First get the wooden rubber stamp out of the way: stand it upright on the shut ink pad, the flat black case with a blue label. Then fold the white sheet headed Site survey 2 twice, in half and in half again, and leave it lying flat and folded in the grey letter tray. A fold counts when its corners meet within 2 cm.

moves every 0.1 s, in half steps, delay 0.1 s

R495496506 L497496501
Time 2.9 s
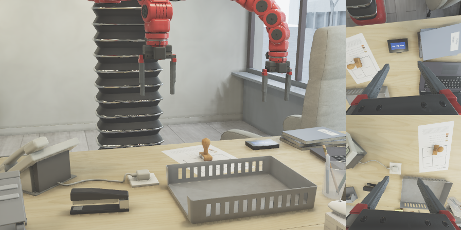C513 R486556560500600500597500525080e464475603 L594575628500600500597500525080e558476648

R495502506 L496502503
R495514506e498518499 L496514503e502522496
R495532509e500538500 L498534504e501540498
R496550507e500556500 L498552504e501558498
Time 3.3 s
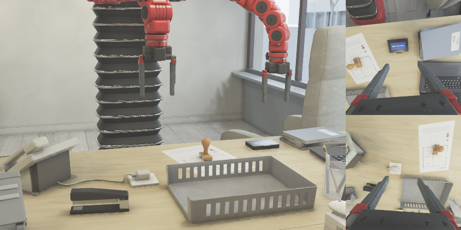C513 R486558560500600500597500525080e464476603 L593577628500600500597500525080e559476648

R497562505e499566502 L499562502e502566496
R496566504e497568501 L497566501e503568495
R495564506e497566501 L497562501e502566496
R495556506e498560499 L497556501e500562496
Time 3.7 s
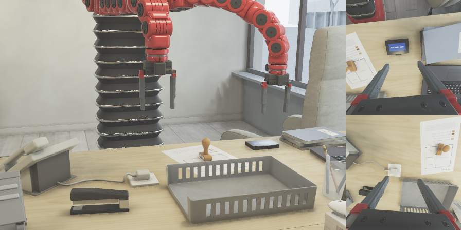C513 R486569560500600500597500525080e464486604 L593588628500600500597500525080e559487648

R496546507e500554500 L499546502e499556497
R496530507e500540500 L499530502e496542498
hold
hold
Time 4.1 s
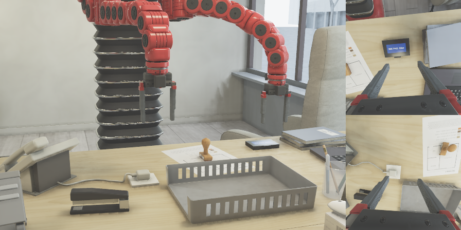C513 R486577560500600500597500525080e464495604 L594596628500600500597500525080e559496648

hold
L496498503
hold
hold
hold
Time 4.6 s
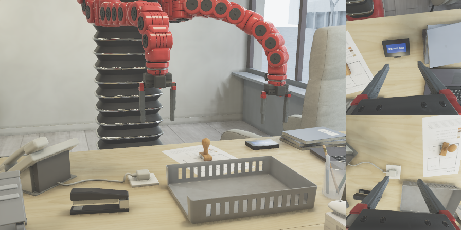C513 R486577560500600500597500525080e464496603 L593596628500600500597500525080e558497648

Le487520495
Le482532495
Le475544496
Le477542502
Le479544505
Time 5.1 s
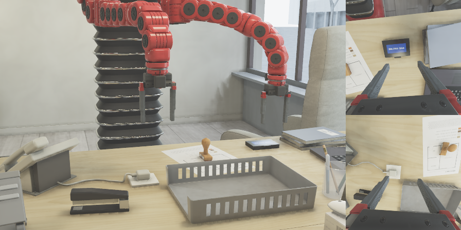C513 R486577560500600500597500525080e464496603 L594596628500600500597500525080e556500648

Re500500500 Le483544507
Le487546512
Le494546517
Le499544520
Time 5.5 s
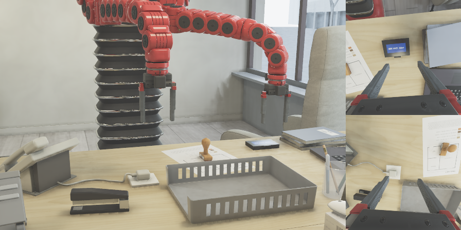C513 R486577560500600500597500525080e465494603 L594595628500600500597500525080e552507649

L498500504e503542521
L499498502e508540524
Le511538528
Le515536528
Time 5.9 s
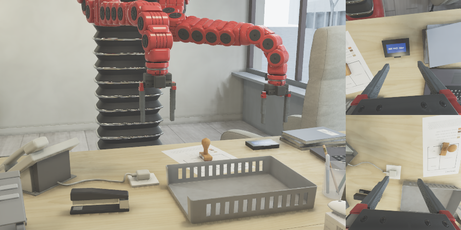C513 R486577560500600500597500525080e464496603 L594596628500600500597500525080e552514653

Le519536530
Le522534531
L496500503e523534530
Le527532527
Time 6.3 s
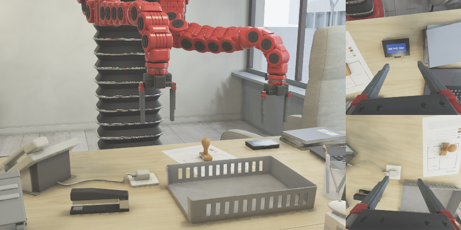C513 R486577560500600500597500525080e464496603 L594596628500600500597500525080e555520659

Le524528523
L495498502
L485496495496502500500e508520520
L465494485491504500500
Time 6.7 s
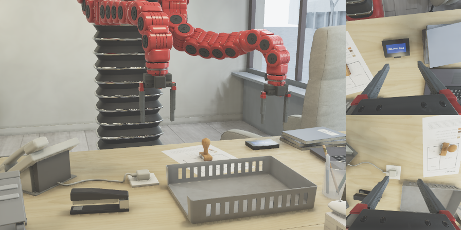C513 R486577560500600500597500525080e464495603 L593596628500600500597500525080e558525664

L438492471486506497500
L413490460479510496500
L393488450475512496500
L380490448474512498500
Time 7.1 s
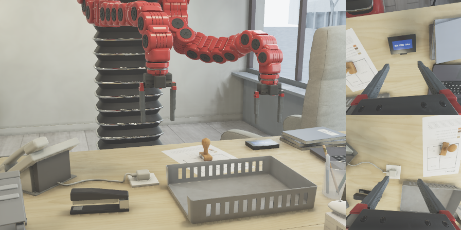C513 R486577560500600500597500525080e464496603 L585595624502600494598499522080e558529671

L376490448475512501500
L376492448478512500494
L375496455479510501500
L374498456482508500489
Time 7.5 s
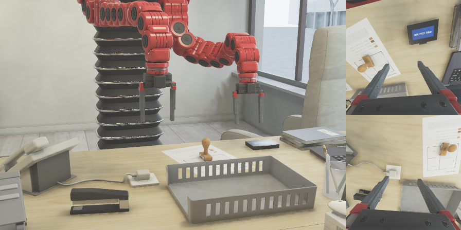C513 R486577560500600500597500525080e464496603 L565594615504598479599499515080e553534677

L374502461484506501500
L375504464487506500495
L378506467488506501500e445520476
L389504471491506500500
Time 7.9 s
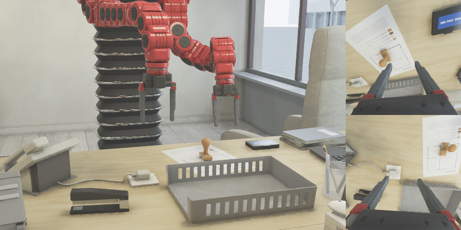C513 R486577560500600500597500525080e464496603 L544594608503595470599500511064e545540676

L416506480
L446504488497502501500
L471500494
L487498498497500501497
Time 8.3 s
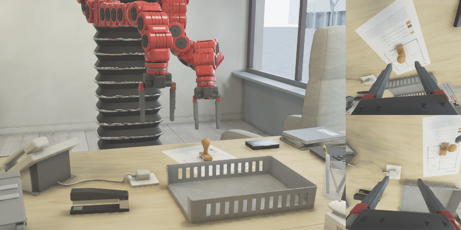C513 R486577560500600500597500525080e464497604 L528595603503594467600500508064e537542673

L496498500498500499497
L499498502500500500497
hold
L499496502
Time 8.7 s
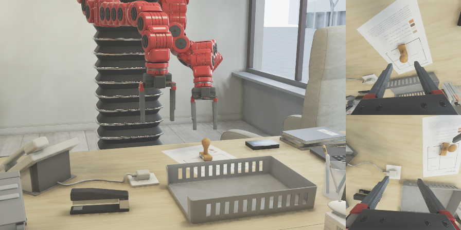C513 R486577560500600500597500525080e464496603 L526596603503594466600500508061e536542673

hold
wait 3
L498496504
hold
hold
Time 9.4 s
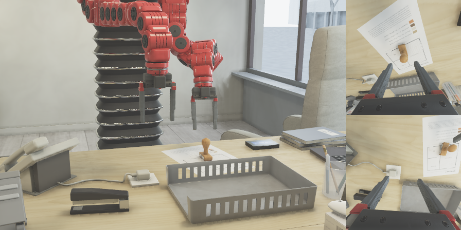C513 R486577560500600500597500525080e464496603 L526595603503594466600500508061e536542673

hold
R489504495496504498500 L499508497
R484512483493508496494 L498520495
R476518477489512495500e487554513 L500534491
R469522477486514493500e486570529 L500540491
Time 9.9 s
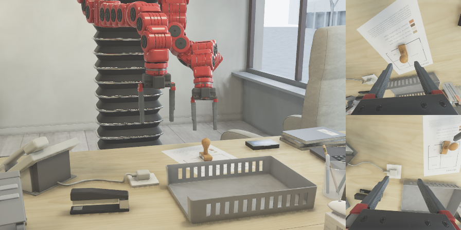C513 R485578559501600499597500523074e463498603 L526597602503594466600500508061e536543673

R467518477481514493500e486566533 L502544487498500499500
R462518483479516492496e468570540 L500542487
R457516492474518489500e449580553 L500544487
R450514502471518487497e419590562 L501544485
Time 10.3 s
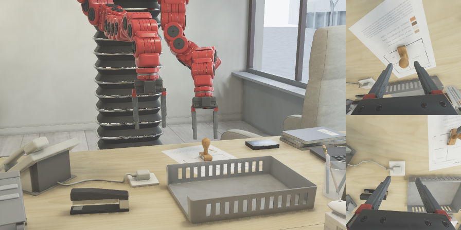C513 R480582555505599490599497515070e460510608 L527605600502594466600500508061e534546672

R447510511467516486500e390588567 L500534487
R450504519468516484500e371576560 L499526493
R452502527468514479497 L498512495498500499460
R451504540469514477500 L499504497498500499460
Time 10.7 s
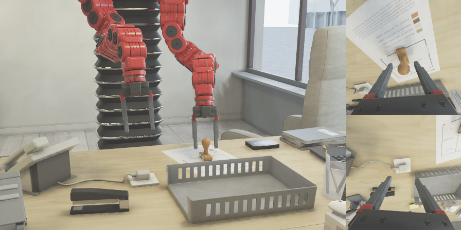C513 R471584555511595471599490506067e442525619 L527612598503594466600500508061e532548670

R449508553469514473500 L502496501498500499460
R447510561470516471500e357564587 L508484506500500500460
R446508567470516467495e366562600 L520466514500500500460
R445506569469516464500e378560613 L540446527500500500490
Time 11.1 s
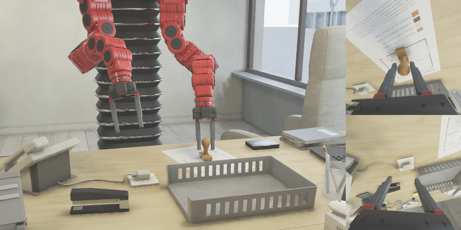C513 R463585563519586452598478500064e416535631 L527612598503594466600500508031e532549671

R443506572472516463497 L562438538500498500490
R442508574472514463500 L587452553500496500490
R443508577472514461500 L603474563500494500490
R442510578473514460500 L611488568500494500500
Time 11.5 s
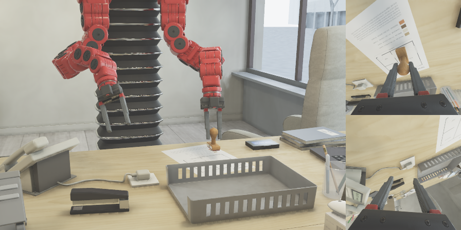C513 R453586575529571436591459496056e396545652 L536603603504594466600499509030e540544676

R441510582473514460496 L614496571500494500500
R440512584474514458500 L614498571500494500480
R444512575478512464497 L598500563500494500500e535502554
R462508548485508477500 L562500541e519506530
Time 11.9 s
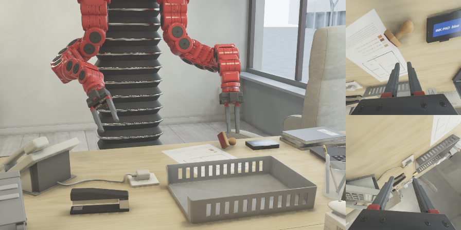C513 R443588589537553424579439496052e386553680 L556602615504594466599500512020e550542688

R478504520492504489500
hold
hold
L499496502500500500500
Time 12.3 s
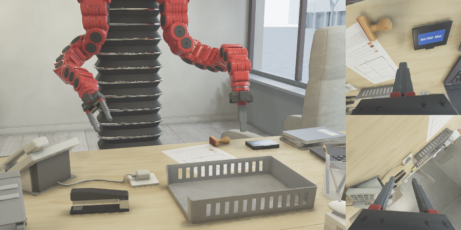C513 R439590595539544419572431498049e385556692 L564602620505594466599500514000e552543692

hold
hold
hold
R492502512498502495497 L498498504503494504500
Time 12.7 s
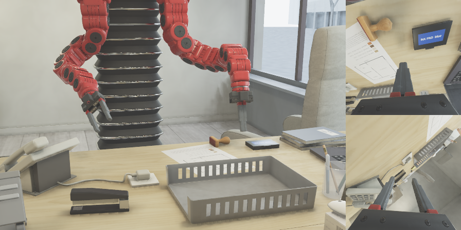C513 R439590595539544419572431498049e385556692 L564602620505594466599500514000e552542692

R485504521494504490500 L498496508506484510500
R474510538491506482510 L496496516514468521500
R466512550489508477500 L495494522519454530500
R454520564487512469500 L491494527524444537500e518484464
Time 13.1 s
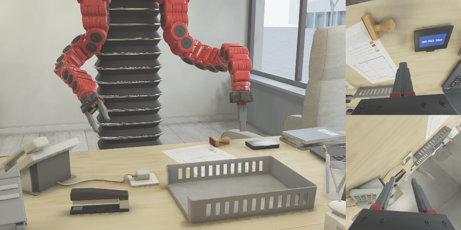C513 R437591598540540418569427498046e384557697 L563602621503595469597505522000e553542691

R443528577485514463490 L490494529527440540500e523476467
R433538587485516459500 L489494530528438541500e526466471
R430542590483516458483 L489490526527438540500e523470472
R428550589486518457500 L488492528527438540500
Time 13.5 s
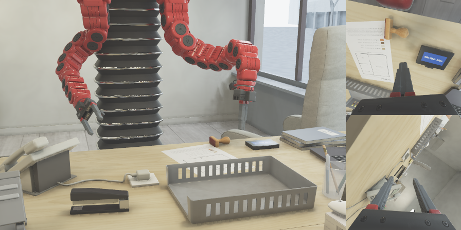C513 R428595610541526412553415499047e381559712 L562602626488598482581520555000e556539685

R427558586489518456497 L489490526527438540500
R425568585491520455500 L490490524527438540500
R428574580493520456500 L489490526528438541510
R433582576497520458500 L489496530528438541500
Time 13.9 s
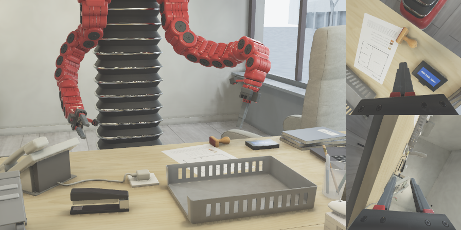C513 R415604624537510407529404501039e377565723 L560600630469595489548526584000e560536682

R441580569498518459497 L491502531527438540530
R455568553501514467500 L489512539527440540500
R469548536501512476500 L489522548525440539528
R485524517 L490528551524446537500
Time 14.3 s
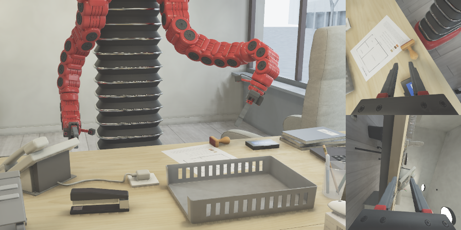C513 R404618636529501404506400500036e379574726 L558601635450586488508518598030e564537682

L491530549520450532514
L492524538517464524500
L495518527512474517500
L497508514
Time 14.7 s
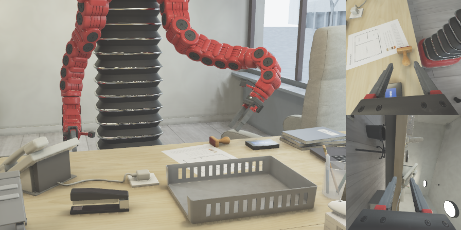C513 R402621638526500403500400500036e382576726 L557606643438576481475504597058e565541689

L498502508503494504500
R499500502 L498498504
hold
hold
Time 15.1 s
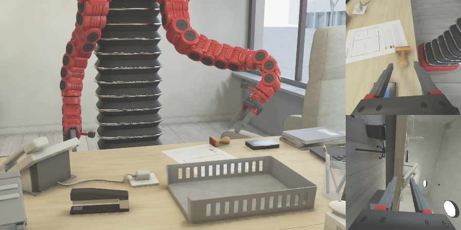C513 R402621638525500403500400500036e382576726 L557607645436574480470500595058e565541689

hold
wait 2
R498496504
hold
hold
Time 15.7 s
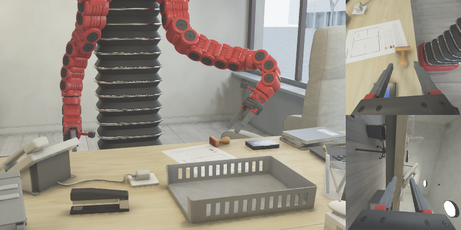C513 R402621638525500403500400500036e382576726 L557607645436574480470500595058e565541689

hold
L496506500
L490518497500502500500
L480536495500504500500
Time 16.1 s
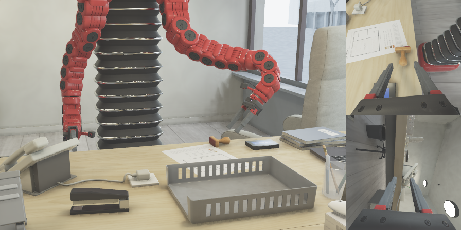C513 R402621639525500403500400500036e382576726 L556608645436574480470500595058e565542689

L472550493498506499500
L470550494
L470544494499504497500
L479528496
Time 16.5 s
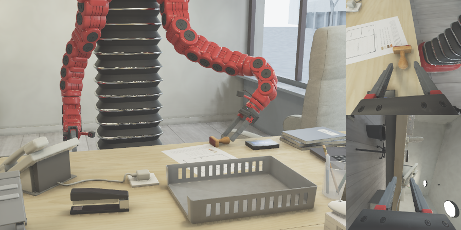C513 R402621638525500403500400500036e382576726 L552616643435574482473500596058e563546686

L483516498500500500460
L492506498500500500460
L496500500500500500460
L500498500500500500460
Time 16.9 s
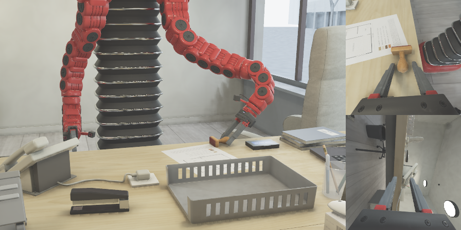C513 R402621639525500403500400500036e382576726 L549619643435574482473500596041e561548686

L500498500500500500466
hold
L499496502499500497500
L504488502496502494500
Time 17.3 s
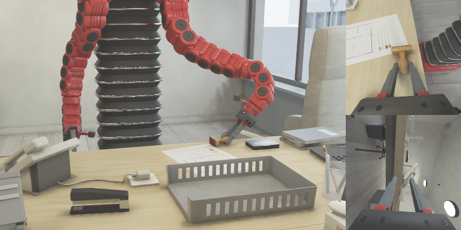C513 R402621639525500403500400500036e382576726 L549619642435574482474500596029e561548685

L504476502496506487500
Re500502500 L506452501490514475500e498474544
Re500502500 L505432503489520465500e500458558
Re500502500 L511422501484528456500e502446557
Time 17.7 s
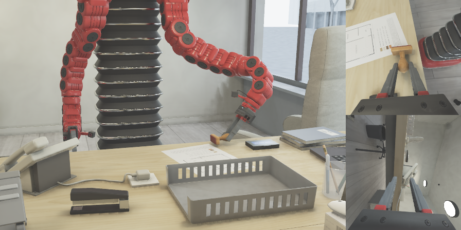C513 R402621639525500403500400500036e382576726 L551615642443580483478505597029e560547690

L513426500484532452500e502454550
L528448498482532451500e496472538
L541468494481532448500e490490529
L555482490481532448500e486502524
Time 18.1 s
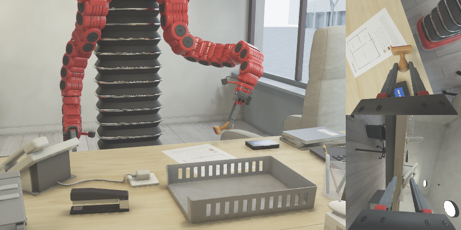C513 R402621639525500403500400500036e382576726 L553604643467593484500517598029e560539699

L558488487481532445500e482504522
L560488488481530445500e477506527
L556490486481532445500e473512531
L556488488481532445500e469520534
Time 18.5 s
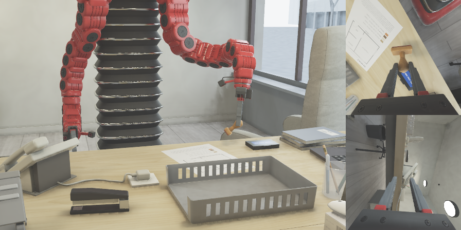C513 R402621639525500403500400500036e381576726 L563602640494597477526523594029e557539703

L554488487481532445500e466526536
L556486488481532445500e461530541
L556486488481530445500e464524545
L552486486481532445500e464524549
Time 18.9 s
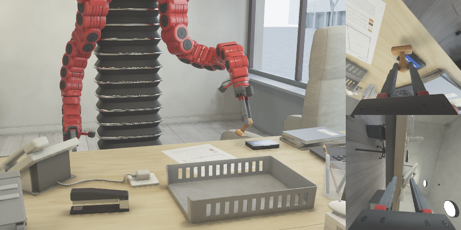C513 R402621639525500403500400500036e381576726 L573600638520592466550520584029e551543709

L550484485481532445500e464526549
L549482487481530445500e464530549
L546484490483528449500e468530546
L536486491485522459500e475526537
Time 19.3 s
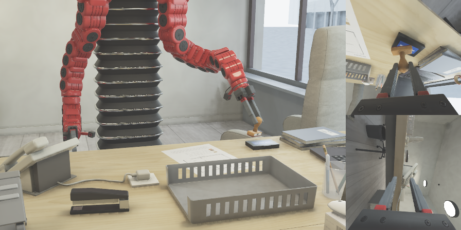C513 R402621639525500403500400500036e382576726 L582598635540577451570509571029e545547716

L524490497490516470500e480522526
L514492498493510483500e487514516
Le494508508
hold
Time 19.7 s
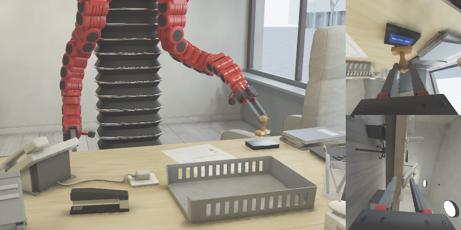C513 R402621639525500403500400500036e381576726 L586596634547567443577500564029e542551721

L499500502
hold
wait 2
L499510502
L499522502
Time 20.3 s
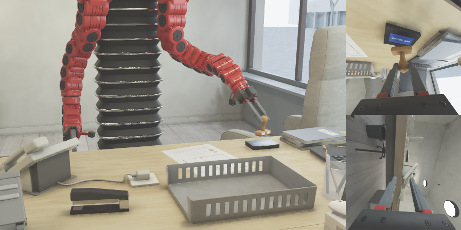C513 R402621639525500403500400500036e381576726 L586596634547567442577500563029e541552722

L499536502
L499540502
L499530502
L499516502500500500529
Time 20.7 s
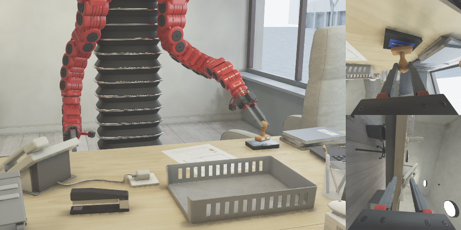C513 R402621639525500403500400500036e381576726 L587603634547567442577500563029e540554721

hold
hold
hold
hold
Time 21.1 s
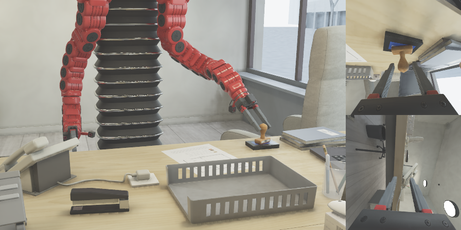C513 R402621639525500403500400500036e381576726 L586604634547567442577500563057e540556721

hold
L499498502
L494488508
L486476515
L473450531
L457436536502500501500
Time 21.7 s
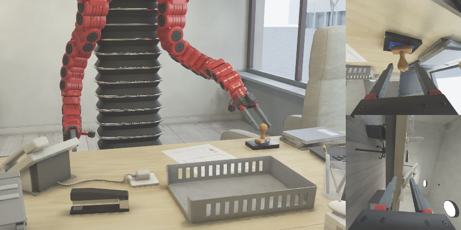C513 R402621639525500403500400500036e381576726 L586603635547567443577500564058e539555722

L430442523507502504500
L410464497512504508500
L418484481512504508500
L438496477510504507500
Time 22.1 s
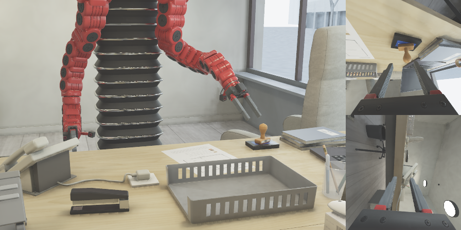C513 R402621639525500403500400500036e381576726 L575594639546570445577499563058e535551726

L459502484508504506500
L462504487508504506500
L463502485508504506500
L463500484507502504500e466530460
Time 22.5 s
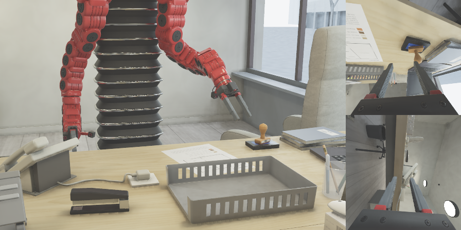C513 R402621639525500403500400500036e381576726 L566594636542574448579499561058e534551721

L468498484505502503504e431556450
L474494485504502502500e398568440
L479500494507502504500e384556432
L479508503509500505500e387534431
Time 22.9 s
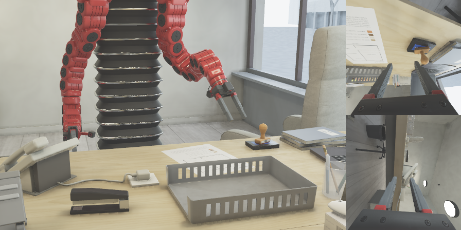C513 R402621639525500403500400500036e381576726 L560594633540577449580499560062e525558713

L477514506511500505500e405516440
L477514506509500505500e424504450
L479510503509502505500e445496459
L479506501506502505500e462494469
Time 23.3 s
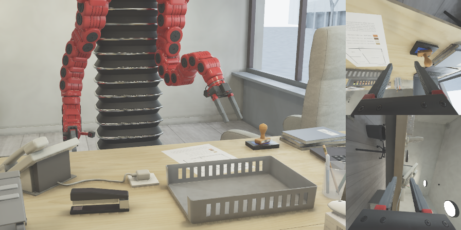C513 R402621639525500403500400500036e381576726 L556596633537580453580498560062e508563702

L479504498506502505500e476494477
L479504498506502505500e486496484
L479504498507502504500
L478506500507502504504
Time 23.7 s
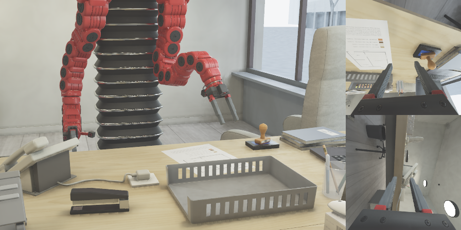C513 R402621639525500403500400500036e381576726 L552597633534583456581498558062e502562698

L458514503515504510500
L436526508525508517508
L417534509534510522500
L413540512537510523505e472484441
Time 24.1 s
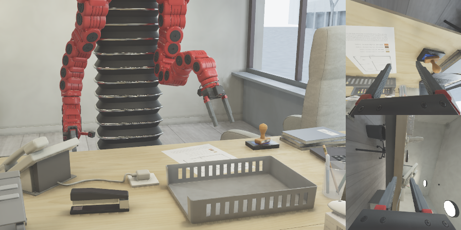C513 R402621639525500403500400500036e381576726 L546599633529588462583498556070e502561695

L415538513537510523500e431470420
L412538514537510525504e409456409
L406540517538512526500e414452414
L410538515537512523500e436456427
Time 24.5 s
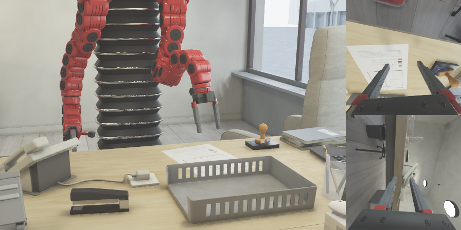C513 R402621639525500403500400500036e382576726 L531607634514597481586498551079e493557683

L430546514529510519500e456466446
L454554510521506513500e469476464
L477550506e480486481
L490536502e491496491
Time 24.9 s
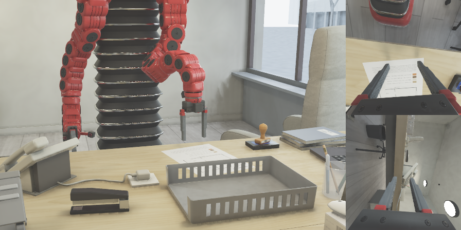C513 R402621638525500403500400500036e381576726 L518615636501600499589499545079e484551673

L499516502e496498500
L500506500497500501500e497498501
hold
hold
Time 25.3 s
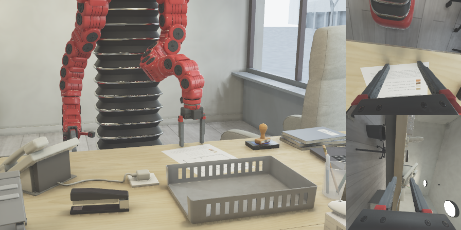C513 R402621639525500403500400500036e381576726 L517620636500600500589499545079e482550671

hold
L501498503
hold
hold
L504498502
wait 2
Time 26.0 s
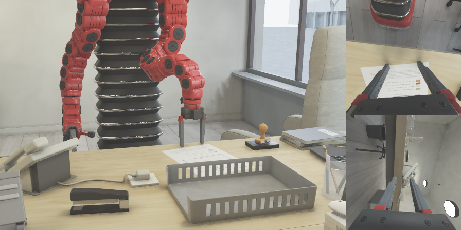C513 R402621638525500403500400500036e381576726 L517620636500600500589500545079e482550671

hold
hold
L501502503
L505506503
L505508503500502500500
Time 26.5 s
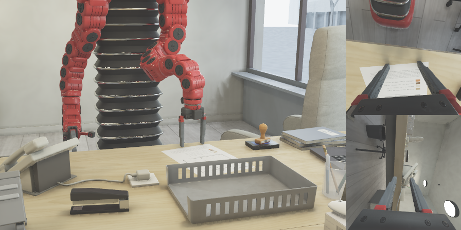C513 R402621638525500403500400500036e381576726 L517620636500600500589500545079e483550671

L504506502
L501506503
L501506503
hold
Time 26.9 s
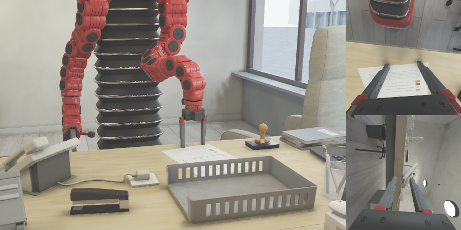C513 R402621639525500403500400500036e381576726 L518621636500600500590500544079e483551671

L501504503
L501504503500504500500
L501504503500510500500
R500498500 L499504502500520500500
L499504502500530500500
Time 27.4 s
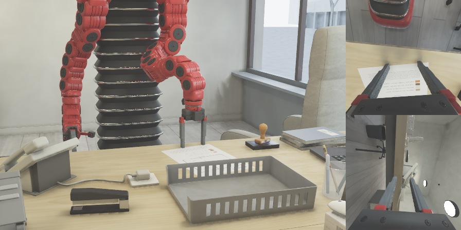C513 R402621639525500403500400500036e381576726 L518621636500600499590500543079e483551672

L499504502502540501500
L497504501502544501500
L497504501500546500500
L496504498500546500500
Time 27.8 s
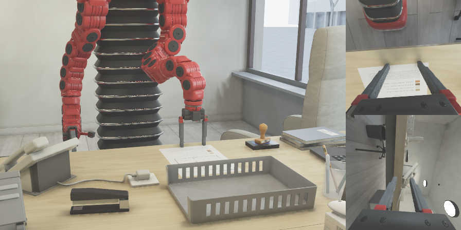C513 R402621638525500403500400500036e381576726 L518621637500600500597500524079e484552672

L496504498500546500500
L495504497500548500500
L494504499500548500500
L492504498500546500500
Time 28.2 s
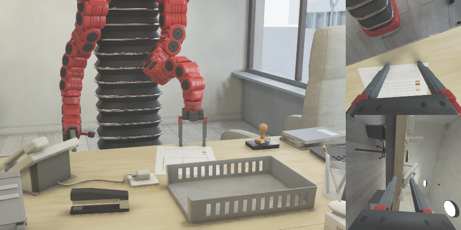C513 R402621638525500403500400500036e381576726 L517621636500600500600500497079e486554673

L490504497501546498500
L489504495501546498500
L488504494500546500500
L488504494500546500500
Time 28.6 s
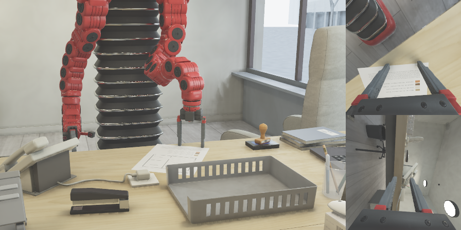C513 R402621638525500403500400500036e381576726 L516621635500600500596500470079e487556674

L486504493500546500500
L484504492500548500500
L480504490500548500500
L479504489500546500500
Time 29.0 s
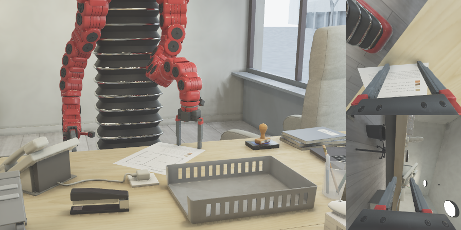C513 R402621638525500403500400500036e381576726 L514621634500600500584500446079e488557674

L475504487500546500500
L470504485500546500500
L467504481500546500500
L460504477500546500500
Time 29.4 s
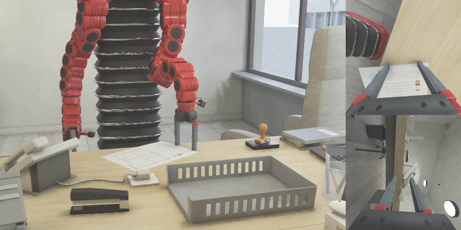C513 R402621638525500403500400500036e381576726 L510621631500600500566500425079e488558674

L453506474500546500500
L443504467500546500500
L430504458500544500500
L419504448499538502500
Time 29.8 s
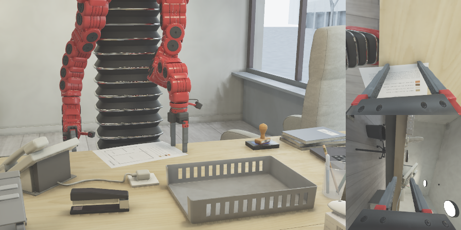C513 R402621639525500403500400500036e381576726 L503621626501600500544500410079e486558672

L413504447499530502500
L414504448499522502500
L430504456
L448504469
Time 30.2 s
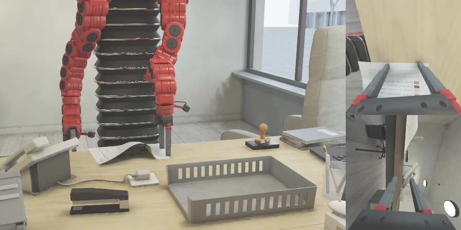C513 R402621638525500403500400500036e381576726 L489621617501600500526500403079e481555665

L470504485499502502500
hold
hold
hold
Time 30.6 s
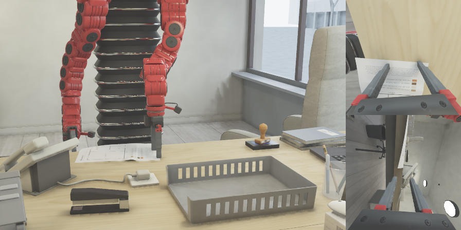C513 R402621638525500403500400500036e381576726 L483621613501600500523500403079e479554662

hold
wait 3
L499494502
L499486502500502500500
L504484502500510500500e495492502
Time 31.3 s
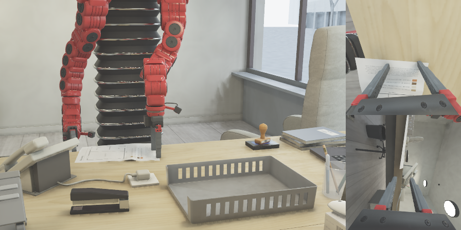C513 R402621638525500403500400500036e381576726 L483621613500600500523500403079e479554662

L511486505500518500500e495490502
L514494507499524502500e495492502
L517498506499524502500e497492501
L512504504500518500500
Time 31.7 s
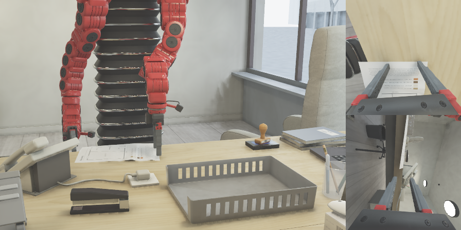C513 R402621638525500403500400500036e381576726 L484619613500600500513500401079e478552662

L507508504500510500500
hold
hold
hold
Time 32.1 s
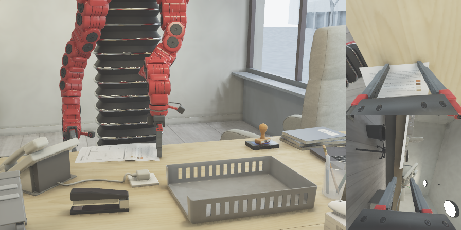C513 R402621638525500403500400500036e381576726 L485621614499600500507500400079e478552662

hold
hold
L500498500
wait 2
L500500500
L500504500
L502506501
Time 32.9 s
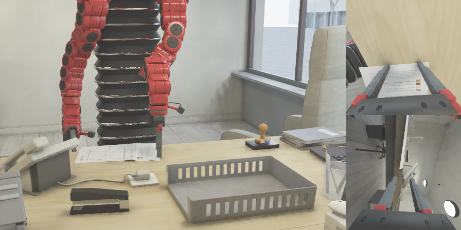C513 R402621638525500403500400500036e381576726 L485621614499600500507500400079e478552662

L502506501
hold
hold
L502504501500498500500
L503504504500494500500
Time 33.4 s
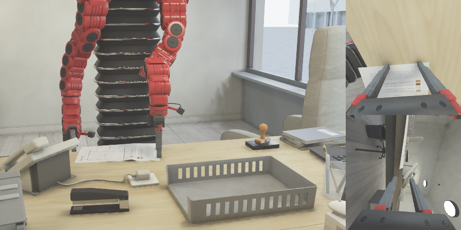C513 R402621638525500403500400500036e381576726 L485621614499600500507500400079e478552662

L503504504500484500500
L503504508500474500500
L501504507500472500500
L501504507500476500500
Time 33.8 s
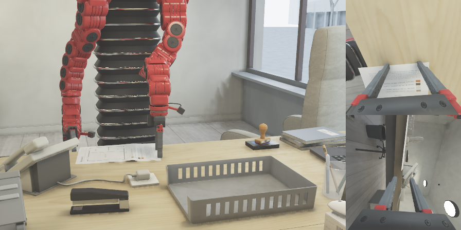C513 R402621638525500403500400500036e381576726 L485621614499600500514500401079e478552662

L502504505501484498500
L502504505501490498500
hold
L502504505500498500500
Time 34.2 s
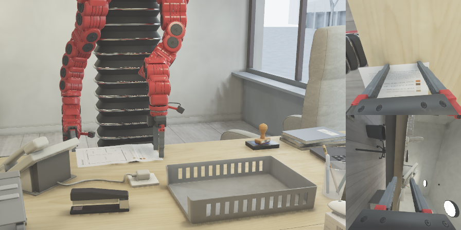C513 R402621638525500403500400500036e381576726 L485621614500600500525500403079e477552663

hold
hold
R510498494
R520500483
R530500463
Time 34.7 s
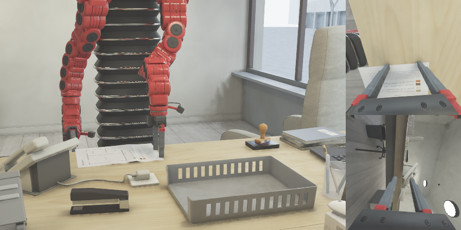C513 R402621638525500403500400500036e382576726 L485621614499600500526500403079e477552663

R532500449 L503504504
R531498439
R524498440
R515498454
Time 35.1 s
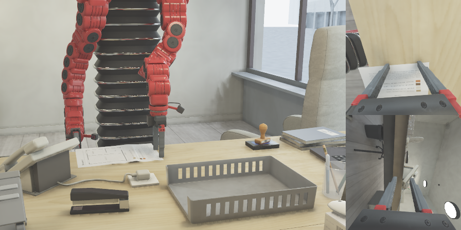C513 R407621630525500403500400500036e385578721 L485621614499600500526500403079e477552663

R509498469500500500464
R505496485
hold
hold
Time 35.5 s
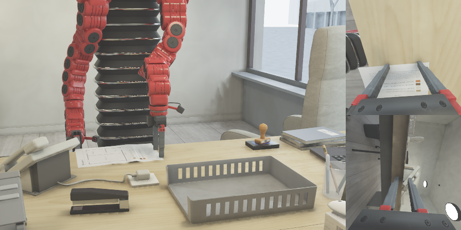C513 R409621624525500403500400500017e386579716 L485621614499600500526500403079e477552663

R502498501
hold
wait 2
Re486496493
Re477494488
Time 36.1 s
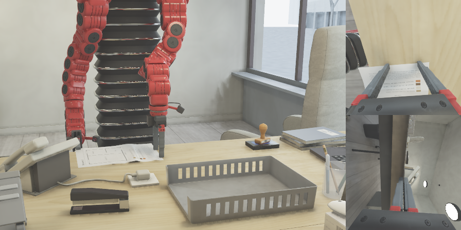C513 R409621623525500403500400500001e386579716 L485621614499600500526500403079e477552663

Re472494484
R499498502500500500500e475494483
Re478494482
Re479494480
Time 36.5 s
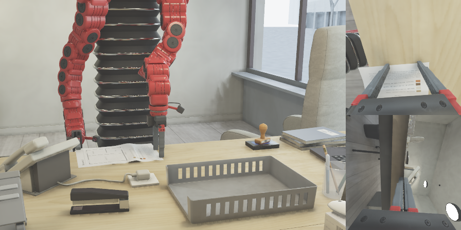C513 R410621623525500403500400500001e382579714 L485621614499600500526500403079e477552663

Re481496479
Re481498479
Re482498478
Re483496476
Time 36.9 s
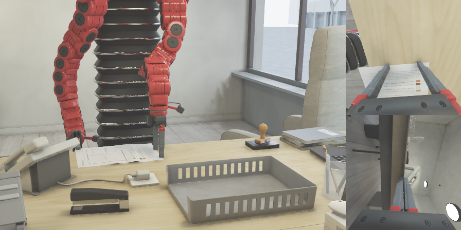C513 R409621624526500403500400500001e379578710 L485621614499600500526500403079e477552663

Re485496472
Re485496472
R502490501496500512500
R502478501494500526500
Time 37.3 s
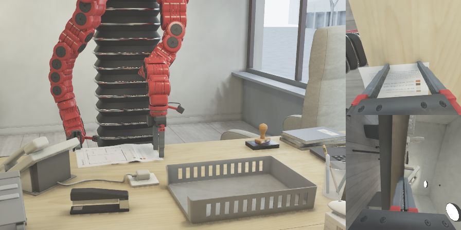C513 R410621623526500403500400500001e376577706 L485621614499600500526500403079e477552663

R504464502489500539500
R509456505488500550500
R515454505486498558500e481476515
R522448505484498563500e487476516 L504504502
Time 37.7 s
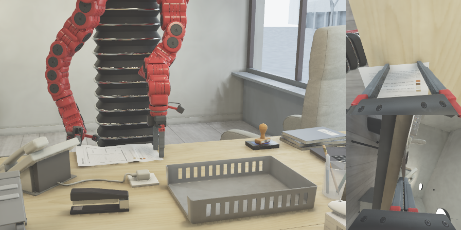C513 R410617623525501403519402504001e373574707 L485621614499600500526500403079e477552663

R530446502482498567500e494478517 L504504497
R543446499482498571500 L506504492
R554448496481498578500 L508504484
R564446492479496581500 L511504479
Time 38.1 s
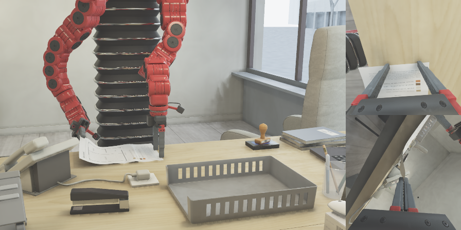C513 R415608624525502403555418513001e372570711 L485621614500600500526500403079e477552662

R573452492480496584500 L510504476
R581456494479496586500 L509504478
R588462500478496588500 L508504484
R595468508479494590500 L505504489
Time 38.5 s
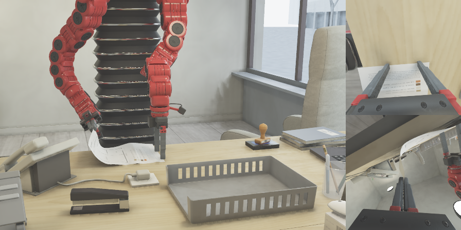C513 R426600623524502403587455521001e380570717 L486621609500600500526500403079e480551658

R597478516480494593500e594508541 L505504494
R597486520480494593500
R598496523478494592500
R597504525478494592500
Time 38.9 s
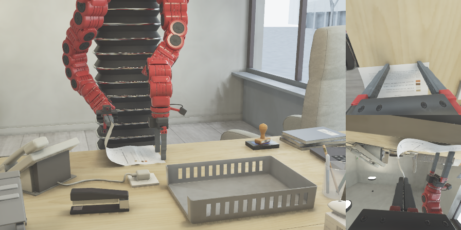C513 R442596625524503403597509524001e397572725 L487621607499600500526500403079e481550656

R596514524478494592500
R591524524479494590500e580508507
R585532523480494588500e561512495
R578534519481494587500e547516483
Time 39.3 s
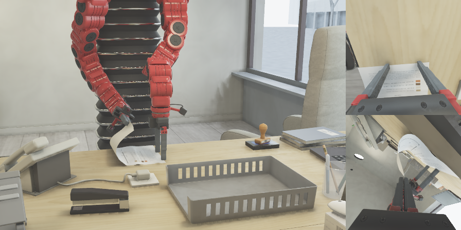C513 R458598629524503403576561521001e414572729 L487621607499600500526500403079e481550656

R567540518483494583500e539518480
R554544516482496580500e539518481
R545546514483496577500
R535546511484496571500
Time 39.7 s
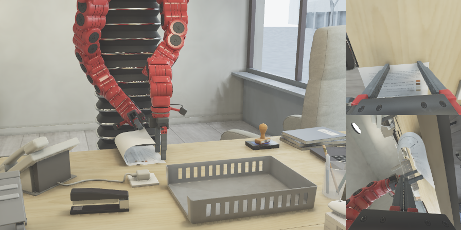C513 R470604632525504403537592513001e422575726 L487621607499600500526500403079e481550656

R526542506490496555500
R520542505493496537500
R512538504497498519500
R507536504
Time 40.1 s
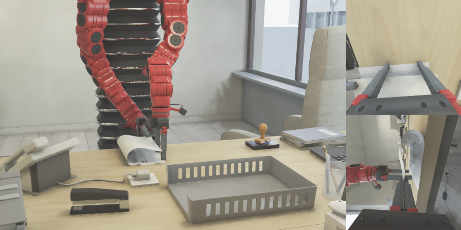C513 R475612633525504403502600505001e428578724 L487621607499600500526500403079e481550656

R504526500
R504520502
hold
R499504502
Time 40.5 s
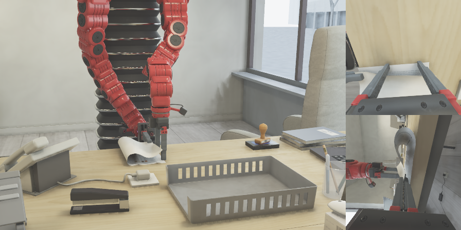C513 R476618633526505403499600505001e430580721 L487621607499600500526500403079e481550656

hold
hold
L506490505
L512474506
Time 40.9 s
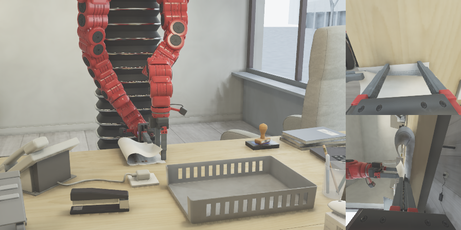C513 R476618633526504403499600504001e430580720 L487621607499600500526500403079e481550656

L524444510e489474504
L529420514e477452502
L500416531e448438514
L460426552e422438534
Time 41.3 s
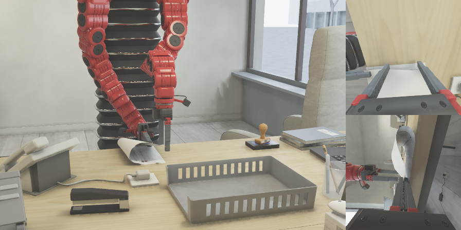C513 R476618633526504403499600504001e430580720 L491612609500600499526499403079e480547657

L423446573e403448559
L405464582503500499486e403462572
L395484570
L389502551503500499473
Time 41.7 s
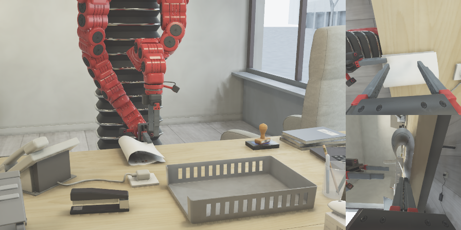C513 R476618633526504403499600504001e430581720 L478603620499600499526499403079e465537665

L388526522
L392548497e478530507
L403566482
L418574481500500500500
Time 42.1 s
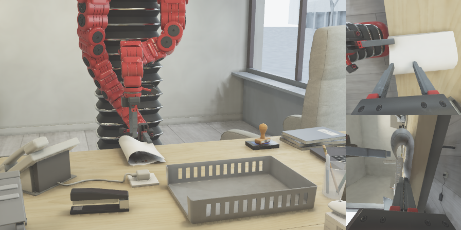C513 R476618633526504403499600504001e430580720 L459608623500600500526500403052e455537672

L437572486
L455560491
L474542494
L487526498
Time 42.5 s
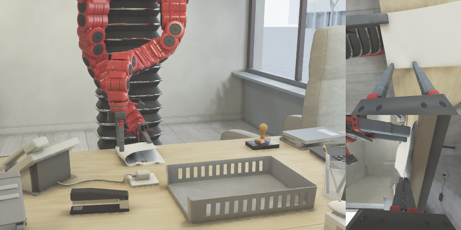C513 R476618633525504403499600504001e430580720 L449620620502600501526501403052e457543668

hold
L494506499
L496496498
L498484495498502504511
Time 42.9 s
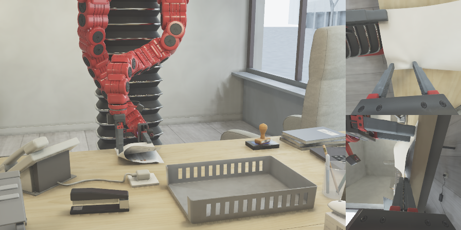C513 R476618633525504403499600504001e430580720 L449621620501600500526500403052e457544668

L505480478
L512482454499500502524
L518490437
L522496430500500500507
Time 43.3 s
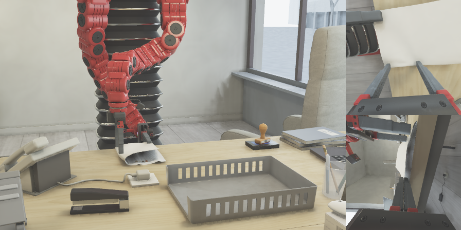C513 R476618633525504403499600504001e430580720 L449619616500600500526500403076e458543665

L517508444
L511516461
L504518479
L499518493
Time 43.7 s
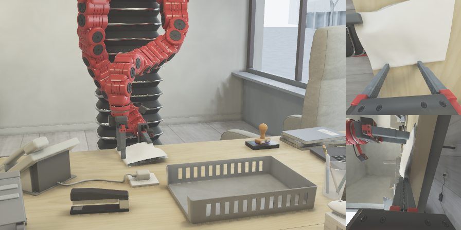C513 R476618633525504403499600504001e430580720 L452620606501600500525500403080e466541653

hold
L501506498
L503496499
L504484500499500502490
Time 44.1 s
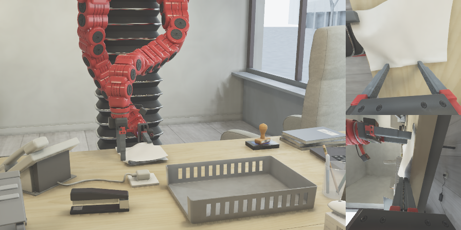C513 R476618633526504403499600504001e430580720 L452621606500600500525500403080e467541651

L504480500500500500490
L502482501500500500490
L501492503500500500490
L501496503500500500494
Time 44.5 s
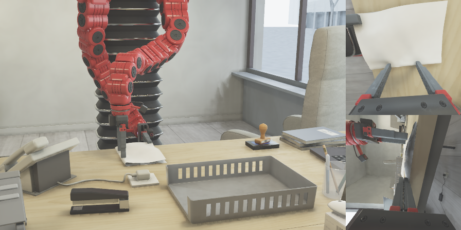C513 R476618633526504403499600504001e430580720 L452619606500600500525500403070e467540652

hold
L501498503500500500483
L499498502
hold
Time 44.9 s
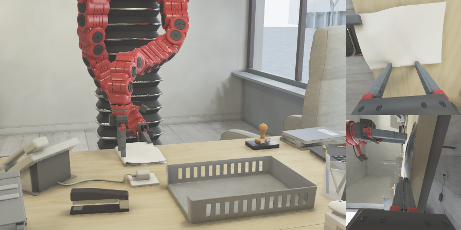C513 R476618633526504403499600504001e430580720 L452619606500600500525500403058e467540652

hold
hold
L499500502500500500480
hold
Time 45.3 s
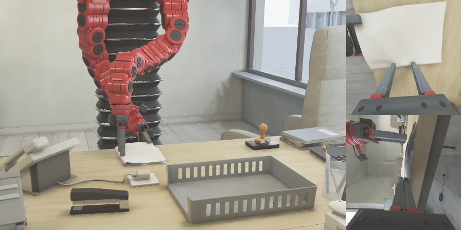C513 R476618633526504403499600504001e430580720 L452619606500600500525500403036e467540652

hold
hold
L500502500500500500495
L498512499
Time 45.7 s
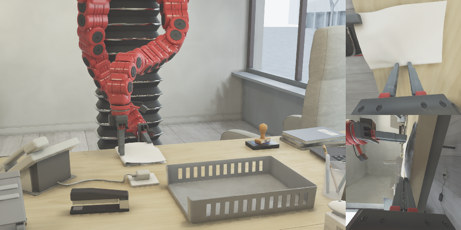C513 R476618633526504403499600504001e430580720 L452619606500600500525500403018e467540652

L497518501
L498518499
L498512499
hold
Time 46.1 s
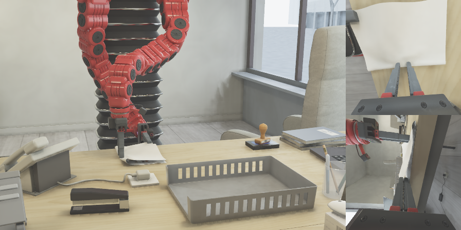C513 R476618633525504403499600504001e430580720 L452621606500600500525500403018e467541651

hold
hold
L500494500
L504482496499500502503
L509478473496500507500
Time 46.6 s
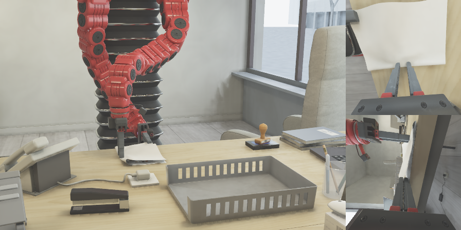C513 R476618633525504403499600504001e430580720 L451621606500600500525500403018e468541651

L513482448496500512506
L516490428495500515500
L518498424495500518500
L513504435496500516500
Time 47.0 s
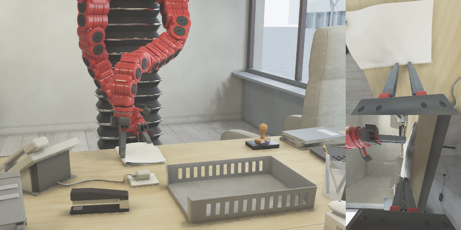C513 R476618633525504403499600504001e430580720 L454619597494600498525500403024e473538645

L510512449497500514500
L501514471
L498514486497498505503
L497506496499498502503
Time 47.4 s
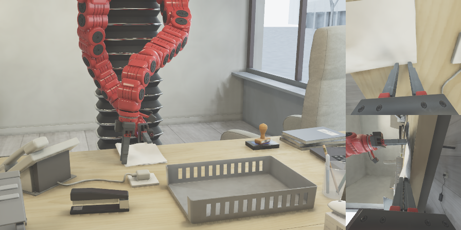C513 R476618633525504403499600504001e430580720 L455621588487599497525500403024e482532633

L499504502499498502503
hold
L499504502500500500497
hold
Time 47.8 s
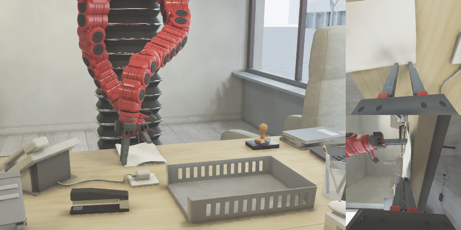C513 R476618633525504403499600504001e430580720 L455621588486599496526500403024e482532632

hold
hold
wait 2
R499496502502500501510 L498504504499500502503
R499492502502500501508
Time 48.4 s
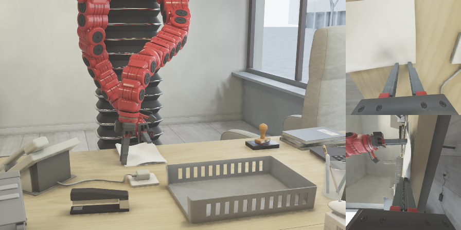C513 R476618633526504403499600504001e430580720 L455621588487599496526500403024e482532632

R499490502e490498502
Re487504491
Re481506484 L500506504500500500497
Re482506482
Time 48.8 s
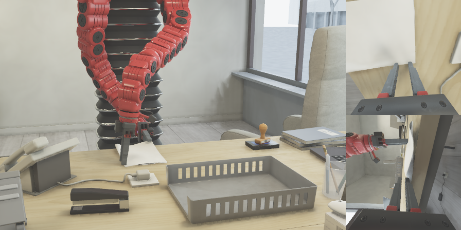C513 R476617633526505403498600505009e428580721 L455621588486599496526500403027e482532632

Re482508482
Re485508481
R502498501500500500507
R502490501
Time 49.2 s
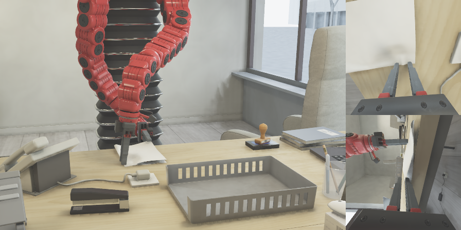C513 R476617633526505403498600505009e425581718 L455621588486599496526500403024e482533632

R500486504
R496492516
R492496534
R485498560e482492531
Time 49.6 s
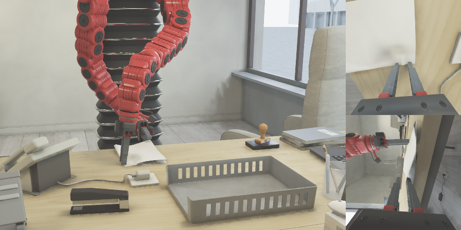C513 R476615635526505403498600505016e424581718 L455621588486599496526500403024e482533632

R480500579e477488542 L501498503
R476498591e476486546 L500484500
R481498578e483488538 L500476500500502500503
R488496550e489496517 L500478500
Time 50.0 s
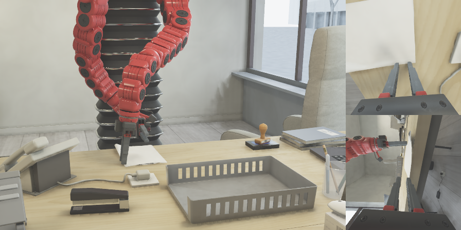C513 R472616648526506404498600506016e420579725 L455620588486599496526500404024e483532633

R496496521e493502496 L501488503
Re496506487 L502494501500498500506
R498498508 L504482497497484501500
R495498520 L508462493494466504507
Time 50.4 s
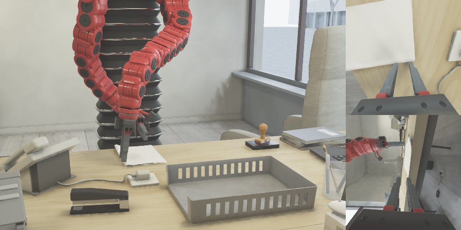C513 R471616652526505404498600505016e418578727 L455618588486599496526500403031e483531633

R489498521503502490500 L513458488490442506500
R487498513505502478500 L518472496487426507507
R476500499511502452500 L521488495487418507500
R466500492515502427500 L525494495487414507508
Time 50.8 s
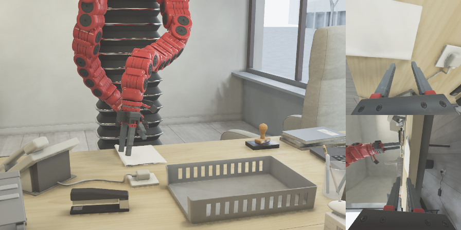C513 R469615654525505403506600507016e417578728 L457612586486598486556496417045e479537642

R454498490520502407500 L526494493485414508500
R450496488523504397500 L524492492485414508507
R447496489523504393500 L523492494485414508500
R446498488523504393500e455504477 L525492495486414506507
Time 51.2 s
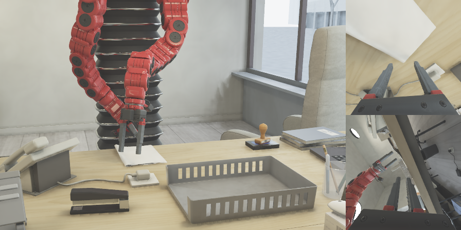C513 R462615652526503404556581518016e410578726 L462611585491596472590495456060e472543652

R445500490523504393500e455504475 L528490494486414506500
R446498488523504393503 L526494497486416506503
R443500489524504391500 L521510497486428506500
R443502489524504391505 L519530498488444505500
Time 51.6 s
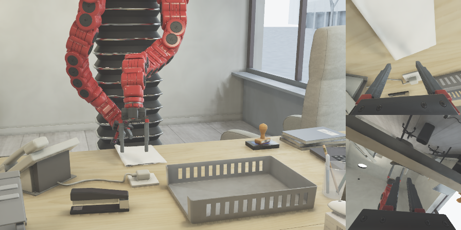C513 R452615650526501403593528525019e402579722 L466610583504593463600498506070e468546658

R440506490526502392500 L512540499492466503500
R437508491526502392505 L505536503
R435510492525500394500e454496476 L501522503
R435508492526500392505e455496475
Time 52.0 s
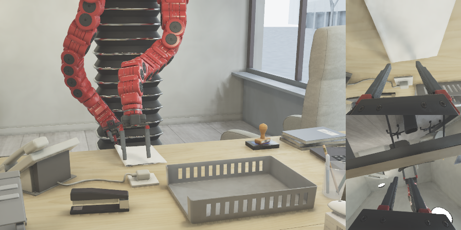C513 R442617648525500403590462523029e395578719 L468616583511591461597500526070e467549659

R435508492526500392500e456496476
R435510492527502393505e460494482
R437510493526502396500
R441508493524500400500
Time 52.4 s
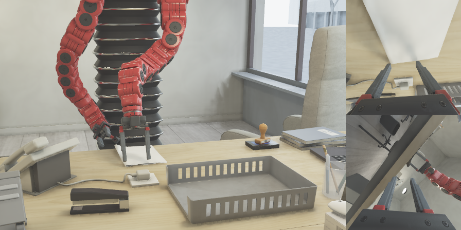C513 R430618646525500403548413512039e387577715 L468617583511591460597500526070e467550659

R450506493519500418500
R464504495515500440500
R479502498508502466500
R491500500504502484500
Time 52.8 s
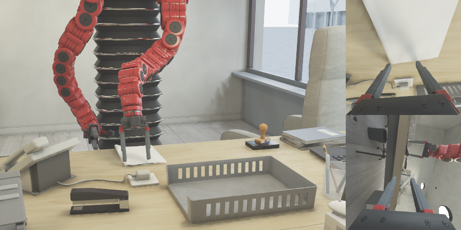C513 R422620644525500403504400501039e381577713 L468617583511591460597500525070e467550659

hold
hold
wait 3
R503496504
hold
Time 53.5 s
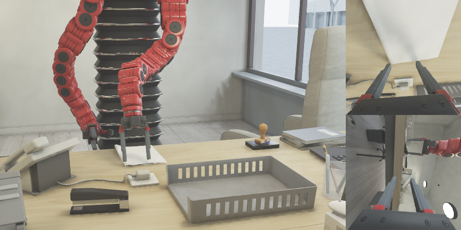C513 R421620644525500403500400500039e381577713 L468617583511591460597500525070e467550659

hold
hold
L506502501500498500500
L515512501500492500500
L520520501500488500500
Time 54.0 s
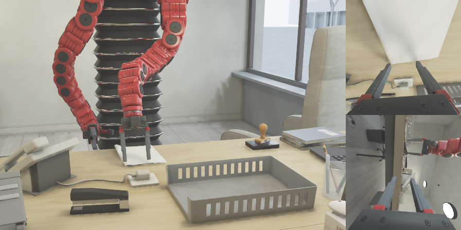C513 R421620644525500403500400500039e381576713 L468617583511591460597500526070e467550659

L516518504
L507512504
L501506503
L501506503
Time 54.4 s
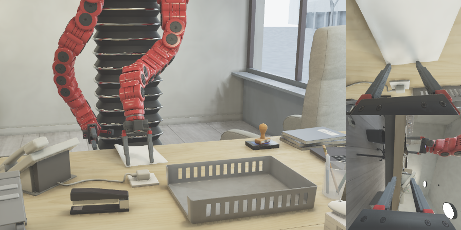C513 R421620644525500403500400500039e381576713 L470620583513591461595500531070e469551659

L501508503
L503506504502498501500
L504506504504494502500
L510506507505486503500
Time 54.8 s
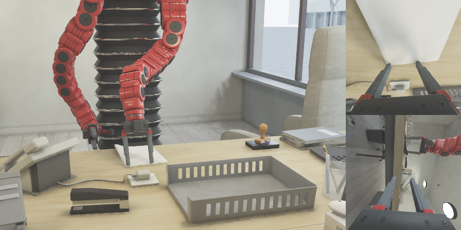C513 R421620645525500403500400500039e381576713 L470620583513591461595500531070e469551658

L516506513507476504500
L521504520509466505500
L524504523511460505500
L525504526511456505500
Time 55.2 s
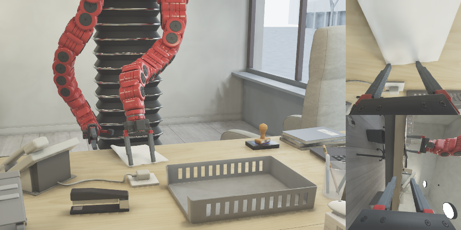C513 R421620644525500403500400500039e381576713 L473621585516593467590500544070e469550657

L526504529512454508500
L525504531512454508500
L524504532511454510500
L521504538509454509500
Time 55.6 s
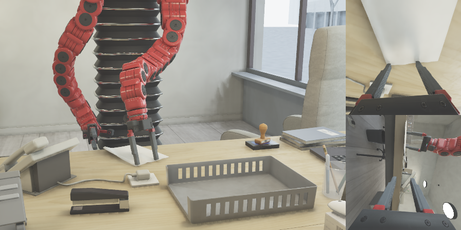C513 R421620644525500403500400500039e381576713 L476621589520595477575500566070e470549654

L519504541508454511500
L519506543508454511500
L516506544508454511500
L515506546508456511500
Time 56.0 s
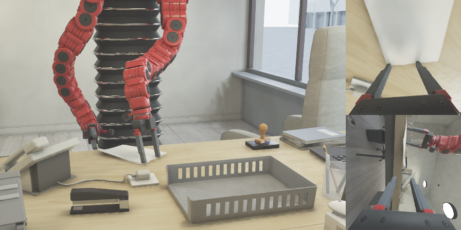C513 R421620645525500403500400500039e381576713 L480621595519597487554501584070e472548653

L512506547505456512500
L510506550505456512500
L508504551504454513500
L505506552503454513500
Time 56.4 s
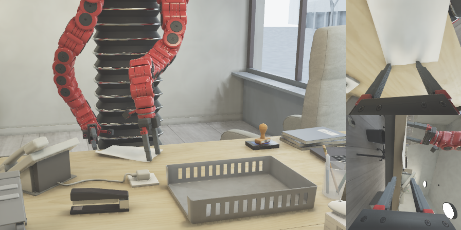C513 R421620644525500403500400500039e381576713 L481621603515599495531500595070e473549655

L501506556503454513500
L496506556503454513500
L494506555501454512500
L493506555501456512500
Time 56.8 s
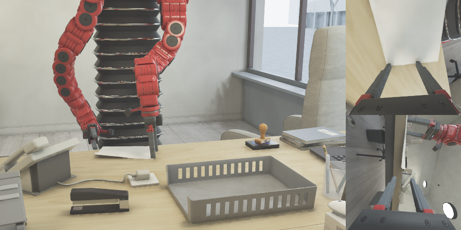C513 R421620645525500403500400500039e381576713 L481621612508600499504500600070e472550660

L492506556499458511500
L490508551499462511500
L491506540498470508500
L493506528500480504500
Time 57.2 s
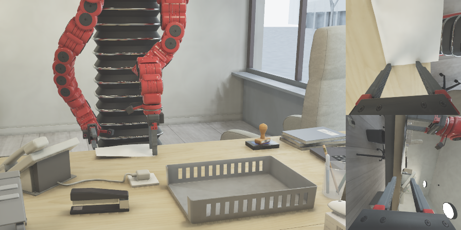C513 R421620645525500403500400500039e381576713 L480621620501600500480500598069e471551668

hold
L500506509500496500500
hold
hold
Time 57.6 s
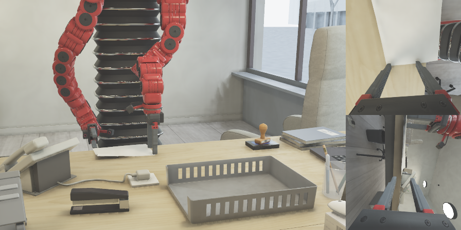C513 R421620644525500403500400500039e381576713 L479621622500600500474500596070e470551670

R505498491500498500500
R506498479
R513498457500496500500
R516498443500496500500
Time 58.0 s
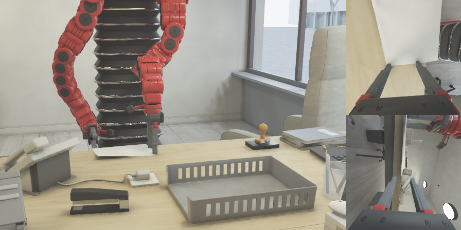C513 R422620642525500403500400500039e381577712 L479621622500600500473500596070e469551670

R518498437e500506451
R516500443
R515498458 L502504505
R510496471
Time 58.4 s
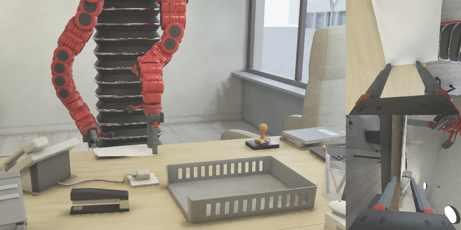C513 R425620632527500404500400500039e381578705 L479621622500600500473500596070e470551670

R507480486
R505462494
R504452497
R503454499
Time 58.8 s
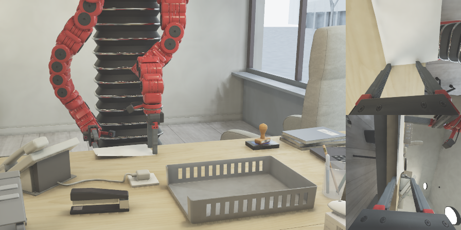C513 R426616629527501404500400499039e380577702 L479621622500600500473500596070e469551671

R502470492 L501506503
R508486484
R513496466 L501504503
R518500451e511508456
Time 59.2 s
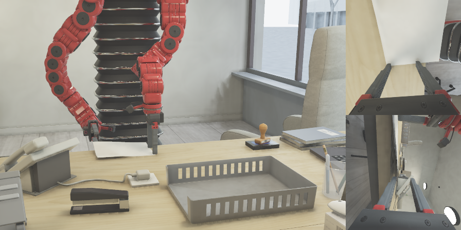C513 R427612627527500404500400500039e377574702 L479621622500600500473500596070e470551670

R521500437
R522502435500500500461
R515500454500500500500
hold
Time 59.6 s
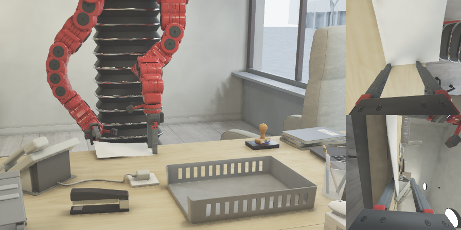C513 R430612616527500404500400500032e380576694 L479621622500600500473500596070e469551670

hold
hold
hold
R500498500498500504500
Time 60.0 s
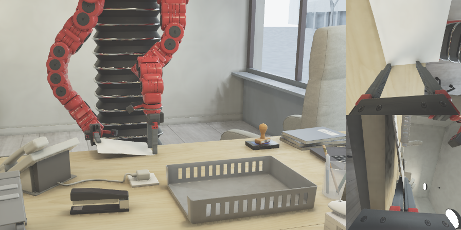C513 R431612614527500404500400500002e381576692 L479621622500600500473500596070e469551670

R502490501495500520500
R502482501491500540500
R504476504486500558500
R509472505483498570500e489486508
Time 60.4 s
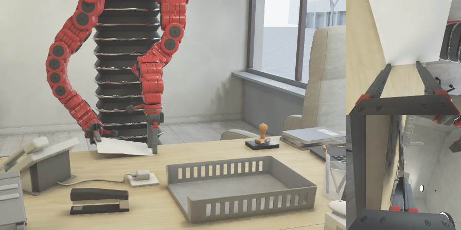C513 R431611614527501404514401503002e380575693 L479621622500600500473500596070e469551670

R517468506480498579500e495488509 L503504504
R523466507478498588500e499488511
R531466509474498595500e509494518
R541466512474496601500e518498522 L503506504
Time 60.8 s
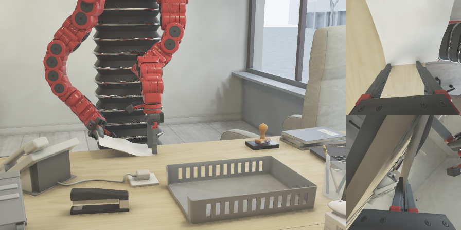C513 R433606615527502404557419514002e379573695 L479621622500600500473500596070e469551671

R549470514473496607500e527502527
R557474516473496610500e536504531
R565478517472496613500e545508534 L503504504
R571484520471494615500
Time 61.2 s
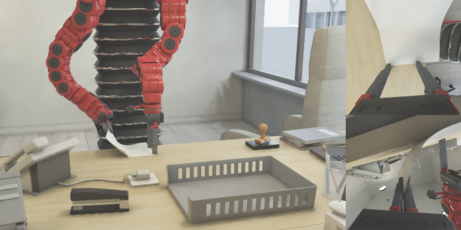C513 R442601617526503404593472524002e383573700 L479621622500600500473500596070e469551670

R574492522471492620500
R572500521471494620500
R572508521471494620500e570514533
R574516522472492618500e570514526
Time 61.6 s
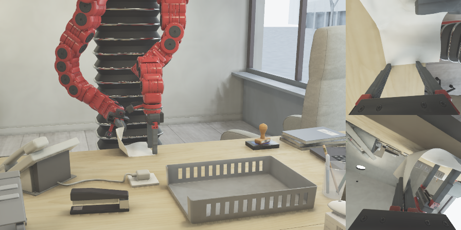C513 R454600621527504404587542526002e394576707 L479621622500600500474500596070e469551671

R568522521473492616500e567512523 L501506503
R563528518473492614500e566512520
R556534517475494611500e562512516 L503504504
R548538515477494603500e555512510
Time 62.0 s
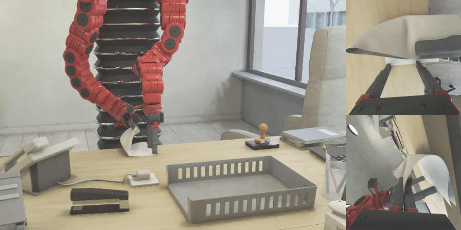C513 R466604624527505404538591516002e407578711 L479621622500600500473500596070e469551670

R539538511484494572500e546512503
R531538509494496539500e538510497
R521538506500498513500 L501506503
R517536506
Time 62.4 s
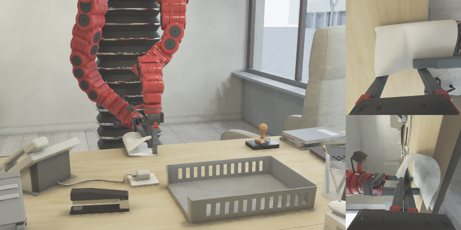C513 R472611626527507404499600507002e415580712 L479621622500600500473500596070e469551671

R515536505 L501504503
R513534505504498502500
R509532505
R507524504
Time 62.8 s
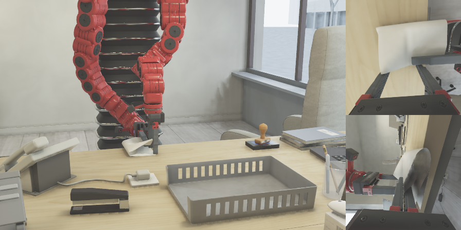C513 R473616626527507404498600507002e419582710 L480621622500600500474500597070e470551671

hold
hold
L496502503
hold
hold
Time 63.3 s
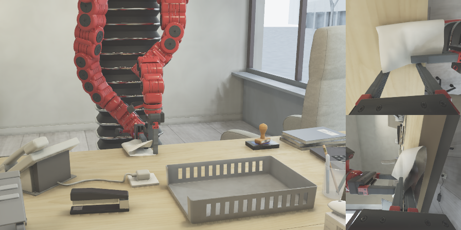C513 R473618626527508404498600507002e419583709 L480621623500600500474500597070e470551671

L501488503e493490501
L507472504e487476498
L519442507e479452494
L524420510e473434491
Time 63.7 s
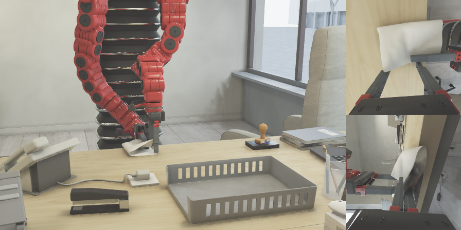C513 R474618626527508404497600508002e419583709 L480619623500600500474500597070e469550671

L492416503e464432491
L446428491500498500510
L403462480
L388500473501498498500
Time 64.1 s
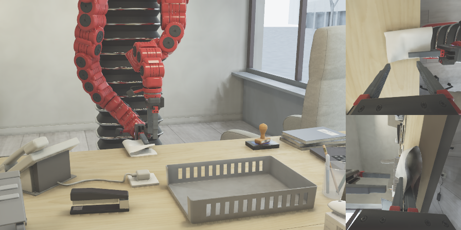C513 R474618626527508404497600507002e420583709 L477606623500600499473501596080e463540670

L395542474
L412570478
L437576486
L455566491
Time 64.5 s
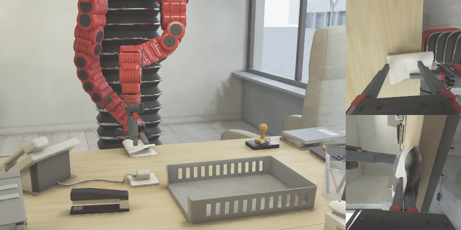C513 R474618626527508404497600508002e420583709 L460613618502600501473500596080e459539667

L473544495498500504500
L487528498
hold
hold
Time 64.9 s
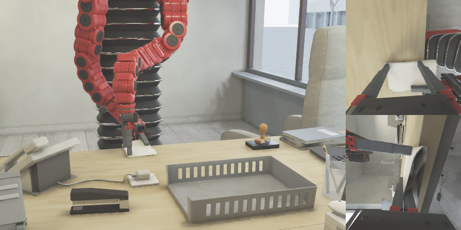C513 R474618626527508404497600508002e420583709 L456620617502600501473499596080e461543664

L498498499
L500484500496498503490
L500482500497498501490
L501486498497500501490
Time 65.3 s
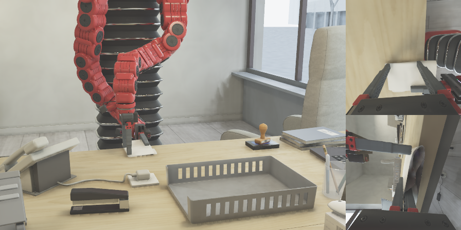C513 R474618626527508404497600508002e420583709 L456619617500600501473499596070e461543665

L500494500500500500490
hold
hold
L502498501500500500477
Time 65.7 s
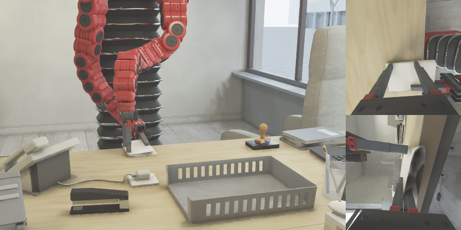C513 R474618626527508404497600508002e420583709 L456618617500600501473499596060e460542665

L500498500
L500500500498500499481
L497508501
L497514501
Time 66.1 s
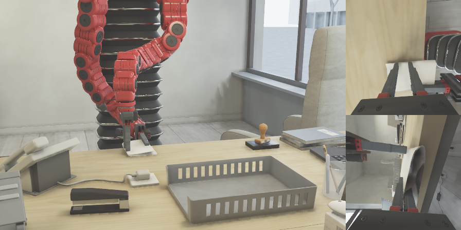C513 R474618626527508404497600508002e420583709 L456618617501600500473500596026e460542665

L497518501
L497516501
L497516501
hold
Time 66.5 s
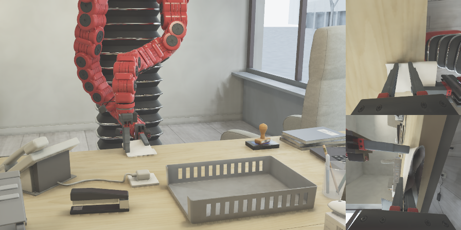C513 R474618626527508404497600508002e420583709 L455620617501600500473500596026e461543665

hold
hold
hold
hold
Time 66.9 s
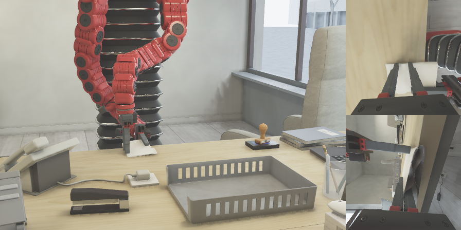C513 R474618626527508404498600508002e420583709 L455620617501600500473500596026e461543665

hold
hold
L502492501
L508476502
L534458504
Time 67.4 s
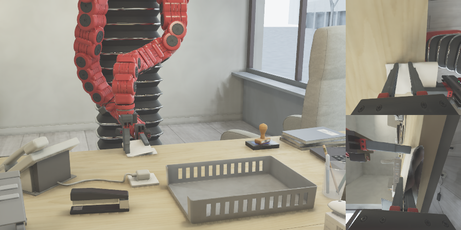C513 R474618626527508404497600508002e420583709 L455620617501600500473500596026e461543665

L563446507499498502500
L597454513
L615474516502496501500
L619500513
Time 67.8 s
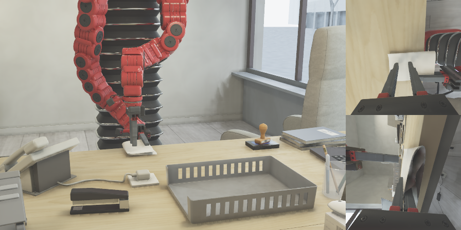C513 R474618626527508404497600508002e420583709 L464613617500600499472501596026e461541667

L606522511
L569540510504498497500
L533550506
L510542503
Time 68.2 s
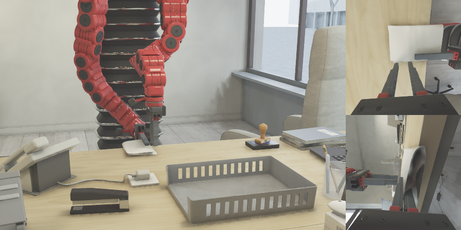C513 R474618626527508404497600508002e419583709 L482615619499600500470500596026e469545666

L501528503
R501496503
R502490505 L499502502497500501500
R504486506501496498500
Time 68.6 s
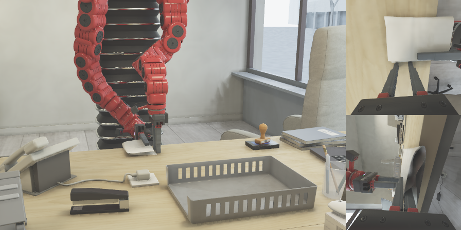C513 R474618626527508404497600508002e419583709 L483621620500600501470499595026e471548666

R505488507501494498500
R507492508
R506500510500496500500
R505506507
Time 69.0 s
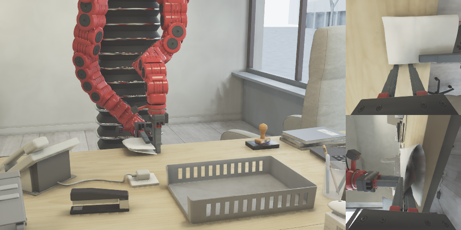C513 R475616627530509405498600509002e418582711 L483621620500600500470500595026e470548667

R504510504
R503510504
R501510503
hold
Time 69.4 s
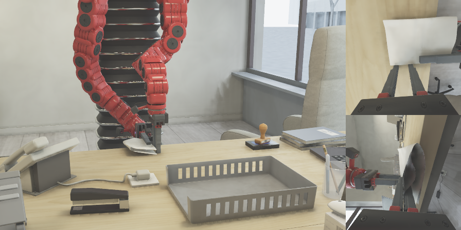C513 R476618628530509405497600508002e419582710 L483621620500600500470500595026e470548667

hold
L500500500
hold
hold
hold
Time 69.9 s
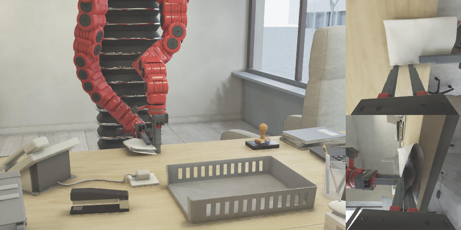C513 R476618628530509405497600508002e419583710 L483621620500600500470500595026e470548667

hold
L504486502
L504472502500500500503
L494446499
L478434495500500500510
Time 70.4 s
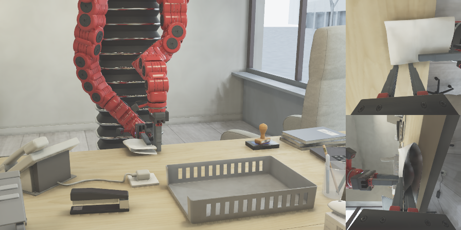C513 R476618628530509405497600508002e419583710 L484619620500600500470500595029e470547667

L444450487501502498500
L419482479501504498500
L421520478
L438542484
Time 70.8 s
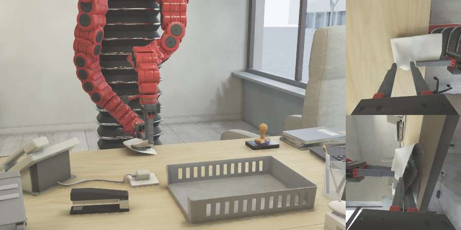C513 R476618628530509405497600508002e419583710 L474612617501600500471500596038e466542665

L455546491
L460538491
L460524491
L460512491
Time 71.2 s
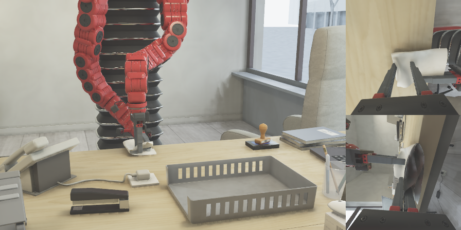C513 R476618628530509405497600508002e419583710 L466619615502600501472500596038e465544663

L460508491
L466508492
L478508495
L481508497
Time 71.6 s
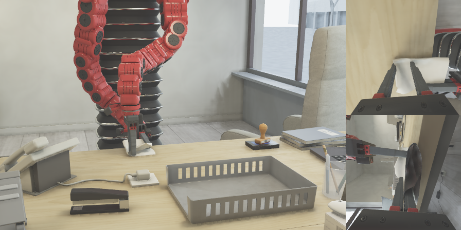C513 R475618628529509405498600508002e419582710 L461621613502600501472500596038e465544661

hold
hold
hold
hold
L497502501497498505508
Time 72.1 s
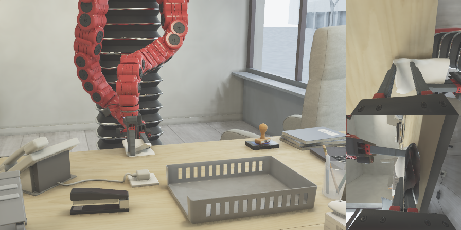C513 R475618628529509405498600508002e419582710 L460621613502600502472499596038e465544660

L505496503497498505516
L508488502
L507478504
L502462501
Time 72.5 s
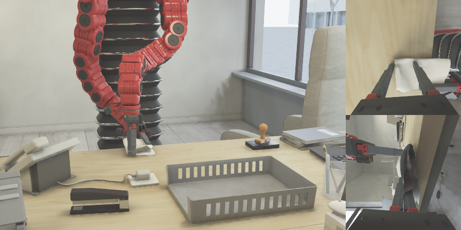C513 R475618628530509405497600508002e419583710 L461620613500600501472499596054e465544661

L496450498
L488448501
L483452503
L486468502
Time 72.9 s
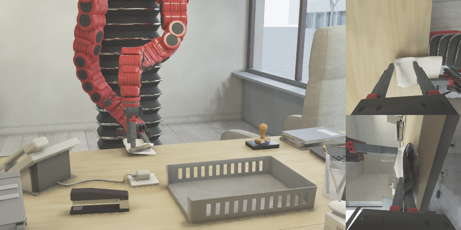C513 R476618628531509405497600508002e419583710 L460612613500600500472500596054e462540662

hold
hold
hold
L504498502500508500500
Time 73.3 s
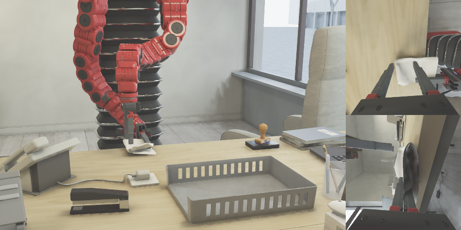C513 R476618628531509405497600508002e419583710 L458609613500600500472500596054e461538662

L505496503500518500497
L509496505500538500500
L513496505500554500500
L517498506500568500500
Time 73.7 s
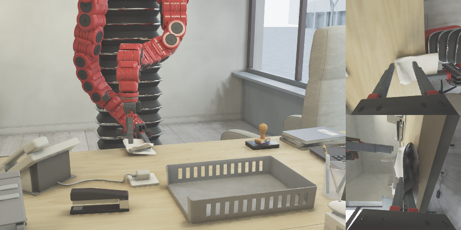C513 R476618628531509405497600508002e419583710 L459609613500600500485500599051e461538662

L517498506500572500500e500496504
L516498508500576500500e499496506
L517498506500576500496e500494504
L517496506500576500500
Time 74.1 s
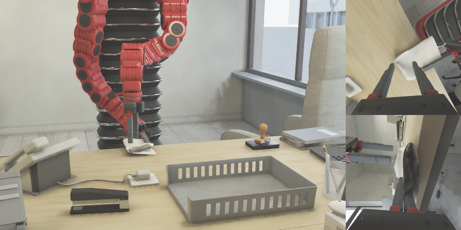C513 R476618628530509405497600508002e419583710 L462609614500600500528500596047e461538663

L520496505500576500500
L520496505500576500500
L517496506500576500496
L517496506500576500500
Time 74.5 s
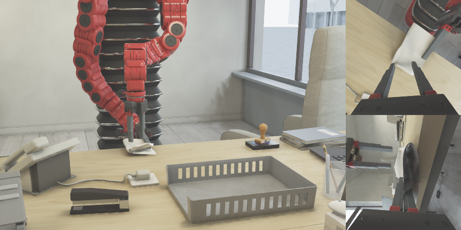C513 R476618628531509405497600508002e419583710 L465608615500600500567500574043e462538664

L517498506501576498500
L516510504501568498500
L513522502501556498500
L510536498500534500500
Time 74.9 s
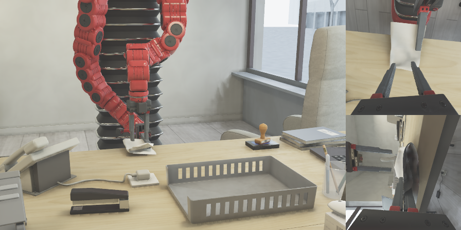C513 R476618628531509405497600508002e419583710 L468609615500600500592500539043e462539664

L507542495
L506540488
L507532481
L505526480
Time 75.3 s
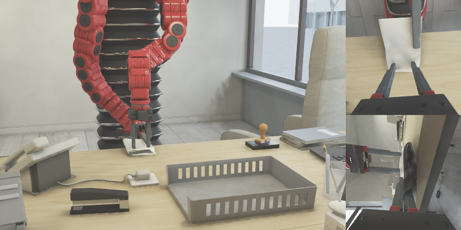C513 R476618628530509405497600508002e419583710 L469616614501600501596499528043e465543663

L505522487497500501497
L504518493497500501509
L501512498
L500506500
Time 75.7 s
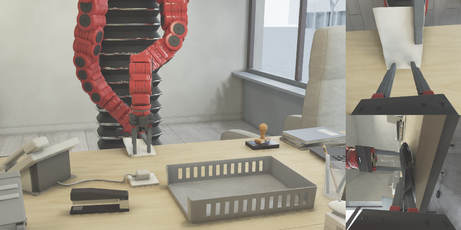C513 R476618628531509405497600508002e418583710 L470620612500600500596500528042e469545660

hold
hold
hold
L498490499500500500514
L496482498500500500520
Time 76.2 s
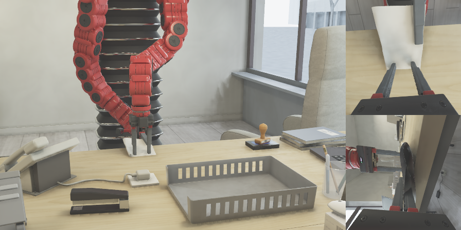C513 R476618628530509405497600508002e419583710 L470621612500600500596500528042e469545660

L497476496
L497478496
L497486496
L497496496
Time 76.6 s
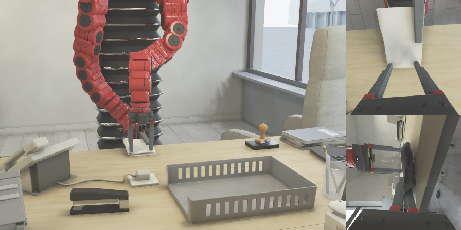C513 R476618628530509405497600508002e419583710 L469617611500600500596500528062e468544660

L498508499
L497516501
L496520500
L496520500
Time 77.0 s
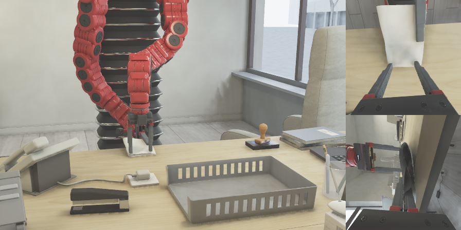C513 R476618628530509405497600508002e419583710 L469619610501600500596499528062e469544659

L496516498
L498512499
hold
hold
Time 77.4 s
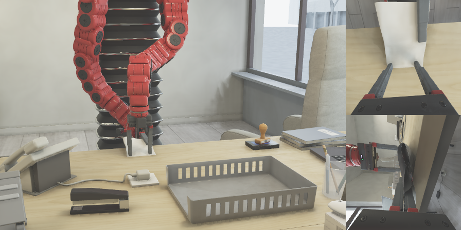C513 R475618628530509405497600508002e419583710 L468621610500600500596500528061e470545658

hold
hold
R501496503500500500510
R501488503500500500518
R501482503
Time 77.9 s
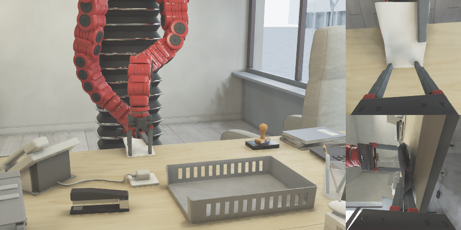C513 R475618628530509405497600509002e419583710 L468621610500600500596500528061e470545658

R501478503
R504490504500498500500
R512494504
R523496507
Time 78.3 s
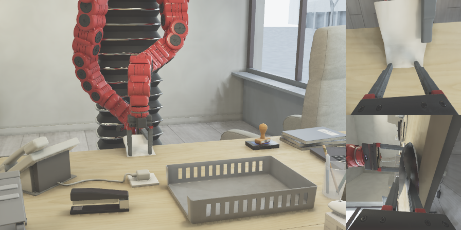C513 R476615628530509405497600508020e418582712 L468621610500600500596500528061e470545658

R533496510
R538494513
R539494511
R533494510
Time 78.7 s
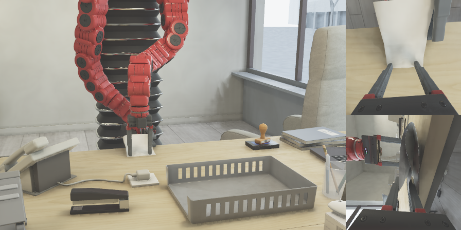C513 R481615630531509405497600508020e422582712 L468621610500600500596500528061e470545658

R523494507
R507496517
R494498533e490496515
R480500566e476492535
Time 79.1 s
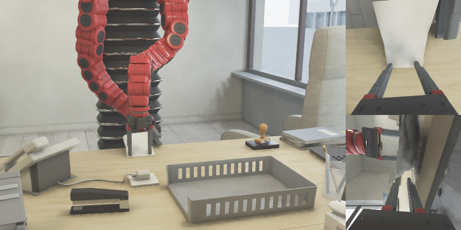C513 R485614632531509405497600508020e426581713 L468621610500600500596500528061e470545658

R473498594501500498500e469488552
R466498615501500494500e466484563
R463498613503502481500e466484559
R459502580511504447500e466494532
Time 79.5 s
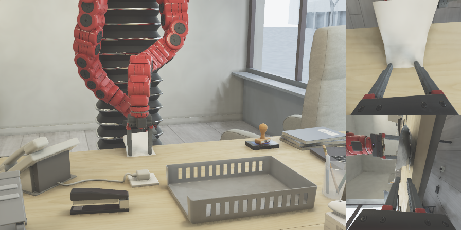C513 R480614648531509405499600509020e421579721 L468621610500600500596500528061e470545658

R459504537519506413500
R460506504527506388500
R459506493529508380500
R460506491530508379500
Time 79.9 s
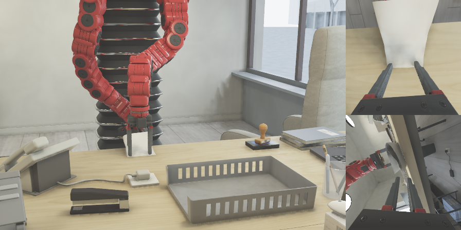C513 R473615655532505405547586521020e414579724 L468621610500600500596500528061e470545658

R460506491530508379500e481510479
R460504491530508379500e481510479
R460504491532506379508e481508479
R460506491532506379500e481504484
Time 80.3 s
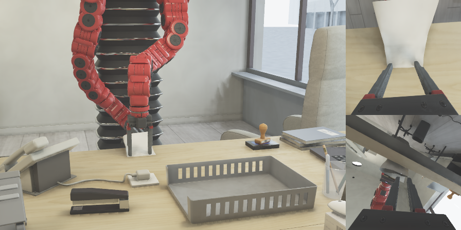C513 R466616653530501405591529529020e411581720 L468621610500600500596500528061e470545658

R459504488534504380517
R459506488534502380500
R462508487534500380509
R463506488535500379500
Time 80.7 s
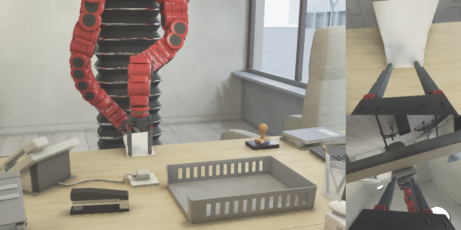C513 R459617651529500404586456526043e406581718 L468621610500600500596500528061e470545658

R464506486534500380508e474502480
R463506488535502383500e474500480
R465506489531502390500e477500479
R472504493525500412500
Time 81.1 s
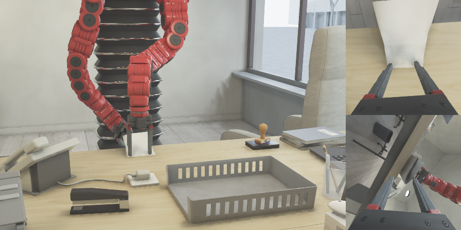C513 R453618648529500404535407510053e401581714 L468621610500600500596500528061e470545658

R480502495516500438500
R488500496508500466500
R494500499505502487503
hold
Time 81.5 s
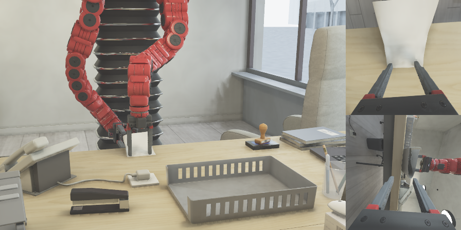C513 R449619647529500404500400500053e399581712 L468621610500600500596500528061e470545658

R500498500500500500500
hold
hold
hold
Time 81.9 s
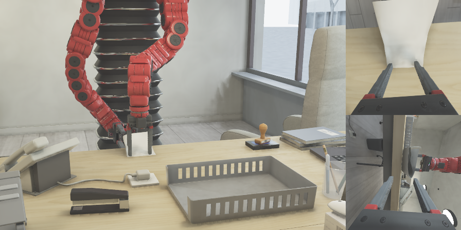C513 R449619647529500404500400500056e398581712 L468621610500600500596500528061e470545658

hold
L500496500
L501484503
L497472514
L495466531
L490480546
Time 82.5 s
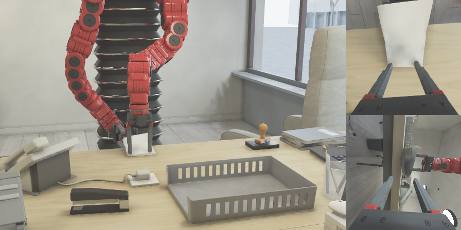C513 R449619647528500404500400500056e398581712 L468618610500600500596500528062e468544659

L490502551
L493522537
L495530520
L497526505
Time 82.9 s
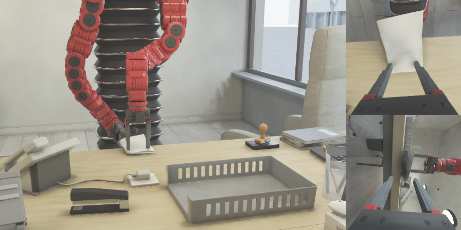C513 R449619647529500404500400500056e398581712 L466619618500600500596500528062e463545667

L499518502
hold
L501506503
L503496504
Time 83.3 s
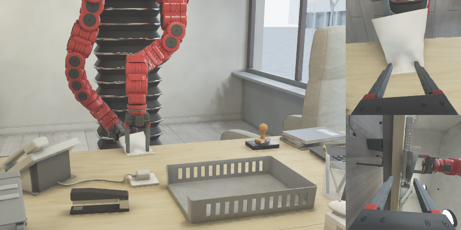C513 R449619647529500404500400500056e398581712 L466621618500600500596500528062e464546667

L502484505
L499474520
L495470536e472482533
L489482553e468486546
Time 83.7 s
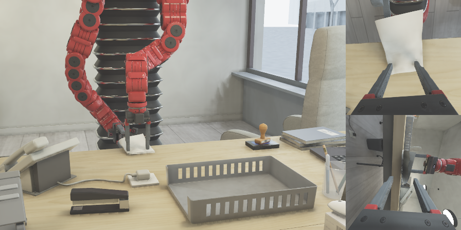C513 R449619647529500404500400500056e398581712 L466619619500600500596500528062e463545668

L484498557
L488518541
L493528523
L496526507
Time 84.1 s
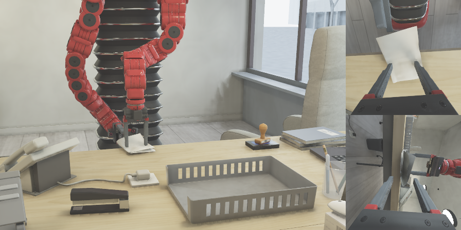C513 R449619647529500404500400500056e398581712 L463619627500600500596500528062e458544676

L497516501
L502508501
hold
L502506501
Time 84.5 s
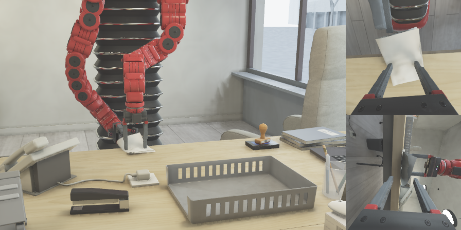C513 R449619647529500404500400500056e399581712 L463621628500600500596500528062e458545676

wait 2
R496498500500496500500
R490498497500492500500
R479498492500482500500
R476498486500476500500
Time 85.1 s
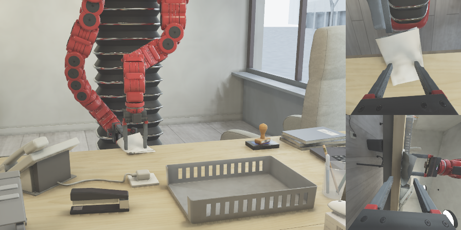C513 R449619647530500405500400500056e397581712 L463621628500600500596500528062e458545676

R488498467500478500500
R505500451
R520502443
R524504449
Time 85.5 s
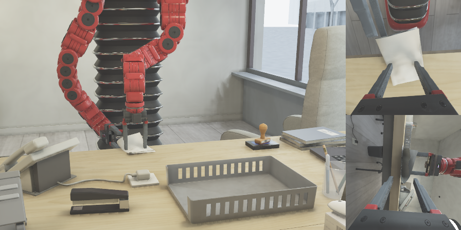C513 R446619642541500409500400500056e388580705 L463621628500600500596500528062e458546676

R518506464
R511506479
hold
hold
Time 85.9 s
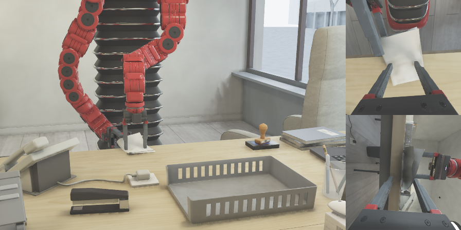C513 R450620635541500409500400500056e391581701 L463621628500600500596500528062e458545676

hold
R500498500500500500460
R500498500500500500460
R500498500500500500460
R499500502500500500460
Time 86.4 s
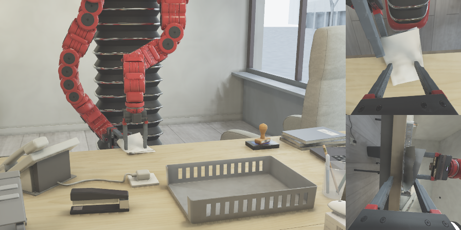C513 R450620634541500409500400500049e391581700 L463621628500600500596500528062e458545676

R499500502499500502465
hold
hold
hold
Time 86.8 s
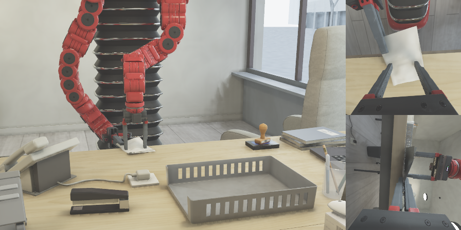C513 R450620634541500409500400500002e392581700 L463621628500600500596500528062e458545676

L502500501
L502486501
L502462501
L503432499
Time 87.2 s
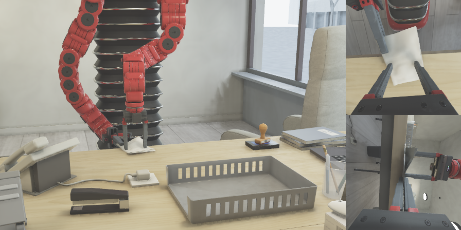C513 R450621634541500409500400500002e391581701 L463620628500600500596500529062e458545676

L501422503
L501430503
L500454504
R502498501
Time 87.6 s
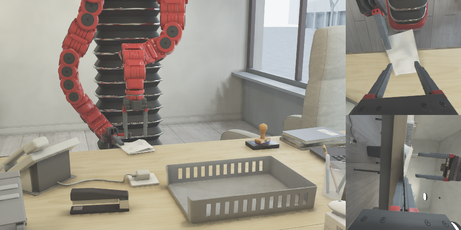C513 R450620634541500409500400500002e391581701 L463608628500600499596500528062e455540676

hold
hold
hold
hold
L513492496497500501500
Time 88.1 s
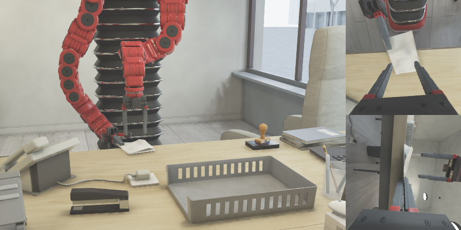C513 R450620634541500409500400500002e391581700 L463607628500600500596500528062e455538676

L529486488494502499500
L557472475489502499500
R501496503 L582462467486504497500
R500488500 L601454459482506495500e531492478
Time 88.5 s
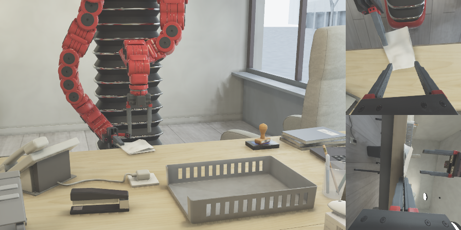C513 R450620634541500409500400500002e391581700 L469604625501600496596501528062e456538676

R502474496 L610450455480506495500e537488472
R506448488e472480484 L614448452480506495500e537476467
R514426476 L615446451478506495500e543476464
R532420451501500498500 L615444451478506495500
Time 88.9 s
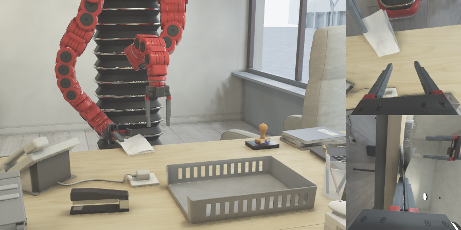C513 R450615633541501409501400499002e389579700 L487595617502599485597502524062e462536671

R545424429500500500500 L613444450478506495500
R560432412502500501500 L611442449479506494500
R563440406e534488437 L612440447478506495500e563478456
R564442405504500502500e542486434 L609438445478506495500e566472455
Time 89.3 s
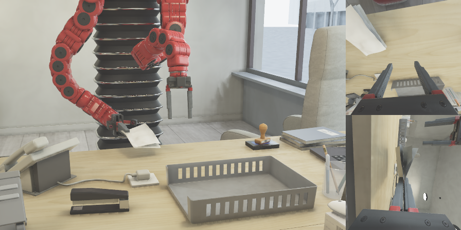C513 R458603620540502408501400498002e388576693 L507586608504596472598502520062e472533664

R565442403 L607436444478506495500
R567442404504500500500 L607434444476506495500
R564442400504502500500 L609434445476506495500
R561444401505502503500e563484442 L609436445475506496500
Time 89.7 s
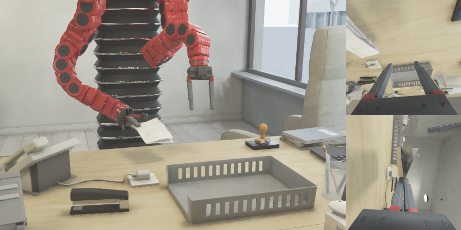C513 R469594603539504408501400496002e397574683 L526575598505591459599501516062e484529656

R562442399505502503500e568482436 L609434445477506497500
R560446398505500503500e567478429 L607434444477506497500
R560444396505502503500e571476426 L604434445478508495500
R555448396505502503500e573474423 L600436448476506495500e607488487
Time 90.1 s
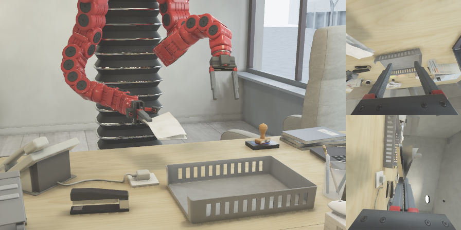C513 R480584586539507408503400493002e409571673 L544564588505585448599501512062e501525650

R553448395507502504500e573468418 L593440453478506495500e605492493
R554448393508502502500e576462417 L573450463481504497500
R554448393508504502500e578456416 L551466474487504500500
R551450391508504502500 L522482487491502500500
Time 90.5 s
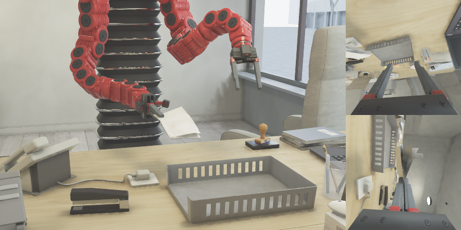C513 R490576567537511408504401490002e421566660 L560555581506578438600499509062e518522649

R549452390510504503500
R548452392510504503500
R546454391510506503500 L497496501
R545454393510504503500
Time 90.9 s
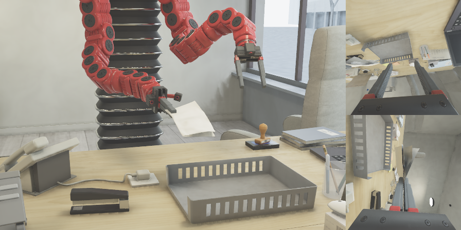C513 R499568548535516408506401485002e436558646 L562554579506577436600500508062e522522649

R545454397510504503500 L499498502
R541458406510504503500
R535462417510506503500
R533468431508504502500
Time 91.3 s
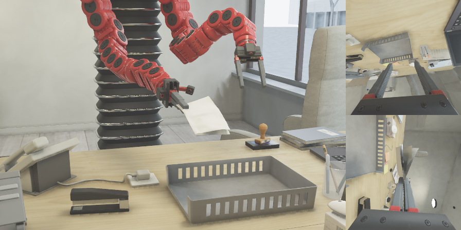C513 R507561530533520408507402481002e454546636 L562554579506577436600500508062e522522649

R527476446508502502500
R521484463
R510490480
hold
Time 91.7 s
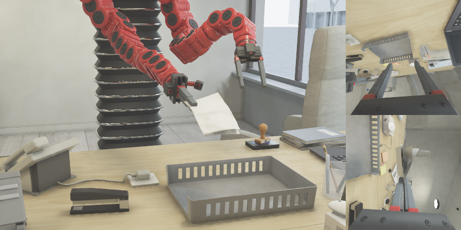C513 R512557521531524408508403478002e468534629 L562554579506577436600500508062e522522649

R499496502
R498496504
hold
hold
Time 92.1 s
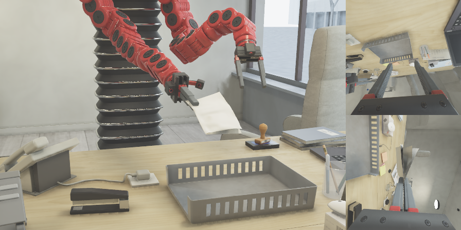C513 R513557520531524408508403477002e469533628 L562554579506577436600500508062e522522649

hold
R494496504 L496496503
hold
R494494504
hold
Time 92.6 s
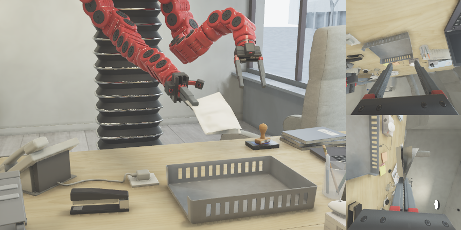C513 R512557520531524408508403477002e469532628 L562554579506577436600500508062e521522649

hold
hold
R498496504
R496502503 L499502502
R496512503e497520496 L499512502e504514500
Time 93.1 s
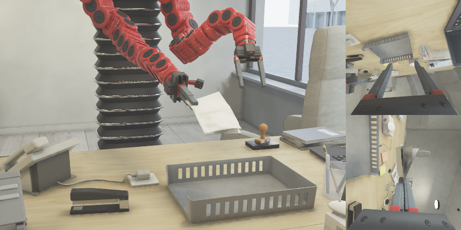C513 R512557520531524408508403477002e469532628 L562554579506577436600500508062e521522649

R496526503e497534496 L497526501e504528500
R496542503e501546498 L497540501e504546497
R496552503e499558497 L497552501e503556499
R496564503e494570495 L497564501e504564502
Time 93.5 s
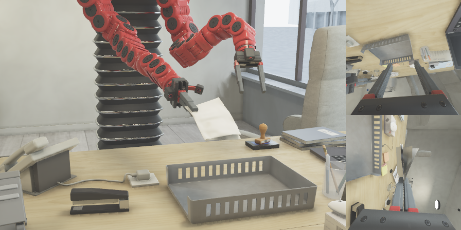C513 R512562520531524408508403477002e469537628 L562559579505577436600500508062e521525649

R496564503e494572495 L496564503e504564502
R498560504e496568496 L496560503e504562502
R498552504e499558497 L497554501e503558499
R498550504e502554496 L499552502e504556500
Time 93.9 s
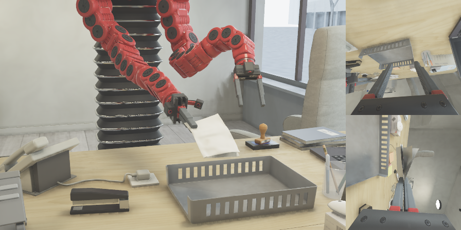C513 R512574520531524408508403477002e468549628 L562571579505577436600500508062e521536649

R500552504e502556496 L499554502e504558500
R497552501e500556496 L499552502e504556500
R497550501e502554496 L497552501e503556499
R499550502e504552497 L497550501e503556499
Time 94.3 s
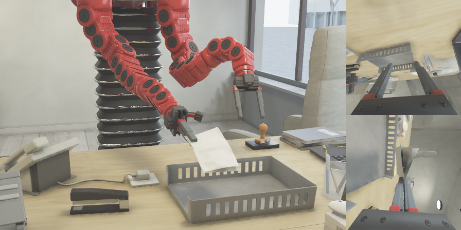C513 R512584520531524408508403477002e468558628 L562580579505577436600500508062e521546649

R498550504e503554499 L498552504e503558499
R498554504e501558498 L498554504e504558500
R496552503e501558498 L499554502e504558500
R496548503e504550500 L497548501e505554498
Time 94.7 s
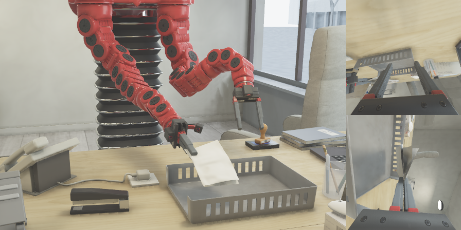C513 R512593520531524408508403477002e468568628 L562590579505577436600500508062e521556649

R498536504e509536500 L497538501e504546496
R498520504e509520500 L497522501e504530497
Re505508498
R496500503
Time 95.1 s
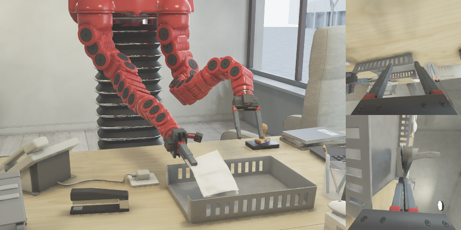C513 R512600520532524408508403478002e469575628 L562597579505577436600500508062e521564649

hold
hold
hold
hold
R497502501504502502500
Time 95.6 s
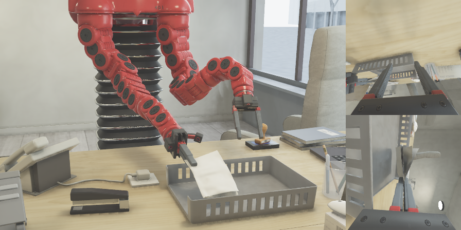C513 R512600520531524408508403477002e469575628 L562597579506577436600500508062e521564649

R496512500508502502500
R496524500514502503500
R496536503520500505500
R498536504520500505500
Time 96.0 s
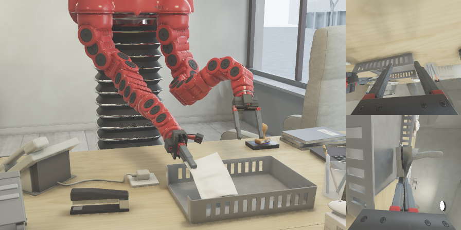C513 R512602520530527409508404474002e471573627 L562597579506577436600500508062e521564649

R503524504516500504513
R500510504512500504500
R499494502505500503500
R496492503500496509500
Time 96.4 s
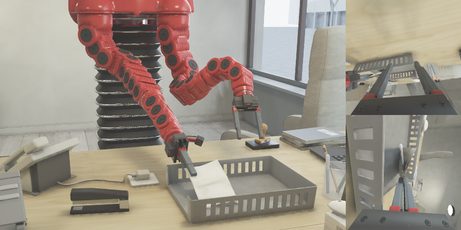C513 R512607520529536412511407465008e474566625 L562597579506577436600500508062e521564649

R499492502495492518500
R499492502489486535500
R499492502483478552504
R498494504478472565500
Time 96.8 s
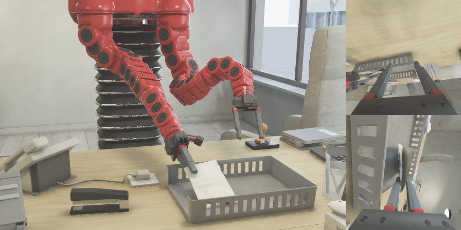C513 R512606520529538412521408468015e475563624 L562597579506577436600500508062e521564649

R496494503477468571500
R497494501477468576500
R497494501476468578505
R497496501475468577500
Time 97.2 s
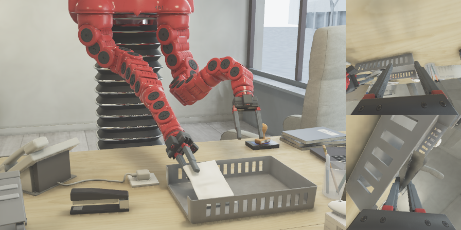C513 R512605520529537412561422487019e476561624 L562597579506577436600500508062e521564649

R498496504475468577500
R496496503476470573500
R498494504479472568500
R496496503485478553500
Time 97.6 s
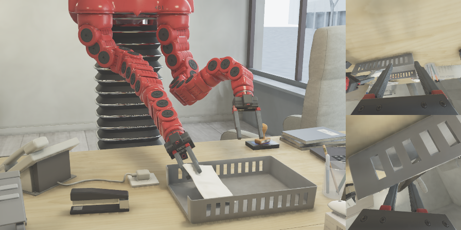C513 R512605520529537412590457511024e476561624 L562597579506577436600500508062e521564649

R496494503489484535503
R494484508491492518500
R488470514493496505505
R477450531489500499500
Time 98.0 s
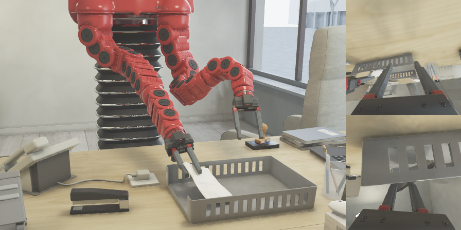C513 R512604520529537412595483524027e476560624 L562597579506577436600500508062e521564649

R465434543487502495500
R469440538 L498496504
R483460520493500496500
hold
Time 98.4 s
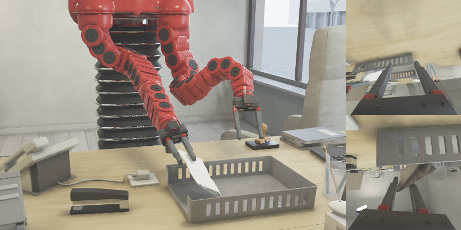C513 R507596526530532410595484526029e474558634 L562597579505577436600500508062e521564649

R498496499 L498500499
Re496512498
hold
R498498504
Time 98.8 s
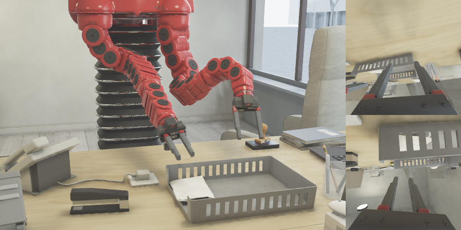C513 R507594526530531410595483526029e474558635 L562597579506577436600500508062e521564649

L499496502
hold
Re500508496
hold
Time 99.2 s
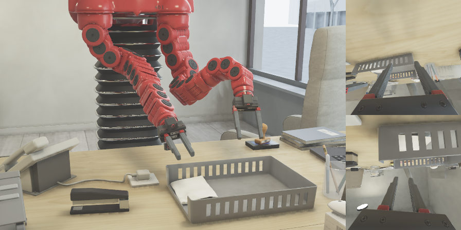C513 R507594526530530410595483526029e473559635 L562597579506577436600500508062e522564649

hold
R499496502e496508498
Re496508498
hold
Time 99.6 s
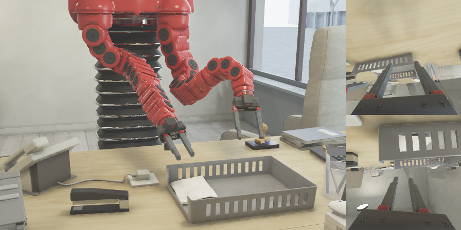C513 R507594526530531410595483526029e473560635 L562597579506577436600500508062e522564649

Re496508498
hold
Re495512497
hold
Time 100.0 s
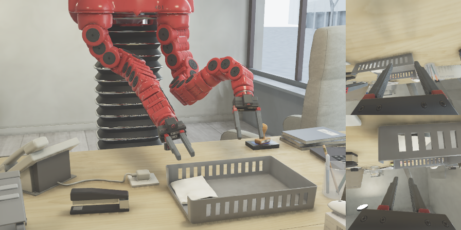C513 R507594527530531410595483526029e472561635 L562597579506577436600500508062e522564649

Re496512496
Re493514496
Re490516497
Re491516495
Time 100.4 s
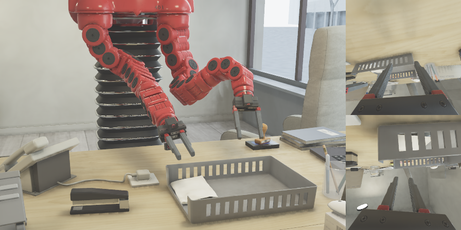C513 R507594527530530410595483526029e472563635 L562597579506577436600500508062e522564649

Re488516496
Re487518495
Re480524495
Re479526492
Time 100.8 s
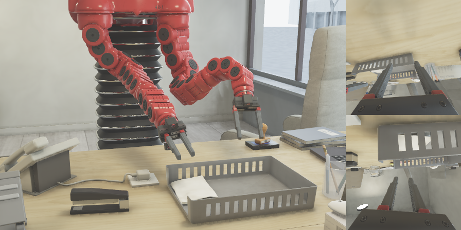C513 R507594527530530410595483526029e470565635 L562597579506577436600500508062e522564649

Re474530489
Re470530489
Re468534484
Re467534481
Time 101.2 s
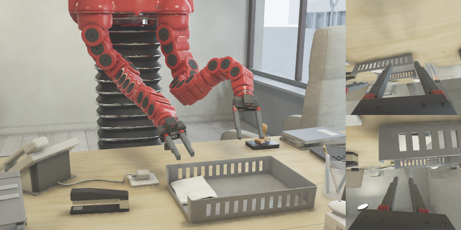C513 R506594526530531410595483525029e466569634 L562597579506577436600500508062e522564649

Re467534481
Re469534482 L497498501
R496496503498500499510e476532486
R478480520492500498500e448540496
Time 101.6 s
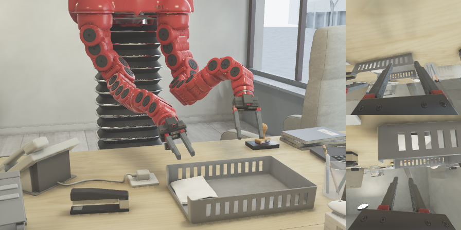C513 R507594527529531409595483525029e461575632 L562597579506577436600500508062e522564649

R454462546487500495518
R437444567480498495500
R430442577479498494503
R442450567481498493500
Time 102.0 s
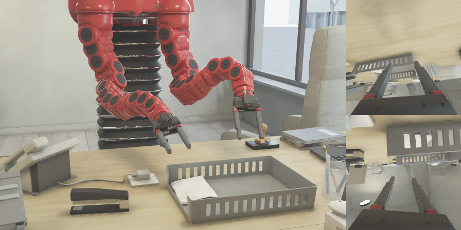C513 R501589533529525408595483525047e447581633 L562597579505577436600500508062e522564649

R459462551485498495500
R475478528490498497500
hold
hold
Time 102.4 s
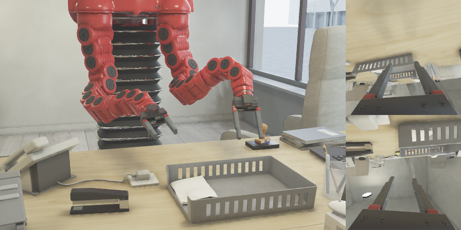C513 R492582543530515406595483528050e433584637 L562597579506577436600500508062e522564649

hold
hold
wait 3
R488492501 L488492492
R474486503 L477486479
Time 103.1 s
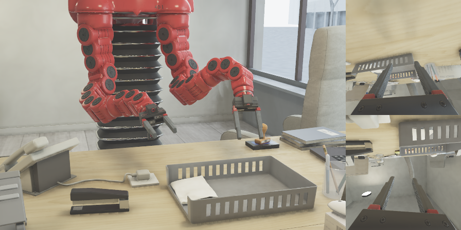C513 R492582543531514406594483528050e432584637 L562597579506577436600500508062e522564649

R447474502503502499500e460490495 L453474456
R424464504504504500503 L436464436
R404454503504506500500e430478496 L420458419e477478461
R394450505504506502504e424476500 L413458411500500500493
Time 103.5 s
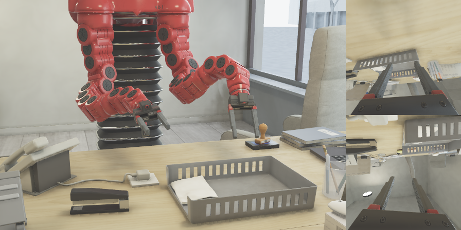C513 R485578543530515406595482527050e426583636 L556594573506577436600500508062e519562646

R388448504504506502500e421474500 L409464409
R388446504505504503500e425478502 L407472406500500500480
R391450503505504503500 L404484406500500500500
R400452503504504502500 L404496406500500500482
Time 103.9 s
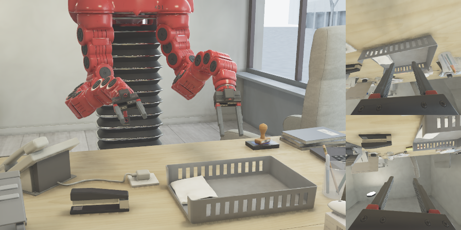C513 R467570544527518405596483524054e412578637 L541588557506578437600499509042e516556639

R424462504502504501500 L406510407502498501500
R445472502502504501503 L407522410502498501481
R470484501 L414530414501498503500
L419530421501498503490e472444427
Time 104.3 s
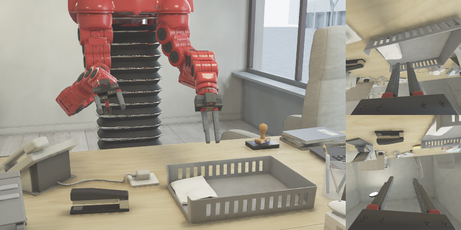C513 R452564544524521405596483521057e402574637 L525589540507579439600498510010e517548629

L436522436501498503500e461446435
L453510456501498503500e461450449
L474502480e479464471
L489496495e490478488
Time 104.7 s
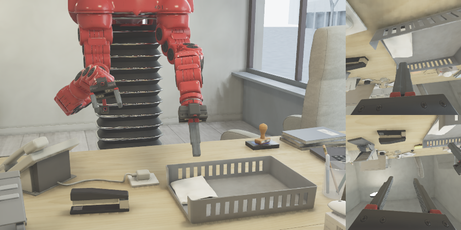C513 R451563544524521405596483521057e401573637 L514594527507580441599499511000e512538618

Le500490496
hold
L501498503
R501498503 L503498504
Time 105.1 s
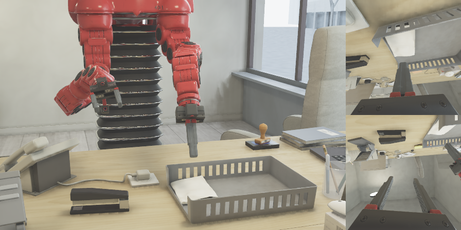C513 R451563544524521405596483520057e401574637 L512594526507580440599500511000e511536617

R501508503 L503508504
R501524503e502524501 L503524504e499524497
R501542503e502542501 L501542503e497544496
R499558502e502558501 L500558504e496558498
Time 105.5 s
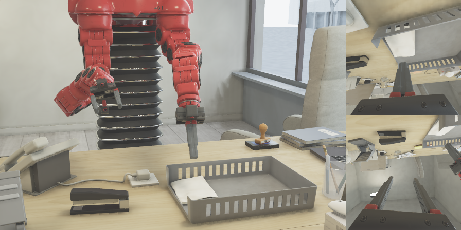C513 R451565544524521405596483521057e401575637 L512596526507580440599500511000e511536617

R500558500e502560501 L498560504e496556498
R499556502e502558501 L498558504e499554497
R501550503e501554498 L500550504e499552497
R501540503e500548496 L501540503e499546497
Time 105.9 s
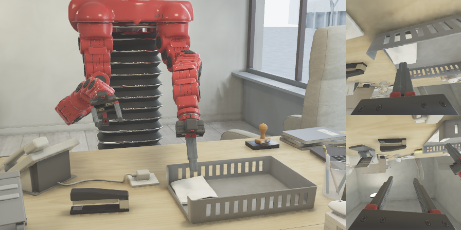C513 R451575544524521405596483521057e401585638 L512606526507580440599500511000e511547617

R501522503
hold
hold
L500498504
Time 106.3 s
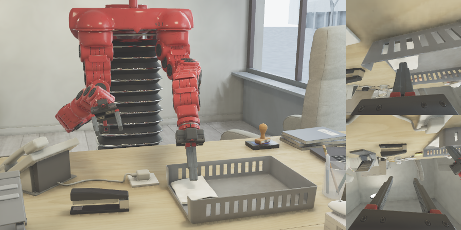C513 R451580544524521405596483521057e401591637 L512612526507580441599500511000e511553617

hold
R500500500
hold
L496508503
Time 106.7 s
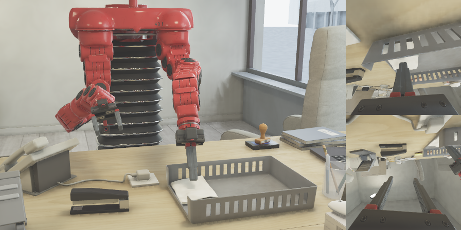C513 R451580544524521405596483521057e401591637 L512612526507580440599500511000e511553617

L495522502
L491534500500498500500
L491530500
L495510502
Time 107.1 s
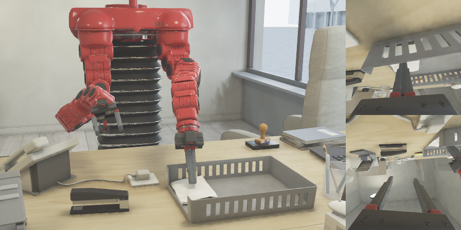C513 R451581544524521405596483521057e401591637 L511615526507580441599500511000e510554616

L496490503497500501500
hold
L501492503
L506500501
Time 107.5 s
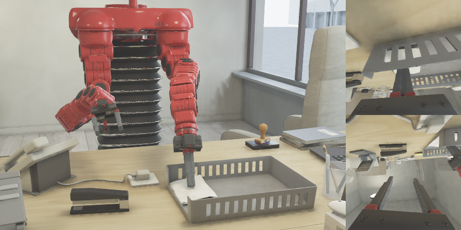C513 R451581544524521405596483521057e401591637 L511616525507580440599500512000e509555616

L512502499
L526500497
L538498499
L554498505
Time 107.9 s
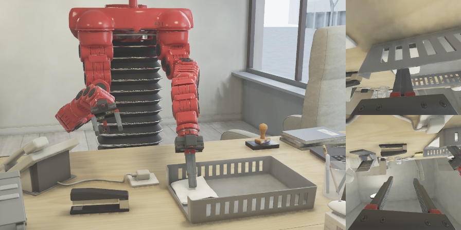C513 R451581544524521405596483521057e401591637 L512617525507580440599500511000e510554616

L556498513
L561500517
L560500519
L561500517
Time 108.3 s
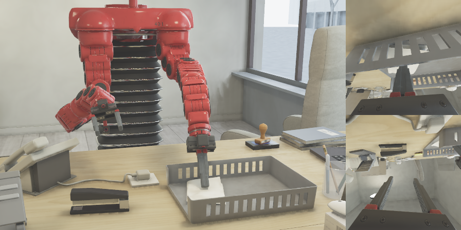C513 R451581544524521405596483521057e401591637 L522617525507580440599500512000e516554616

L554498516
L543498513
L529498510
L515498505
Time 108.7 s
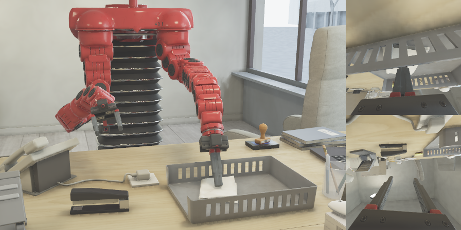C513 R451581544524521405596483521057e401591637 L531617528507580440599500512000e523556619

hold
hold
hold
L500484504
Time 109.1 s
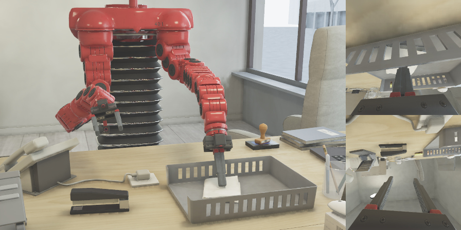C513 R451581544524521405596483521057e401591637 L533617528507580440599500511000e525556619

L496472503
L482466491496504500500
L463474479491508500500
L445486468486512497500
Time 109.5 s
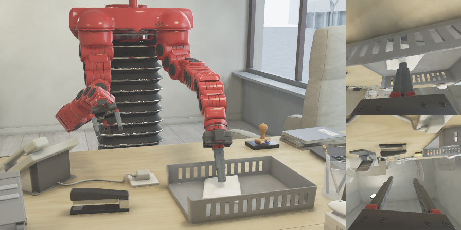C513 R451580544524521405596483521057e401591637 L532613527506579439599501510000e525554619

L438496464483514498500
L443508467483512498500
L454518472487510500500
L471526483
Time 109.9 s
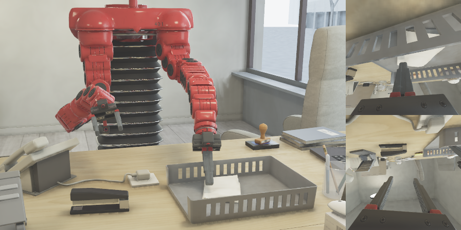C513 R451581544524521405596483521057e401591637 L522614521502573432600500503000e520556618

L487532495
L496528503498500499500
L500520504
L500510504
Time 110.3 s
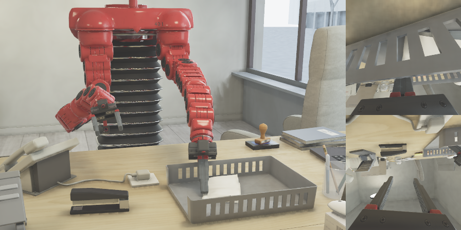C513 R451581544524521405596483521057e401591637 L519619519501572430600500501000e516559616

hold
L499498506
L500490509
L502484519507500499500
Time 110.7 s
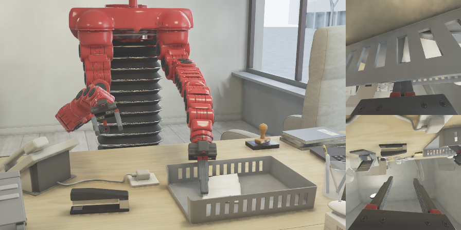C513 R451581544524521405596483521057e401591637 L519619519501571430600500501000e516560616

R501496503 L503484530512500499500
L503496530512502499500
L503510520
L502518510
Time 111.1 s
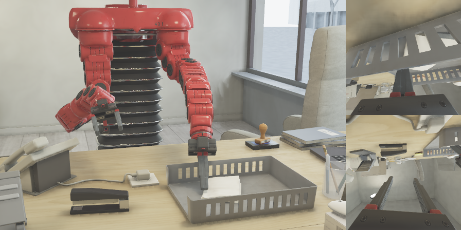C513 R451580544524521405596483521057e401591637 L520617522501575434600499501000e518557617

L500514504502500501500
R499498502 L502508505
L502506505
L499498506
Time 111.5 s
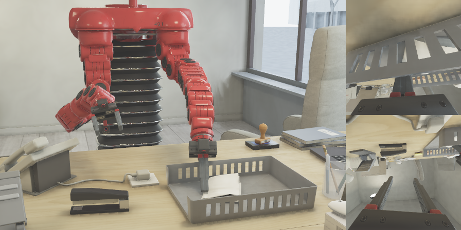C513 R451580544524521405596483521057e401591637 L520619522501575434600500501000e518558617

L501488507
L502484519509500500500
R501496503 L503482529513500500500
L503496529513500500500
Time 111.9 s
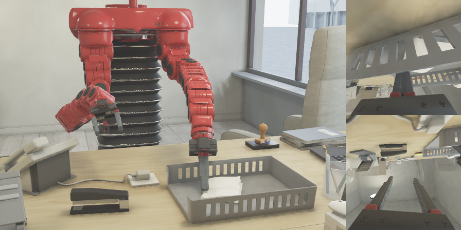C513 R451581544524521405596483521057e401591637 L520618524501577436600500501000e518557617

L502510519
L502518510
L500514504
hold
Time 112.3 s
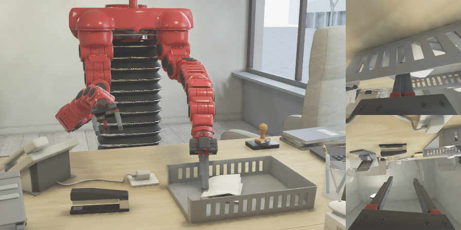C513 R451580544524521405596483521057e401591637 L520619526501580439600500501000e519555617

hold
L500498504
L501488507503500499500
L503482517507500499500e503472499
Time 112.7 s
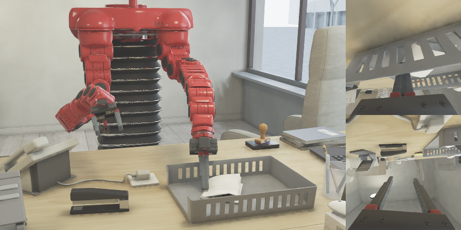C513 R451580544524521405596483521057e401591637 L520619526501580439600500501000e519555617

L503482526511500501500
L503494529
L502510519506500501500
L499518511
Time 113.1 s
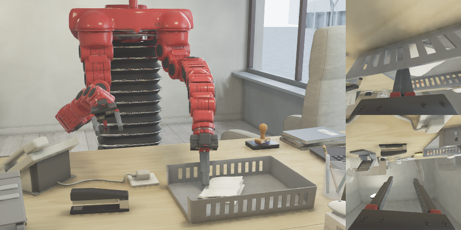C513 R451580544524521405596483521057e401591637 L521617530501582443600500501000e520550618

L500516504
hold
hold
hold
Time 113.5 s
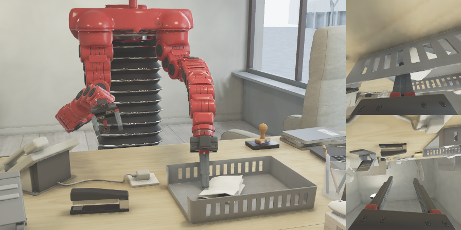C513 R451580544524521405596483521057e401591637 L521619530501582443600499501000e520552618

L498498504
L500488504
L498470504
L498454504
L498450504
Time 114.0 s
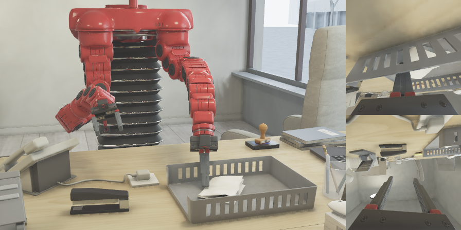C513 R451581544524521405596483521057e401591637 L521618530501583444600500501000e520550618

L501458503
L499476502
hold
hold
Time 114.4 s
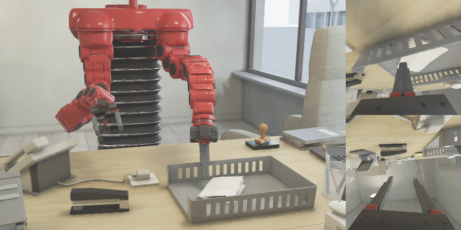C513 R451580544524521405596483521057e401591637 L521611530501583444600500501000e520546618

hold
hold
hold
L502496505
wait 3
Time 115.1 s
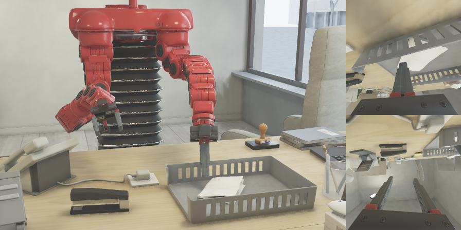C513 R451581544524521405596483521057e401591637 L521611530501583444600500501000e521545618

hold
Re503500499 L508500506502496501500e501510498
L519504512504492500500e505516498
L537514519506486501500
L546526524509482500500
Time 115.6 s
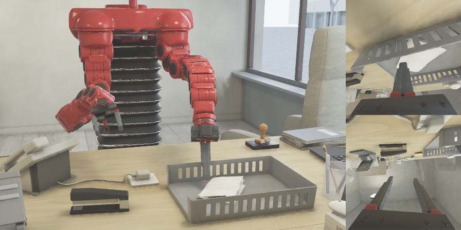C513 R451580544524521405596483521057e401591637 L522611531502583445600500503000e521546618

L538534522509486500500
L520536514507492499500
L507528508
L500518504
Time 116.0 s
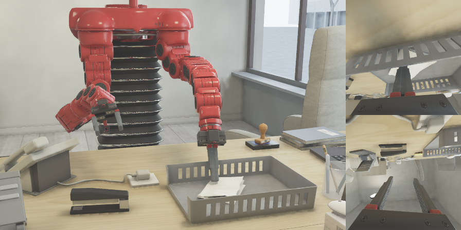C513 R451581544524521405596483521057e401591637 L529617534506586450599500511000e523549618

hold
L501502503
L506500501497500501500
L512500495496500500500
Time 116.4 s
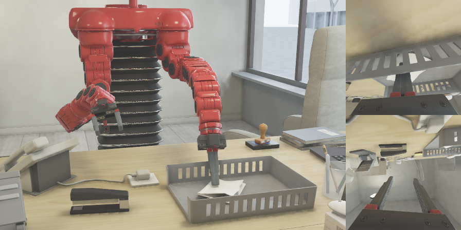C513 R451580544524521405596483521057e401591637 L529619534506586450599499511000e522550618

L526500489489500499500
L536500482481500497500
L546498476477500497500
L551498474472500497500
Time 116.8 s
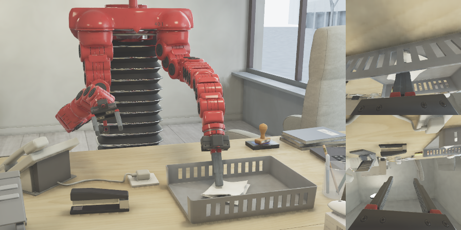C513 R451581544524521405596483521057e402591637 L532619532507584445599499511000e524552619

L550498472474500498500
L549498473474500498500
L537498481479500498500
L527500487485500499500
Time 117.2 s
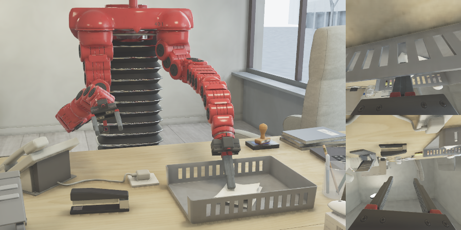C513 R451580544524521405596483521057e401591637 L541619527508574434599500511000e530558621

L513500496491500500500
hold
hold
hold
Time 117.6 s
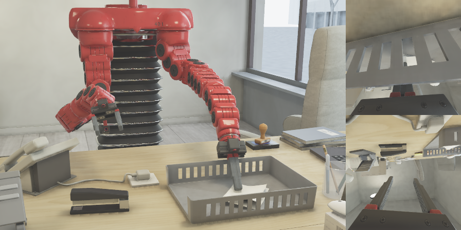C513 R451580544524521405596483521057e402591637 L544619525508570429599500511000e532562623

L501488503
L500476504
L497464510507506499500
L495460520513514500500
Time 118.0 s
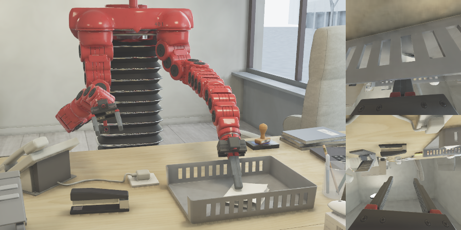C513 R451581544524521405596483521057e402591637 L544617525508570429599500511000e533561623

L490470529521522499500
L488486537524528501500
L489506535524526501500
L487518529520522501500
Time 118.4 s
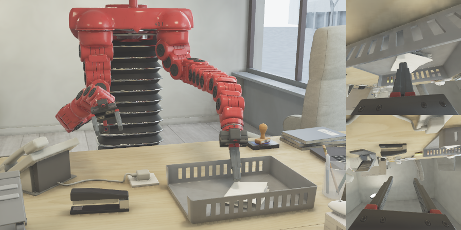C513 R451580544524521405596483521057e401591637 L543613529500577437600499498000e535555622

R499498502 L490528520513514500500
L494530512
L497526510
L498518508
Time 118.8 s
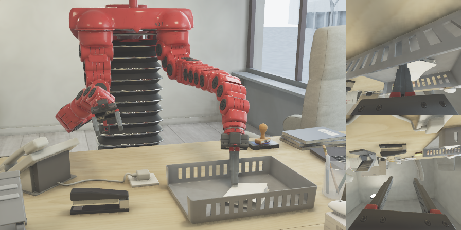C513 R451581544524521405596483521057e401591637 L542618532494582443600500490000e534553619

hold
R501498503
L499498506
R502498501 L498488508
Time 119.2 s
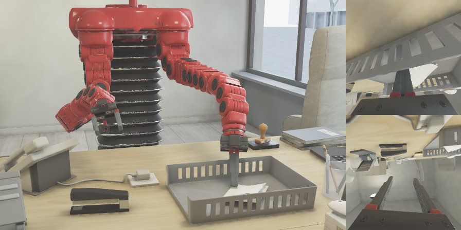C513 R451580544524521405596483521057e401591637 L542619532495582443600500490000e534555619

L504484518504500500500e508514506
R499496502 L510482525507500499500
L510498525
L505512516
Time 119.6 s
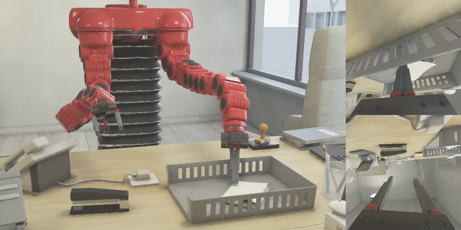C513 R451581544524521405596483521057e401591637 L543617534495583445600500490000e534558621

L501520507
L501516503
hold
L500506504
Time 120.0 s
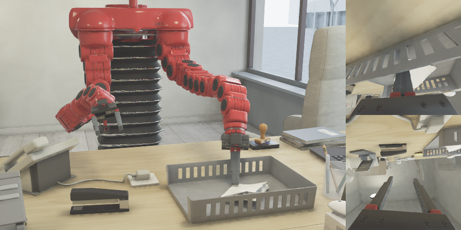C513 R451580544524521405596483521057e401591637 L543619535495584445600500490000e535560621

L500498504
L500488504
L500470504
L499454502
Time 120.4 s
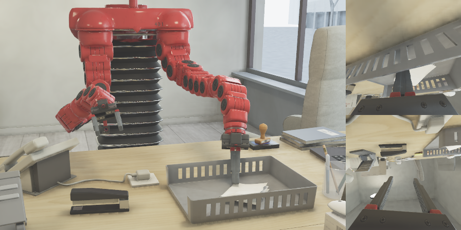C513 R451581544524521405596483521057e402591637 L543618535495584446600500490000e535560621

L499452502
L499462502
L498478504
L499488502
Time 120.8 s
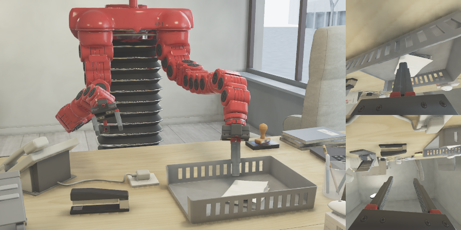C513 R451580544524521405596483521057e401591637 L543611535495584446600500490000e535557621

hold
hold
hold
L501500507503496499500
L501504512507492499500
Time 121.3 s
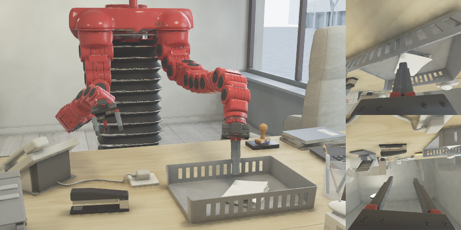C513 R451581544524521405596483521057e401591637 L543611535495584446600500490000e535556621

L501516521512486499500
L503526524514482498500
L503536520512486499500
L503540513507492499500
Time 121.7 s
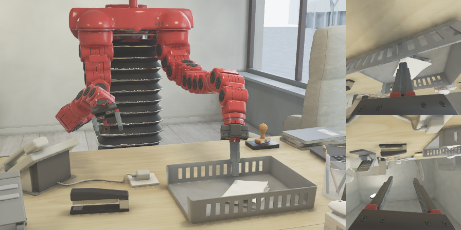C513 R451581544524521405596483521057e401591637 L544613538499587450600500497000e533557621

L500534504
L498524504
hold
hold
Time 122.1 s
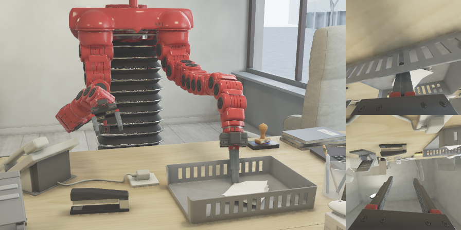C513 R451580544524521405596483521057e401591637 L544619539501588453600500501000e532558620

L498498504
L498488504
L498470504
L499452502
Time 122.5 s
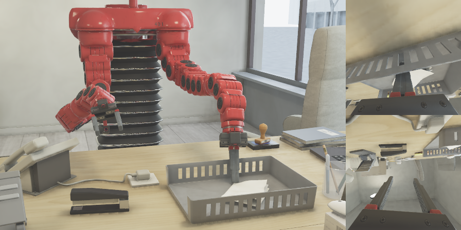C513 R451581544524521405596483521057e401591637 L544619539501588453600499501000e531559620

L499450502
L499460502
hold
L500488500
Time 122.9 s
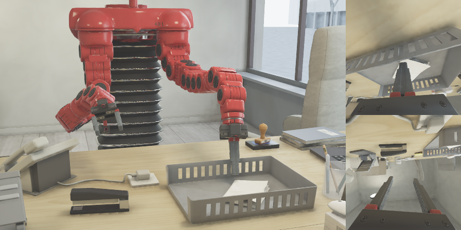C513 R451580544524521405596483521057e401591637 L544612539501588453600499501000e531555620

hold
hold
hold
L500498500497502501500
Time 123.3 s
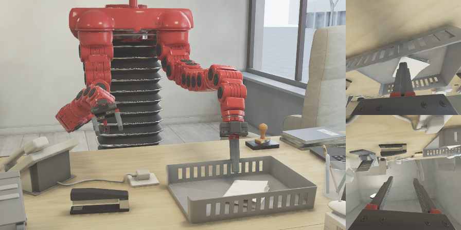C513 R451581544524521405596483521057e401591637 L544611539501588453600500501000e532554620

L503500495496506500500
L505504487490514502500
L506510479486520502500
L507522481486520502500
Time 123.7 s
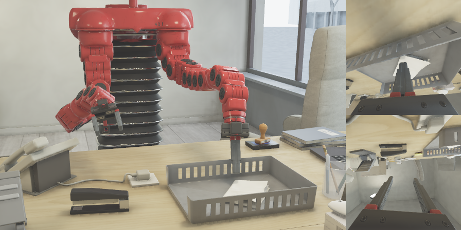C513 R451581544524521405596483521057e401591637 L544611537498587450600500496000e533553620

L505530485487516500500
L503532495
L500532500
L498524504
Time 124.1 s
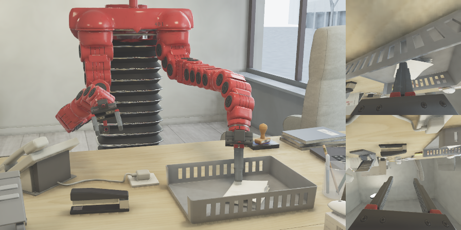C513 R451581544524521405596483521057e401591637 L545617534493583445599500487000e537553620

L500516504
hold
hold
L499498506
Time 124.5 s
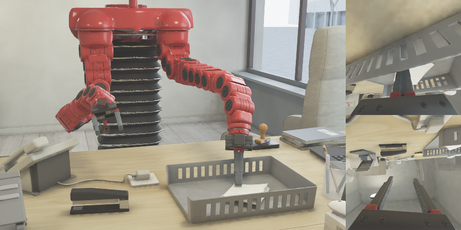C513 R451580544524521405596483521057e401591637 L546619534493583444599500487000e536554620

L497488505e496502500
L498468504e496502500
L498452504e495500502
L499452506e497492501
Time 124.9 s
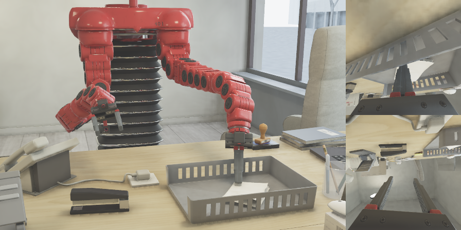C513 R451581544524521405596483521057e401591637 L546616534493583445599499487000e535554620

L497464505e501482498
L496480503e500478496
Le503480495
hold
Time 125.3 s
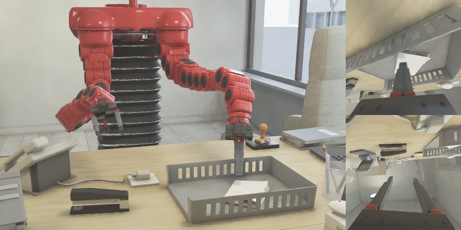C513 R451581544524521405596483521057e401591637 L545611534493583445599499487000e535554621

hold
hold
L506498501497496501500
L516498499496492500500
L532498494491482500500
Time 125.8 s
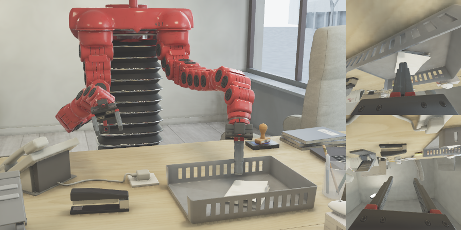C513 R451580544524521405596483521057e401591637 L546611534493583444599499487000e535554620

L548498489485474499500
L562498484482466500500
L566502484479464501500
L554512487482470500500
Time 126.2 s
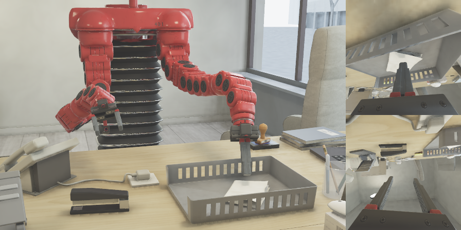C513 R451581544524521405596483521057e401591637 L553611532501579438600499501000e535560622

L540526491487478500500
L522534496492488498500
L509538500
L502530501
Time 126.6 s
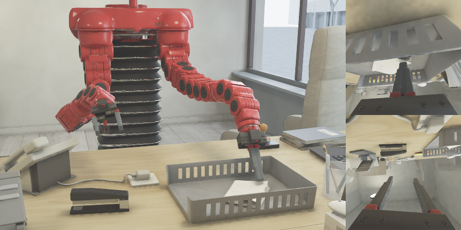C513 R451580544524521405596483521057e401591637 L561615530510574433599500515000e536565623

L499522502
L499510502
L498502504
L499490502
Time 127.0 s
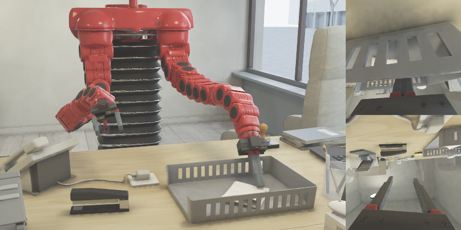C513 R451580544524521405596483521057e401591637 L561619530511573433599499516000e535567623

L497476501500498500500
L493466492494498499500
L488468485487500498500
L488494483
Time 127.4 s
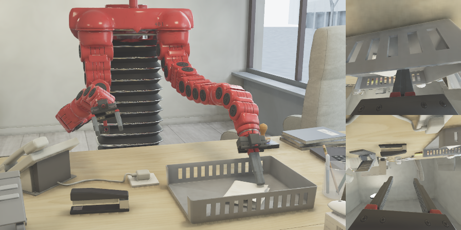C513 R451581544524521405596483521057e401591637 L561616530512573432599499517000e535567623

L494522490
L498532499497500501500
L501524503
L500514504
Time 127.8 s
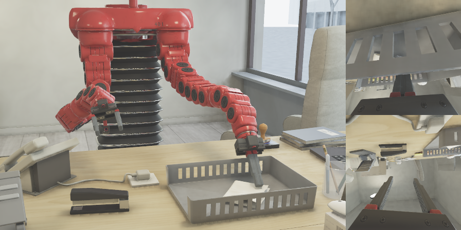C513 R451581544524521405596483521057e401591637 L559618527512569429599500516000e534569623

hold
L501500503
L501492503
L501480503
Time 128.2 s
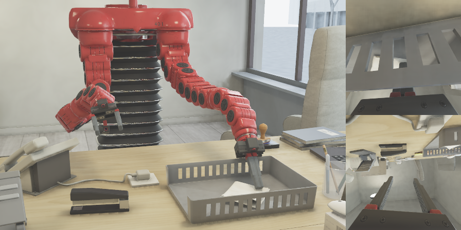C513 R451580544524521405596483521057e401591637 L560619527512568428599500516000e534570624

L499464502
L499452502
L499450502
L499462502
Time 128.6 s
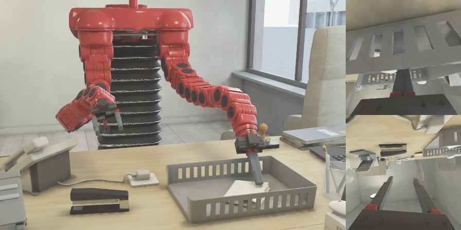C513 R451581544524521405596483521057e401591637 L560614527512569428599500516000e534569624

L499476502
L500484500
hold
L499496502
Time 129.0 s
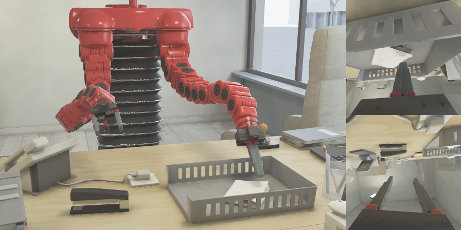C513 R451581544524521405596483521057e401591637 L560609527512569428599500516000e534566623

hold
hold
hold
L490498502501502498500
L477498502503508499500
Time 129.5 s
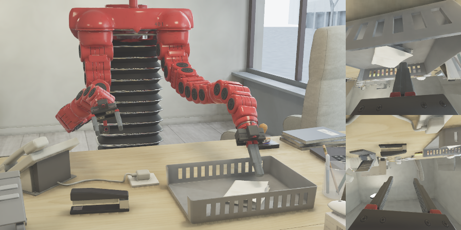C513 R451581544524521405596483521057e401591637 L559609527512569429599500516000e534566623

L452502498504514500500
L432502497506522501500
L415506495509526500500
L411508498511528501500
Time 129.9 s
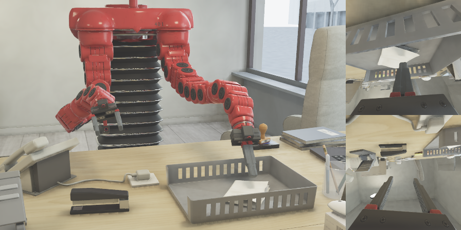C513 R451581544524521405596483521057e401591637 L553610527507570429600499510000e532566623

L425520498509524500500
L450532502506516501500
L475538501
L490536502
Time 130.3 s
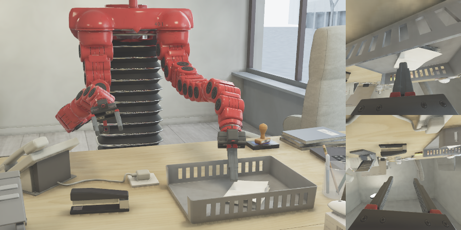C513 R451581544524521405596483521057e401591637 L540614526497574433600499495000e529564621

L499528502
L501520503
hold
hold
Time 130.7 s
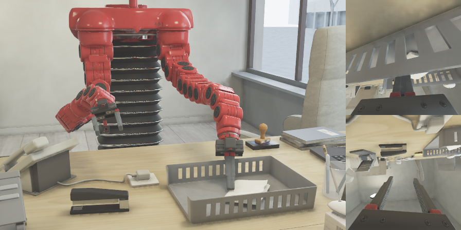C513 R451580544524521405596483521057e401591637 L539619526496574433600500494000e529566620

L501496503
L502488505
L504482513507500499500
L507482522512500499500
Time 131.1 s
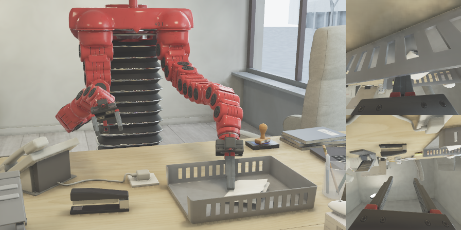C513 R451581544524521405596483521057e402591637 L539618526496574433600500494000e529566621

L506496519
L504512513
L502520505
L501514503
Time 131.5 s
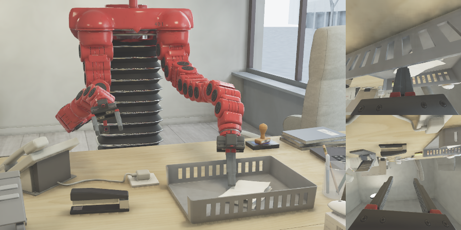C513 R451580544524521405596483521057e401591637 L540618529497577437600500494000e530565621

hold
hold
L499496502
L500488504
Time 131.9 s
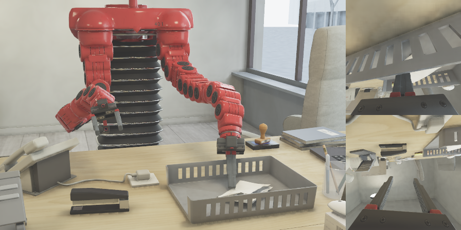C513 R451580544524521405596483521057e401591637 L540619529497577436600499494000e530565621

L503482513507500499500
L507484522510500498500
L506494519509500500500
L505510512
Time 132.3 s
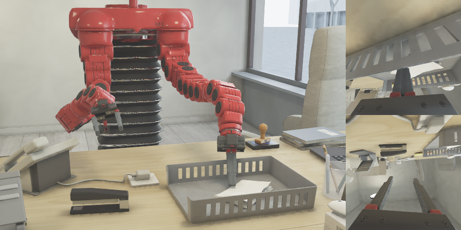C513 R451581544524521405596483521057e401591637 L540617530497579439600499494000e530564621

L502518505
L501514503
L499508502
L499504502
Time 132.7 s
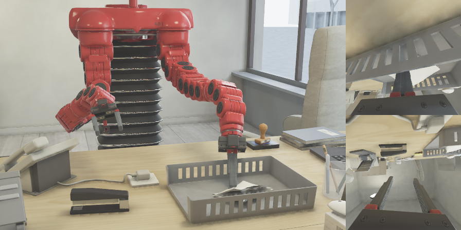C513 R451580544524521405596483521057e401591637 L541619531497580440600500494000e530564621

L499496502
L499486502
L499466502
L499448502
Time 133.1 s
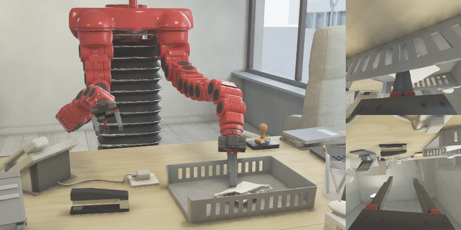C513 R451581544524521405596483521057e401591637 L541619531497580441600500494000e530563621

L499446502
L499456502
L499476502
hold
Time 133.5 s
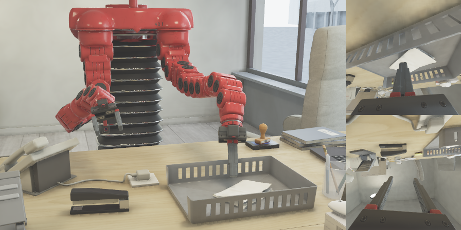C513 R451580544524521405596483521057e401591637 L541611531497580440600500494000e530560620

hold
hold
hold
L504498502498496499500
L511498501496490498500
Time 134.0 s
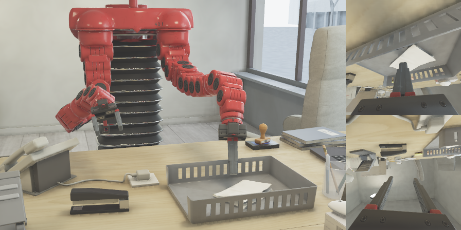C513 R451581544524521405596483521057e401591637 L541610531497580441600500494000e530559620

L521500499494478499500
L530500497492468498500
L538500497490460497500
L543502499488456496500
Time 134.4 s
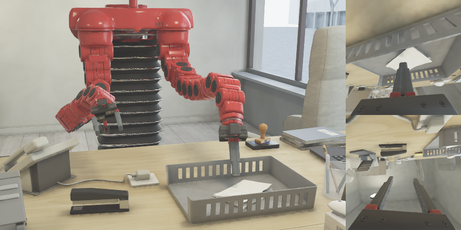C513 R451581544524521405596483521057e401591637 L544610531503579439600499504000e528563621

L543504499488456496500
L546502498486456497500
L542504497486456497500
L538514499487458495500
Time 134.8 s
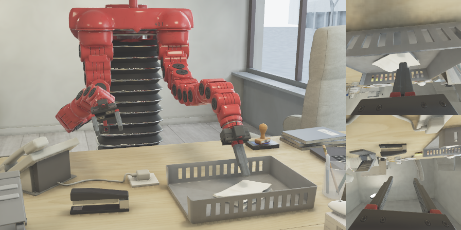C513 R451581544524521405596483521057e401591637 L551611531520575437595499530000e523568622

L524528501491472495500
L513536502495486497500
L504536502
L502524501
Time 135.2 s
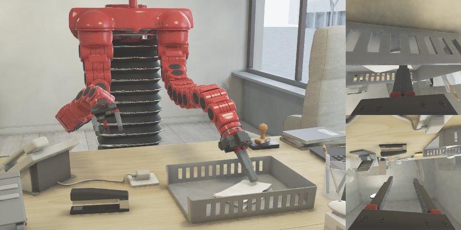C513 R451581544524521405596483521057e401591637 L557616531533571438588500547000e519571621

hold
hold
L498500504502502501500
L499500506504506502500
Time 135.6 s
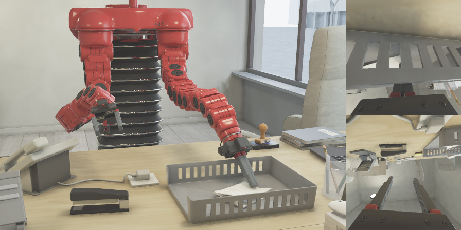C513 R451580544524521405596483521057e401591637 L557619530534570438588500547000e519572621

L497500510508514502500
L497500514510522503500
L496500516512528504500
L498500517512530506500
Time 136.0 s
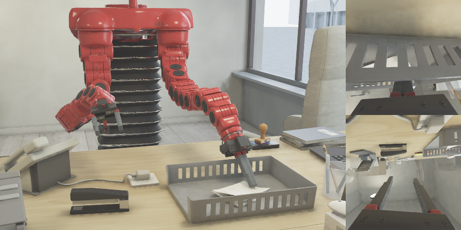C513 R451580544524521405596483521057e401591637 L556619531529573438591499541000e521572622

L495500518512532506500
L495500520513532505500
L495500520512534504500
L493500519513534502500
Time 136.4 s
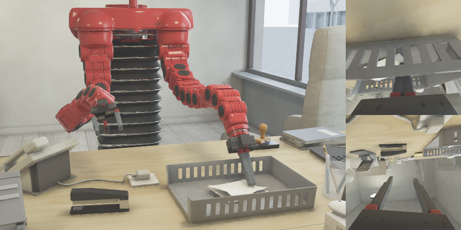C513 R451581544524521405596483521057e401591637 L555619534516578439597499524000e529570623

L494500517510532503500
L495500518508530502500
L497500514506524501500
L496498512504518500500
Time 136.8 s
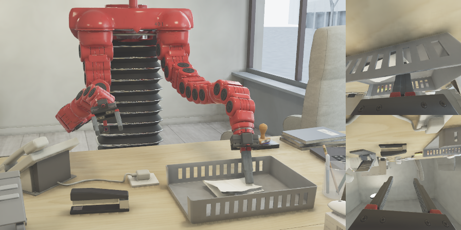C513 R451580544524521405596483521057e401591637 L554619537504582442600499505000e535566624

L498490508
L498478504502504501510
L496456498499498502507
L489440490496492500522
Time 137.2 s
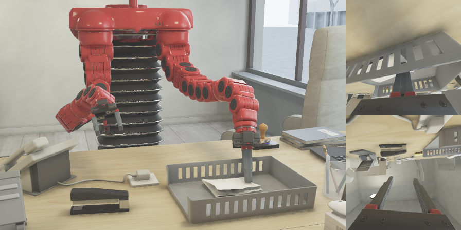C513 R451581544524521405596483521057e401591637 L554618538499583444600499497000e537564624

L473448473487482498500
L456466453479472498531
L445490445474468498500
L445496445472466497509
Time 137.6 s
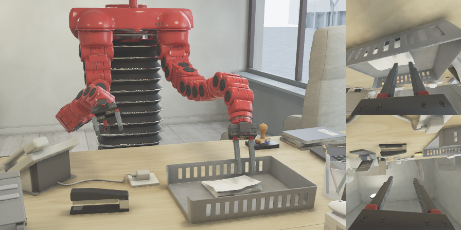C513 R451580544524521405596483521057e401591637 L550610534504579439600499506036e532564623

L456496458477472497500
L469494469483480498500
L483496485
hold
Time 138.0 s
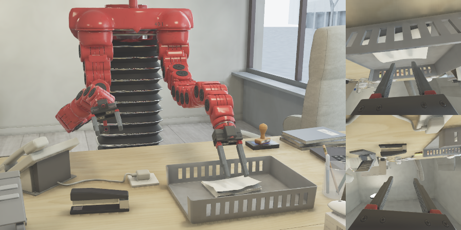C513 R451581544524521405596483521057e402591637 L543610526516571431597500523045e520570621

L498496499498498499500
L499498502498498499500
L499498502
hold
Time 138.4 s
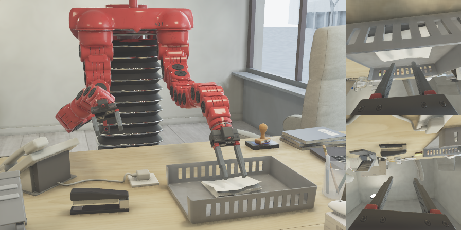C513 R451581544524521405596483521057e401591637 L542610525518570431597500525045e518570621

L502498501
L504500502500496500500
L508504502500492500500
L513512502500488500500
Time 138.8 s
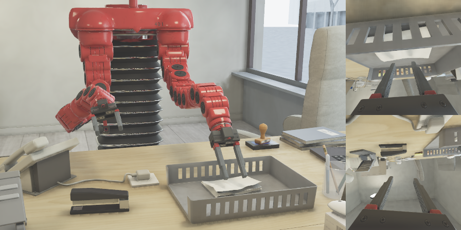C513 R451581544524521405596483521057e401591637 L542610525519569431597500526045e518570621

L515520501500486500500
L511526501
L505530503500494500500
L501528503
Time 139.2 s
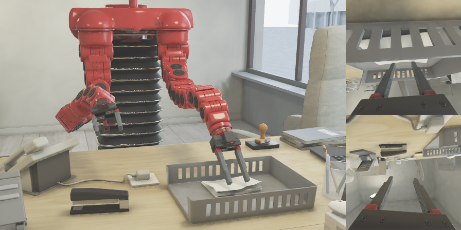C513 R451581544524521405596483521057e401591637 L544614525524570432594500533045e517570620

L499524502
L499518502
L499512502
hold
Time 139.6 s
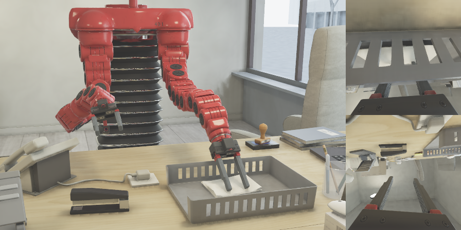C513 R451581544524521405596483521057e401591637 L544618525524570432594500533045e516573620

hold
L502500501500500500490
L502500501500500500490
L501500503500500500490
hold
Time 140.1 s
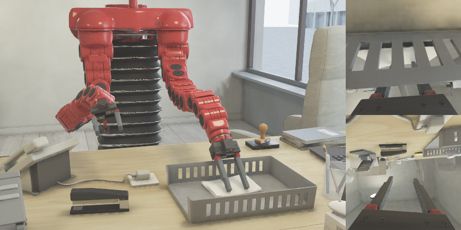C513 R451580544524521405596483521057e401591637 L544619525524569432594500533041e516573620

L501500503500500500503
hold
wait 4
L502504501
L500506500
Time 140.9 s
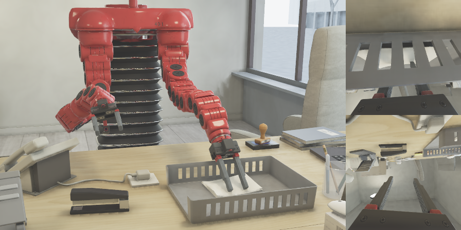C513 R451580544524521405596483521057e401591637 L544619525524569432594500533038e516573621

hold
hold
L502506501
L502506501502500501495
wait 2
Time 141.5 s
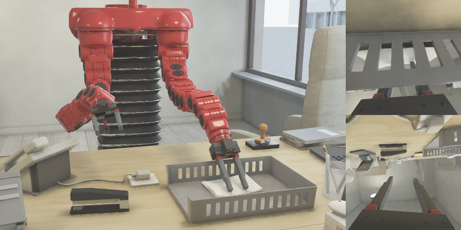C513 R451580544524521405596483521057e402591637 L544619525524569432594500533038e516573621

hold
hold
hold
L502506501503500499497
hold
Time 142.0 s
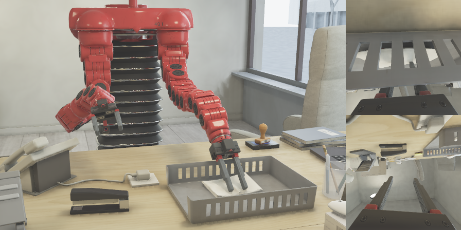C513 R451580544524521405596483521057e402591637 L544619525524569432594500533033e516573620

hold
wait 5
L501502503
L501496503
L501486503
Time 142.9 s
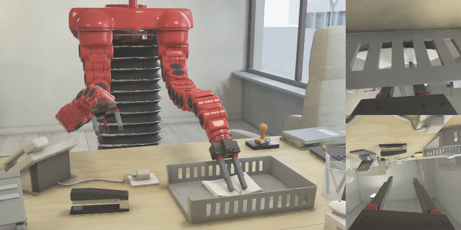C513 R451580544524521405596483521057e402591637 L544619525524569432594500533031e516572620

L500472504500500500500
L499454506
L496446507
L496454504
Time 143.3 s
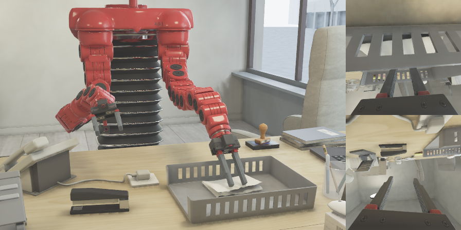C513 R451581544524521405596483521057e401591637 L544614525524569432594500533030e516572620

L496468503
L497482501
hold
L499494502
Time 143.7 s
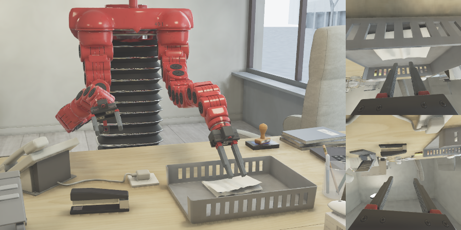C513 R451581544524521405596483521057e401591637 L543609525524570432594500533030e516569620

hold
hold
L508498502500502500500
L518498505500506500496
L538500508500512500500
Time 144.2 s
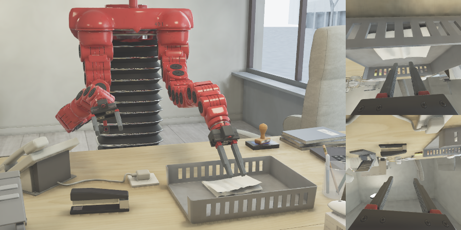C513 R451581544524521405596483521057e401591637 L543609526524570432594500533030e516569620

L553502511500518500494
L561508513500520500500
L556516513499520502500
L538526510499514502500
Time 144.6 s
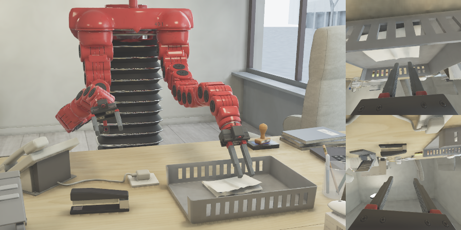C513 R451580544524521405596483521057e401591637 L551610527518570431597499525024e525569622

L520536505
L503538504
L499536502
L499526502
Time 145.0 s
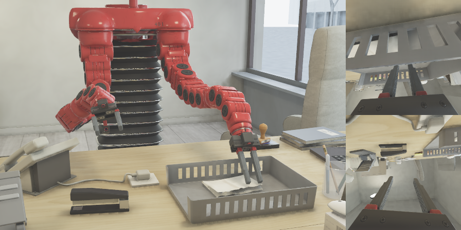C513 R451581544524521405596483521057e401591637 L556616528513570430598500519024e531571624

L499518502
L499508502
hold
hold
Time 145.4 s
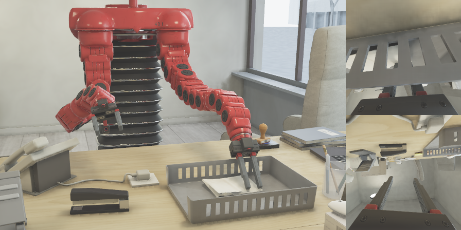C513 R451580544524521405596483521057e401591637 L556619528513569429598500519024e531573624

L501506503500500500495
hold
hold
hold
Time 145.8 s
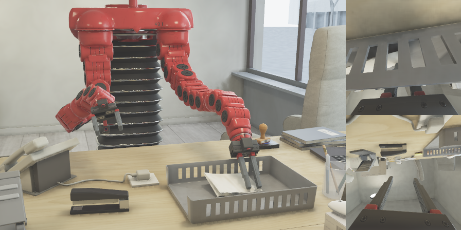C513 R451580544524521405596483521057e402591637 L556619528513569429598500518020e531574624

L499506502503500499497
hold
hold
hold
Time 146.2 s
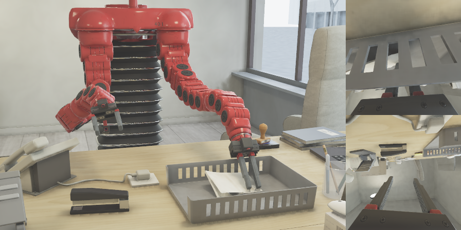C513 R451580544524521405596483521057e402591637 L556619528514569429598499518017e531573624

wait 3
L501502503
L501494503502500501503
L498480504
L496464503500500500507
L490446506
L487440507
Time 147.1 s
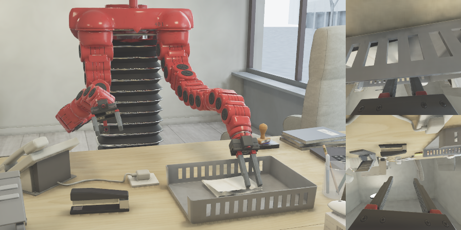C513 R451581544524521405596483521057e402591637 L556616528513569429598500518024e531572624

L487448507
L491462504
L495480502
hold
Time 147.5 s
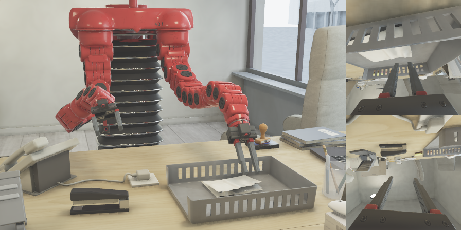C513 R451580544524521405596483521057e401591637 L554607529514569429598499518024e530570624

hold
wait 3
L500502509504500502500
L501510516506500501500
L500522527513500502500
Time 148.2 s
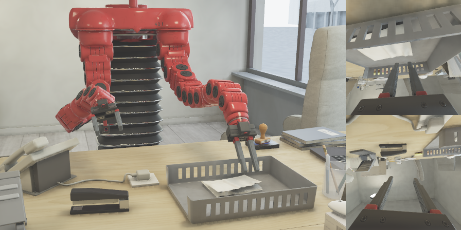C513 R451581544524521405596483521057e401591637 L553607529513569429598500518024e530570624

L502534532514500503500
L500538527
L501540516506500501500
L501538507
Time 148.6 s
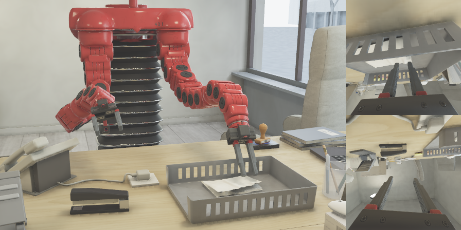C513 R451581544524521405596483521057e401591637 L554612534512575434598500518024e530571625

L501532503
L501522503
L499514502
L499506502
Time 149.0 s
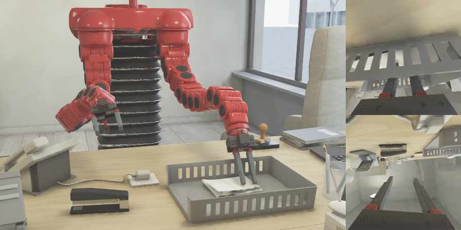C513 R451581544524521405596483521057e401591637 L554619534512575435598499518024e530574626

hold
hold
L499506502502500501495
hold
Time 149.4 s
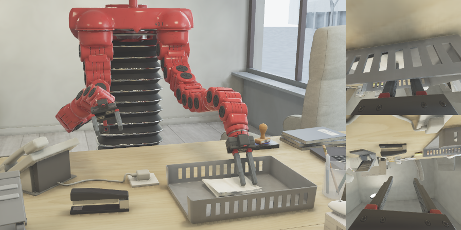C513 R451580544524521405596483521057e401591637 L554619534512575435598499518024e530575626

hold
hold
L501506503502500501497
hold
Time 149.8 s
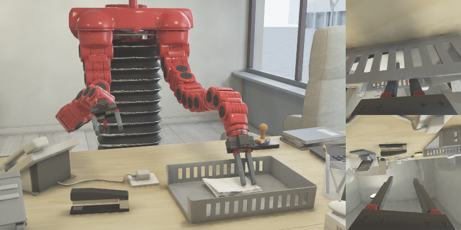C513 R451580544524521405596483521057e402591637 L553619534512575435598500518018e530575626

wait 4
L501508503
L501510503
hold
L501510503503500499492
hold
hold
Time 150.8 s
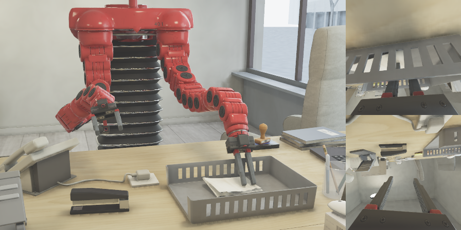C513 R451580544524521405596483521057e402591637 L553619534512575435598500518018e530575626

hold
hold
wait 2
L500498500500500500503
hold
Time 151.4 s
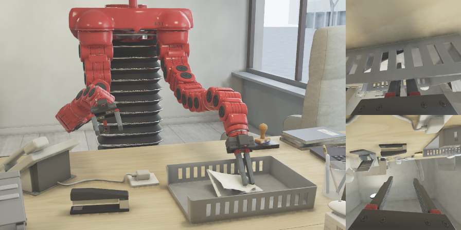C513 R451580544524521405596483521057e402591637 L553619534512575435598499518010e530575626

hold
hold
hold
L501500503
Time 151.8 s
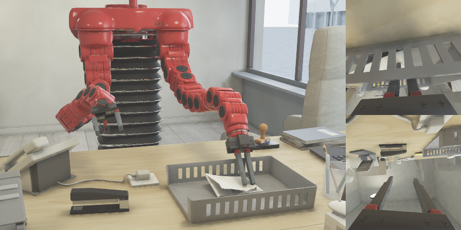C513 R451580544524521405596483521057e402591637 L553619534512575435598499518013e530575626

hold
L501498503
L499494502
L497484501500500500503
L494468499
L488452496498500499506
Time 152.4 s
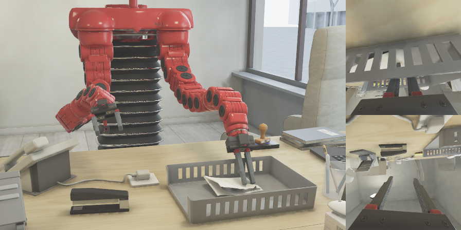C513 R451581544524521405596483521057e401591637 L553618534512575435598500518016e530575626

L482440491496500500500
L479440489
L481452493
L487468495
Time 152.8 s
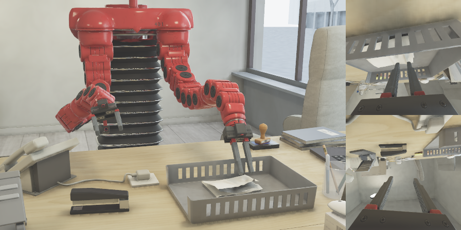C513 R451580544524521405596483521057e401591637 L550609532512574433598500518020e528571625

hold
L497492501498500499503
L499498502
hold
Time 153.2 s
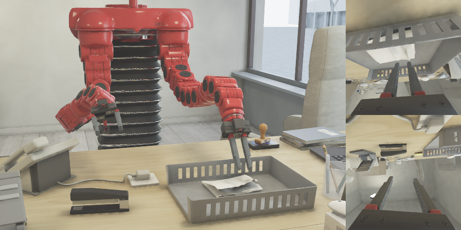C513 R451581544524521405596483521057e401591637 L549606532512573433598500518023e527568624

hold
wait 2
L507500499500496500500
L515504497500490500494
L526512493500482500500
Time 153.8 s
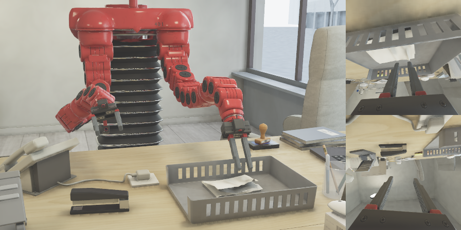C513 R451580544524521405596483521057e401591637 L550606532513573433598499519023e527569624

L534520490500478500500
L528528494500482500500
L517532497
L505534503
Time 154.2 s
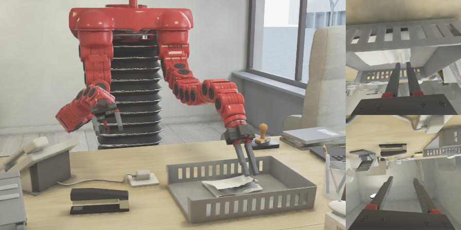C513 R451581544524521405596483521057e401591637 L555611530520574435596500529017e526567622

L501536503
L499536502
L499532502
L501524503
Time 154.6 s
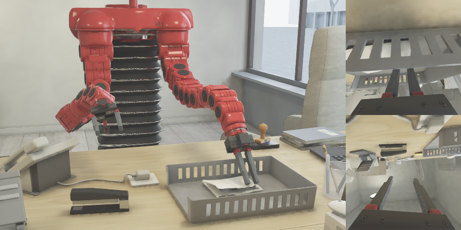C513 R451581544524521405596483521057e401591637 L555617530521573435595500530017e526570622

L501514503
L501510503
hold
hold
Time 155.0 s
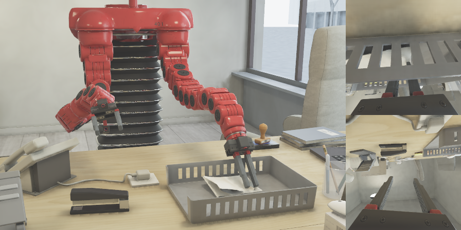C513 R451580544524521405596483521057e401591637 L555619530521573435595500530017e526572623

L501510503502500501503
hold
L501510503502500501507
hold
L499510502502500501505
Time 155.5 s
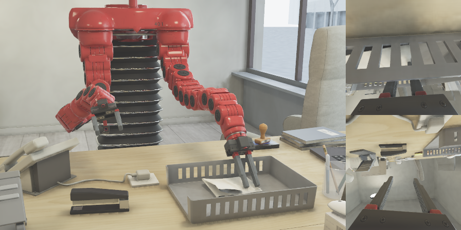C513 R451580544524521405596483521057e402591637 L555619530521573434595500530023e526572623

hold
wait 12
L499506502
L499502502
L499492502
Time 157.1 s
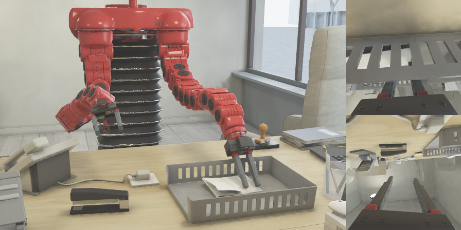C513 R451580544524521405596483521057e402591637 L555619530521572434595500530027e526572623

L499480502
L491460504
L481446506
L471442508
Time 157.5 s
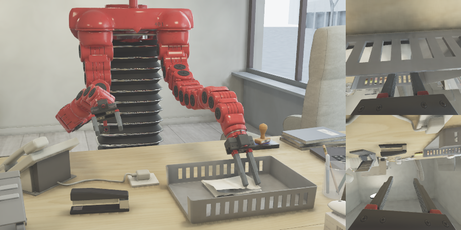C513 R451581544524521405596483521057e401591637 L555616530521573435595500530028e526571623

L470444505
L477458506
L485468503
hold
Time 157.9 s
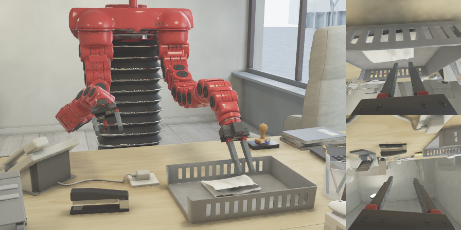C513 R451580544524521405596483521057e401591637 L550607531521573435595500530028e523569623

hold
hold
hold
hold
L500484504500500500505
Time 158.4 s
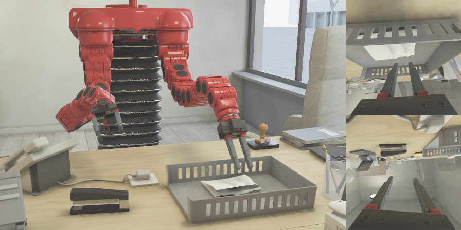C513 R451581544524521405596483521057e401591637 L549605531521573435595500530028e522568622

L497466510500500500519
L496436521
L496414534502500501525
L494406560504502502500
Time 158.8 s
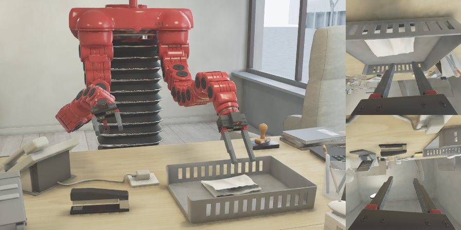C513 R451581544524521405596483521057e401591637 L548599533521573435595500530054e522567623

L492412583506504501510
L491426603508506502500
L489438606510506503508
L492460581510504503500
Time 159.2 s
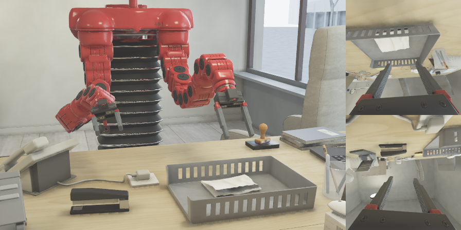C513 R451580544524521405596483521057e401591637 L547584547519574436596500528075e524564628

L496478552
L498488526
Re501498498 L499496515506500501500e513490505
L501498512e526486511
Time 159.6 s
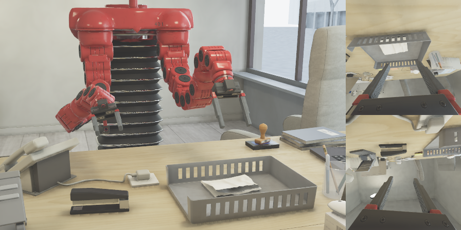C513 R451581544524521405596483521057e401591637 L546580556517577438596500527077e526563632

Re499498497 L499492515e531478523
L498484521e525476531
L496482525e516478526
L495486522502502501500
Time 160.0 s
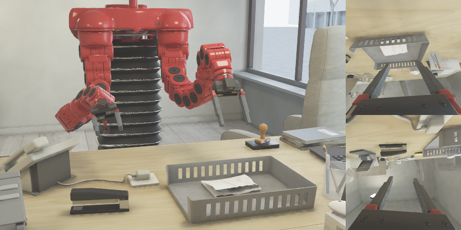C513 R451581544524521405596483521057e401591637 L546579559517578439596499527077e530560635

L497490519
R499498502 L498492517
L498490517
L498490517502500501503
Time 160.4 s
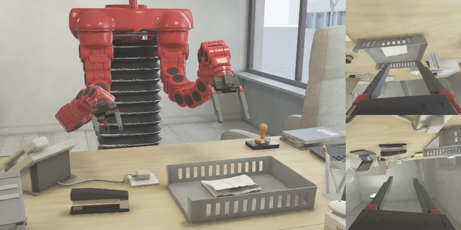C513 R451581544524521405596483521057e401591637 L545578562516578440597499526077e532558638

L497486523
R499498502 L498482530502502501500
L497484528
hold
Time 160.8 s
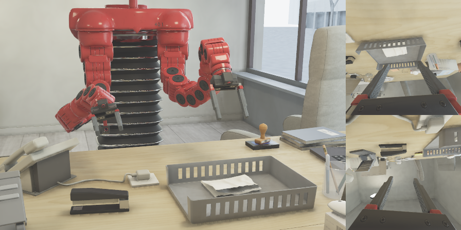C513 R451581544524521405596483521057e401591637 L545576566516579440597500525080e534557640

L497496505
hold
hold
hold
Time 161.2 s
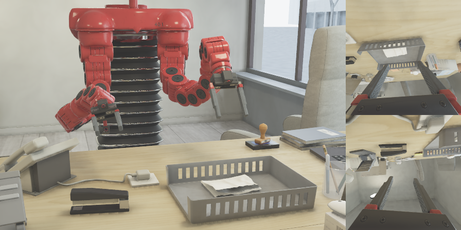C513 R451581544524521405596483521057e401591637 L545575567515579440597500525080e536555642

hold
hold
hold
hold
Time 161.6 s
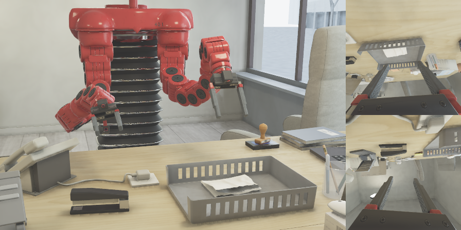C513 R451581544524521405596483521057e401591637 L545575567515579441597500525080e536555642

hold
hold
hold
hold
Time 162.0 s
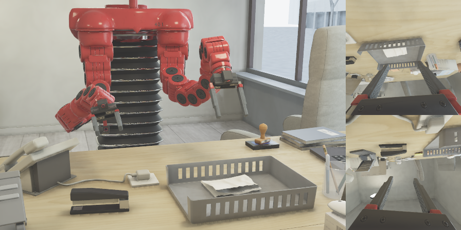C513 R451581544524521405596483521057e401591637 L545575567515579441597500525080e536555642

done
